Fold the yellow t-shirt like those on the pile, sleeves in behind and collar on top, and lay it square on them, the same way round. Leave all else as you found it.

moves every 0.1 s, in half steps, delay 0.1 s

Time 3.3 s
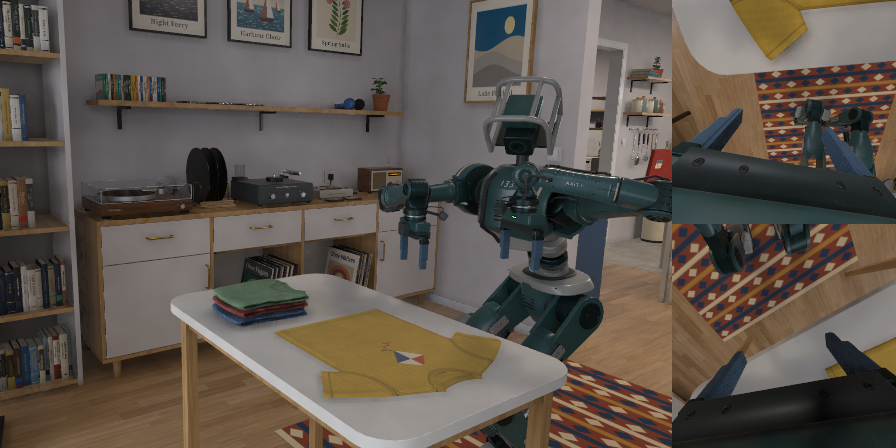C510 R559601664500600499534499406110e546562737 L616583600500600501466499594110e687539580

hold
R479490499499496501500e496478507
R446474502496492507500e492456517
R425460501495490511500
R421458497493490510500
R419458496495488509500
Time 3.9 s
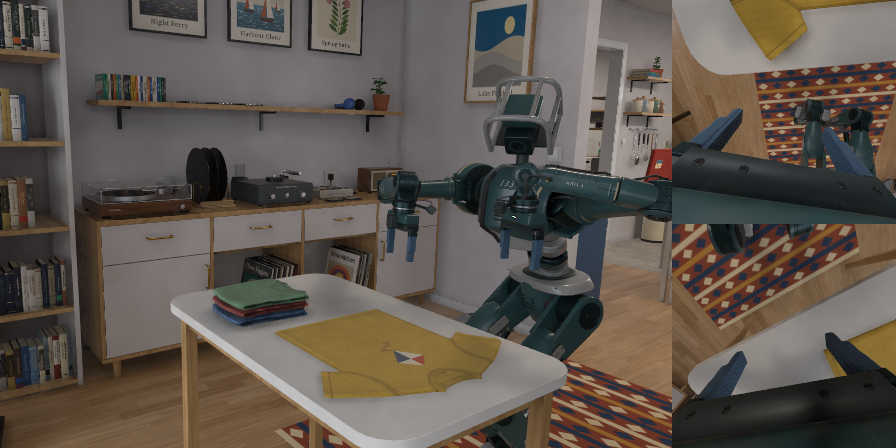C510 R546594664494600496540498408110e545556739 L616583600500600501466499594110e687539580

R416458498495488511500
R416460498495488511500
R416460498495490511500
R419460498495490511500
R418458497493488510500
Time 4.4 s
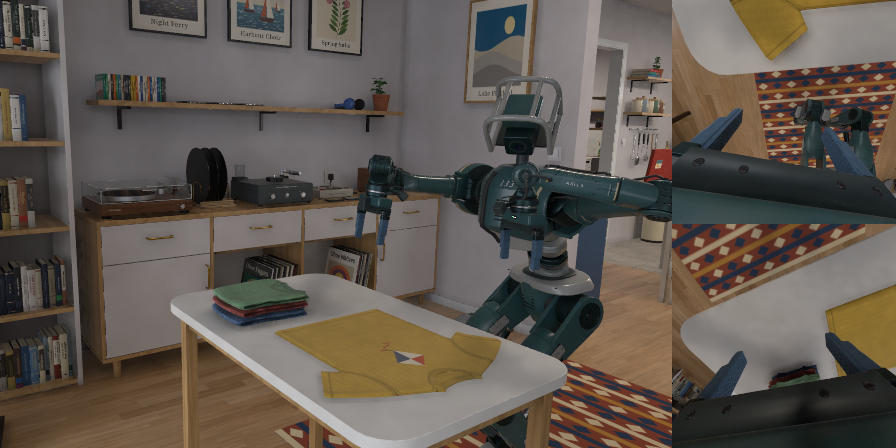C510 R523583664486598490550498413110e545548740 L616583600500600501466499594110e687539580

R419460496493488510500
R423458497495488511500
R425458498495488511500
R424458500493490513500
R443470502496492510500
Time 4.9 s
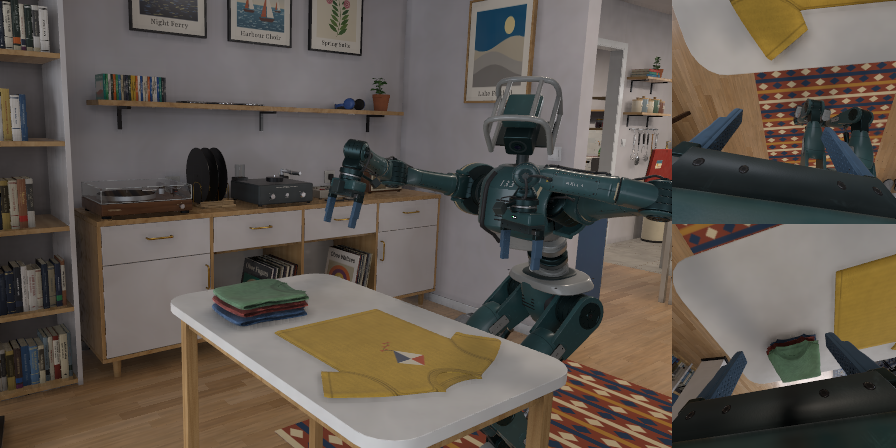C510 R502572663478596482560499420110e547541736 L616583600500600501466499594110e687539580

R475488501
R494498500499500501500
hold
hold
B501502502
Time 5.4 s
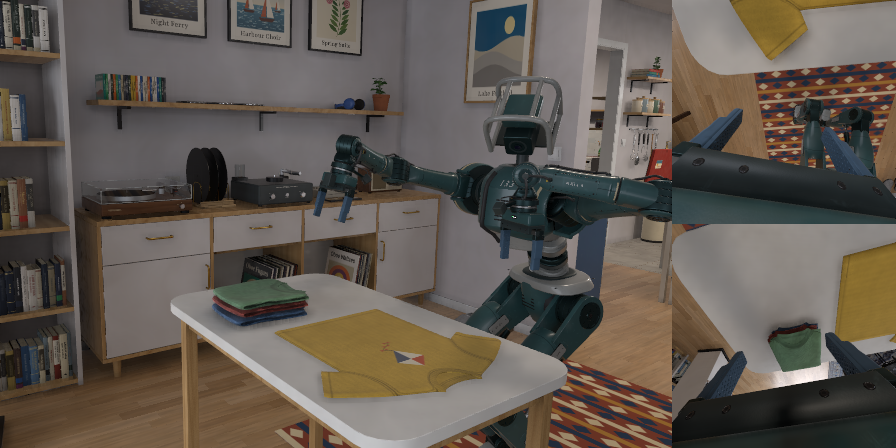C510 R496569663476595480562499421110e549539733 L616583600500600501466499594110e687539580

B504506506
B508512512
B512518518
B516523523
B519528527
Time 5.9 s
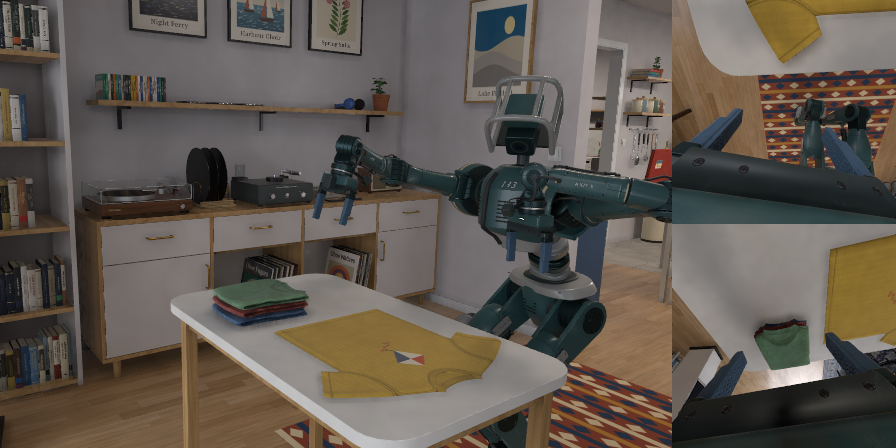C510 R497569650477595479565499424110e547539724 L619583592500600501462499593110e690539576

B521531531
B522534534
B523535535
B523535535
B522534534
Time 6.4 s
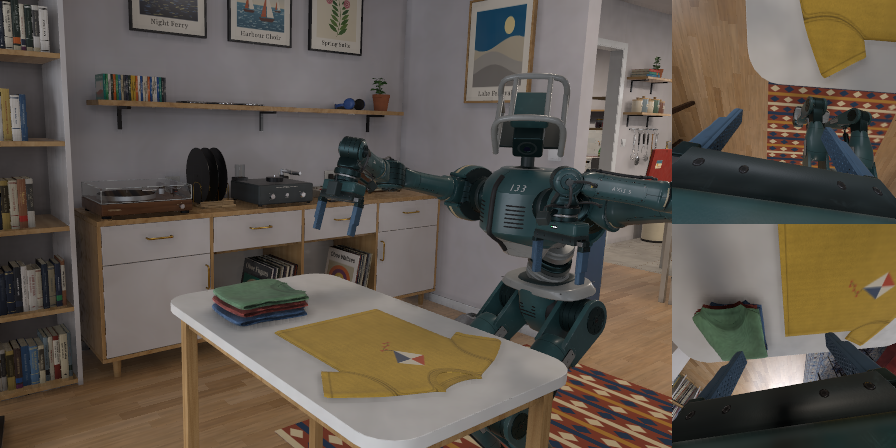C510 R501569609479595476574499433110e541539691 L630583567500600501451499587110e701539561

B521533533
B520530530
B517526526
B514521521
B511516516
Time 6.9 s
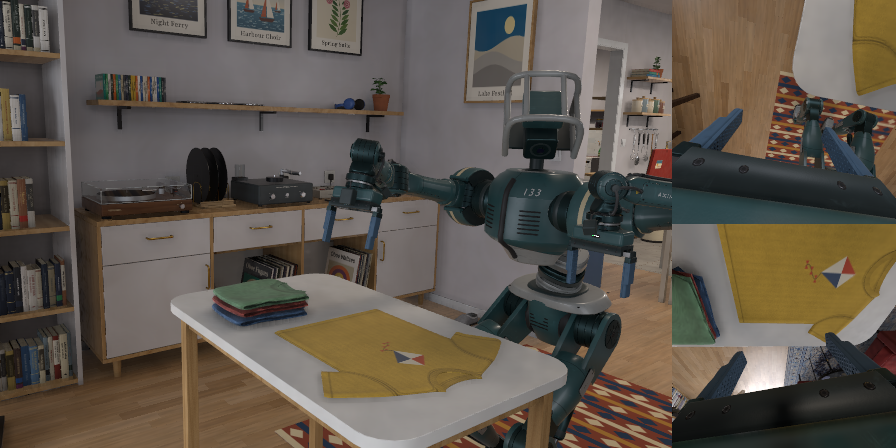C510 R510569571482595474582499442110e541539653 L643583545500600501441499581110e717539546

B507510510
hold
hold
hold
hold
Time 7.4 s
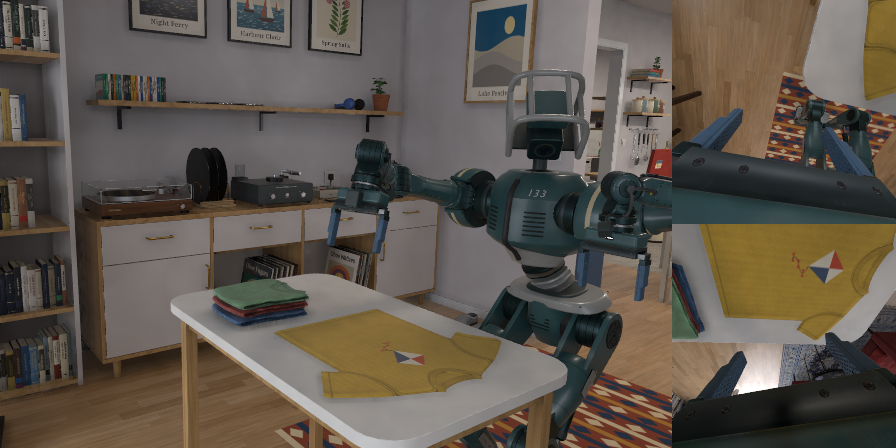C510 R512569566483595474583499444110e541539648 L645583542500600501439499580110e719539544

hold
hold
R502506507500506500460 L492504500500506500460e493496496
R502514516500514497460 L480510501500512500460e484488491
R502522524500524494460 L472516501500518500460
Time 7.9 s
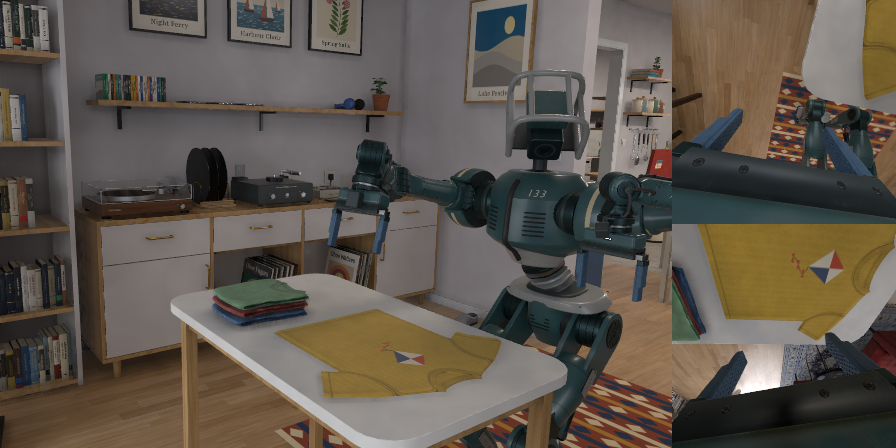C510 R512570566482595474581499441105e540539649 L644584542500600501442499581105e718539544

R505526530501530493460 L463518501500524500460
R505530532501532493500 L460520501500528500500
R505530532500532494500 L459520503500528500500
R505530532500532494500 L459520503500526503500
R507532534501532493500 L462520503500526503500
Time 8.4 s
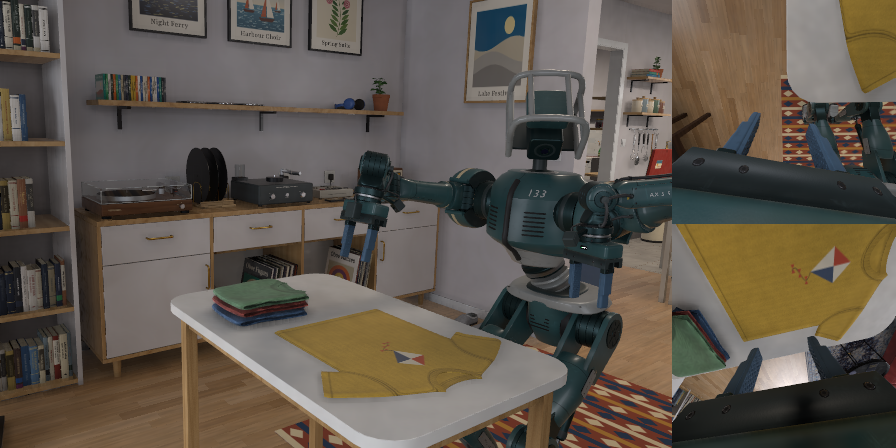C510 R514577575481596479560495421060e534544656 L634589542501600501463500593060e708526542

R507530534501532493500 L462520503500528500500
R505530535501532493500 L459520503500528500500
R505530535500532492500 L461520504499526501500
R507530534500532492500 L463520504500526503500
R505530532500530494500 L462518503501526501500
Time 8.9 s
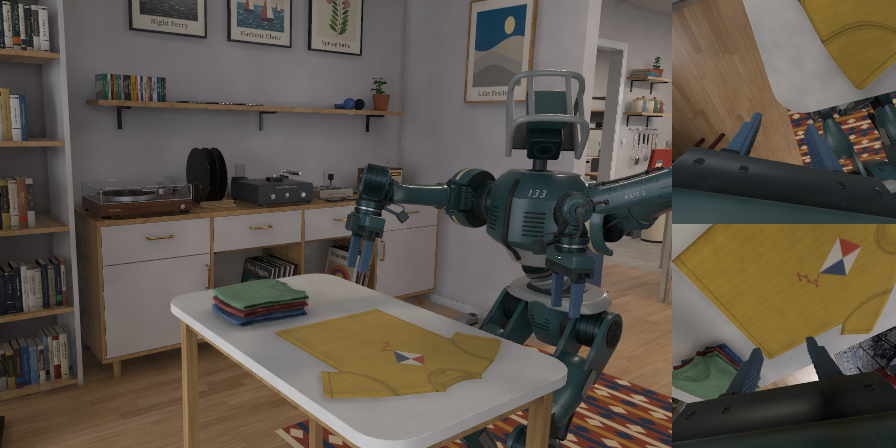C510 R515586584482597485533492406060e530549664 L623595543501600500488500599060e695519539

R505528532500530494500 L462518503500526500500
R508528532501532493500 L462520503500528500500
R508528532501532493500 L462522503500528500500
R508528532501532493500 L462522503499526501500
R507528534501532493500 L461520504500526503500
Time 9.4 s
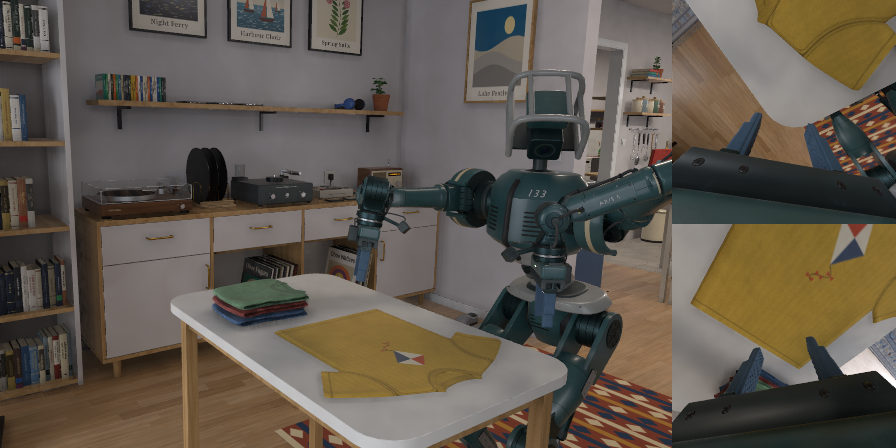C510 R517594593484598491502491400060e527554671 L612601543501600501514499599060e681516537

R505528532500532494500 L462518503501526501500
R507530531500532494500 L462518503500526500500
R505532532501532493500 L461520504500526500500
R505532532501532493500 L459520503499528501500
R505530532501532493500 L459520503499528501500
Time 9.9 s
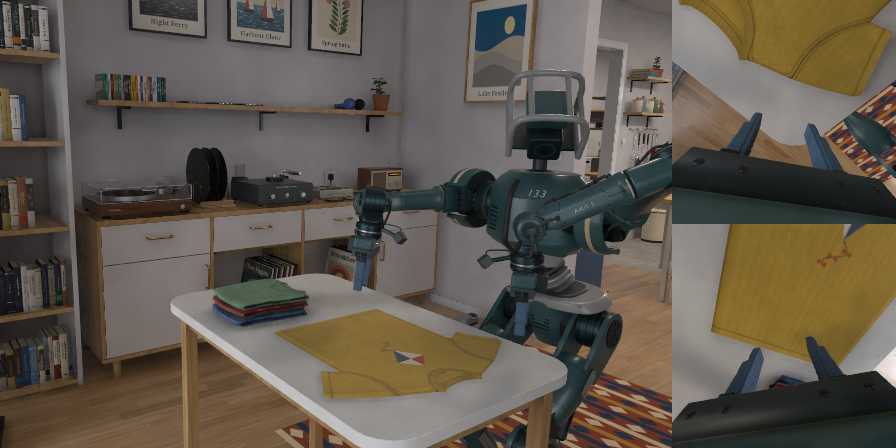C510 R519602602488599496471492405060e526559678 L601606544501600501539499592060e668517536

R505528532501532493500 L458520504500526500500
R508528532500530494500 L461520504500526500500
R508530532500530494500 L462520503501526501500
R508530532500532492500 L462520503500526503500
R507530531500532492500 L460522501499526501500
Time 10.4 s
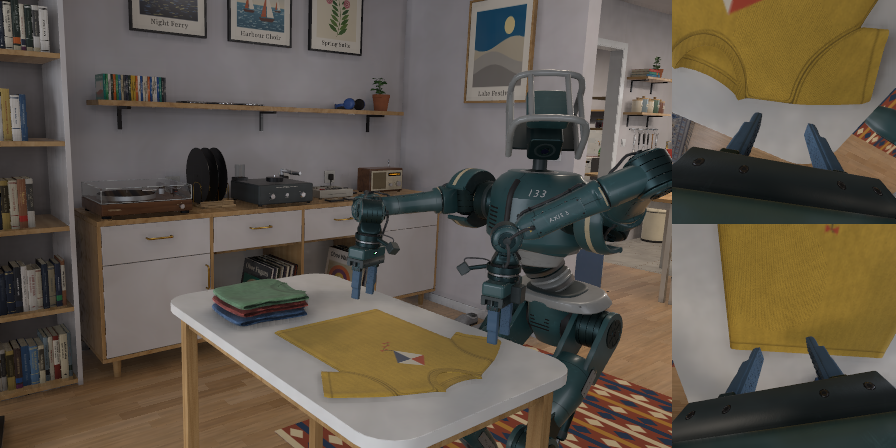C510 R521611612494600499440495420060e525565687 L588613545500600501563499577060e654522536

R507530531500532494500 L460522501500528500500
R508530529500530494500 L465522503500526500500e467532497
R505524524500524494500 L473518502500520500500e480536492
R502516518501518496500 L480512501500514500500e487530493
R503506508501510499500 L489506500499508501500e496516496
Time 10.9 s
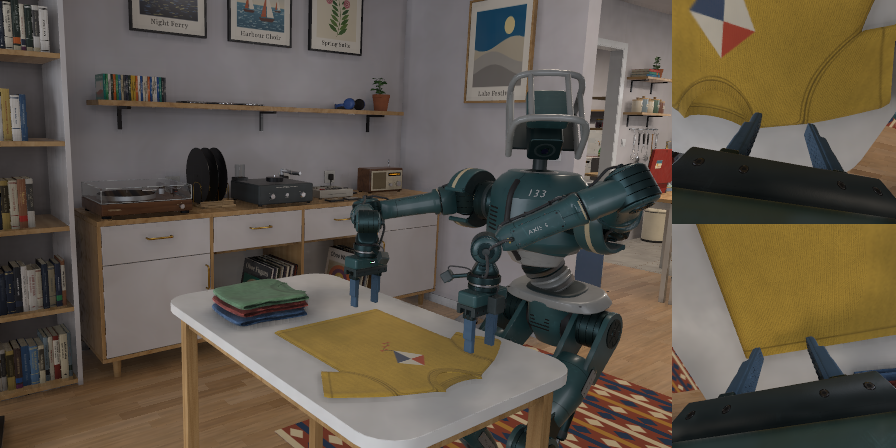C510 R522618618499600499423499436060e525568694 L580617545501600501578499563060e647528535

hold
R500500500
hold
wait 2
L510486498
L520472497
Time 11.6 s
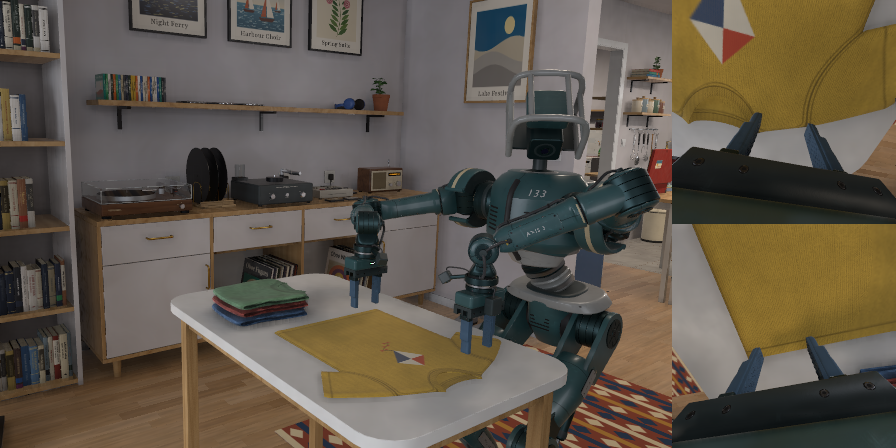C510 R522618619499600500421499439060e525569694 L579618545500600500579500561060e646530535

L532460495
L541450492
L544446492501500499500
L544446492
L537458493
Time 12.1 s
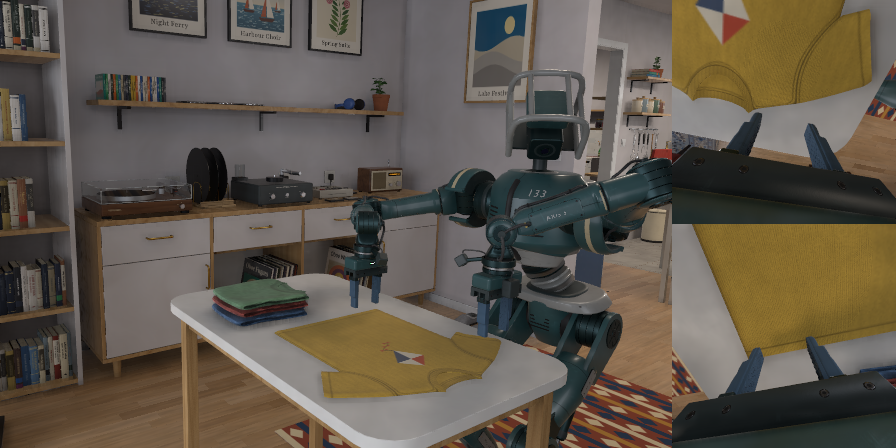C510 R522618619499600500421499438060e525569694 L589605543501600500579499561060e661524533

L525470496
L513484498
hold
hold
hold
hold
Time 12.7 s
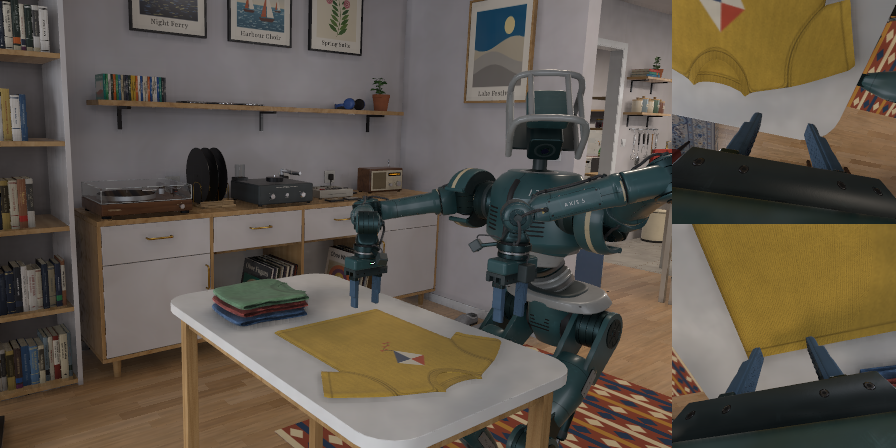C510 R522618619499600500421499438060e525569694 L594599543501600501579499561060e665522533

L503500494500498500500
L507498487499494501500
L512494481496490502500
L518492475493488502500
L523490467492484503500
L530490459493480504500e537490504
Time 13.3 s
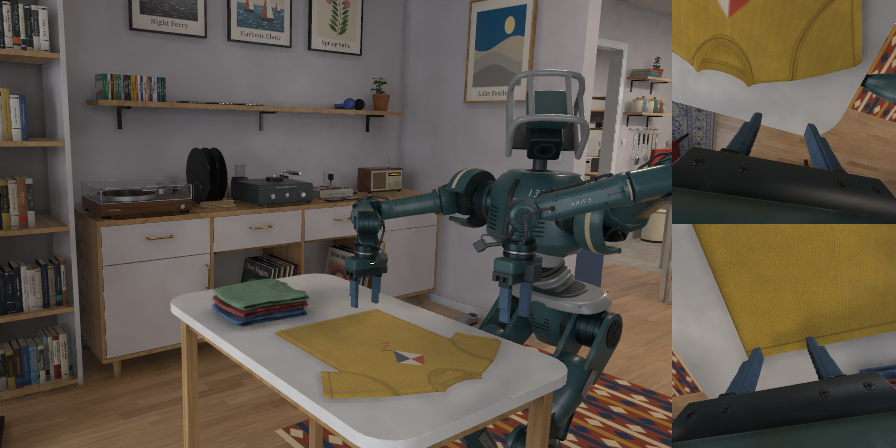C510 R522618619499600500421499438060e525569694 L597598539500600498575502567060e669522533

L535488456493476504500e543488507
L540488455492472506500e548494507
L544488453490468507500e554498507
L548490452490466507500e558502508
L551492455492464509500e558508508
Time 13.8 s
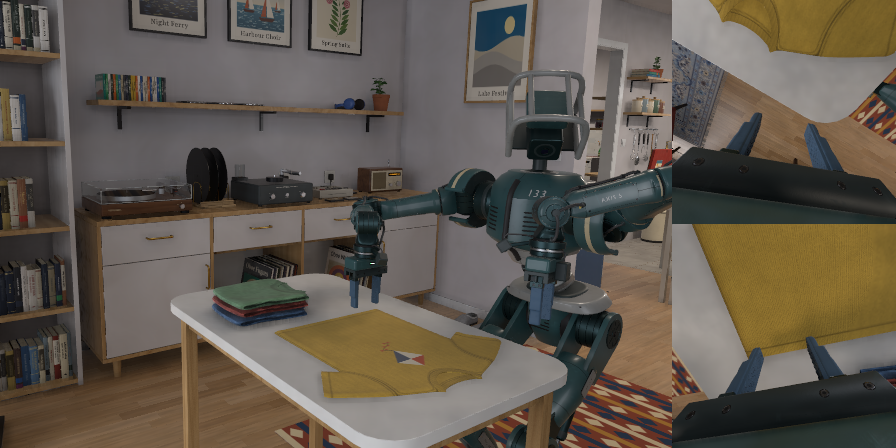C510 R522618619499600500421499438060e525569694 L607595527496599489556511582060e682521535

L554496460495462511500e564514511
L553502467496462513500e565518512
L549506472498462514500e564528511
L543512480502462516500e561536511
L536518490503462517500e557546509
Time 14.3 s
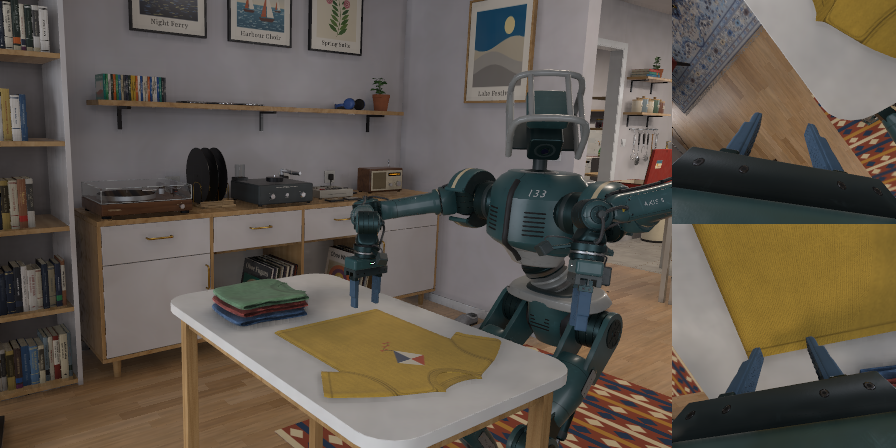C510 R522618619499600500421499438060e525568694 L622594516489598482521520596060e700526538

L525522499505464518500e550552508
L513528507508466521500e544556508
L499530516511470524500e537562507
L488530524512474522500e527568503
L475528529513480521500e513574498
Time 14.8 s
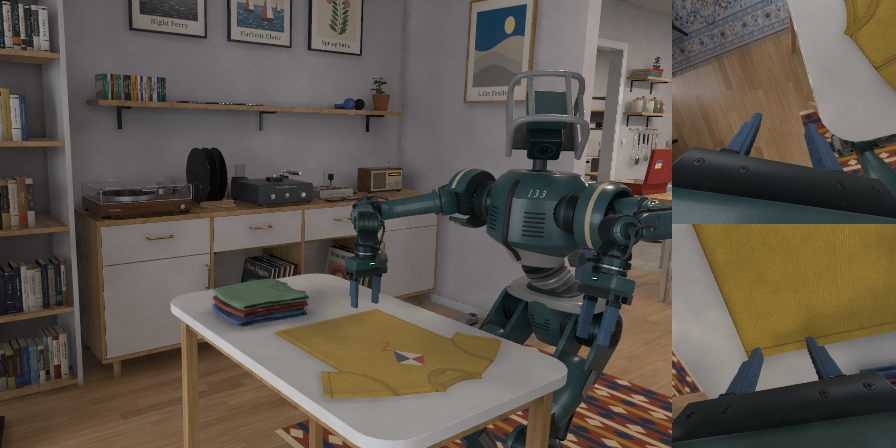C510 R522618619499600500421499438060e525569694 L627601517476596483485513598060e714541540

L464528532515486519500e500578494
L460526531513494515500e488578492
L457524528513504509500e473572488
L451522526511514505500e463564484
L451522523510522501500e453556483
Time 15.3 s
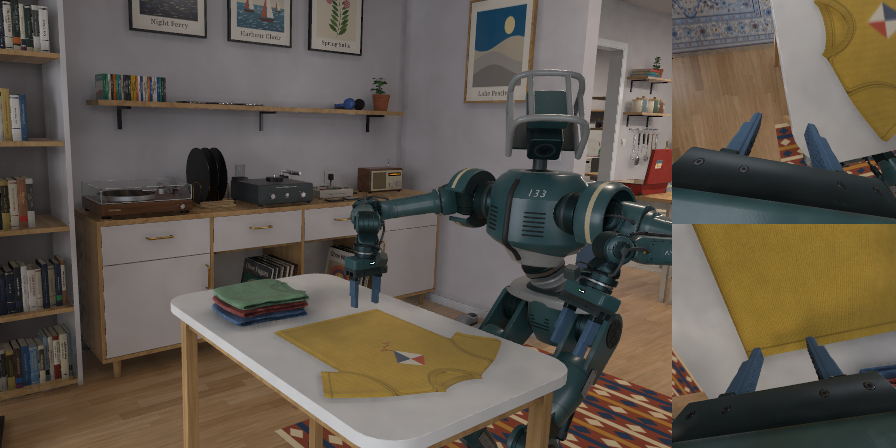C510 R522618619499600500421499438060e525568694 L618609526462592493474497597060e712562538

L450518524507530498500e443550482
L448516526504534496500e436540481
L447512524503538494500e431528480
L448506526500540494500e427518481
L449500529497542492500e426512483
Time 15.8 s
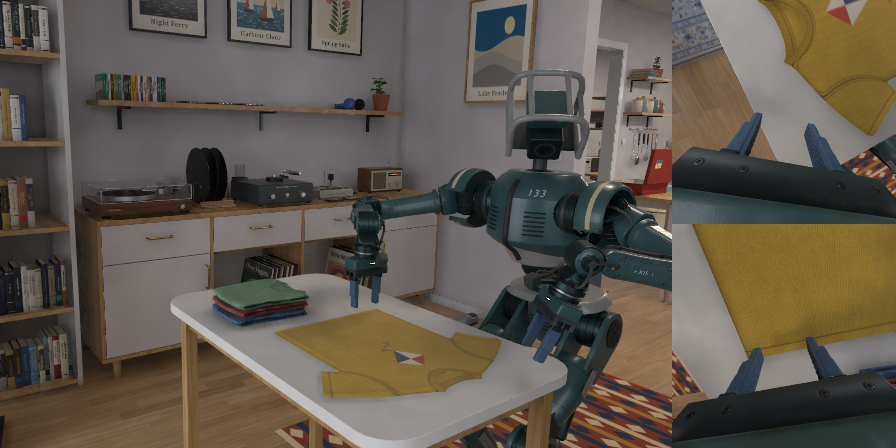C510 R522618619499600500421499438060e525569694 L603614532465593509503491600060e696574533

L449496529494542492500e422502484
L451492526494542492500e426490485
L458488524491540492500e429482488
L462484520490538490500e435476491
L465482517488536489500e433476495
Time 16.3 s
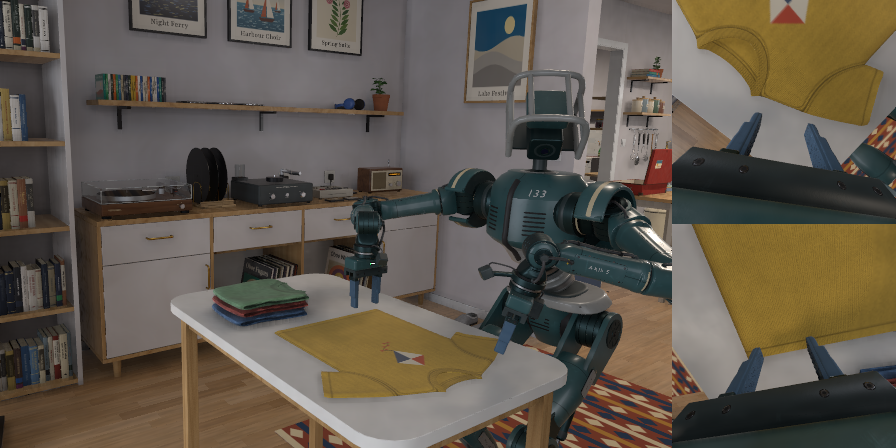C510 R522618619499600500421499438060e525569694 L590612539478596516541494591060e675574529

L469482515487534491500e439472498
L475482512487530491500e449468499
L479480508488526492500e453466500
L480480503490524490500e460466501
L484482502490520490500e461472504
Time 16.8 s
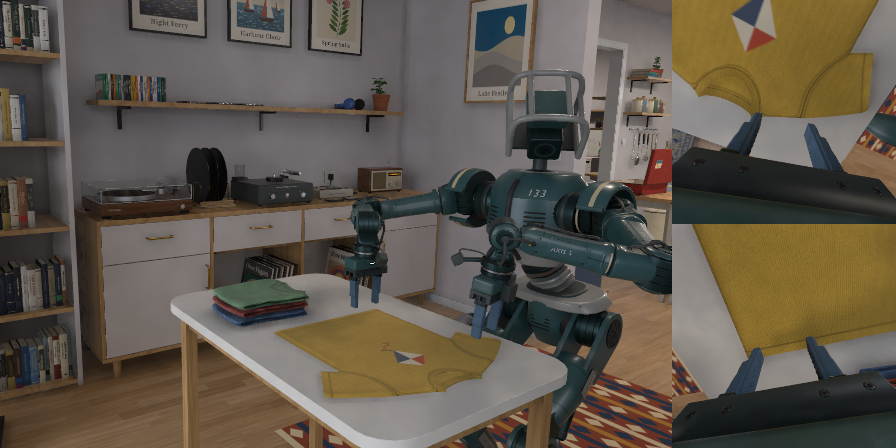C510 R522618619499600500421499438060e525569694 L581607543492599509567499574060e659566528

L487482502490518493500e472476504
L490484502491514495500e477478504
L493488502494510495500e483484503
L494492500496508496500e486490503
Le493494502
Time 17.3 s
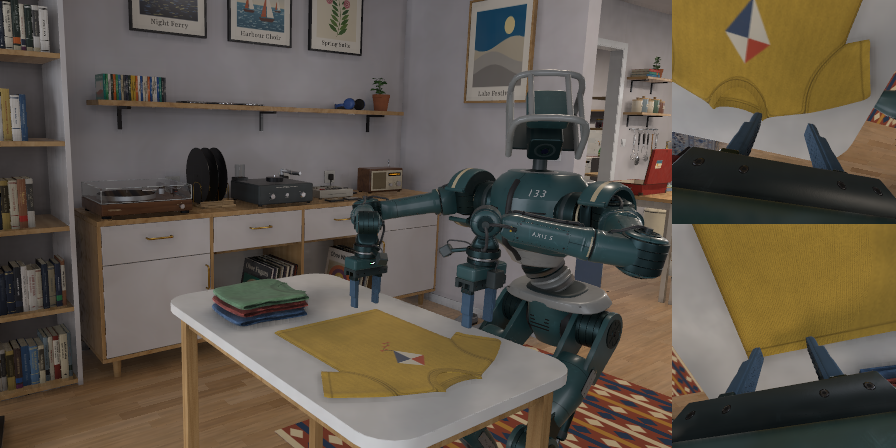C510 R522618619499600500421499438060e525568694 L578602543500600502578499563060e651559529

L499498499
hold
hold
R499500499 L500510500
R496502499 L500524500
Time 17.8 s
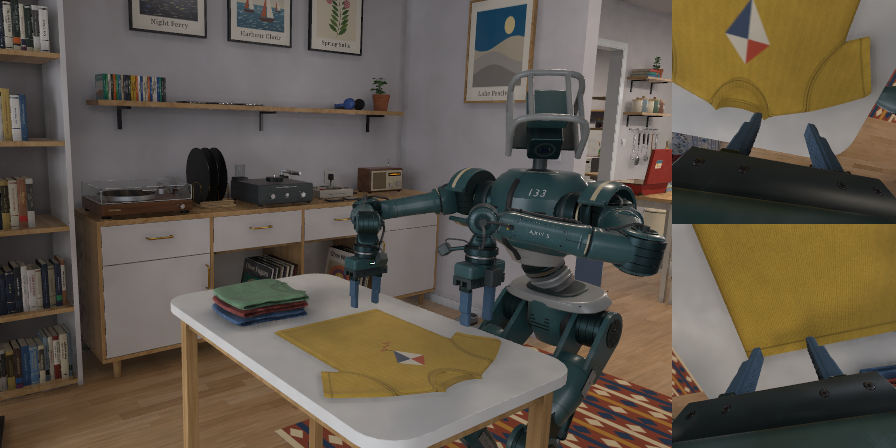C510 R522618619499600500421499438060e525568694 L577603543501600501579499561060e650559529

R493504496 L500538500499502499500
R493508496 L500548500
R493512496 L500552500499500501500
R494514497 L500550500
R496516499 L500550500
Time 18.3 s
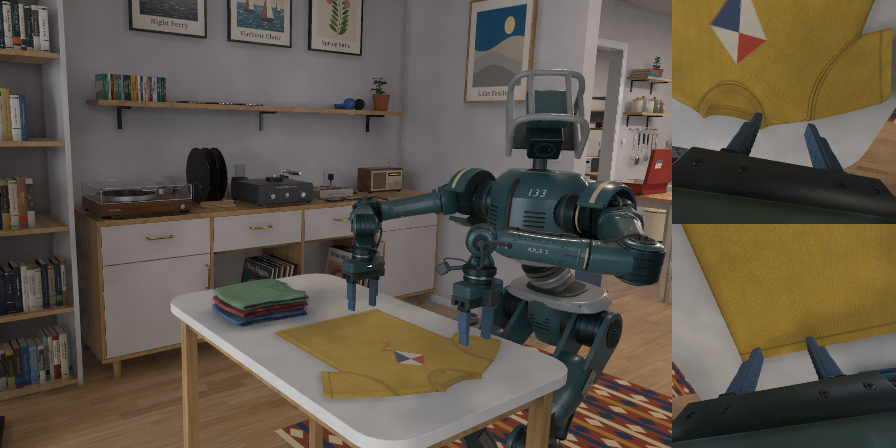C510 R520620618499600500421499438060e525569693 L577614543501600500579500561060e651563530

R497518500 L500550500
R500520500 L501542501
R500518500 L500532500
R500510500 L500516500
hold
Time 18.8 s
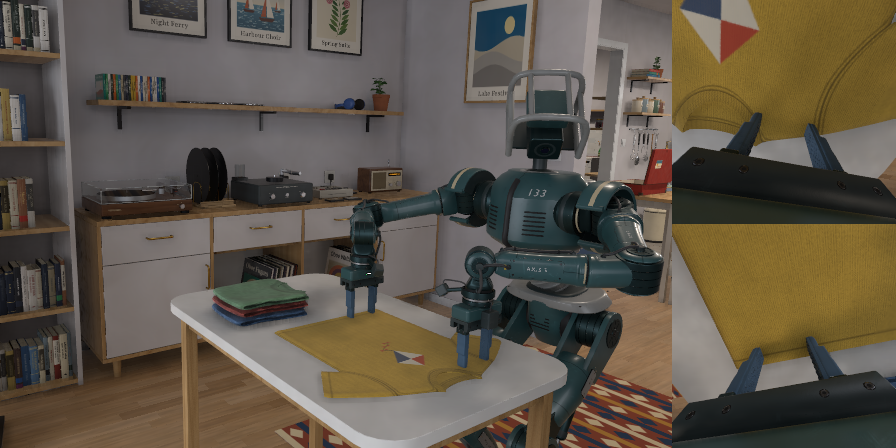C510 R520625618499600500421499438060e525571693 L577625543501600500579500561060e651568530

hold
hold
R500504500 L500506500e499494499
R500508500 L500510500
R500508500
hold
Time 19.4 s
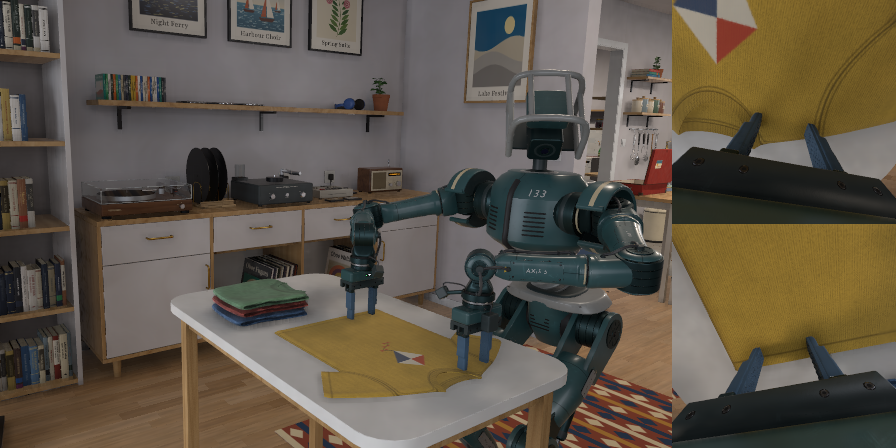C510 R520626618499600500421499438060e526572693 L578626543500600500579500561060e651568530

hold
R500504500499498499497 L500502500500500500497
L500504500
R500506500500500500500 L500504500500500500497
R500506500500500500497
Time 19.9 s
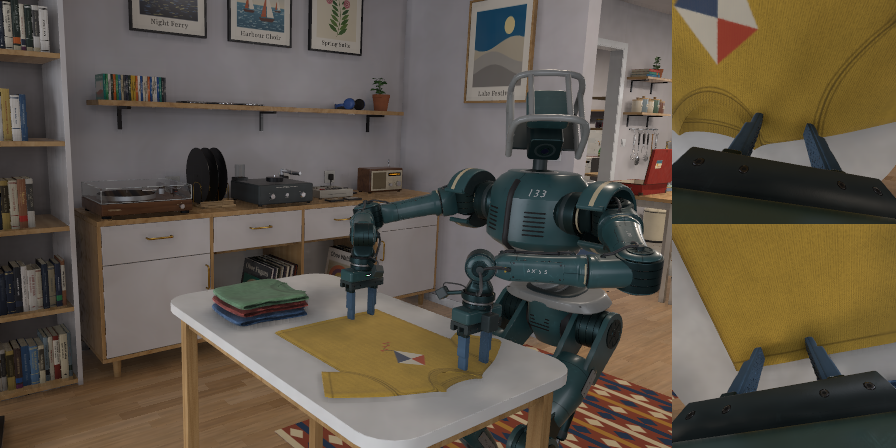C510 R520626618499600499422499438057e526572694 L578626543500600500579500561054e651568530

L499504499500500500497
R500506500500500500497
L500504500500500500497
R500506500501500499497
L500504500499500499497
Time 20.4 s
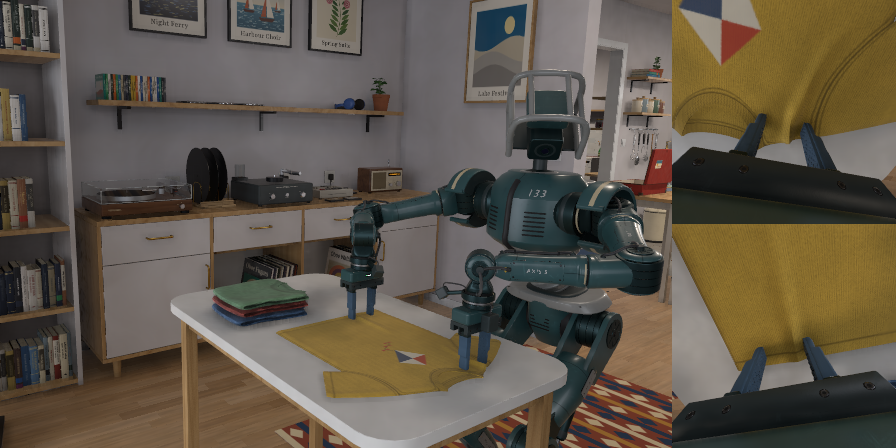C510 R520626618499600499422499438049e526572694 L578626543500600500579500561049e651568530

R500506500500500500497
L500504500500500500497
R501506501500500500497
L500504500500500500497
R500506500500500500497
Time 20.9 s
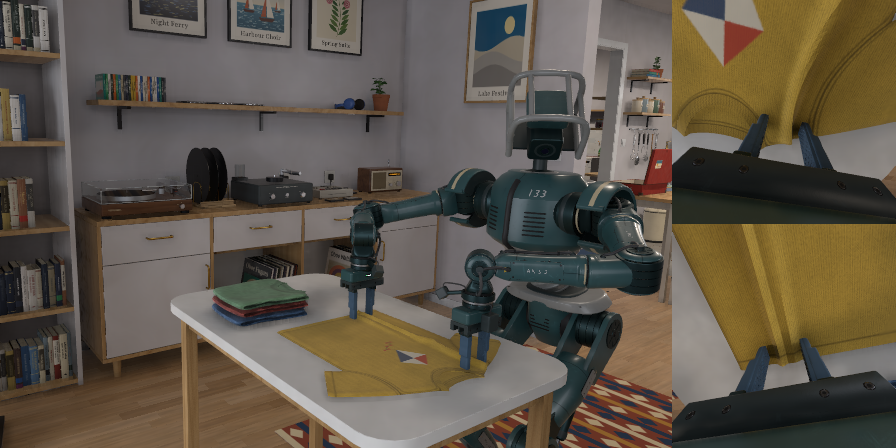C510 R520626618499600499421499438043e526572694 L578626543500600500579500561040e651568530

L499504499500500500497
R500506500501500499497
L500504500500500500497
R500506500500500500497
L500504500500500500497
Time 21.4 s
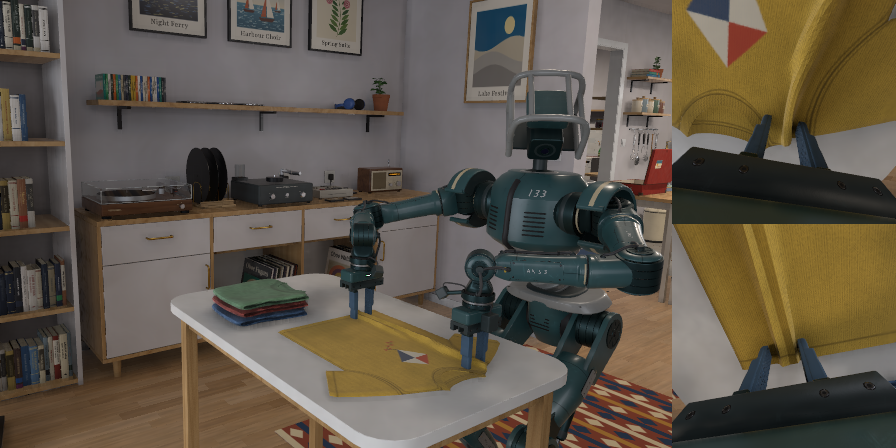C510 R520626618499600499421499438035e526572693 L577626543500600500579500561035e651568530

R500506503500500500497
L500504500500500500497
R500506500500500500497
L500504500500500500497
R500506500501500499497
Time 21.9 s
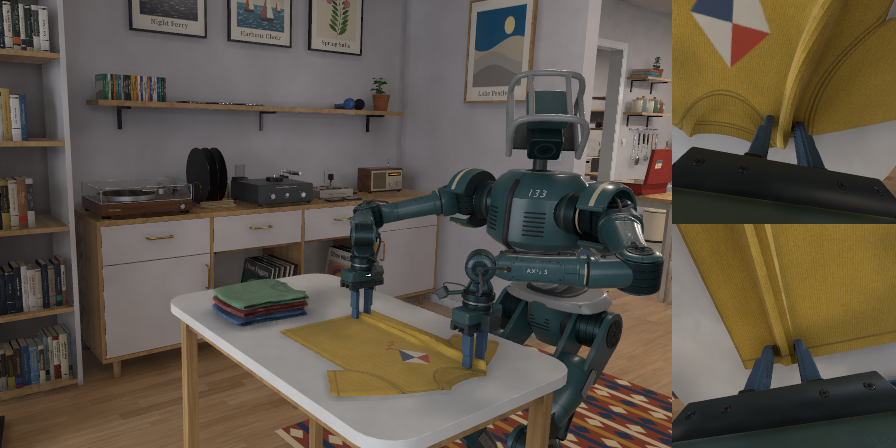C510 R520626618499600499421499438030e526572694 L577626543500600500579500561026e651568530

L500504500501500499497
R499506501500500500497
L500504500499500499497
R501506501501500501497
L500504500500500500497
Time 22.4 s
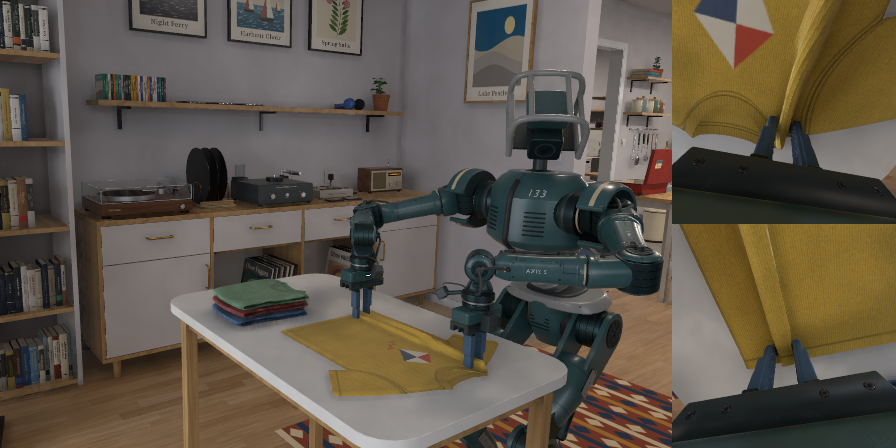C510 R520626618499600499421499438021e526572694 L577626543501600500579500561021e651568530

R500506500501500499497
L500504500500500500497
R500506500500500500497
L500504500500500500497
R500506503500500500497
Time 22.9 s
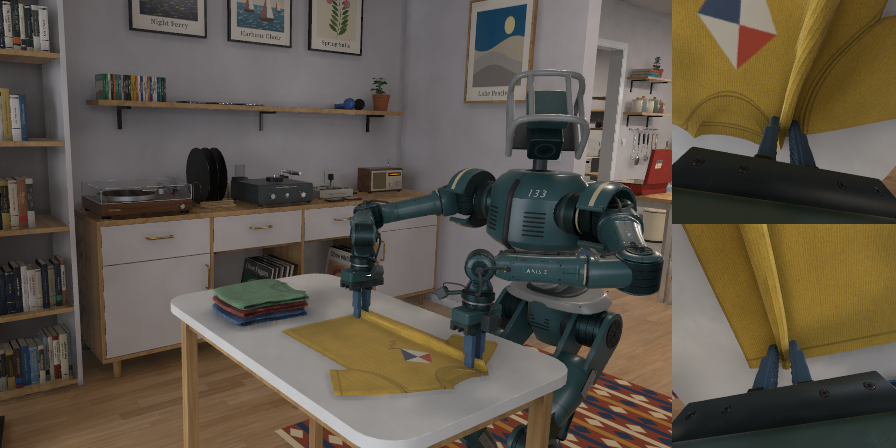C510 R520626618499600499421499438016e526572693 L577626543500600500579500561012e651568530

L500504500500500500497
R500506500501500499497
L500504500501500499497
R500506500500500500497
hold
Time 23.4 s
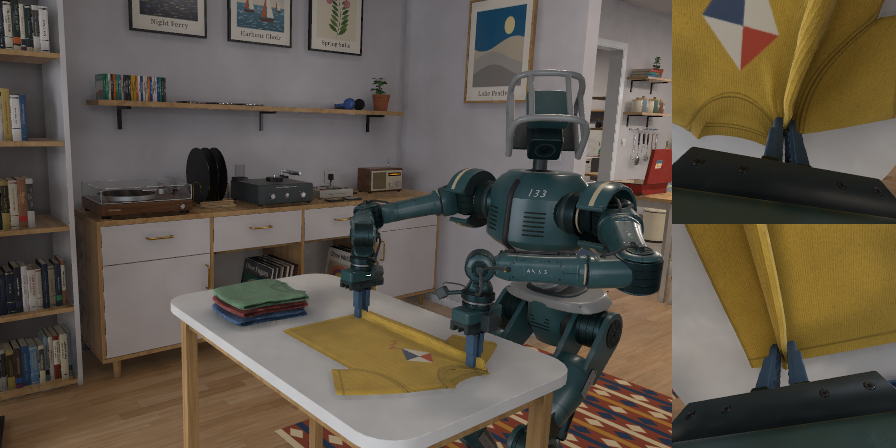C510 R520626618499600500421499438007e526572693 L577626543500600500579500561005e651568530

R500506503500500500497
hold
hold
hold
hold
R501506501501500499508
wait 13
R499496499503500500490 L499496499
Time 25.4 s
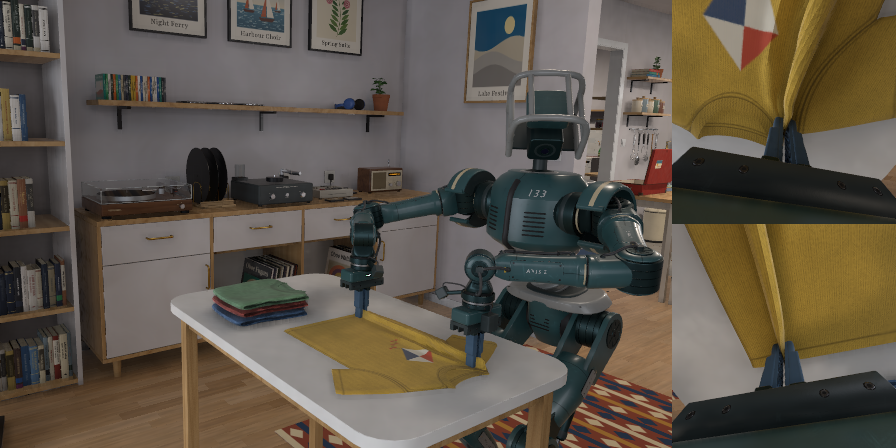C510 R520626618499600499421499438005e526572694 L577626543500600500579500561005e651568530

R497486497 L497484497
R494470492 L494470492
R491458489 L491460489
R490456488 L490456488
R491456486 L488454486499500499500
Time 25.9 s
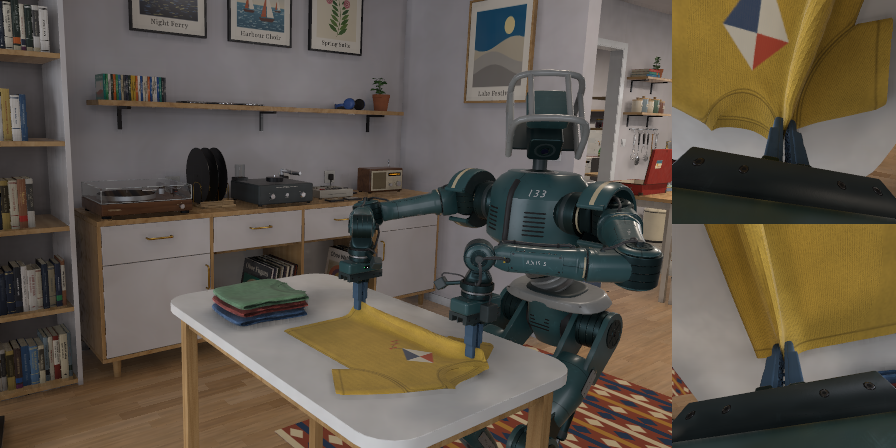C510 R518618616499600500421500438004e525568690 L576618541501600500579499561005e650565530

R490454485 L488454483
R485454483 L488456483
R485456483 L487458482
R485460483 L487460482
R482460481 L487460482
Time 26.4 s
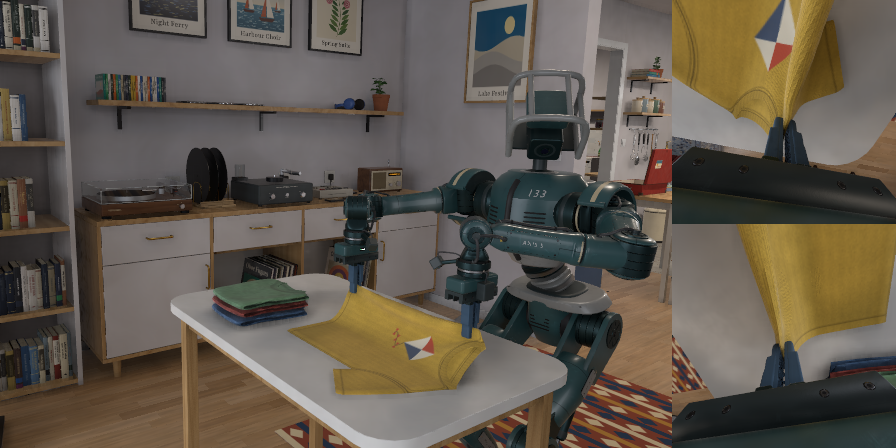C510 R515606611500600501421500438004e525563686 L572607537501600500579499561005e647561530

R484462479 L484460479
R484460479 L484460479
R482460478 L482460478
R482462478 L484462476
R484464476 L484464476
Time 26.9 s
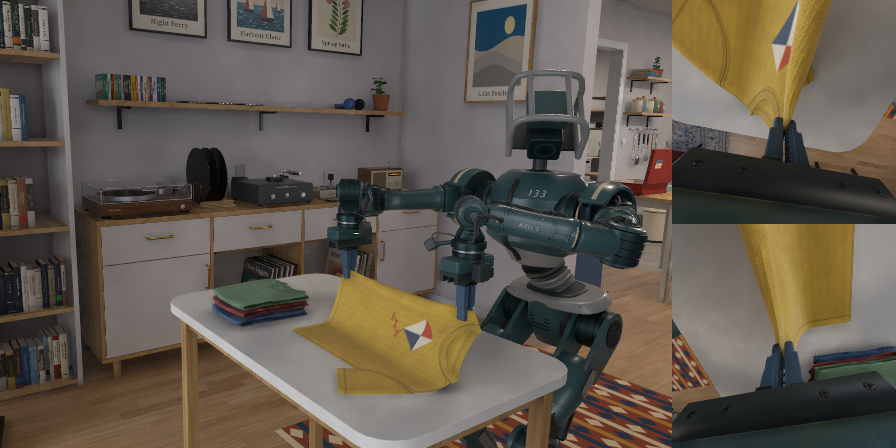C510 R510595606500600501421500438004e525557678 L568596531501600500579499561005e642555532

R481464474 L482464475e479474511
R479466472 L479466475e478470512
R479466472 L479466475e476474513
R479468472 L479464475e474476516
R482474478 L482472478e474484516
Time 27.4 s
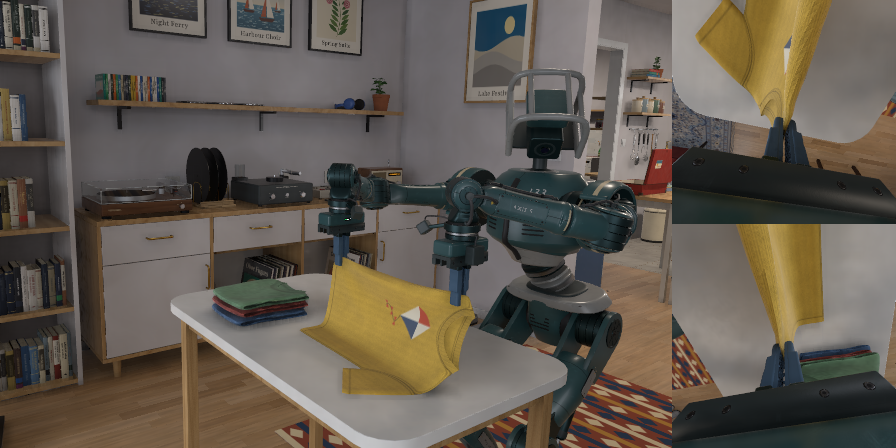C510 R505586598500600501421500438004e528550668 L563586524501600500579499561005e636548535

R487482485 L488482483
R493490493 L494490489
hold
hold
R500500500
hold
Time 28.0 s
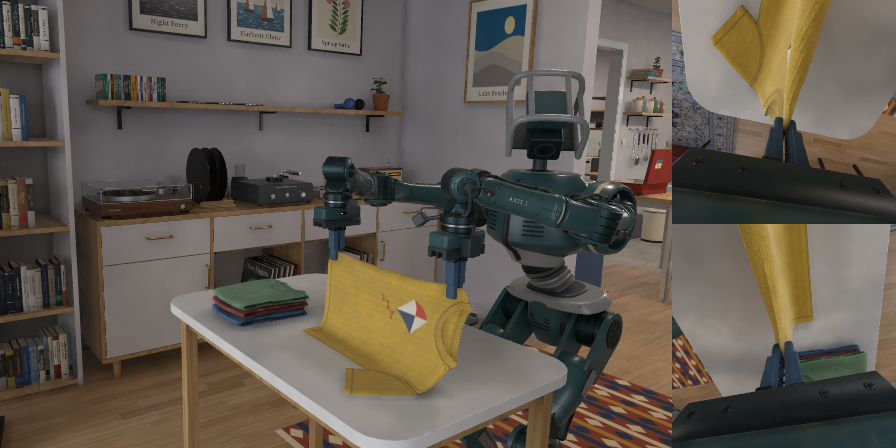C510 R502582596499600500421500438004e531547662 L561582521501600500579499561005e631546538

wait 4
L501500501
R506504505499498501500 L507504504499500501500
R512508511497500503500 L512510508
R520514516496500504500 L519516515499500504500
R526520522496500504500 L525520518497500506500
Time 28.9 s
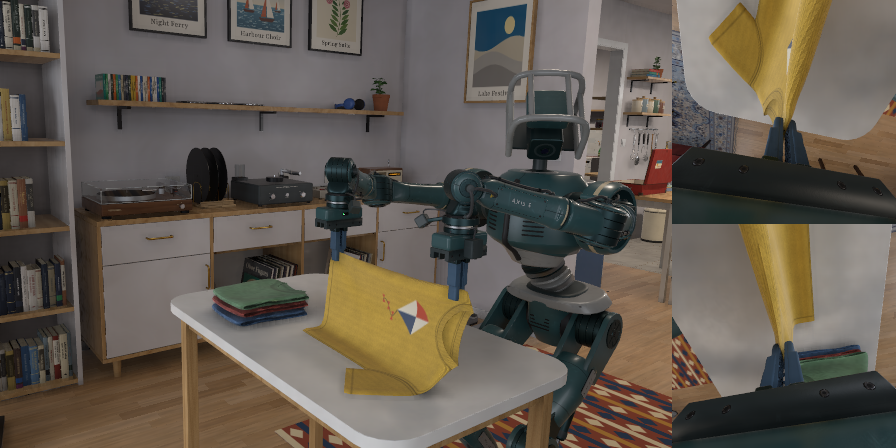C510 R504583597498600499421498438004e529548665 L562583522501600499579500561005e634547536

R528522523495500506500 L529520519496500507500
R528524523495500506500 L529522522496500507500
R528524523495500506500 L529524519496500504500
R526524522496500504500 L526524516496500504500
R525524520495500506500 L525524518496500507500
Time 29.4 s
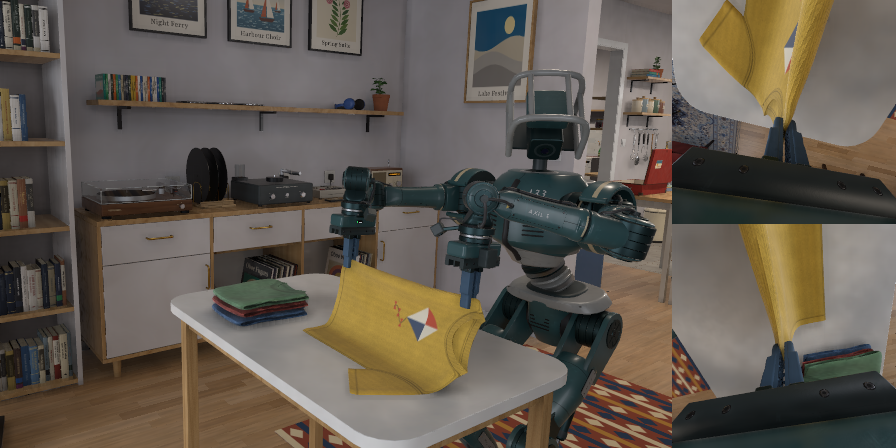C510 R511589603492600494422491438004e525554678 L569589527494600495579508561005e646552531

R525526518496500507500 L526526519496500507500
R525526518496500507500 L526528519495500506500
R523528519495500506500 L525528520495500506500e538508492
R523528519495500506500 L523528519496500507500
R522530518495500506500 L520530516496500507500
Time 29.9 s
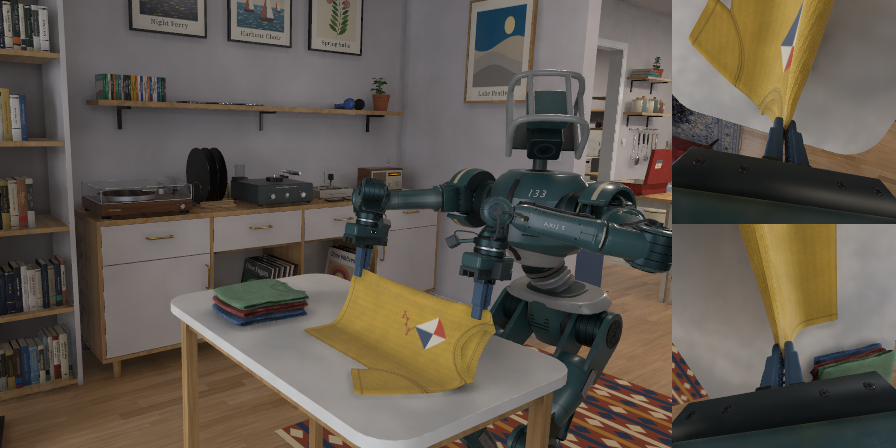C510 R518596608486599490423483439004e524559688 L576597533488599490578516560005e656556528

R519530515495500509500 L519532515495500506500
R517534514495500509500 L519534515495500506500
R517534514495500506500 L520534514495500506500
R517536514495500506500 L519534512495500506500
R519534515493500507500 L519532515496500507500
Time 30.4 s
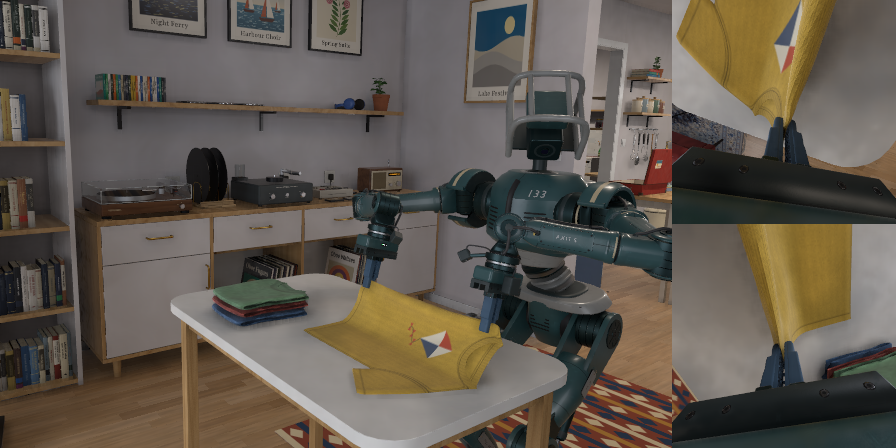C510 R524605612480597485424475440004e524564695 L582606537481597485577524559005e665560527

R520530516495500509500 L520530516496500507500
R522526518496500507500 L523526519495500506500
R522526521495500506500 L525524520495500506500
R523524522495500506500 L528526520496500507500
R526522522496500507500 L528524520496500507500
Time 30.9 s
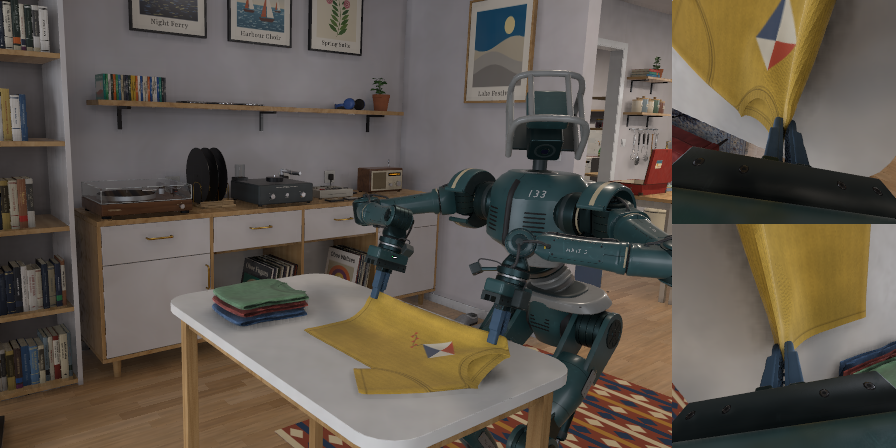C510 R530614617473594479426466442004e525568701 L588613542475595480575532558005e672564527

R529520522495500509500 L528522520495500506500
R529520522493500507500 L528520520495500506500
R528518523495500506500 L528518520495500506500
R528516523496500507500 L529518522495500506500
R526516522496502507500 L529518522495500506500
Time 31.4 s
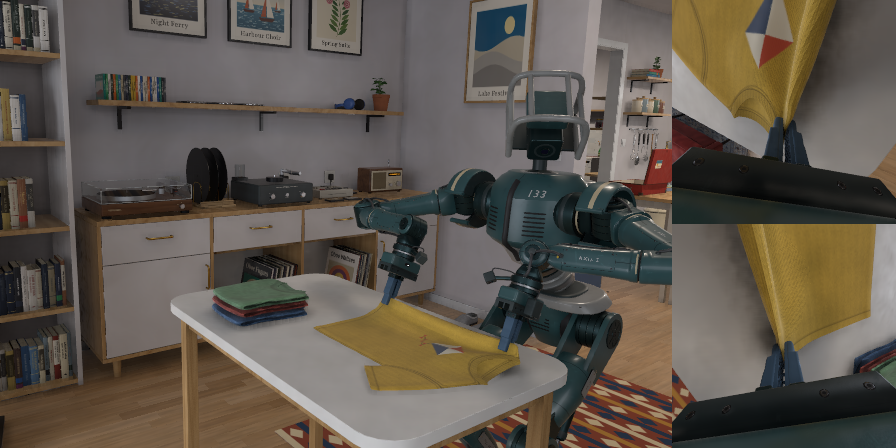C510 R538620624467591474429458444004e527572708 L596620548468592475572540556005e681567528

R528518520495502506500 L529518522496500507500
R523514519496500504500 L523514516496500507500
R517508514496500504500 L517508514
R507504507 L509504508
hold
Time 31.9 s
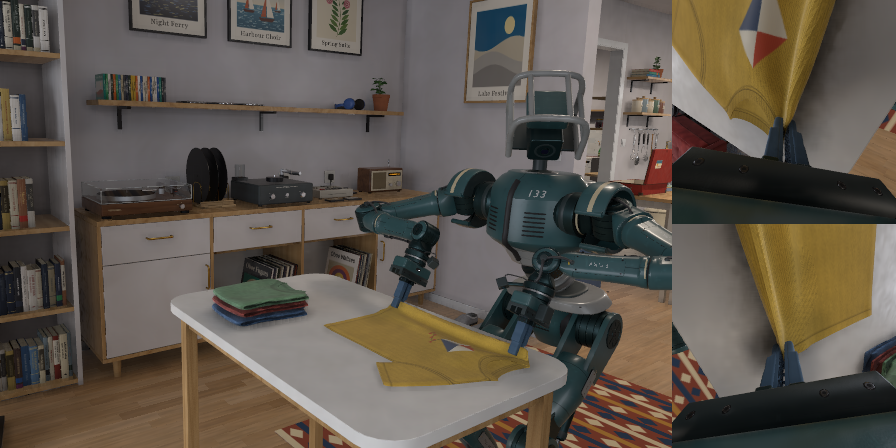C510 R544623628462588471431452446004e528575711 L602623553464589472570546554005e685568529

R500500500
hold
R500500500500500500522 L500500500499500501521
hold
hold
hold
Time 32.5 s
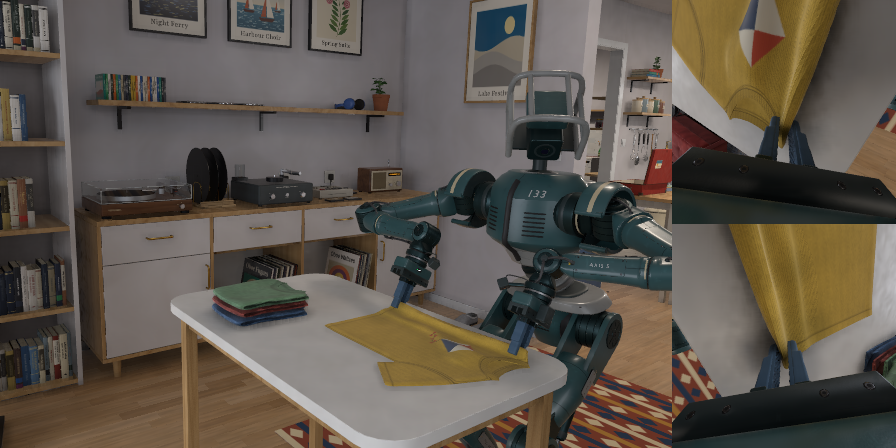C510 R544623629462588471431452446016e528575711 L602624553463589471570546554018e685568529

hold
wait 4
R503494500 L501496501
R506488503 L504488501
R509480505 L509480505
R510472510 L514474511
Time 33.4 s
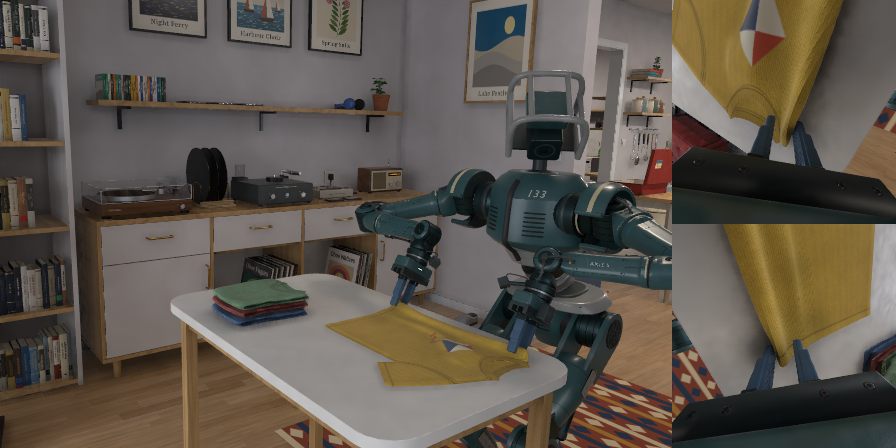C510 R545622629462588471431452446026e528575711 L603622553463589471570546554026e686568529

R515464514 L517468511e508482500
R516462515501500501500 L510472507e504482498
R510476510 L503486503
hold
L500500500
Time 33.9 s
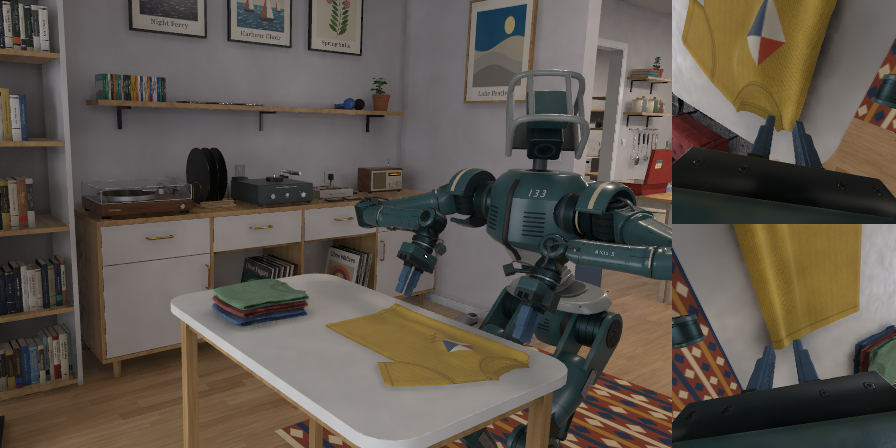C510 R548614632462588471431452446026e527571711 L606616555463589471570547554026e687564529

hold
R499500499501500499534 L499500499501500499534
R488496492503500494500 L489494495503500494500
R477492481507500490500 L474486490507500490500
R462492470512500484500 L460482481512500484500
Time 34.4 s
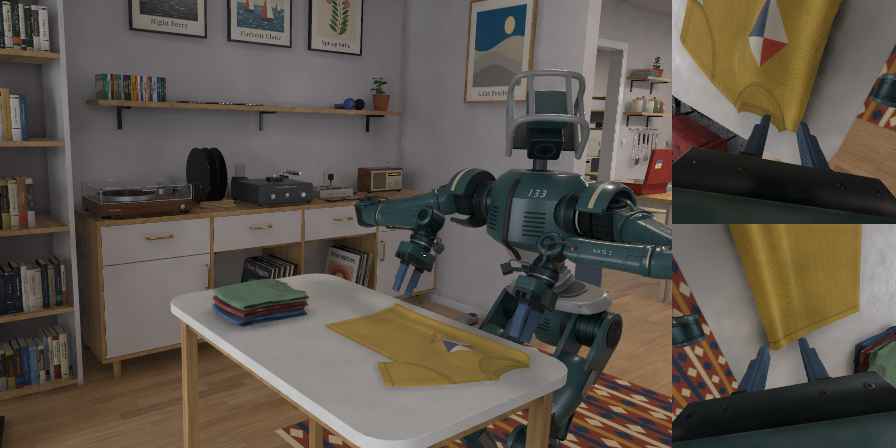C510 R547613631464589473430455445045e527571711 L604615555466590473571543555042e686564528

R452492461515500481500 L450482472514500480500
R446494455515500478500 L444488466515500478500
R445498454514498480500 L444496464515500481500
R440500452514498483500 L443502458514500483500
R438502450512500484500 L442504454512500484500
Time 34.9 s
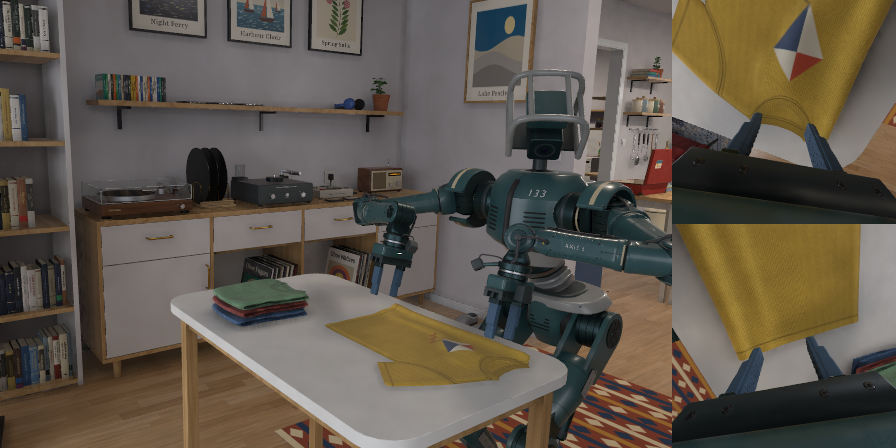C510 R533612619482597486424477440060e525568702 L590612546484598486577522559060e670563527

R440508452512500484500 L442510454512500484500
R445514459512500484500 L446514455512500484500e435500511
R454526465511500488500 L452524461509500487500e442498512
R461536469508500491500 L459532467507500490500
R472542480505500494500 L474538478507500493500
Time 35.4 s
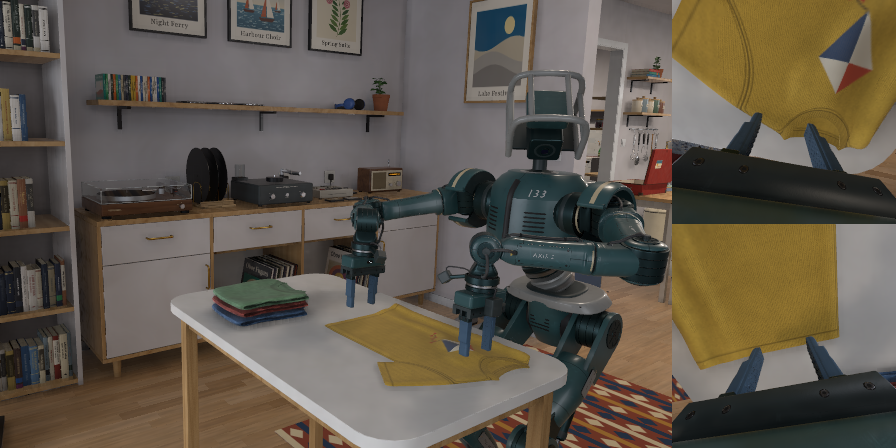C510 R518616607497600497422496438060e525568685 L575616534498600497580503561060e652563529

R484540488504502496500 L485540486504498496500
R491526495 L494526492
hold
hold
hold
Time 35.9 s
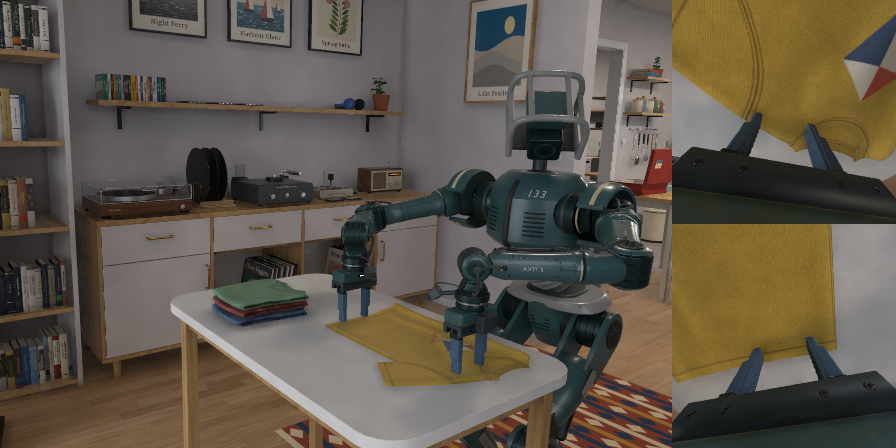C510 R515623605500600500421500438060e527570679 L572623531501600500579499561060e647566531

R501508501 L500508500
R502516504 L499516501
R500520506 L499520501
R500518506 L499518501
hold
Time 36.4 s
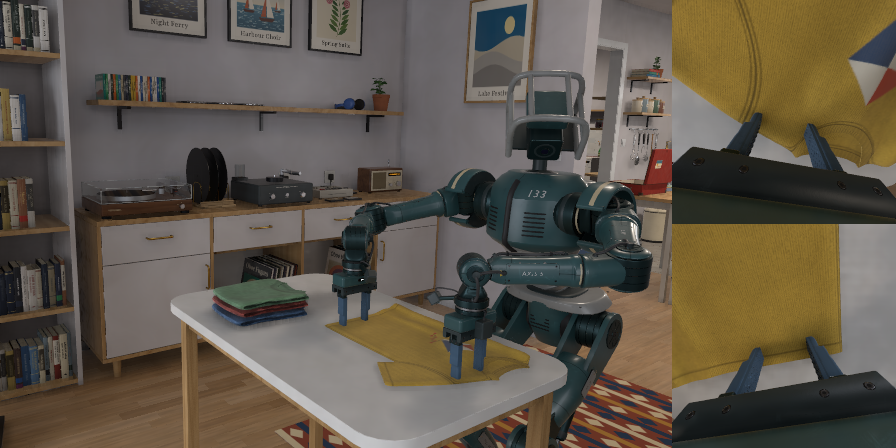C510 R515626605499600500421499438060e527572680 L572626532501600500579499561060e647567531

R500508503
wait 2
R503508506501500501497 L504506504500500500497
R507508510 L509506508500500500508
R509508511500500500497 L510506510500500500497
R510508510 L512506508
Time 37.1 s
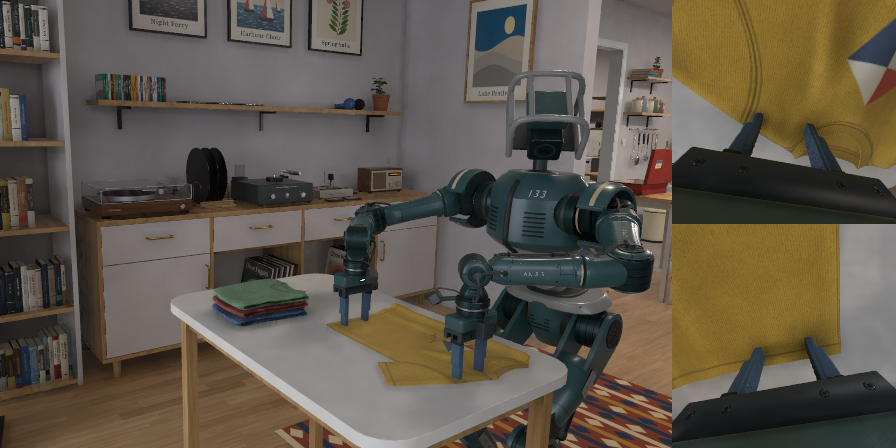C510 R515626606498600500421498438057e527572681 L573626532501600500579500561058e647568531

R510508510501500499497 L512504508
R512506508 L510504507501500499497
R512508508500500500497 L510504507
R510508510 L512506508500500500497
R510508510501500499497 L512504508
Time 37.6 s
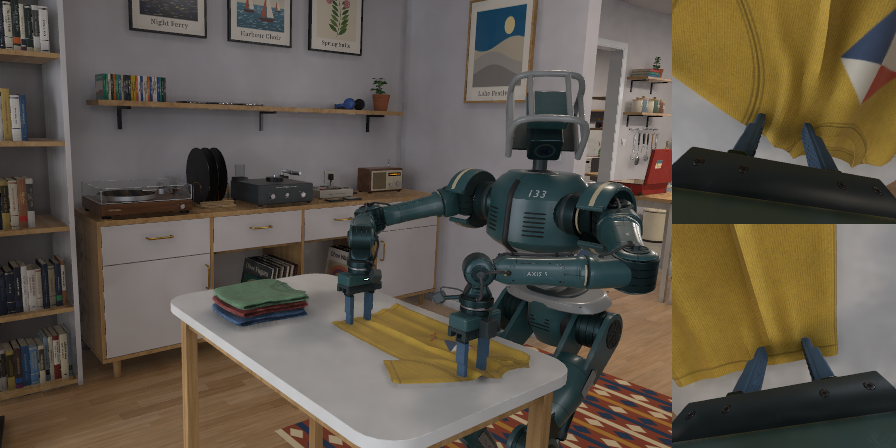C510 R518626608499600499421498438047e526572684 L575626534501600500579499561051e650568530

R510508510 L510504507501500499497
R507508507500500500497 L507504504
L503504503499500499497
R501508501503500500497
L500504500500502500497
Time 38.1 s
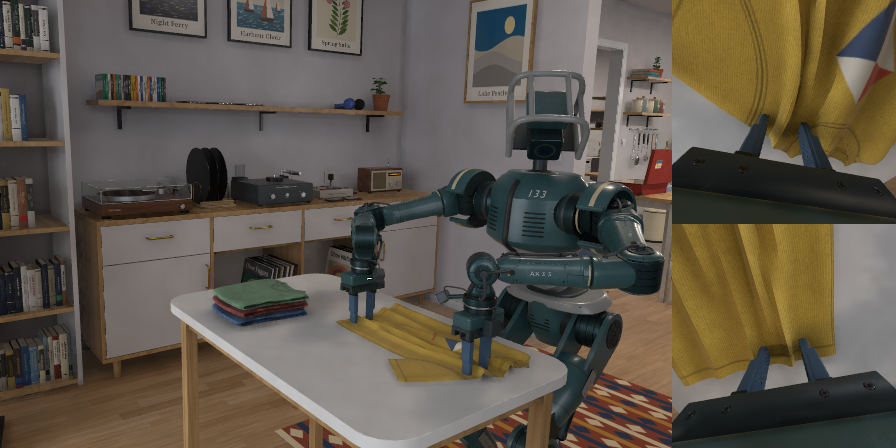C510 R520626610499600499421498438041e526573686 L577626536501600500579499561042e651568530

R500508500500500500497
L501504499500500500497
R499508501500500500497
L500504500500500500497
R500508500500500500497
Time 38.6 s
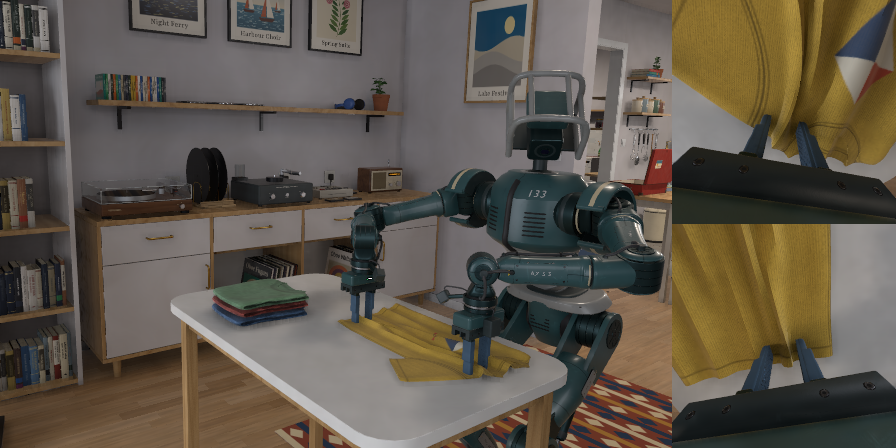C510 R520626610499600499421499438033e526573686 L577626536501600500579500561036e652568530

L500504497500500500497
R499508501501500499497
L501504499501500499497
R500508500501500501497
L499504499499500499497
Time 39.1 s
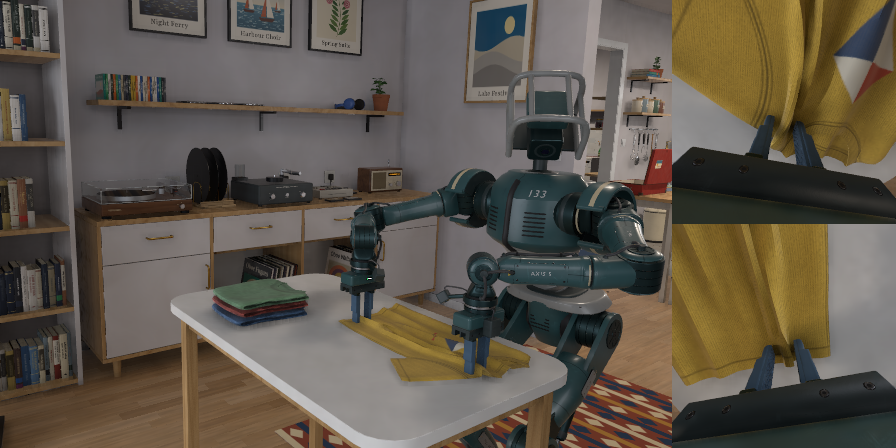C510 R520626610499600499421499438028e526573685 L577626536501600501580499561027e652568530

R501508501500500500497
L500504500500500500497
R499508501501500499497
L501504499500500500497
R499508501500500500497
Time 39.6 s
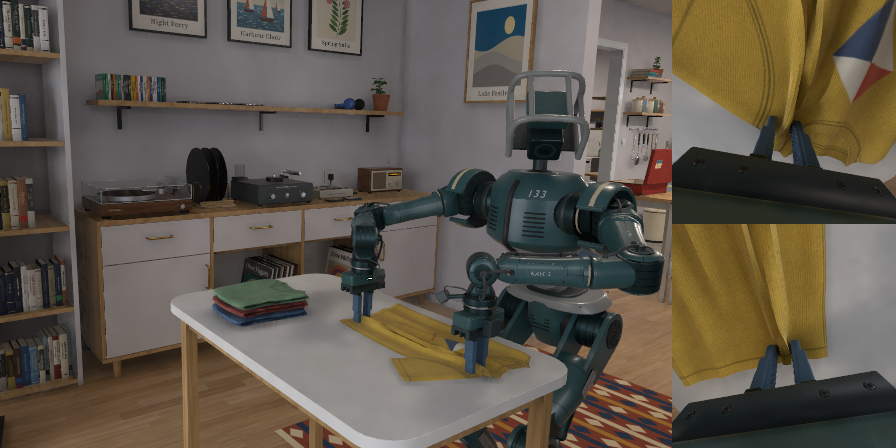C510 R520626610499600500421499438020e526573685 L577626536501600500580499561022e651568530

L500504497500498500497
R499508501500500500497
L500504500500500500497
R500508500501500501497
L501504499499500499497
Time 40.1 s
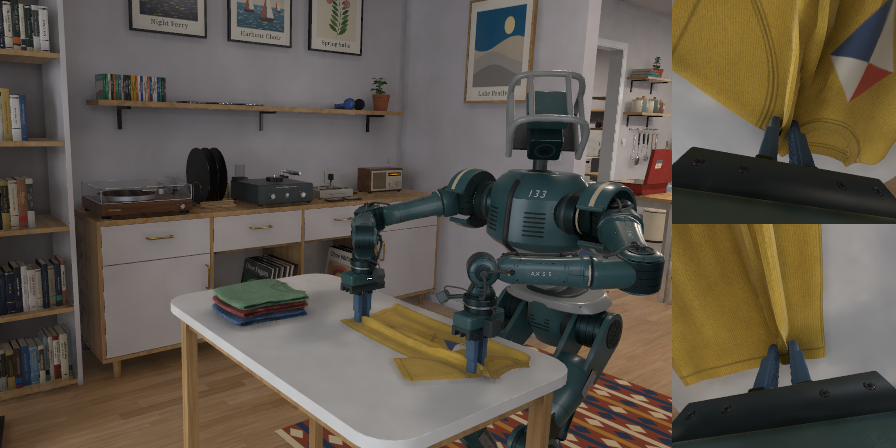C510 R520626610499600499421498438012e526573686 L577626536500600500579499561013e652568530

R500508500501500499497
L499504499500500500497
R499508501500500500497
L501504499501500499497
hold
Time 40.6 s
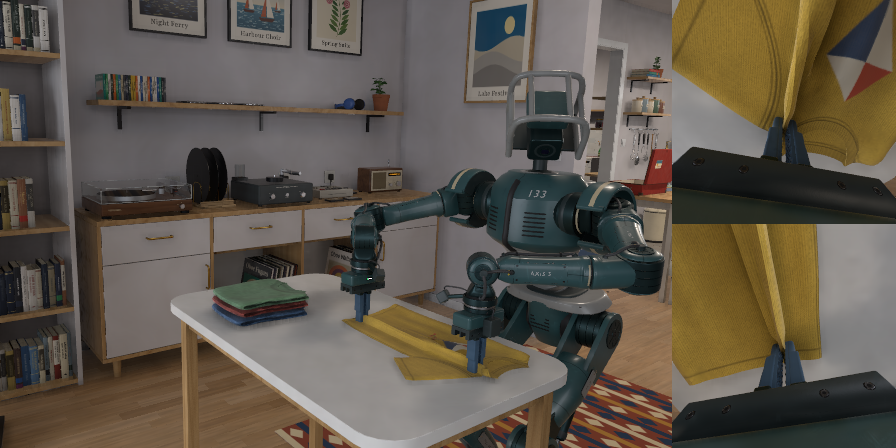C510 R520626610499600499421499438005e526573685 L577626536500600500579500561006e652568530

hold
hold
hold
L500504500500500500508
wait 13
R500500503503500500500 L501496499499500499490
R500490503 L503484497
R502474504 L506470500
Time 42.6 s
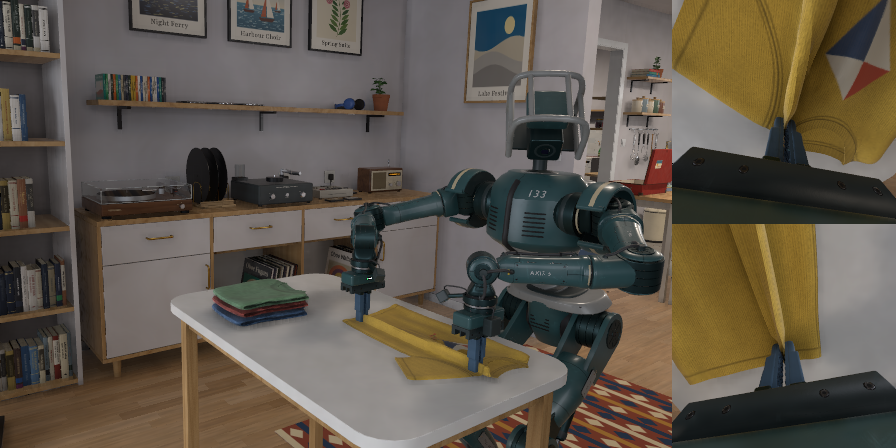C510 R520626610499600500421499438005e526572685 L577625536501600500579499561004e652568530

R504460504 L507460504
R507456507 L507456507
R509456508 L507456507
R510458510 L509456508
R513458509 L512456508e510476495
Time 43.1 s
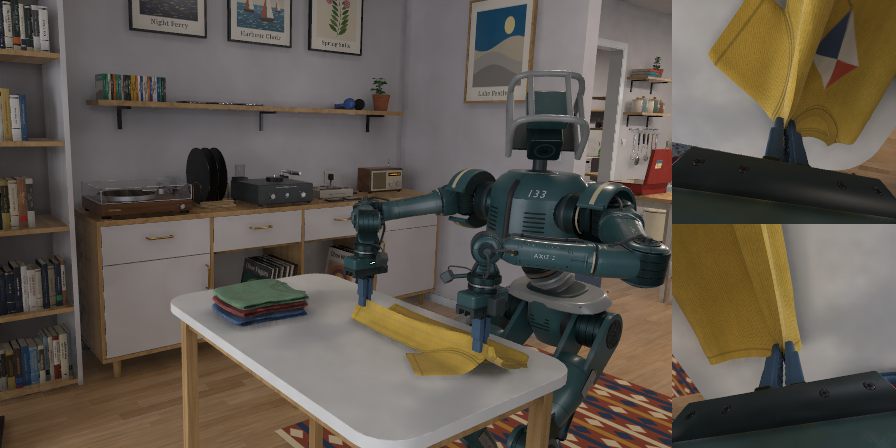C510 R522615612499600500421499438005e525568687 L579614537501600500579499561004e653564529

R514460511 L514460511
R516462512 L517464511
R519464515 L520464514
R522464518 L525464515
R525464520e496470516 L527466518
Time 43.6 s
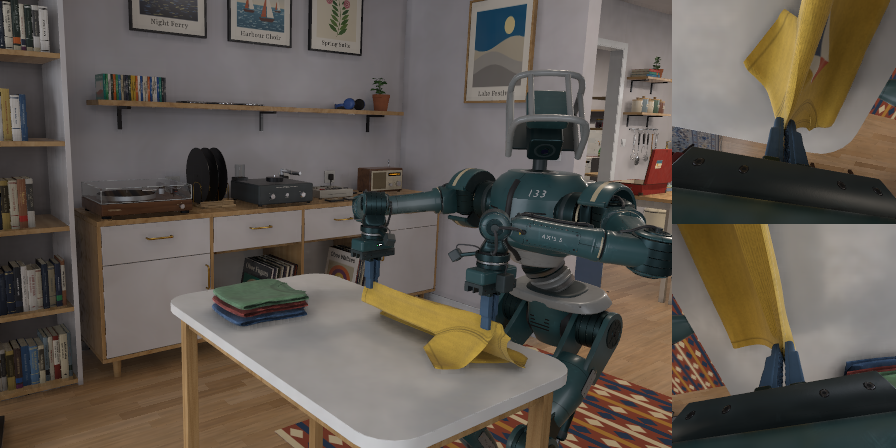C510 R526604615499600500421499438005e524564689 L584603541501600500579500561004e656559528

R525466520e496464519 L526466519
R523470522e498470517 L526468519
R523474522 L528472520
R526474522e499480516 L529476522
R529472525e499470518 L529476522e510494498
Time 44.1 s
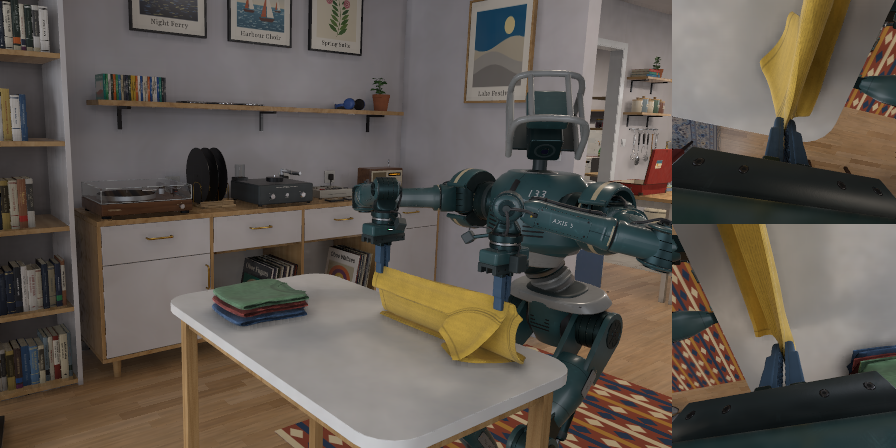C510 R533595621499600500421499438005e524557694 L591594546501600500579500561004e661556527

R532476524e501476520 L532478524e520488497
R532480524 L533480526
R532484524 L533482526
R532488524 L535486524
R533490526 L533488526
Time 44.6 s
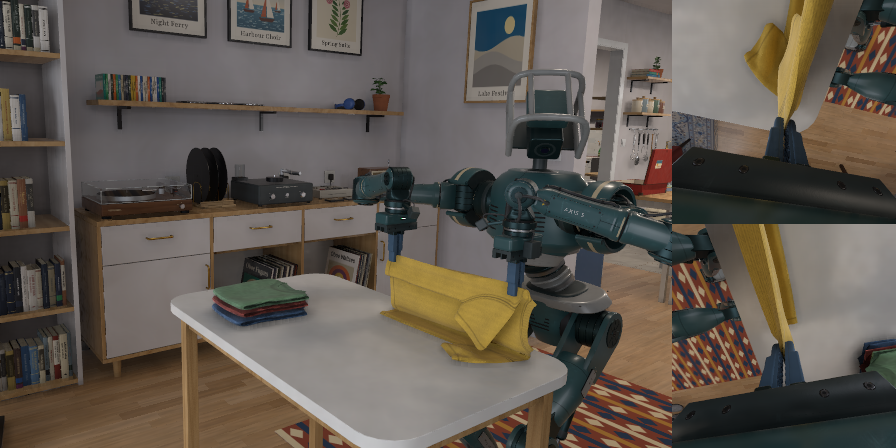C510 R543589629499600500421499438005e524552700 L601588554501600500579500561004e668553526

R533490526 L532492524
R526492522 L528494520
R519496515 L519496515
R509498508 L510498507
hold
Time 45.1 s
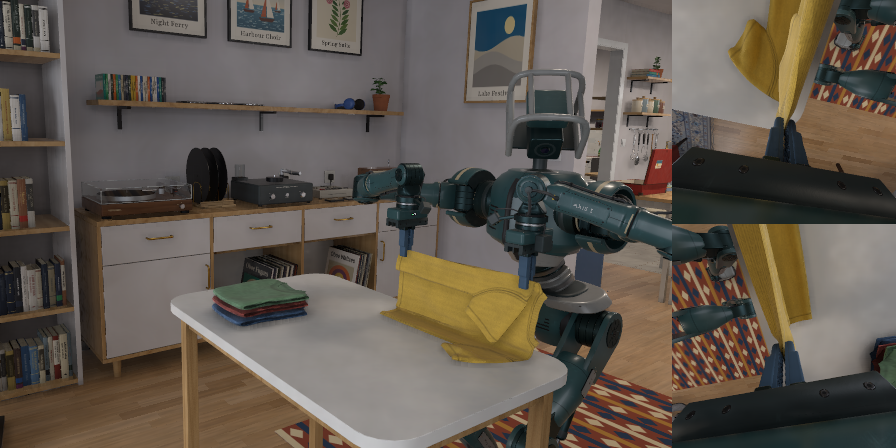C510 R549588634499600500421499438005e524551702 L607587559501600500579499561004e671552526

R500500500 L500500500
hold
hold
hold
hold
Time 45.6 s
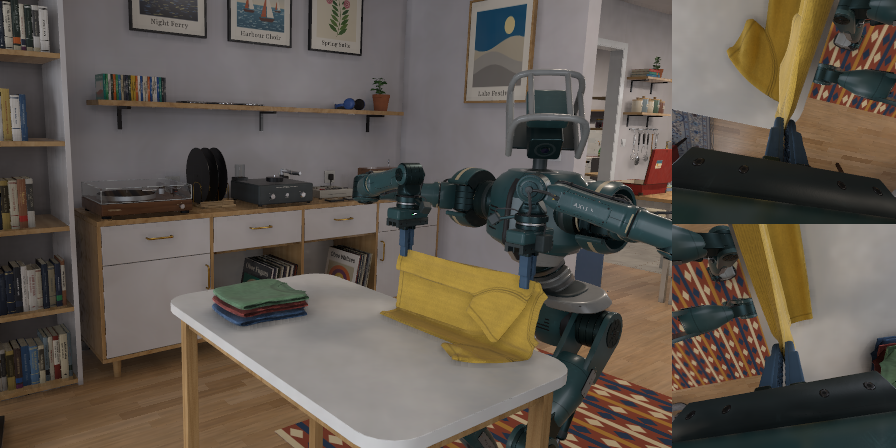C510 R549587634499600500421499438005e524551702 L607587559501600500579499561004e671552526

hold
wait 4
R500500500501500499500
R496502496503500497500 L496502496503500497500
R488504492505500494500 L488506492507500493500
R481510485508500488500e500492486 L480512489510500490500e479492502
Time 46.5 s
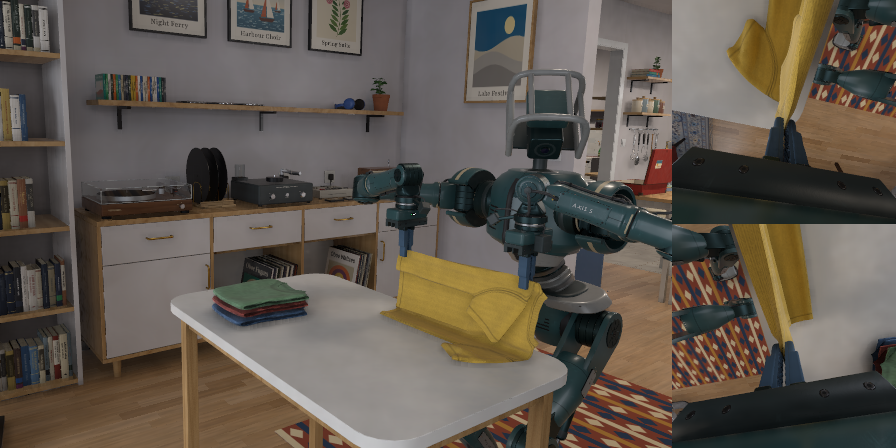C510 R549588633501600502421501438005e524551702 L607587558503600501579497561004e671552526

R478512482511500486500e499484483 L475516485509500487500e473484502
R477514481511500486500e499494475 L474516484511500486500
R478516479509498487500e499502472 L474520484512500487500
R480518481508498488500e499500477 L477524484510500490500
R480520484507500490500e501492479 L480524486507500490500e473500502
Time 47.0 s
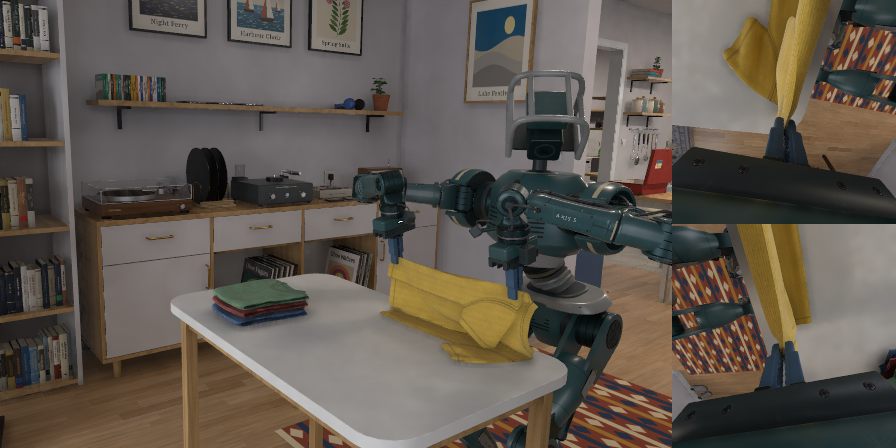C510 R543592628514598511423518439005e524550696 L600592554515598512578481560004e663552527

R481524485508500491500e501498479 L481524488507500490500e479488502
R483526486508500491500 L483526486507500490500
R483528486507500490500 L483528486508500491500
R481532488507500490500 L483530486508500491500
R481532488508500491500 L483530486507500490500
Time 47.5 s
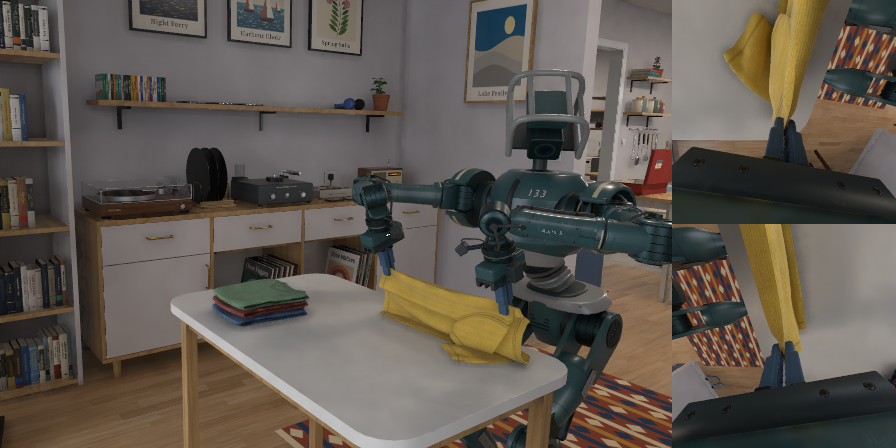C510 R537599624523595519425530441005e524551690 L595600550524595519575469558004e656553528

R483532486508500491500 L482530484507500490500
R483530486507500493500 L481530485505500491500
R483530486505500494500 L480530486505500494500
R483530486504500493500 L483530486505500494500
R483530486504500493500 L484528485504500493500
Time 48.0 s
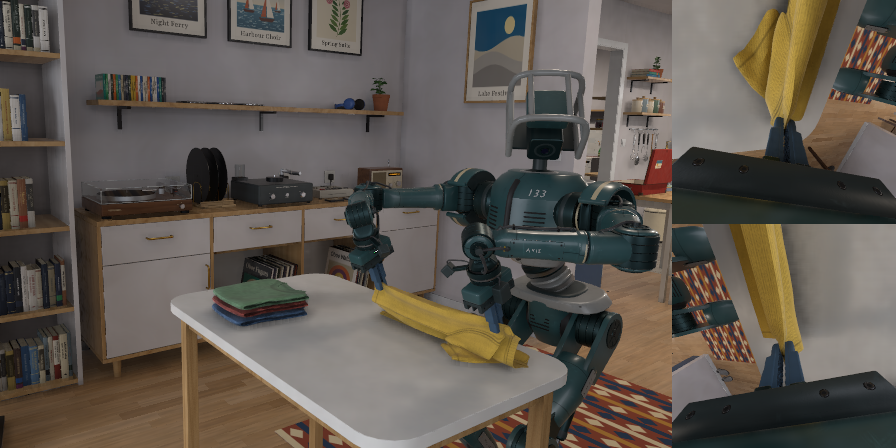C510 R532607620531592525428539443005e525556682 L590608546532591525572459556004e648557530

R481528485505500494500 L481528485504500493500
R480526484504500496500 L480526484504500496500
R478524482503500497500 L480524484503500497500
R478524482501500499500 L477524484503500497500
R477524481501500499500 L475524482
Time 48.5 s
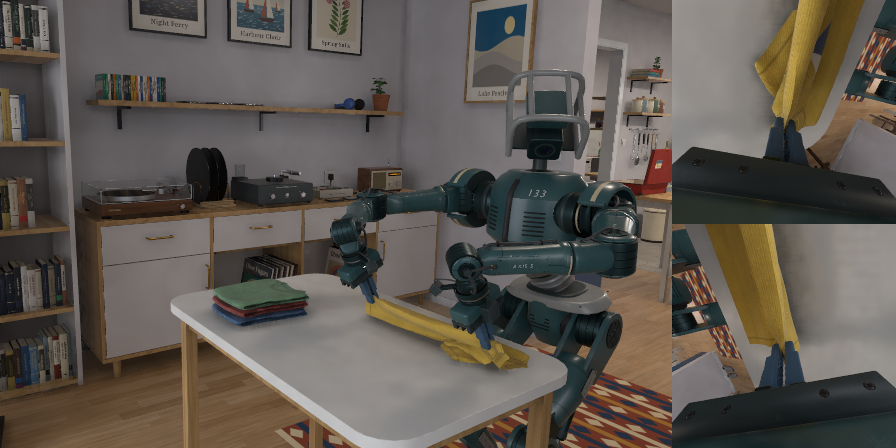C510 R527615615535589528430545445005e527560673 L584615542537588529570453554003e640561533

R477524481501500499500 L475524482501500499500
R477524481 L477524481
R477524484 L478526482
R481520485 L481522485
R487514488 L486514489
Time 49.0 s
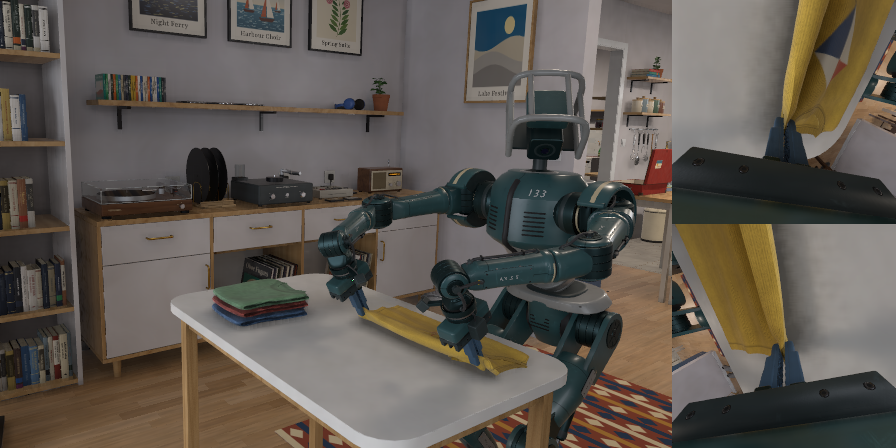C510 R520622610536588529431547445005e531563662 L577623537538588530570452553004e629564539

R493508493 L493506493
hold
hold
hold
R500500500500500500521 L500500500500500500522
hold
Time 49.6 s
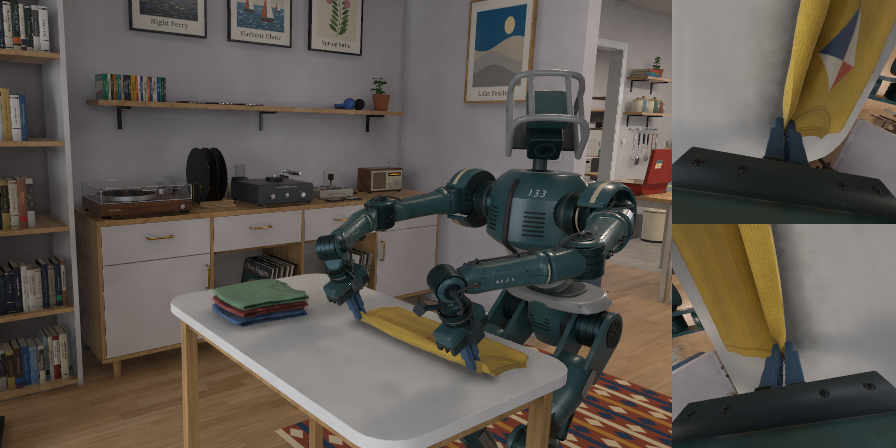C510 R519623609536589529431546445005e532564660 L576624536537588530570452554004e628565540

hold
hold
hold
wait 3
R500498500
R496494499 L497494497
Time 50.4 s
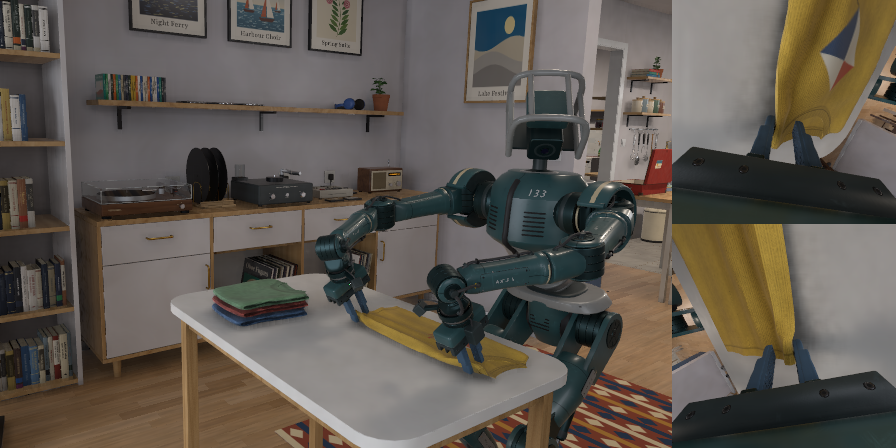C510 R519623609536589529431546445026e532564660 L576624536538588530570452554026e628565540

R493490496499502501500 L494488495499500501500
R491484492497502503500 L491480492497500503500
R490476490497502506500 L490474488496500504500
R488474489495500509500 L488472489493502507500e500474494
R487474491493500510500 L487474491490500510500
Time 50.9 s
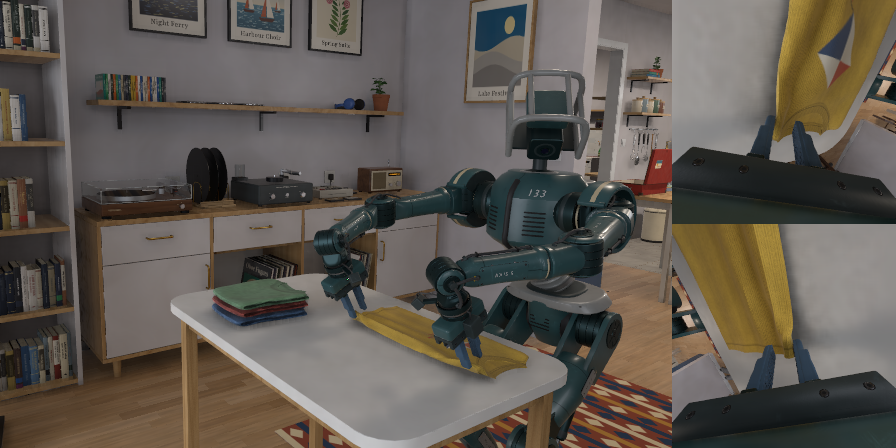C510 R517619608534590527429544445026e532562660 L574619534536589528571455554026e627562541

R488474492492500512500 L488474492489500512500
R488472492492500512500 L491474495492500512500
R491478495492500509500 L494480495495500509500
R494484495495500506500 L494486495496500507500
R497492497497500503500 L497492497
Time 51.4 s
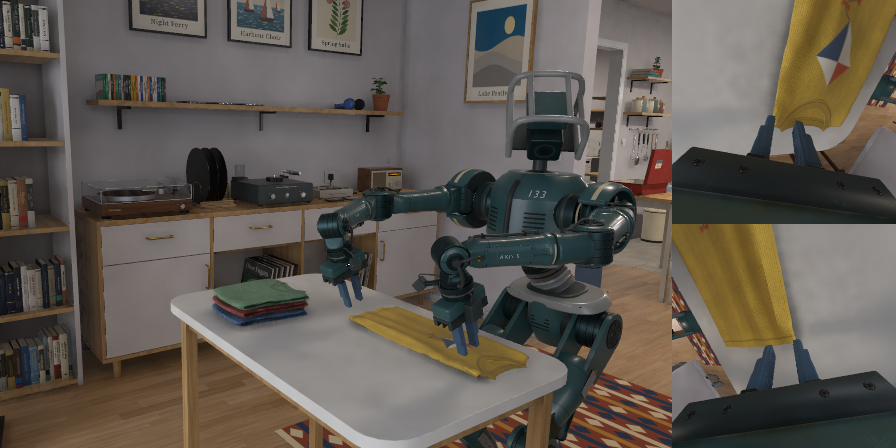C510 R514612605525595520425532442026e530557664 L572613532527594520575466557026e631557538

L500498500499500501500
hold
hold
R510498504500506503538 L497498500500506503538
R521494506499514504500 L493494502499514504500
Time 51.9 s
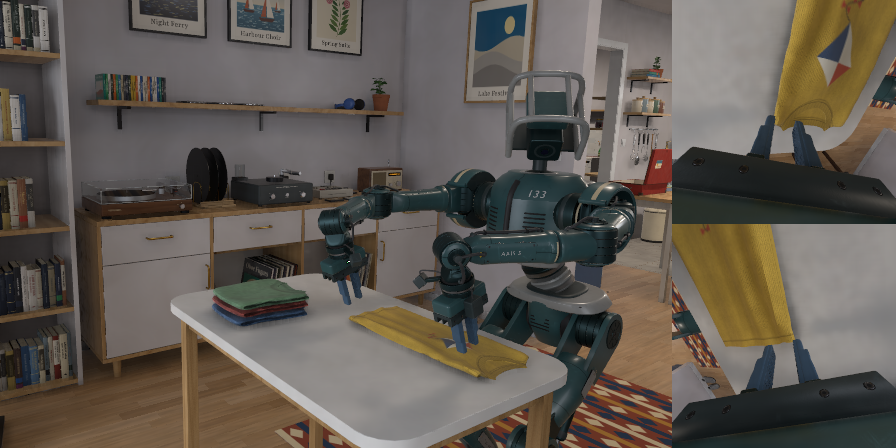C510 R514611605524595519425531442026e530556664 L571612532525595519575469558026e632556537

R533490509497522509500 L490490505499522507500
R541490511498526511500 L486490509499528510500
R546490510498528511500e487488543 L486490509498528511500
R547492508497530509500e491488536 L485492510498528511500
R546494507497530509500e493492531 L485492513498530511500
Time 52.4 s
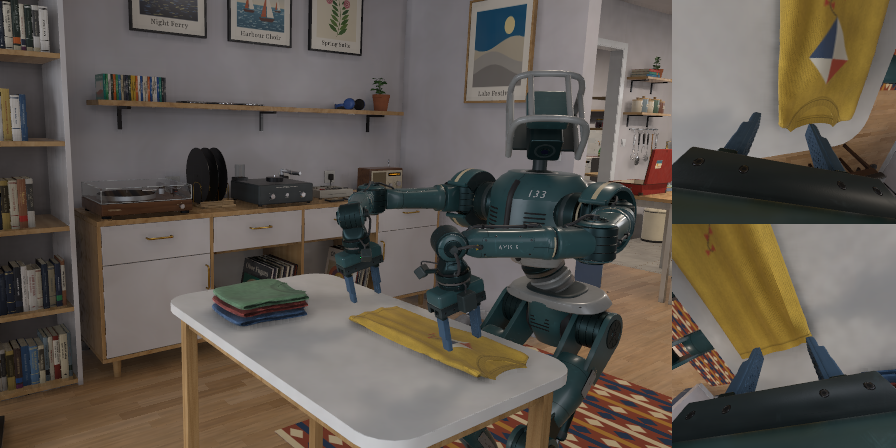C510 R523609607519597513412522458064e526555675 L568609533521597513588475541064e632555537

R543494504497530509500e495492526 L482494516498530511500
R542494501498530511500 L484494518496530510500
R542498501498530511500 L484498518496530510500
R542498499496530510500 L484498518498528511500
R541498497497530509500 L484498520499528510500
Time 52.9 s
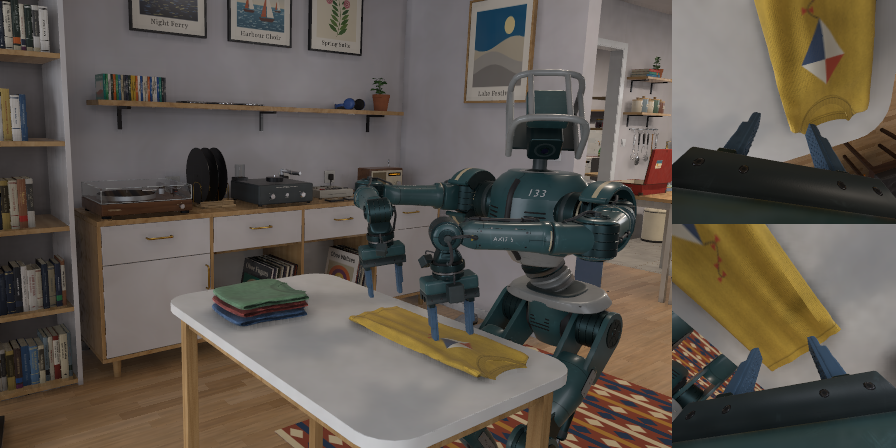C510 R535607609511599506402512485064e525552681 L563608538514599504598486514064e632554537

R539498496499530510500 L484498520499530510500
R539498496499530510500 L482500522498530511500
R538498495498530511500 L484500523498528511500
R538498492496530510500 L485500525499528510500
R541500489496530507500 L484500529502530507500
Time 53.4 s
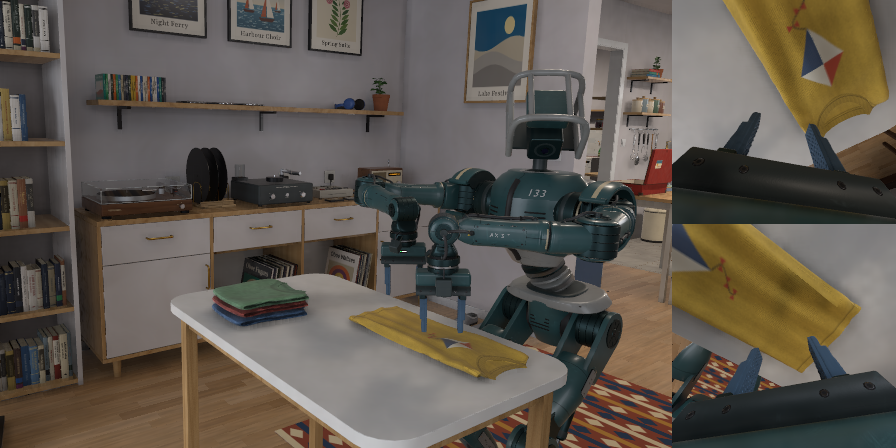C510 R547607608501600501401501516064e525550679 L558607544503600500599497484064e632554537

R545502484497530503500 L484502534503532500500
R549504477497532503500 L483502542504532498500e472498515
R553506473496532502500 L480504544506530497500e472496518
R554504469496530502500 L479504549504530498500
R551506466496532502500 L479506552504532498500
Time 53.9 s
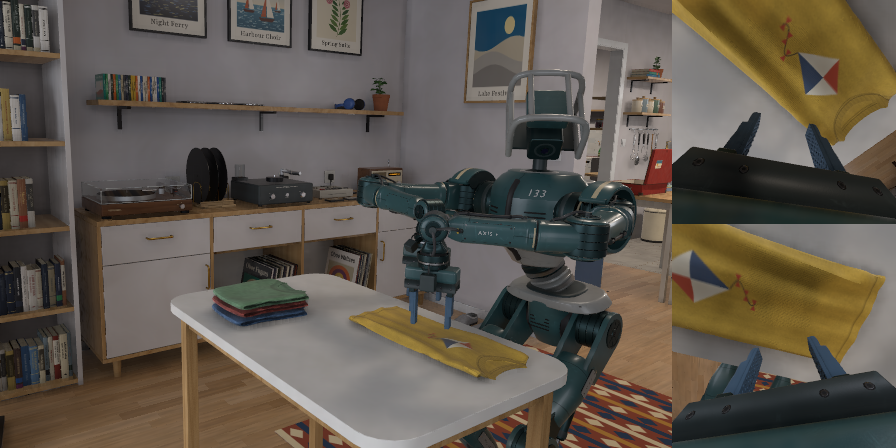C510 R559607603497600498409498542064e527549672 L554608554503600502591498458064e627554540

R550508467496532502500 L480508550504532498500
R547508470496532502500 L480512547504530496500
R537512472496532504500 L484514540504530496500
R529518478496530504500 L488516533504530498500
R519522485496526502500 L492520520504528498500
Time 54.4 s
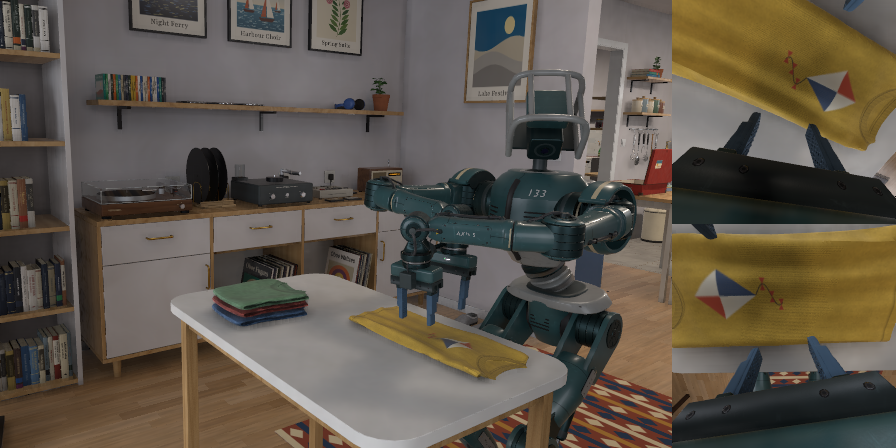C510 R573610594493600496428498570064e534551657 L548611568507600505572498430064e618557548

R511526491497522500500 L495526511504524498500
R503534497497514500500 L499536504501514499500
R501538501e500514497 L501540501
R499524501 L500524500
R500508500
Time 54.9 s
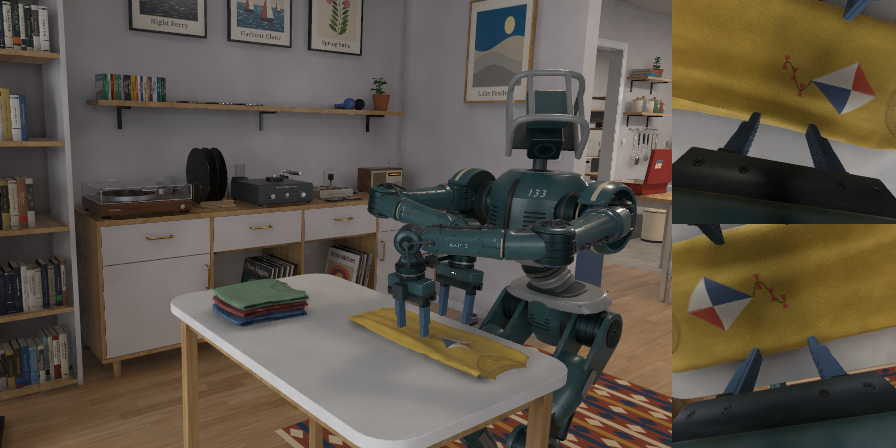C510 R575618592492599494439499579064e534554655 L547619571509599506561499421064e616561550

L500500500
hold
R500500500 L500502500
R499508499 L500508497
R497518497 L498516496
R497522497 L498518496500500503500
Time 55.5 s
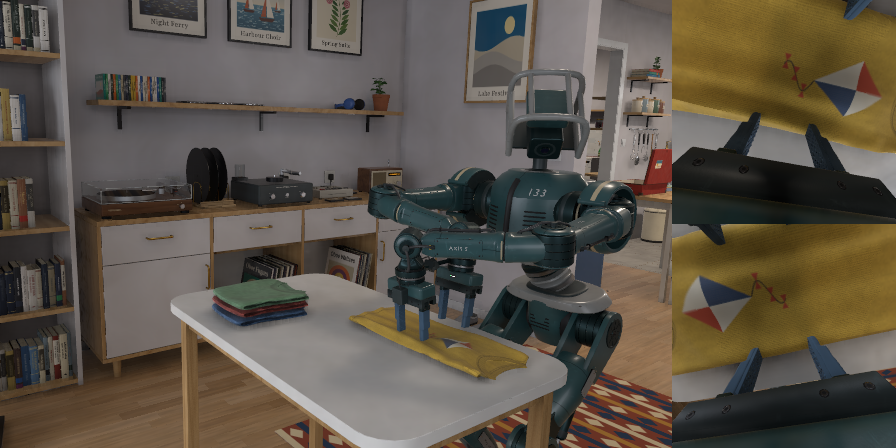C510 R575620592492599494438499579064e534555655 L547621570509599506561499421064e616562550

R499522499 L500520497
R500520500 L501520499
R500520500 L500520500
R499512499
L500504500
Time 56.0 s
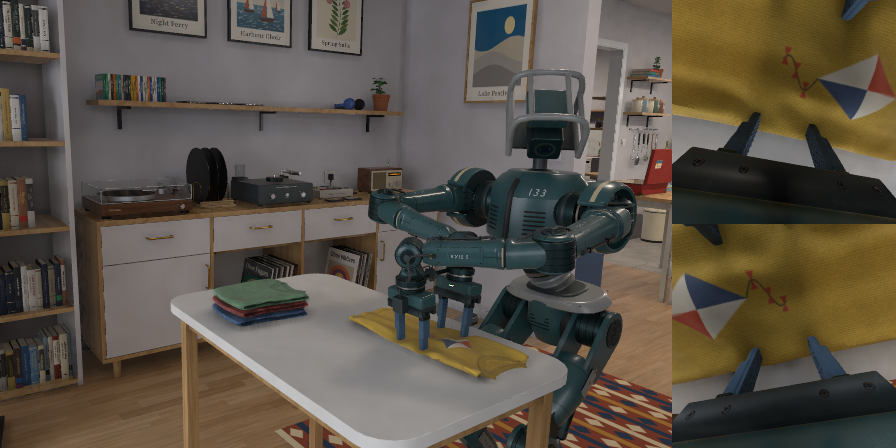C510 R574625592492599494438500579064e535558654 L547626570508600506561500421064e617564550

hold
hold
R500506500500500500497 L500504500500500500497
R500506500500500500508 L499504499500500500496
R500506500500500500497
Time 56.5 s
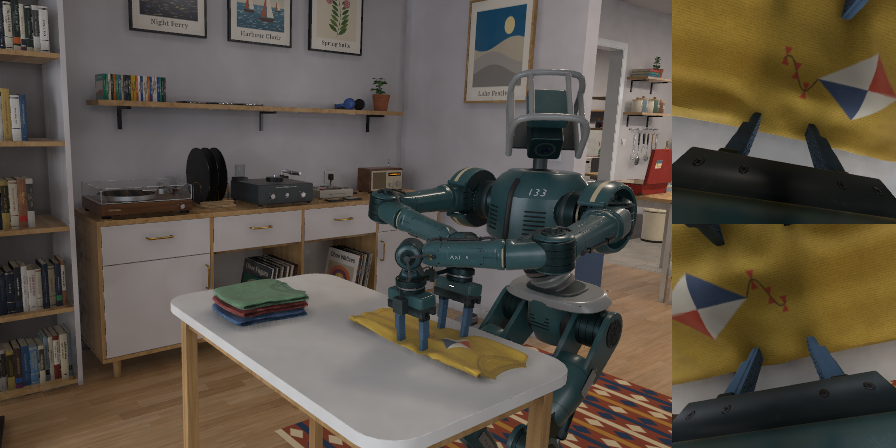C510 R574625592492599494438499579061e535558654 L547626570508600505561500421060e617564550

L500504500501500499497
hold
R499506501500500500497 L500504500500500500497
hold
R499506501500500500497 L500504500500500500497
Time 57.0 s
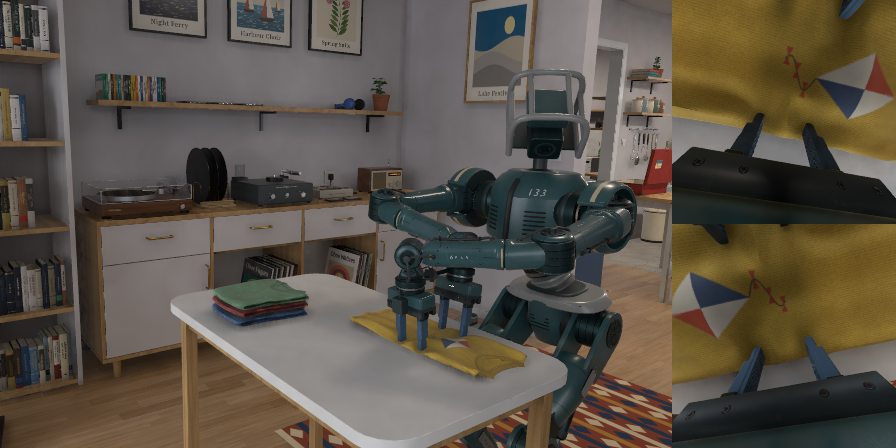C510 R574625592492599494438500579056e535558654 L547626570508600505561499421054e616564550

hold
R500506500501500501497 L500504500500500500497
hold
R499506501501500499497 L500504500501500499497
hold
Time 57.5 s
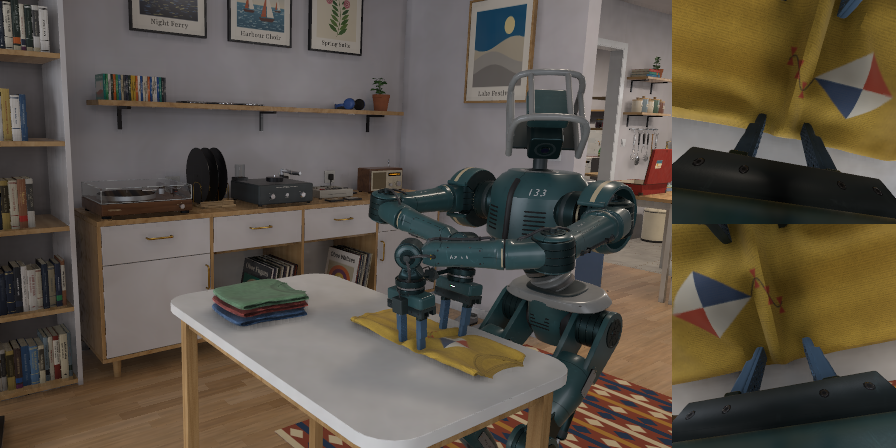C510 R575625592491599494438499579048e535557654 L547626570508600505561499421046e616564550

R499506501500500500497 L500504500500500500497
hold
R499506501500500500497 L501504499500500500497
hold
R500506500500500500497 L501504499500500500497
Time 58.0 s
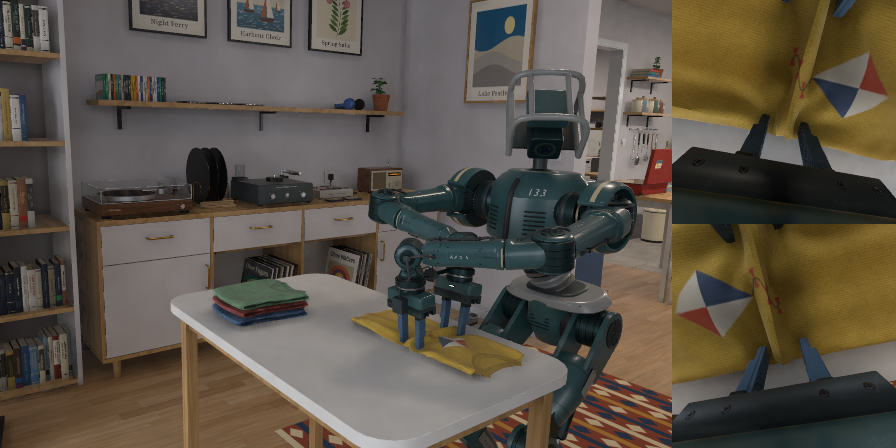C510 R574625592491599494438499579043e535558654 L547626570508600505561499421040e616564550

hold
R500508500501500499497 L499504499501500499497
hold
R499506501500500500497 L500504500500500500497
hold
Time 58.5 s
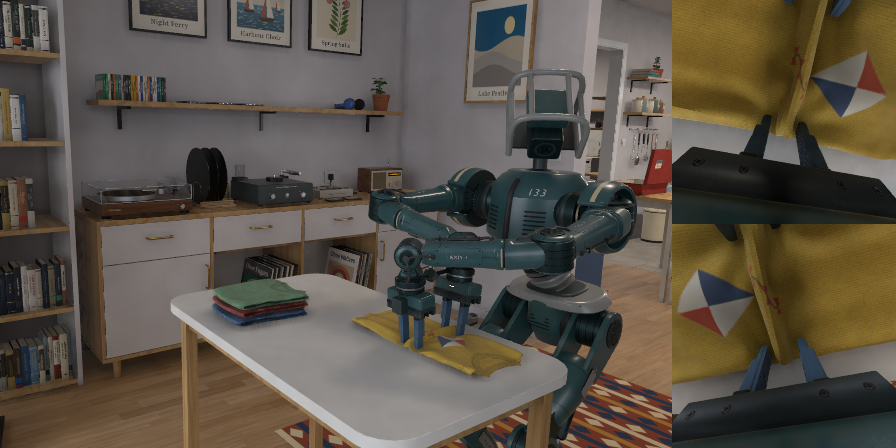C510 R574625592492600494438500578035e535558654 L547626570508600506561499421032e616564550

R499506501501500501497 L500504500500498500497
hold
R500508500500500500497 L500504500500500500497
hold
R500506503501502499497 L501504499501500499497
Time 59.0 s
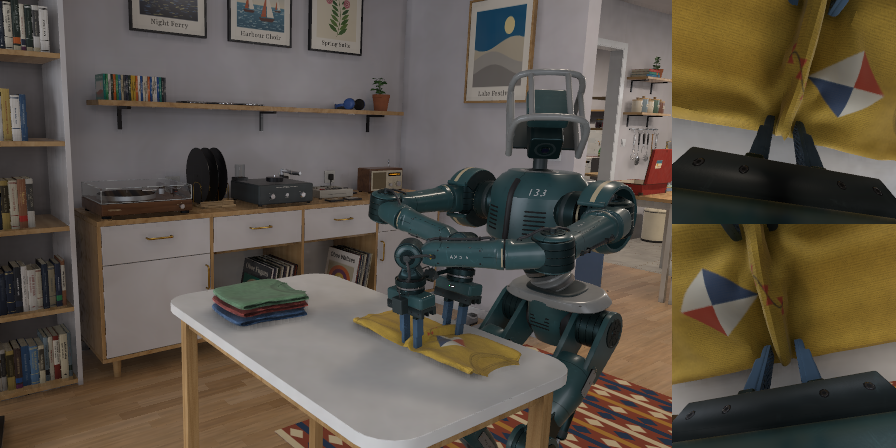C510 R574625592491599494438499578030e535558654 L547626570508600505561499421027e616564550

hold
R499508501500500500497 L500504500500500500497
hold
R499506501501500501497 L500504500500500500497
hold
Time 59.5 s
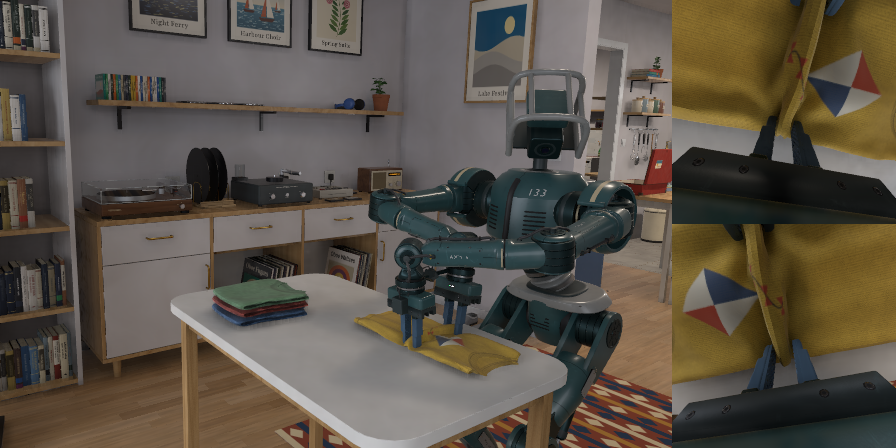C510 R574625592491599494438499579022e535558654 L547626570508600505561499421019e616564550

R499508501501500499497 L500504497500500500497
hold
R499506501500500500497 L500504500500500500497
Le499492499
R499508501500500500497 L500506500501500499497
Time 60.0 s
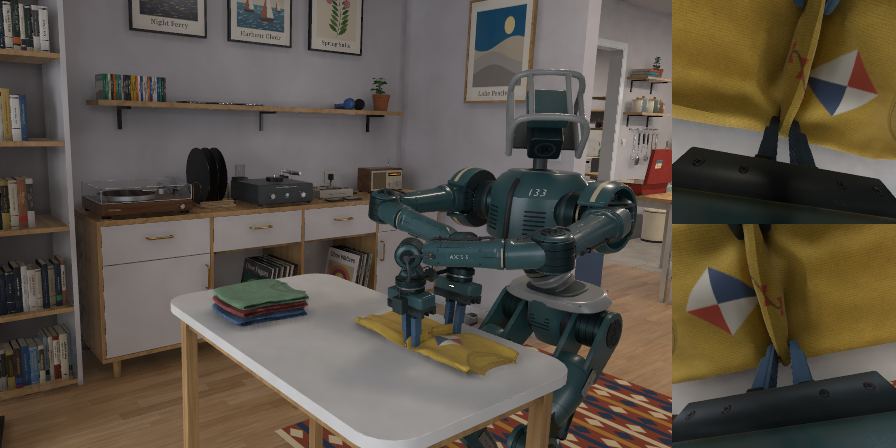C510 R574625592491599494438500579017e535558654 L547626570508600505561499421014e616564550

hold
R499506501503500500497 L501504499500500500497
hold
R501508501500500500497
L500506500501500499497
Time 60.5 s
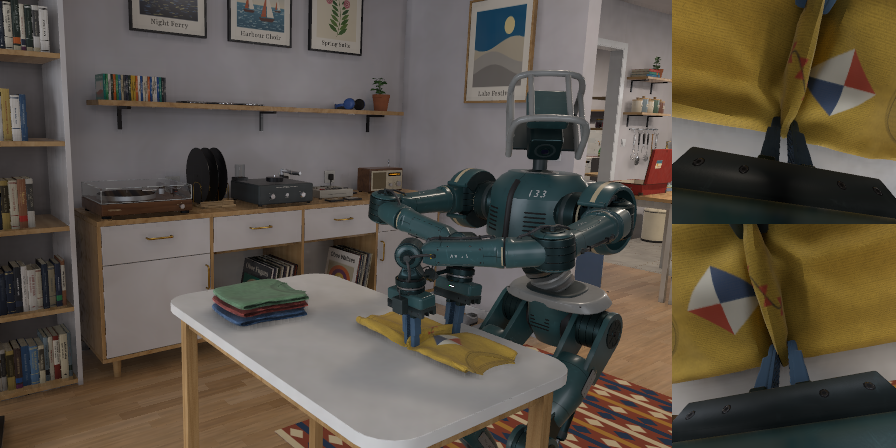C510 R574625592492599494438499579011e535558654 L547626570508600505561500421010e616563550

R499506501500500500497
L500504500500500500500
hold
hold
L500506500500500500496
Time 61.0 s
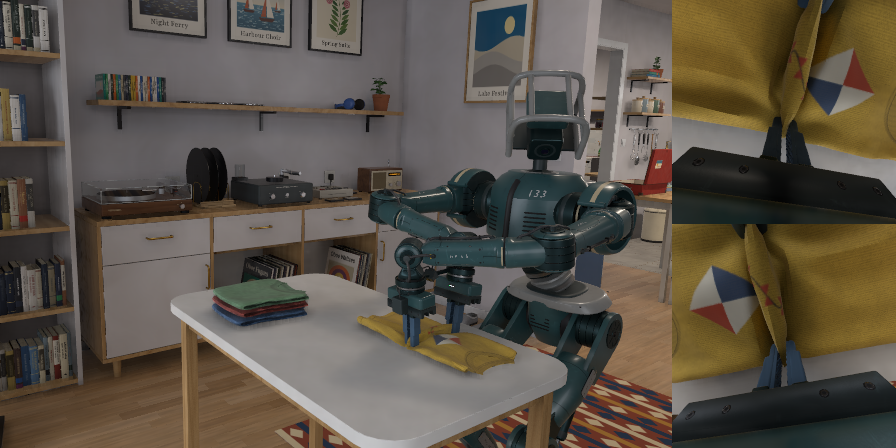C510 R574625592491599494438500579008e535558654 L547626570508600505561500421008e616563550

L500506500500500500497
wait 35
R500498503503500500500 L500496500501500499500
R502488504 L500486500
R503474503 L499472499
R501462501 L499460499
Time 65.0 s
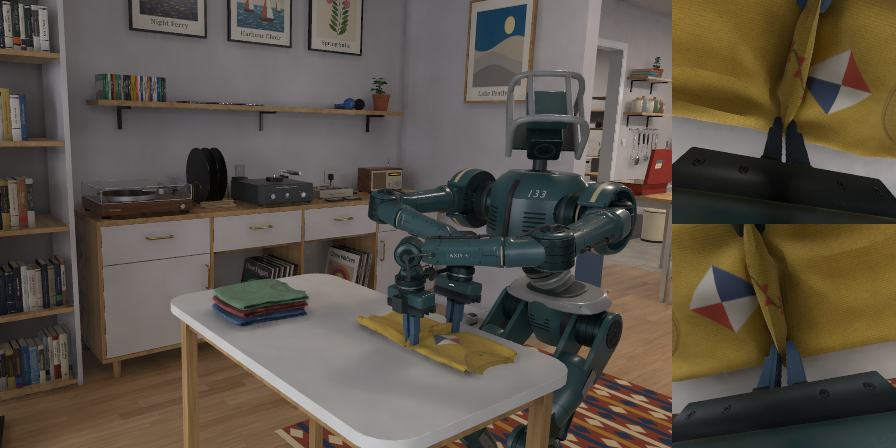C510 R575623592491600495438499579008e535556655 L547624570508599506561500421006e616562550

R501456499 L499456501
R500456497 L499458501
R500458497501500499500 L499458501
R497458497 L501458501
R497458497 L501460501500500497500
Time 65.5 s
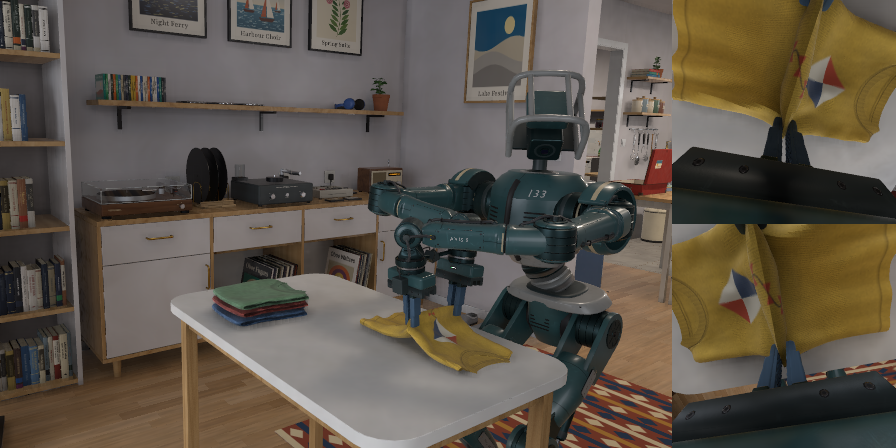C510 R575613592492600495438499579008e535552655 L546613570508599506561500421006e616558549

R499458499 L501460499
R500460500e503472500 L501460501
R501460501 L501458499
R501460501 L500458500
R501458501 L500458500
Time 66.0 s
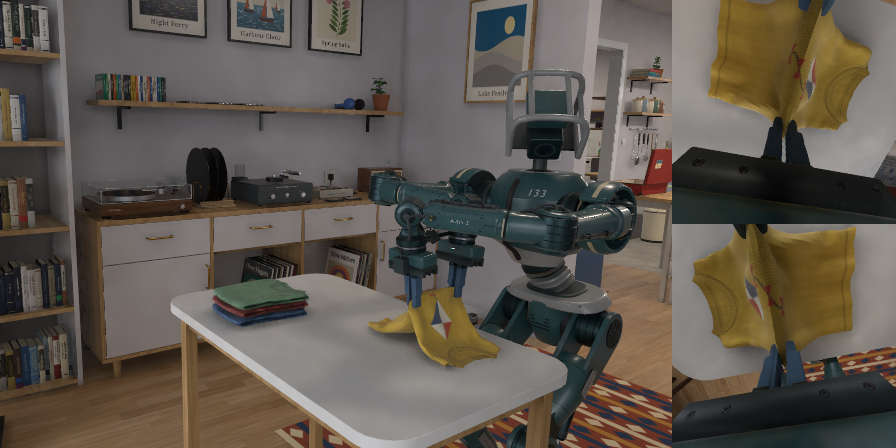C510 R575601592492600495438499579008e535545655 L547601570509599506561499421006e616552549

R500456500 L500456500
R500458500 L501458499e499470504
R500460500 L500460500e502470504
R500460500 L499458501e500478506
R500458500 L500458503
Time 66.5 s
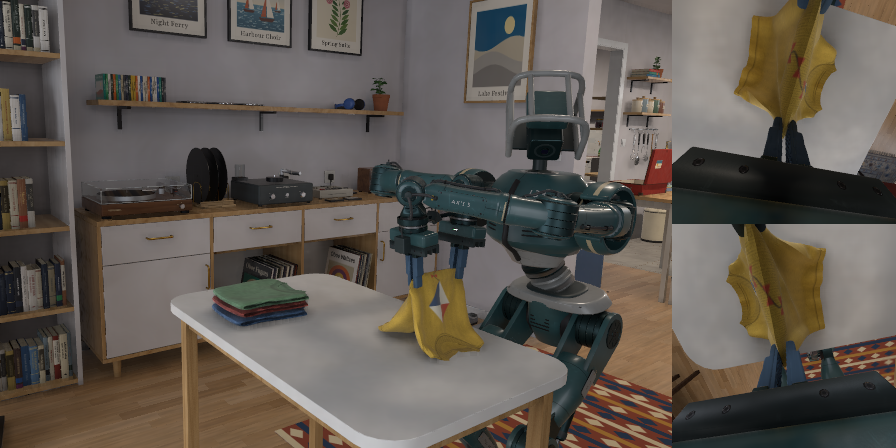C510 R575589592492600495438499579008e536539656 L547590570509599506561499421006e616545550

R501458501 L500458503
R503458500 L500458503
R503458500 L501458501
R500458500 L503458500
R500460500 L500458500e502470510
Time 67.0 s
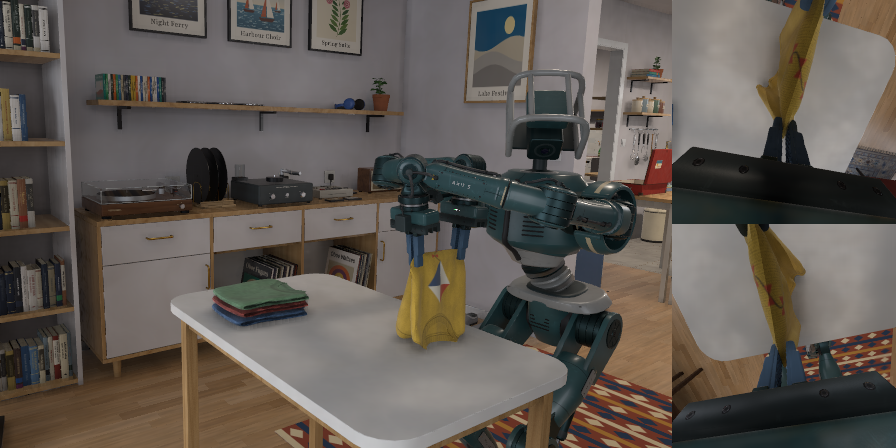C510 R575578592492600495438499579008e537533656 L547578571509599506561499421006e615540552

R501468501 L500466500e502468510
R503478503 L500478500e504476507
R501490501 L500490500
L500496500
hold
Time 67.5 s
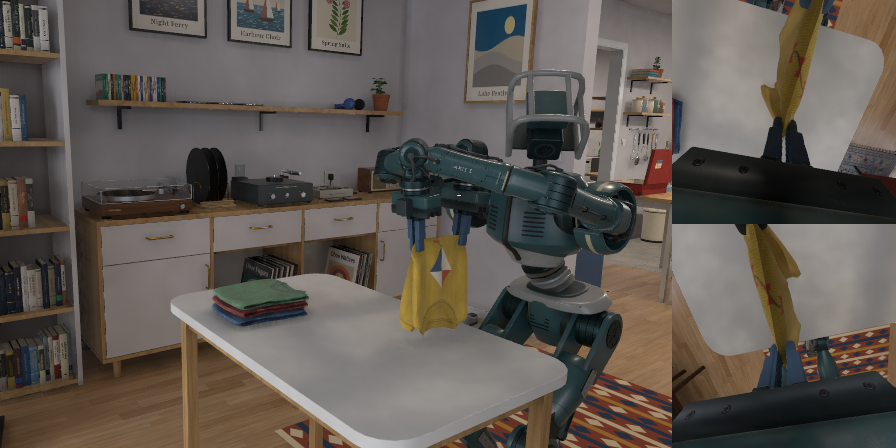C510 R575570592492600495438499579008e538529656 L547570571509599506561499421006e615533555

R500500500
hold
hold
hold
hold
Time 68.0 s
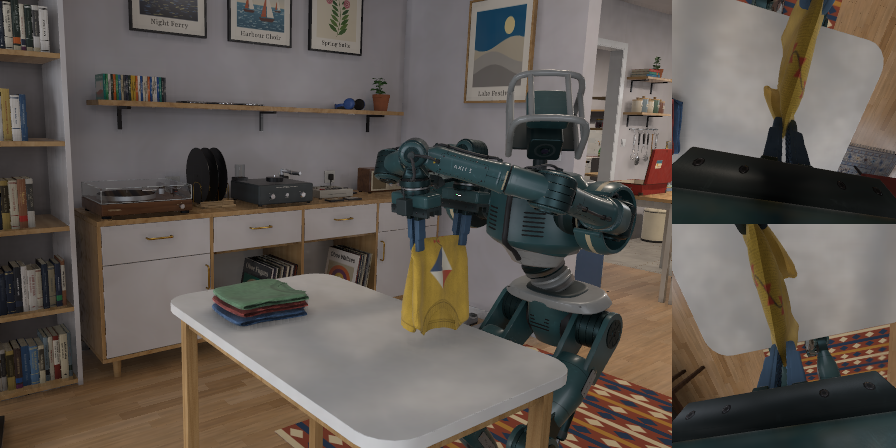C510 R575570592492600495438499579008e538529656 L547570571509599506561499421006e615533555

hold
hold
hold
hold
hold
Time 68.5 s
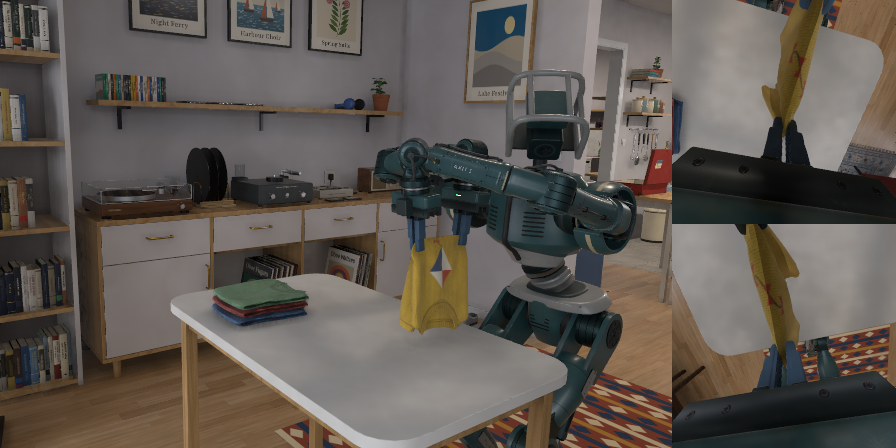C510 R575570592492600495438499579008e538529656 L547570571509599506561499421006e615533555

hold
hold
hold
hold
hold
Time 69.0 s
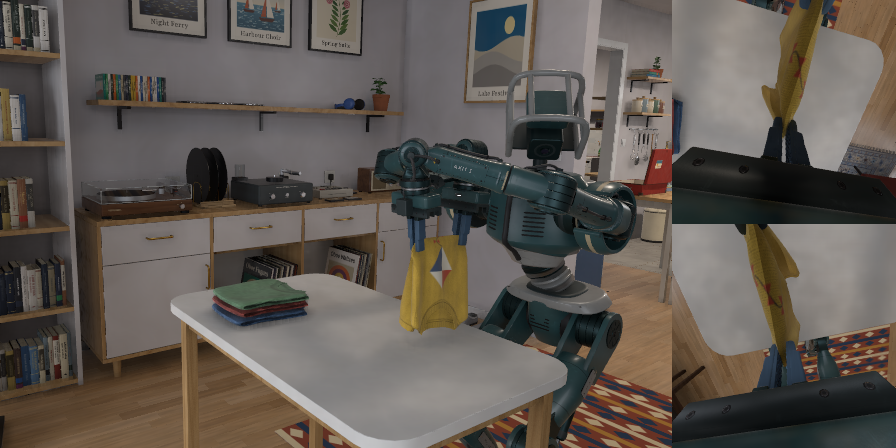C510 R575570592492600495438499579008e538529656 L547570571509599506561499421006e615533555

R499498507500496500500 L503500503500494500500
R498496514500490500500 L507500504500490500500
R496496521499484501500 L510498507500484503500
R497498524499480501500 L513496507500480503500
R495496526500478500500 L513494507500478500500
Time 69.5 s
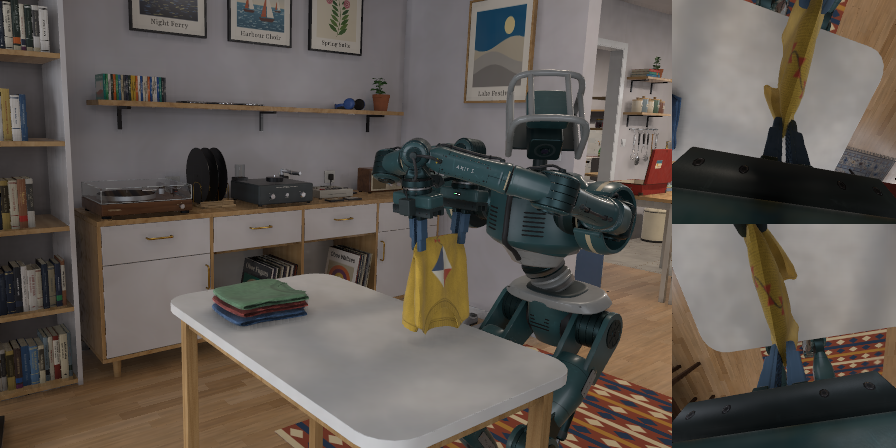C510 R575569595492600494433499574008e537530659 L549570571508599506567499425006e617533553

R494496527500478500500 L513496509500478500500
R494496527500478500500 L516498509500478500500
R494498527500478500500 L516498509500478500500
R492498526500478500500 L514498511500478500500
R492500526501478499500 L516498512500478500500e515492490
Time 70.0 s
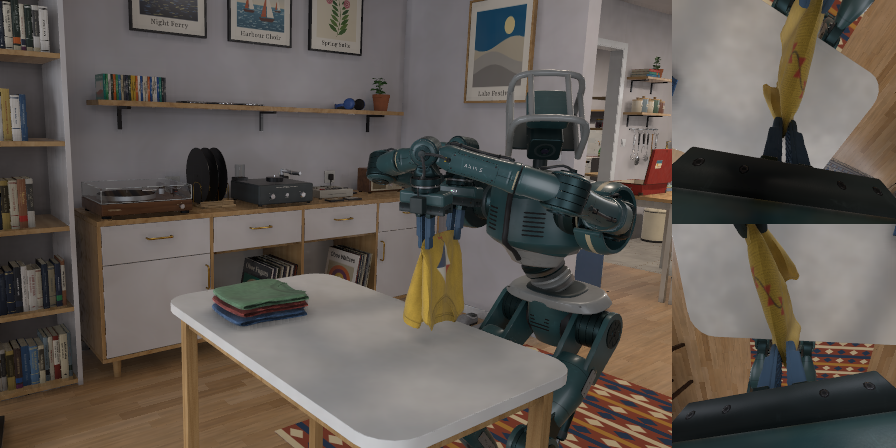C510 R573569603493599492418499557008e532532667 L553569574506600508582500443006e621533549

R492500526501478499500 L516498512501478499500
R491498524500478500500 L516498512501476499500
R491498524501478501500 L516500512500478500500
R494498524501478501500e494492527 L516500512500478500500
R492498523500478500500e496480537 L517498514500478500500
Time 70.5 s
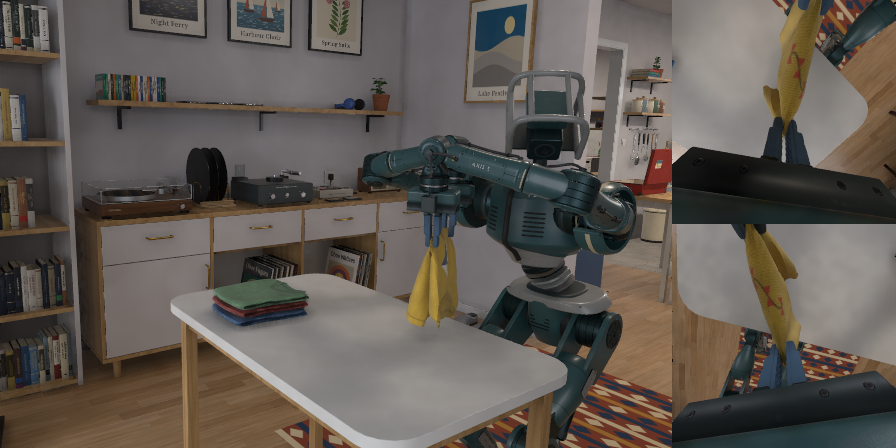C510 R571568609495600491408499540008e530534672 L557569577504600509591500460006e624532546

R489498523500478500500 L519498515500478500500
R492498523500478500500 L516500515501478499500
R492498523500478500500 L516500515501478499500
R491500522500478500500 L516498515500478500500
R491500522500478500500 L518498516500478500500
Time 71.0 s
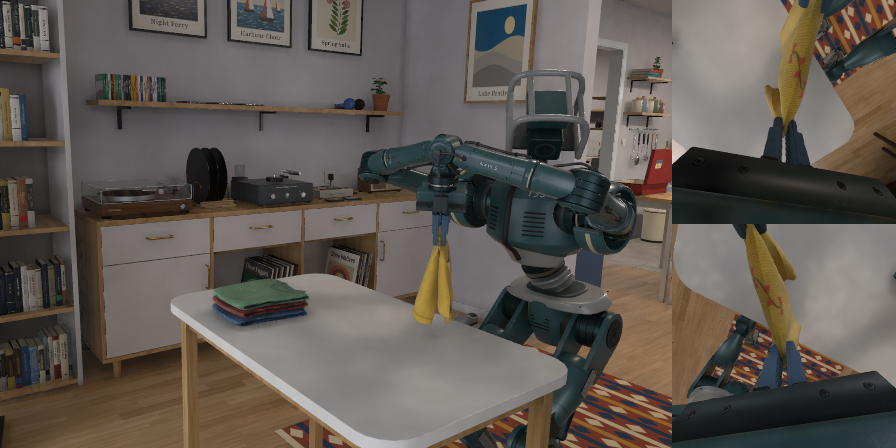C510 R569568615497599490402499519008e528533681 L562568581503599510598499480006e627531544

R489500520500478500500 L518498516500478500500
R491500519501478499500 L516498518500478500500e511488497
R492500520501478499500 L518500519500476500500e511488497
R491498522500478500500 L518500519501476499500e511490497
R491498519500478500500 L518498519501478499500
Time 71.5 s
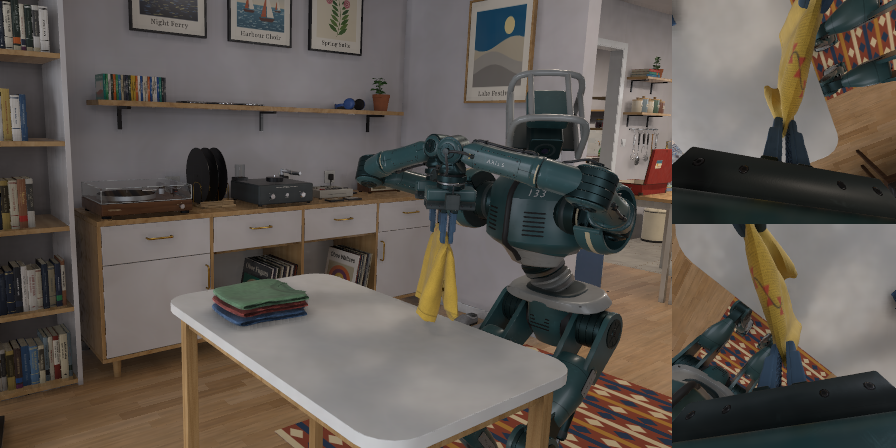C510 R566568621500600490400499498008e526536687 L567568586500600510600500502006e631529543

R491500516500478500500 L518498519500478500500
R491498516500478500500 L516498521500478500500
R491498516501478501500 L518498522500478500500
R493500516501478501500 L518498522500478500500
R493500516500478500500e502494521 L518500522500478500500
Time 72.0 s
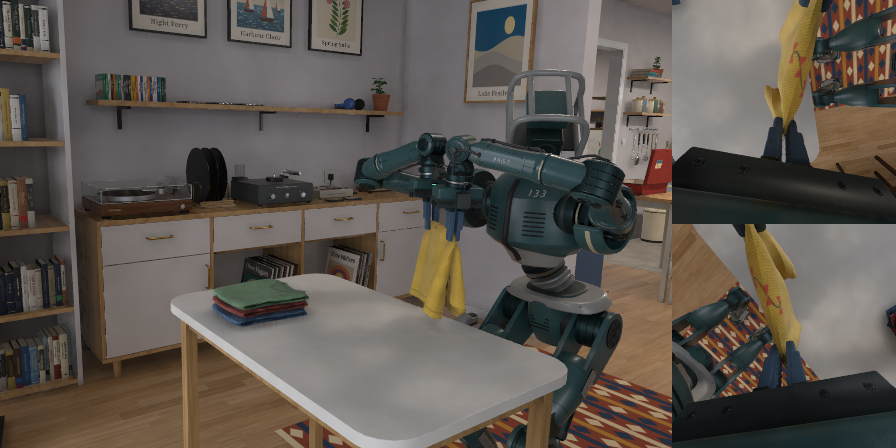C510 R564567626501600490403499477008e525538692 L572568591498599510597500523006e633527542

R492498514500478500500e502486530 L516500524501478499500
R492498514500478500500e502492524 L516498524501478499500
R493500513500478500500 L516498524500478500500
R493500513500478500500 L516500524500478500500
R492498512500478500500 L515500522500478500500
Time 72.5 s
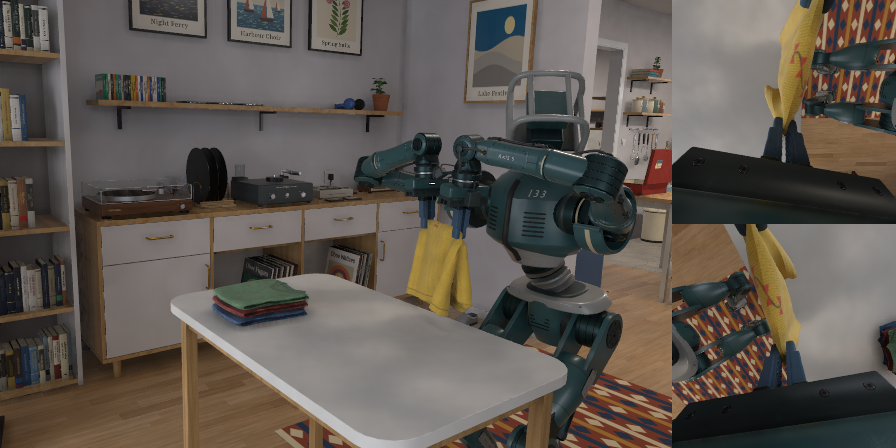C510 R562567630503600491410499457008e526538698 L577567598496599509590500543006e634524543

R493498510500478500500 L516500524500478500500
R493498510500478500500 L516500526500478500500
R493498510500480500500 L514500526501478499500
R493498507500484500500 L511500521501482499500
R496500504500488500500 L508500515500488500500e503484506
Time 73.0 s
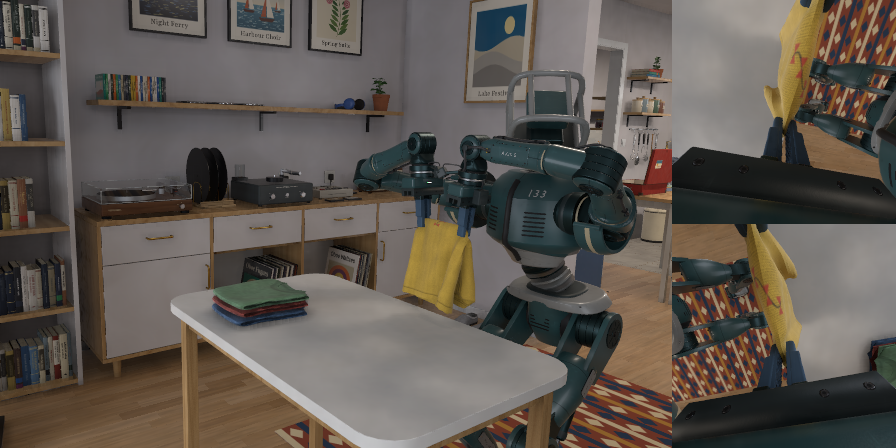C510 R560567633505599491421499439008e525540700 L581568605494599508579499561006e634521545

R499500501500492500500 L504500507500494500500
hold
R500500500
hold
hold
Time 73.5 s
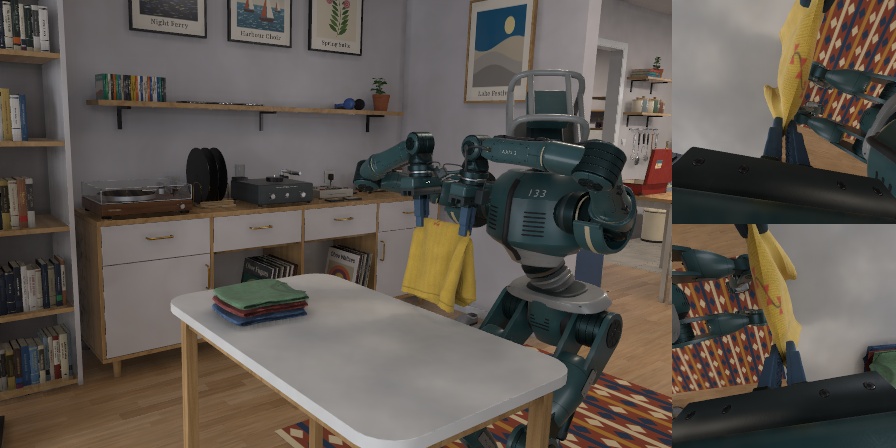C510 R559567633506599492425499434008e525540701 L582568606494599508576499565006e634518546

hold
hold
hold
hold
hold
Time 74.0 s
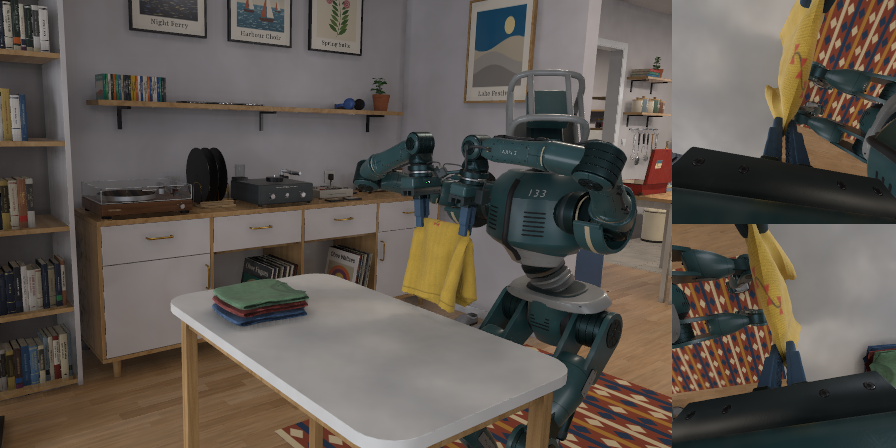C510 R559567633506599492425499434008e525540701 L582568606494599508576499565006e634519546

hold
hold
hold
R500494500 L500492500
R500478500e500478500 L500478500e503480500
R500462500e500462500 L501464501e500464500
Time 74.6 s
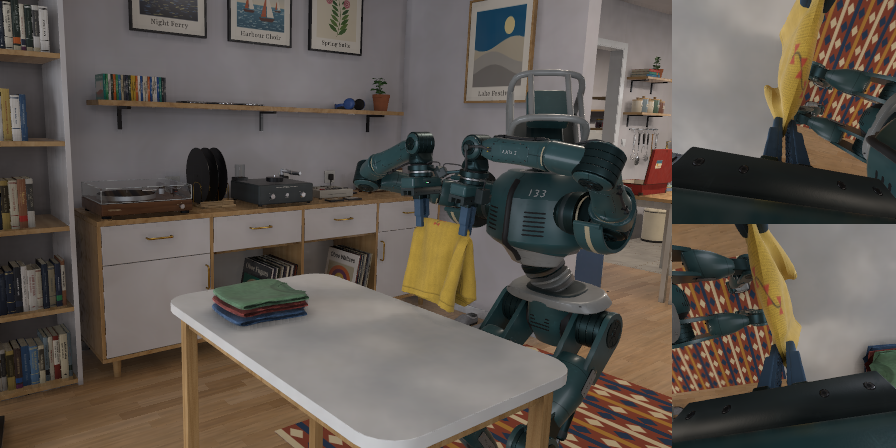C510 R559566633506599492425499434008e525540701 L582567606494599508576499565006e634518546

R501454501e500456500 L501456501e500456500
R500458500e500458500 L500456500e500458500
R500464500e500460500 L499464499e501462499
R500478500e499472501 L500478500e500472497
L500494500
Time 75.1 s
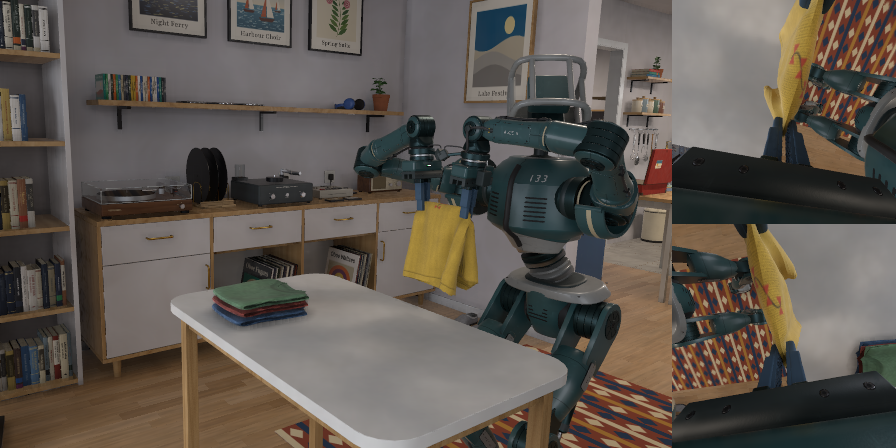C510 R559555633506599492425499434008e525529701 L582556607494599508576499565006e634507546

hold
hold
hold
hold
hold
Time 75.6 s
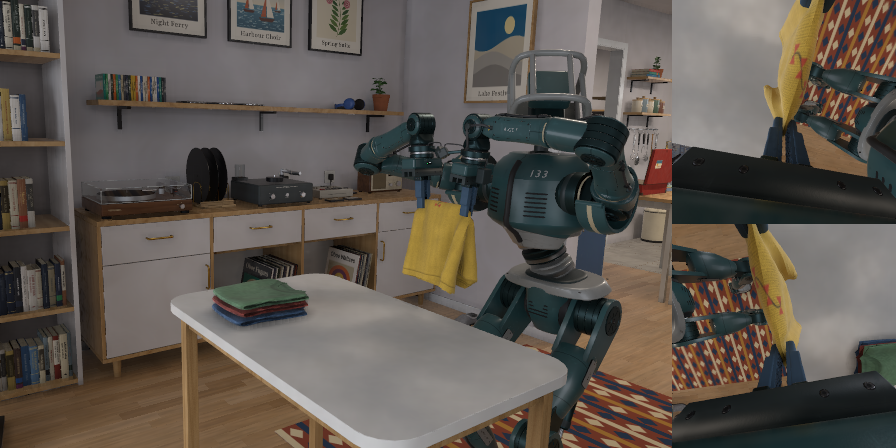C510 R559554633506599492425499434008e525528701 L582555607494599508576499565006e634506546

hold
B500499500
B503495499
B508490499
L497500500500498500500 B513484498
B517478498
B521473497
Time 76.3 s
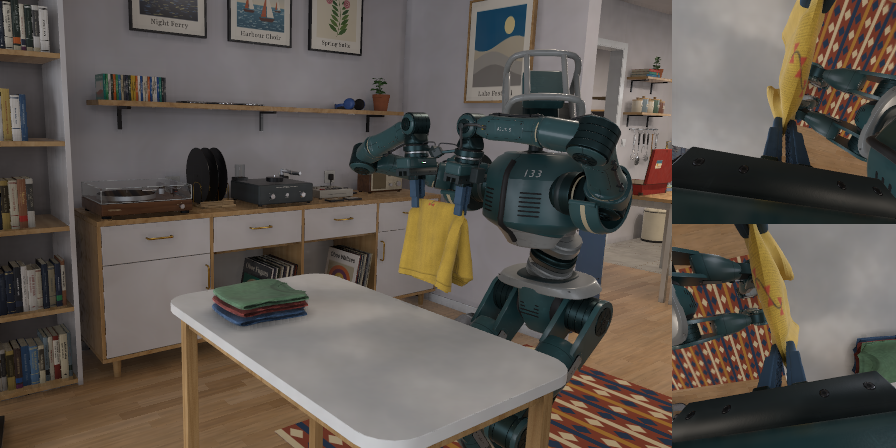C510 R554554635505600492424499435008e520528703 L577555608494599508576499565006e629506547

B523470497
B525467497
B526466497
B527466496
B526467496
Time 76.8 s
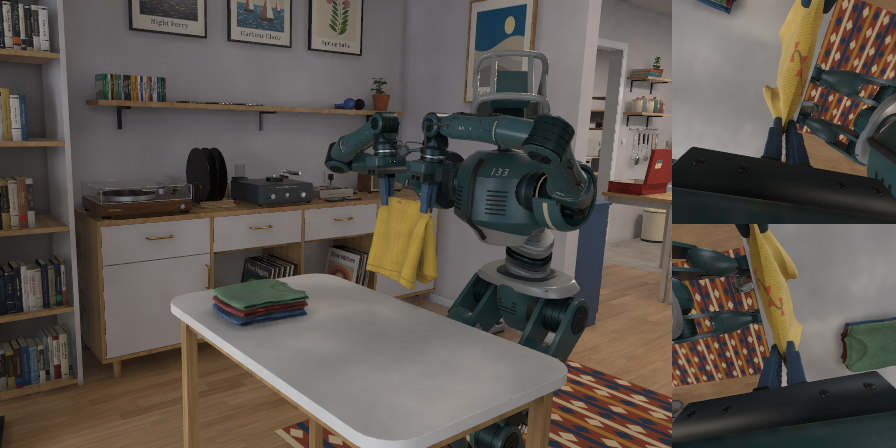C510 R534554641505599492424499435008e500528710 L556555614494599508576499565006e607506553

B523470497
B520473497
B517478498
B513483498
B509489499
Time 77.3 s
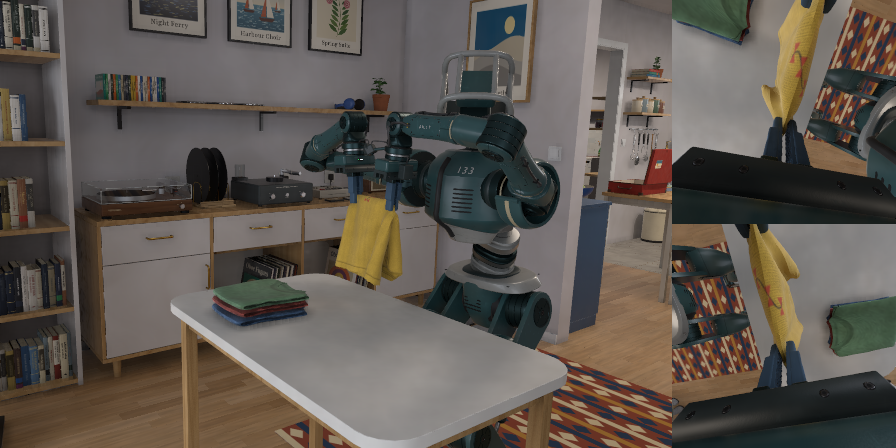C510 R514554648506599491423499436008e481528717 L536555621494599508577499564006e586506558

B504495499
hold
B500499500
B501498500
B502497500
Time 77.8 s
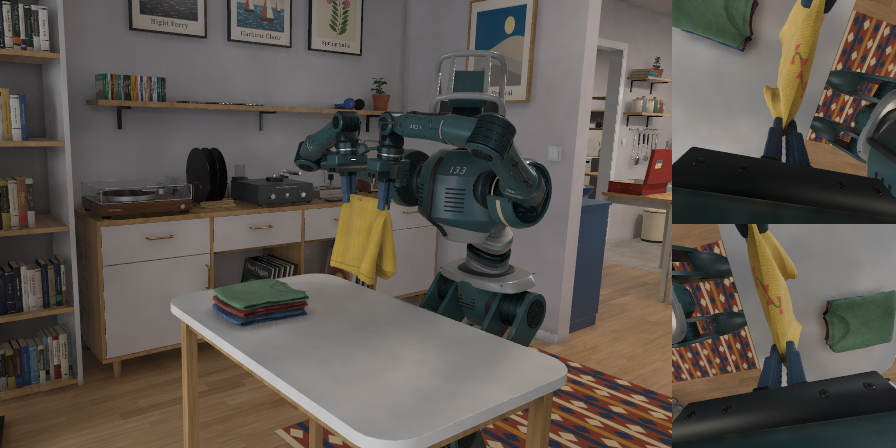C510 R510554649505599492423499437008e478528718 L532555622494599508577499563006e582506560

L500500500 B503497500
B503496500
B504496499
B504495499
B504494500
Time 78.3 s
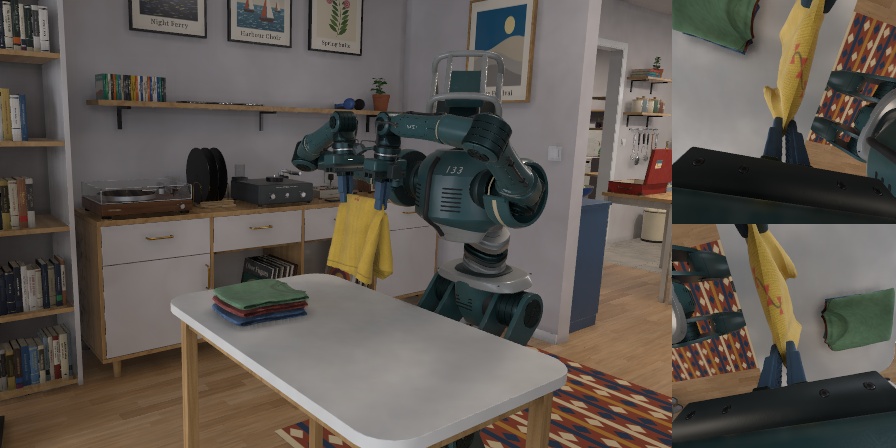C510 R508554650505599491423499437008e476528719 L530555623494599508577499563006e580506560

B505494500
B505494499
B506493499
B506492499
B506492499
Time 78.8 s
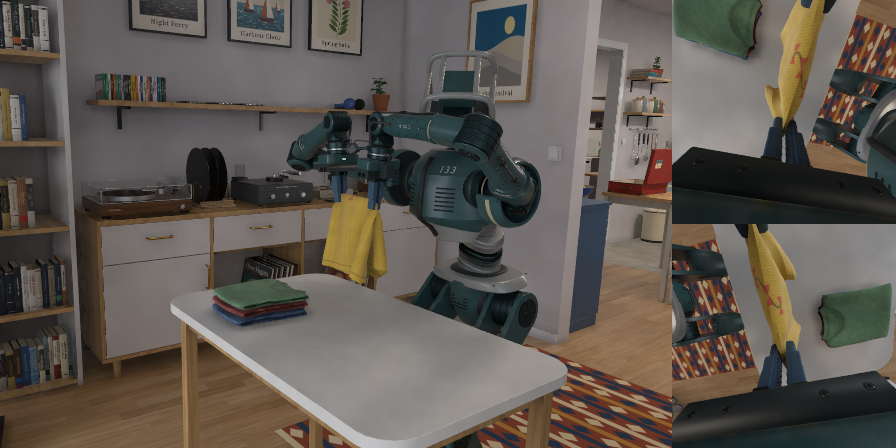C510 R503554651505599492422499437008e471528720 L525555624494599508578499563006e575506561

B506492499
B506492499
B506492499
B506492499
B507492500
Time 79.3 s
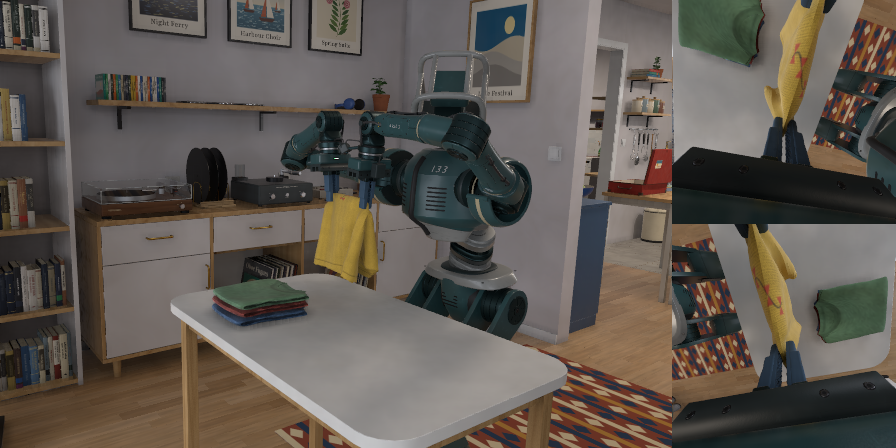C510 R498554653505599491422499437008e466528723 L520555626494599508578499563006e569506563

B507492500
B506492499
B506492499
B506492499
B506492499
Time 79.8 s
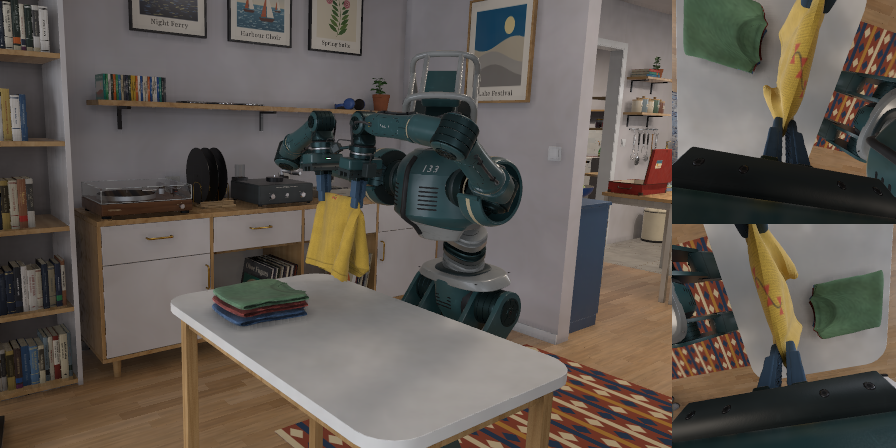C510 R492554655505599491422499437008e461528724 L514555628494599508578499563006e564506565

B505493499
B505493499
B505494500
B505494500
B504495499
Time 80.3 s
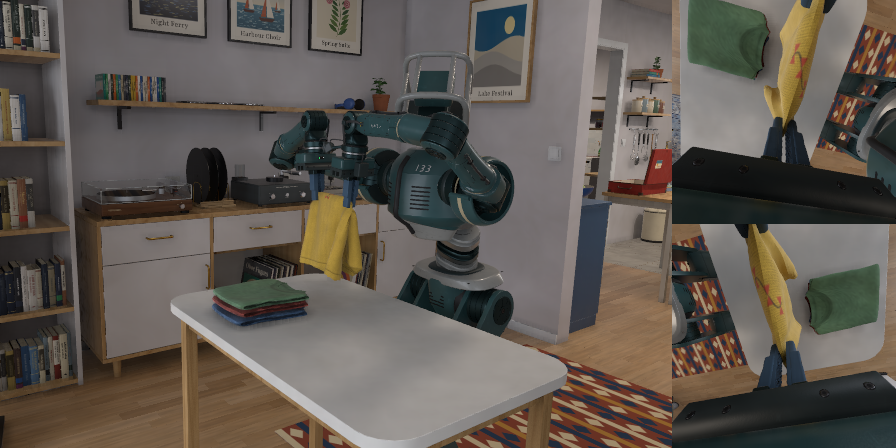C510 R488554657505599491422499438008e456528726 L509555629494599508578499562006e559506566

B503496499
B503496500
B502497500
B502498500
B501498500
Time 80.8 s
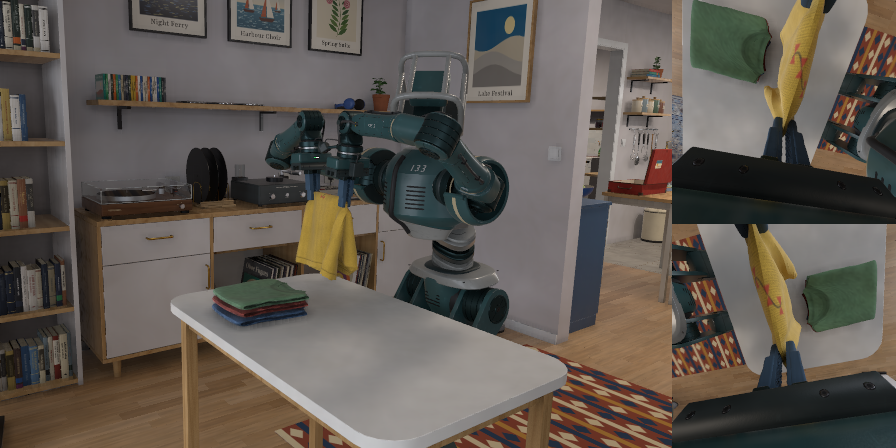C510 R485554658505599491422499438008e453528727 L506555630494599508578499562006e556506567

hold
hold
hold
hold
hold
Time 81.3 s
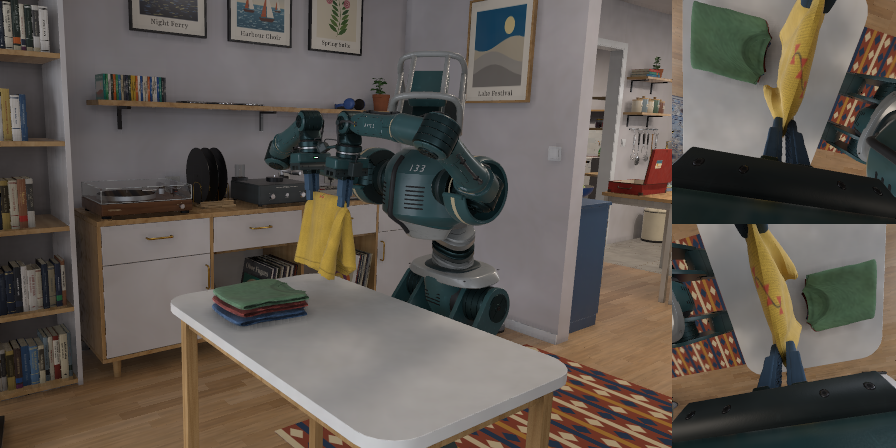C510 R484554658505599491422499438008e453528728 L506555630494599508578499562006e555506568

hold
hold
hold
hold
hold
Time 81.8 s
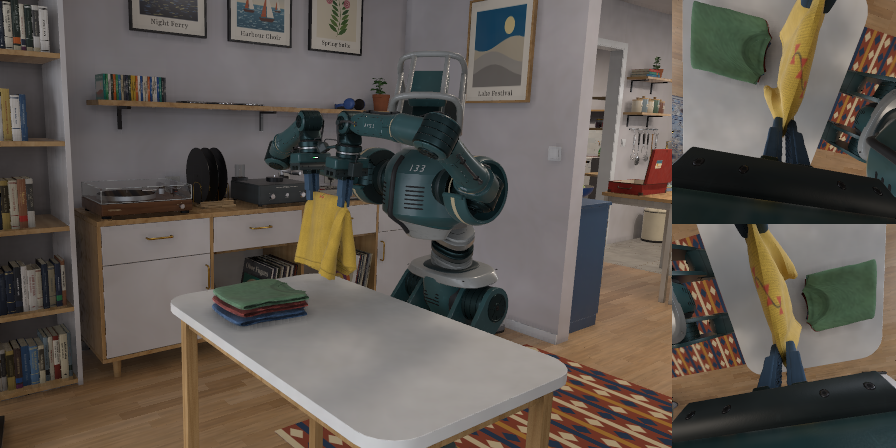C510 R484554658505599491422499438008e453528728 L506555630494599508578499562006e555506568

hold
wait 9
R499508501 L499508501
R497518506 L497518503
R493530507 L495528506500502500500
R492536506500502500500 L493534504
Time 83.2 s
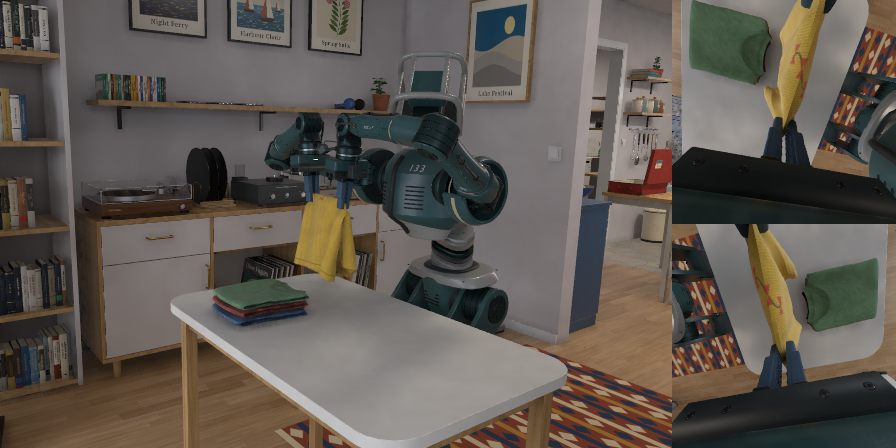C510 R484556659505600492422499438008e453529729 L506557631494599509578499562006e554507567

R492536506 L492536503
R489532503 L489532500500502500500
R483530498 L483530498
R476530494 L477528495
R471524492 L471524492
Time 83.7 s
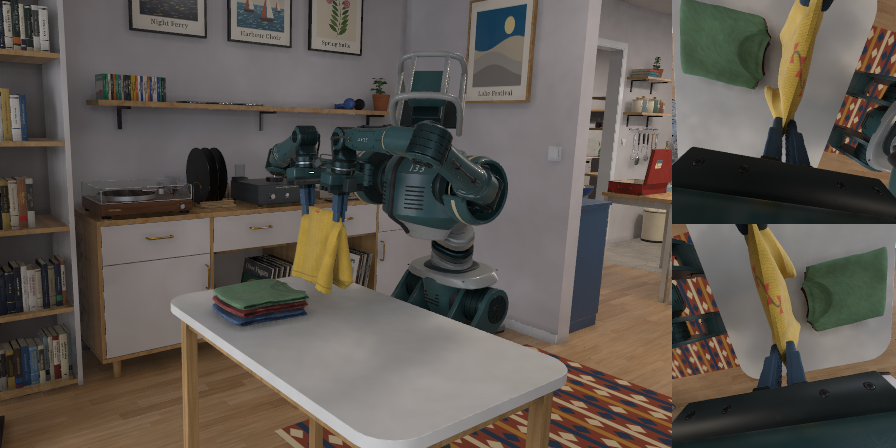C510 R481566660505600492421499438008e453534732 L502566631494599509580499561006e551511567

R470518491 L466518490
R467514488 L467514488e489506506
R467510488 L467510485e490502507
R466506487 L464504486
R463504484 L463504487
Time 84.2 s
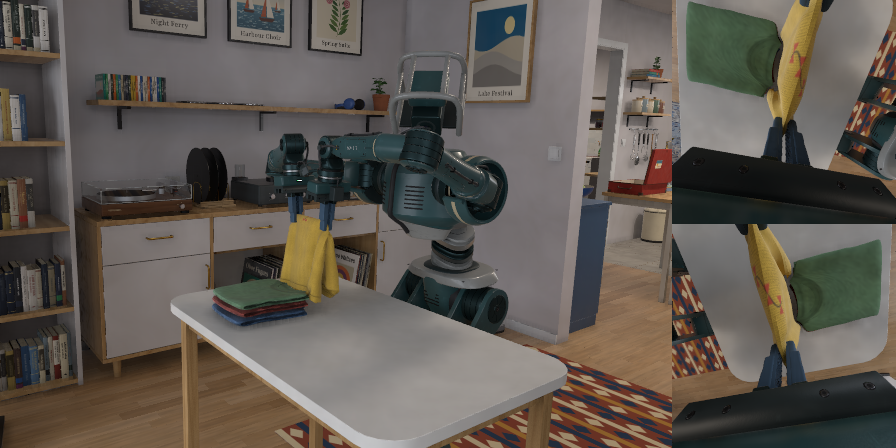C510 R472571657505600492421499438008e453537732 L494571628495599509580499561006e547514569

R461506486 L461504488
R463506487 L464506488
R466506487500500500500 L467508488
R468508487 L468510487500498500500
R470512485501500499500 L470512483
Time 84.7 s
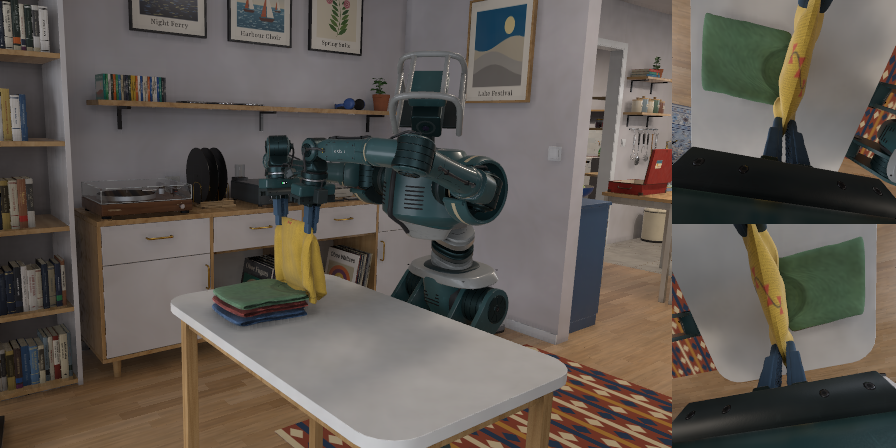C510 R462572653506599492421499438008e452538730 L484572625495599509580499561006e543517571

R470514483 L468514481501500499500
R472514480501500499500 L471516481
R475516480 L471518481501500499500
R475520480501500499500 L474520478e492508506
R475522480 L477522478501500499500
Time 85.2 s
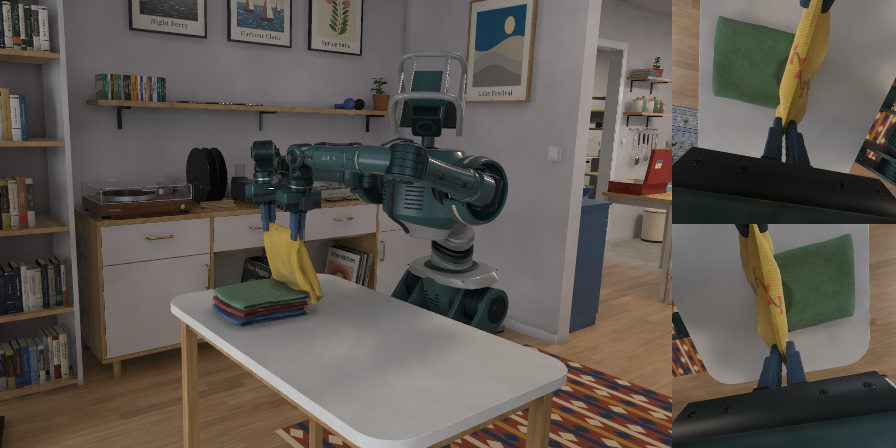C510 R454576648507599493421501438008e451540725 L475577620496599510579497561006e540522573

R481518482 L481516482
R488512486500500500500 L487512488
R494506492 L494506495500498500500
hold
L500500500
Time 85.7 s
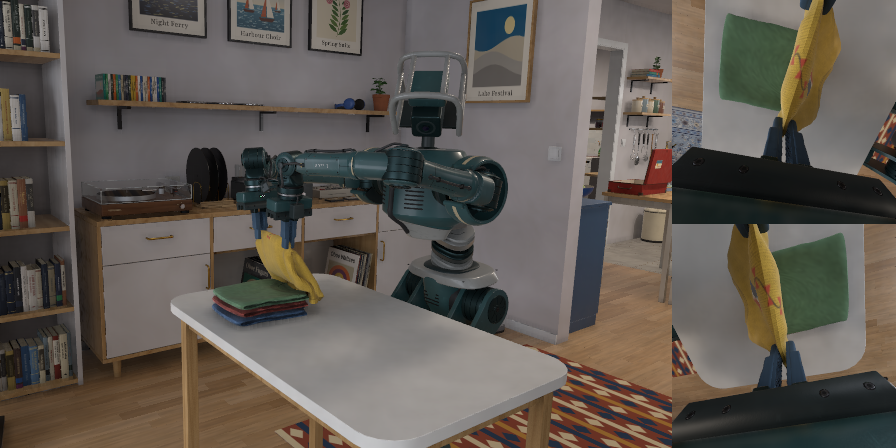C510 R450580644508599494421503438008e451542721 L471581616497599511579496561006e538524574

hold
hold
R496504499 L497506497
R491508495 L493512493
R486514489 L487516488
R483518486501500499500 L482520484501500499500
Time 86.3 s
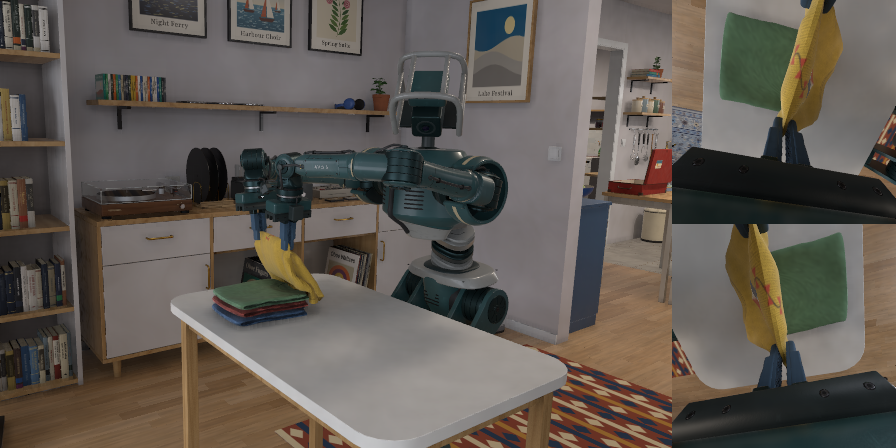C510 R449581643508599494421503438008e451542720 L470582615497599510579496561006e538525574

R480522486e500500486 L480522484
R478522485 L480520484
R478520485 L482520484
R481522485 L482522484
R482520484 L481522485
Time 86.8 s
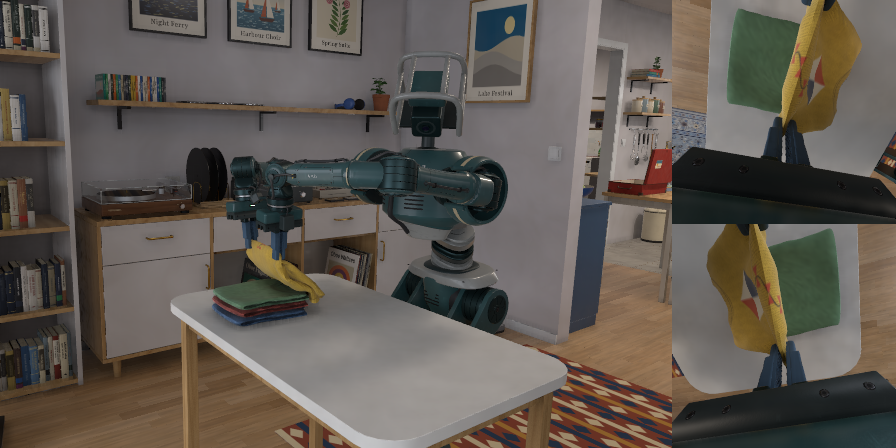C510 R443587639509599494421504439008e451543716 L465588611498599511579495561006e535529575

R481520485501500499500 L481520485
R481522485 L481520485501500499500
R482522484 L483522486
R481522485 L483522486
R481522485 L481520485500498500500
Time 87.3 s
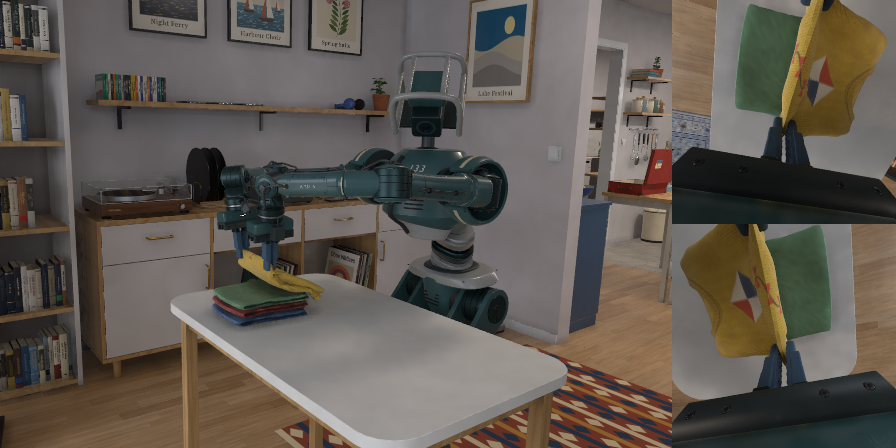C510 R438593635510599495421505439008e451546710 L460594607499599512579494561006e532534578

R481522485499500499500 L480522486
R483522486501500499500 L480524486
R481524488 L481524485
R481524485500500500500 L483524486501500499500
R481522485 L483524486
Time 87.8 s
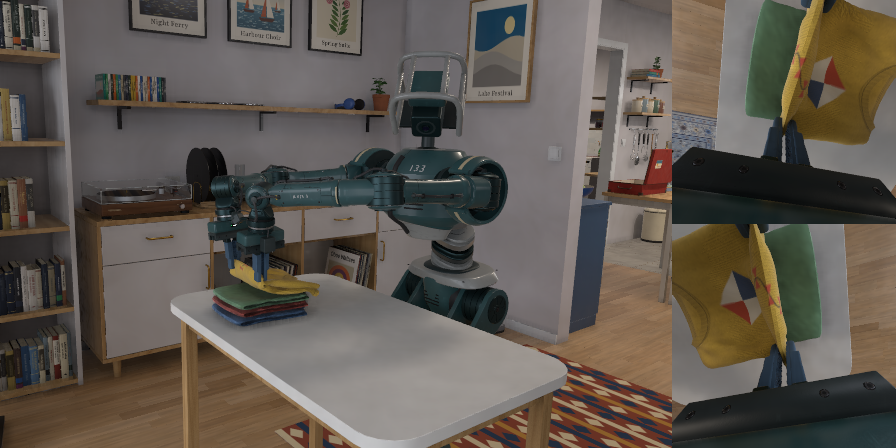C510 R433599631511599496421506439008e452548704 L455600603499599512579493561006e529539583

R480522486500500500500 L483522486
R481522485 L480520484
R481520485 L480520484
R486516489 L483516486
R490512493 L488510492
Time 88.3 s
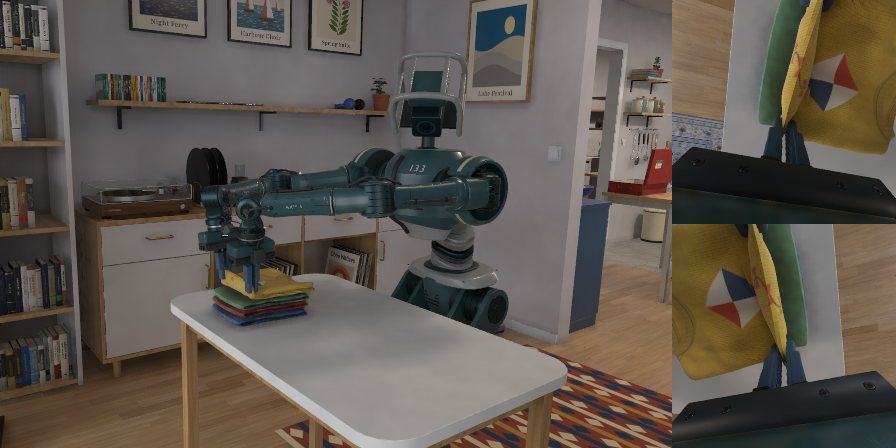C510 R428605627511599496421506439008e454550697 L449606598500599513579492561006e525544590

R494506497 L494504497
L497502497
hold
R499500499
hold
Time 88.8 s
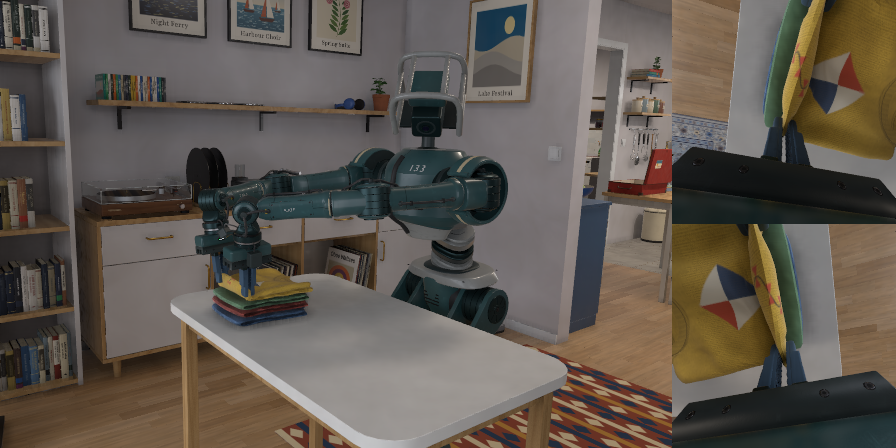C510 R426607626511599496421506439008e455551695 L448607597500599513579492561006e523546594

hold
hold
R500500500500500500534 L500500500500500500536
hold
hold
hold
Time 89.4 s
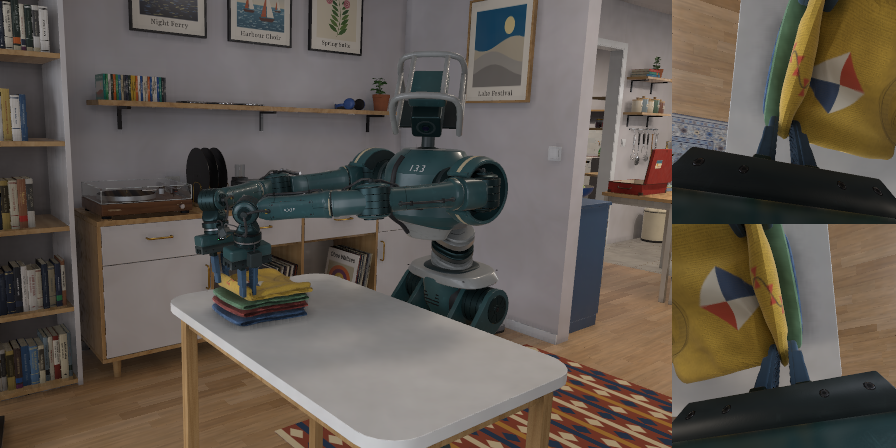C510 R426607626511599496421506439017e455551695 L448607597500599513579492561021e523546594

L500500500
hold
hold
R500496497499500501500 L497496500499500501500
R497492494497500503500 L496490499497500503500
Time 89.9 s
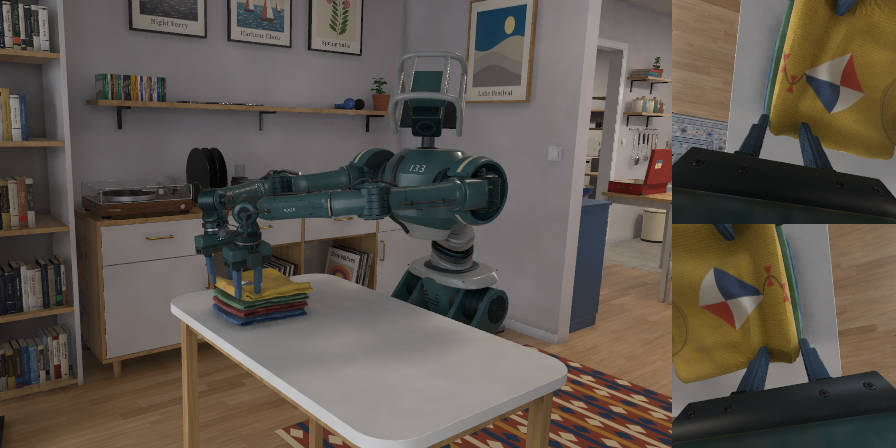C510 R426607626511599496421506439042e455551695 L448607597500599513579493561042e523546594

R494486492496500504500 L493484496495500506500
R494482492496500507500 L491482495495500509500
R491480492495500509500e497494506 L491480492495500509500e507478484
R491480492492500509500e495490511 L490478490493500507500
R490480493492500509500 L491478492493500507500
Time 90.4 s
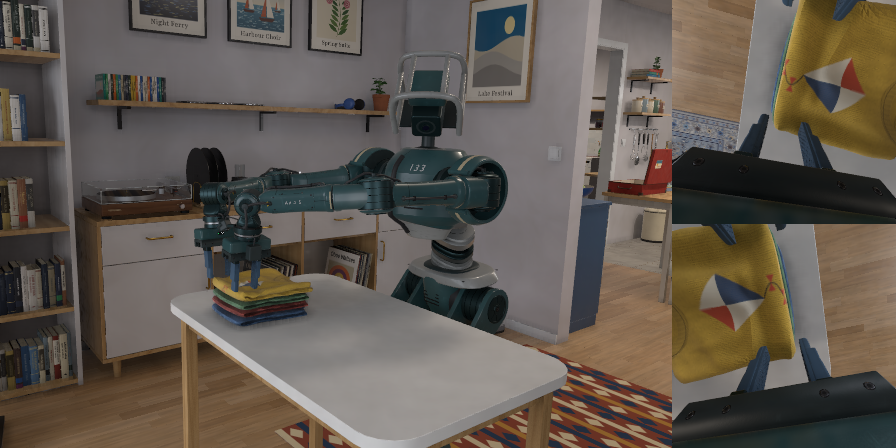C510 R425602623505599491421498438042e455549696 L446602596493599508579501561042e525542591

R493478493495500509500 L493480493495500509500
R496478493496500507500 L493478493496500507500
R496478496495500506500 L494478495495500506500
R494476497495500506500 L493478496495500506500
R496476496496500504500 L496478499495500506500
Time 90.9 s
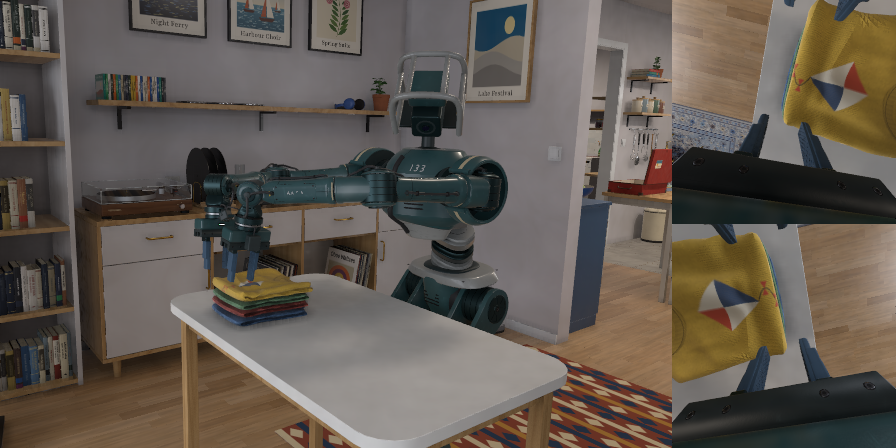C510 R423596622498599486422489439042e453546699 L444596594486599502579510561042e526538588

R497482497497500503500 L497482500
R499488499497500503500 L499488499497500503500
L499494499
hold
hold
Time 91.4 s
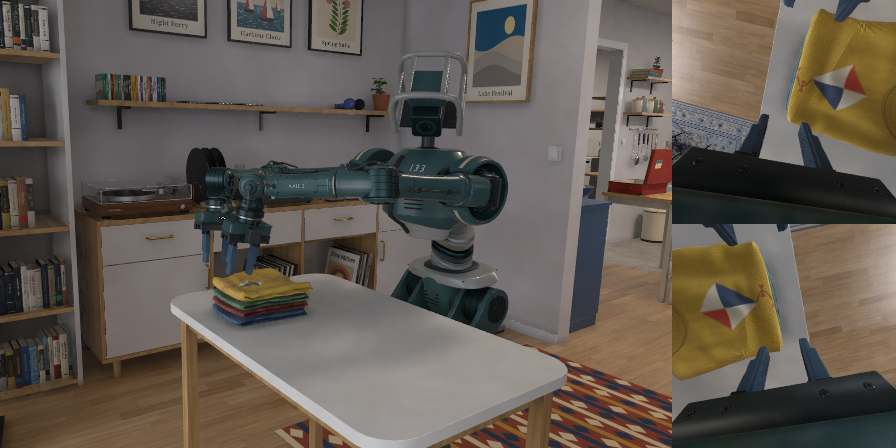C510 R422593621495598483422486439042e453544700 L443593594483599499578514561042e527535586

hold
R507486510501500499540 L510486507501500499540
R516472521503500497540 L520468514503500497540
R525456529503500497540 L532452519504500496540e516464480
R532450536504500496540 L542446526505500494540e523458475
R538452541505500494540 L550450528505500494540e529462469
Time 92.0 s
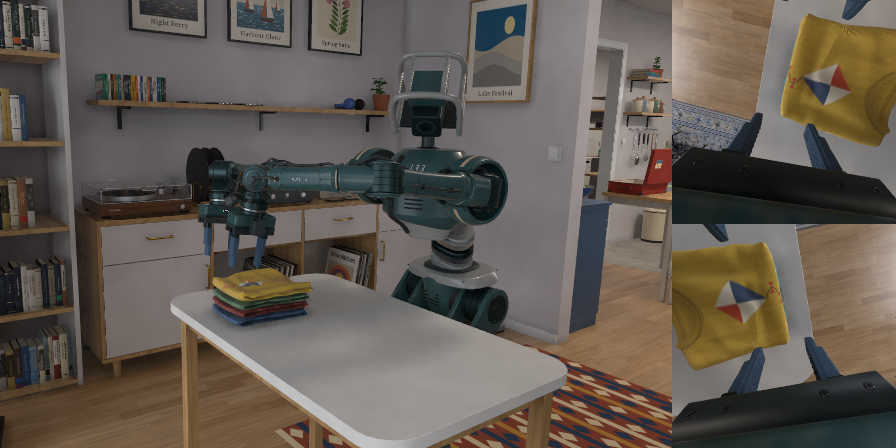C510 R426587625497599485422488439061e452542704 L447587596485599501579511561063e529531583

R542458543505500494540 L553458531505500494538
R545464542504500496500 L555464532503500494500
R545468542503500497500 L556470534501500496500
R545472545503500497500 L558472535501500496500
R548472548503500497500 L559474536e526472481
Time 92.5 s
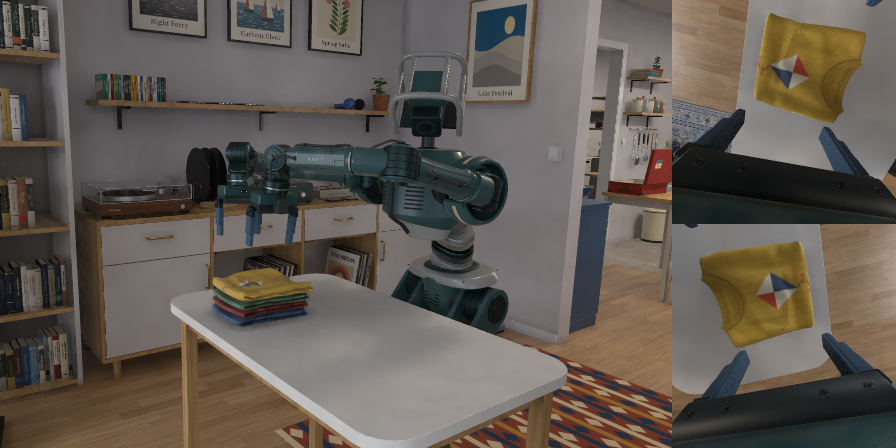C510 R437576637500599488421493439106e451538716 L462575605490599504579506561108e537522575

R551472548504500498500 L561476538501500496500e525472485
R552474546504500498500 L564476540e524476487
R554478551 L564476540501500496500e525476488
R555480552503500497500 L564478540501500496500
R561484552504500496500 L565482542501500496500
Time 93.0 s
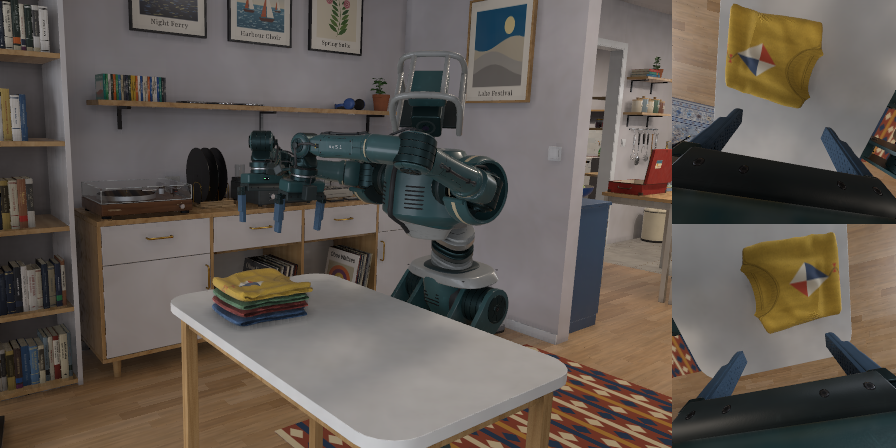C510 R451568650501600491421495439110e452535728 L479568616492600505579503561110e545515571

R562486550 L566486540501500496500
R565486550503500497500 L569488543501502496500e518480495
R567488552504500498500 L569490543e518478498
R557494542 L558496532501500496500
R541500530503500497500 L542500523
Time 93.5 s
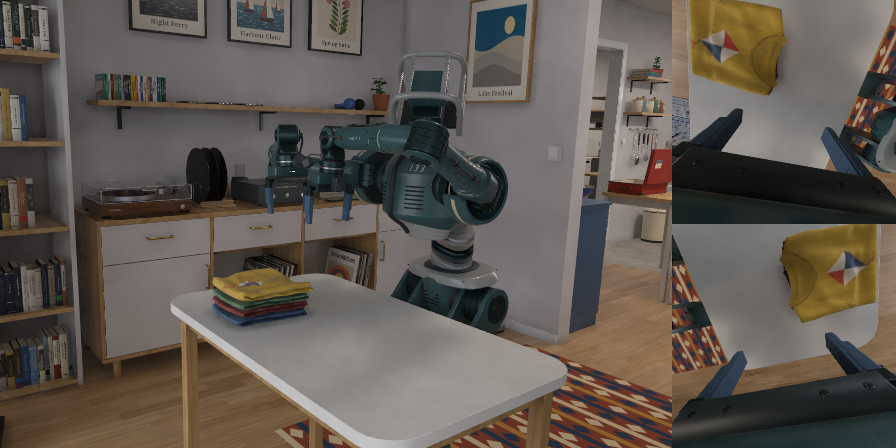C510 R469564665502600493421497439110e454534739 L498565627495600505579501561110e550509569

R522502515 L519500512
L504500504
R500500500 L500500500
hold
L500500500
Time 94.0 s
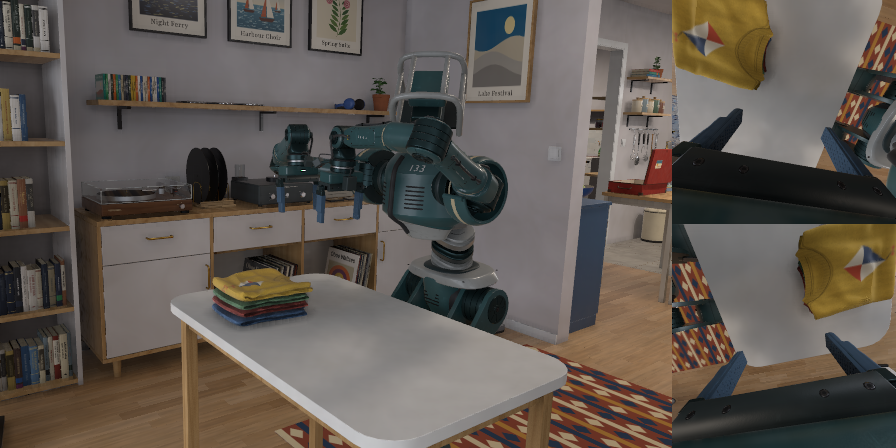C510 R474564669503600494421499439110e455534742 L503564631496600506579499561110e551508569

hold
hold
hold
hold
hold
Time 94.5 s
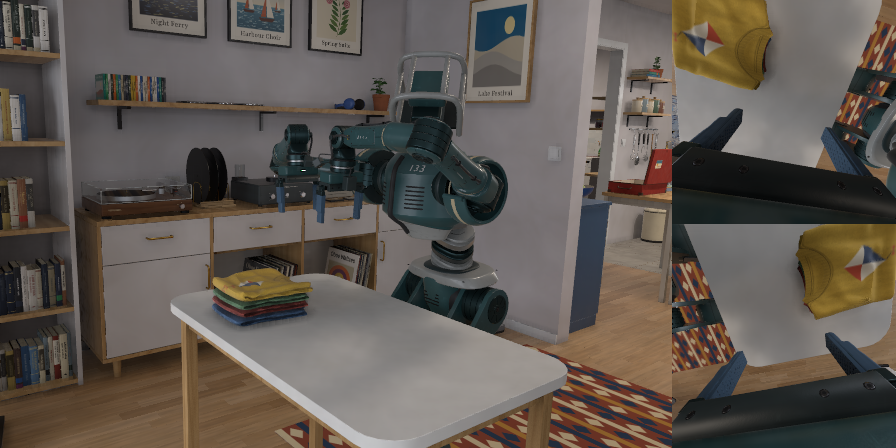C510 R474564669503600494421499439110e455534742 L503564631497600506579499561110e551508569

hold
hold
hold
hold
hold
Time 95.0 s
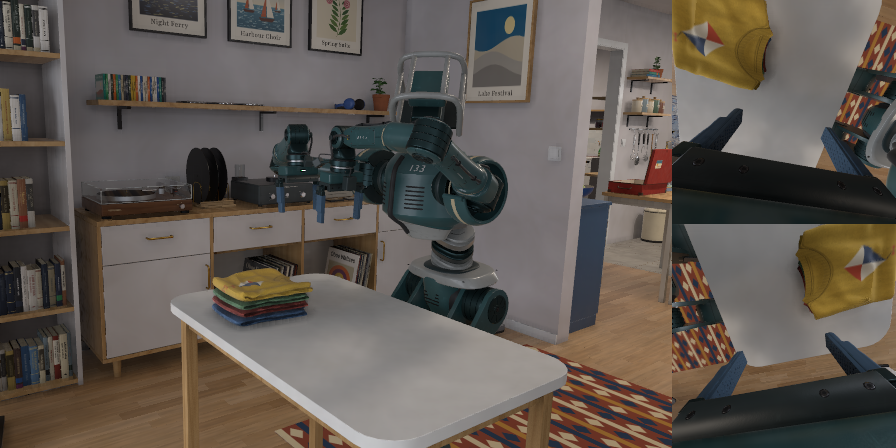C510 R474564669503600494421499439110e455534742 L503564631497600506579499561110e551508569

done
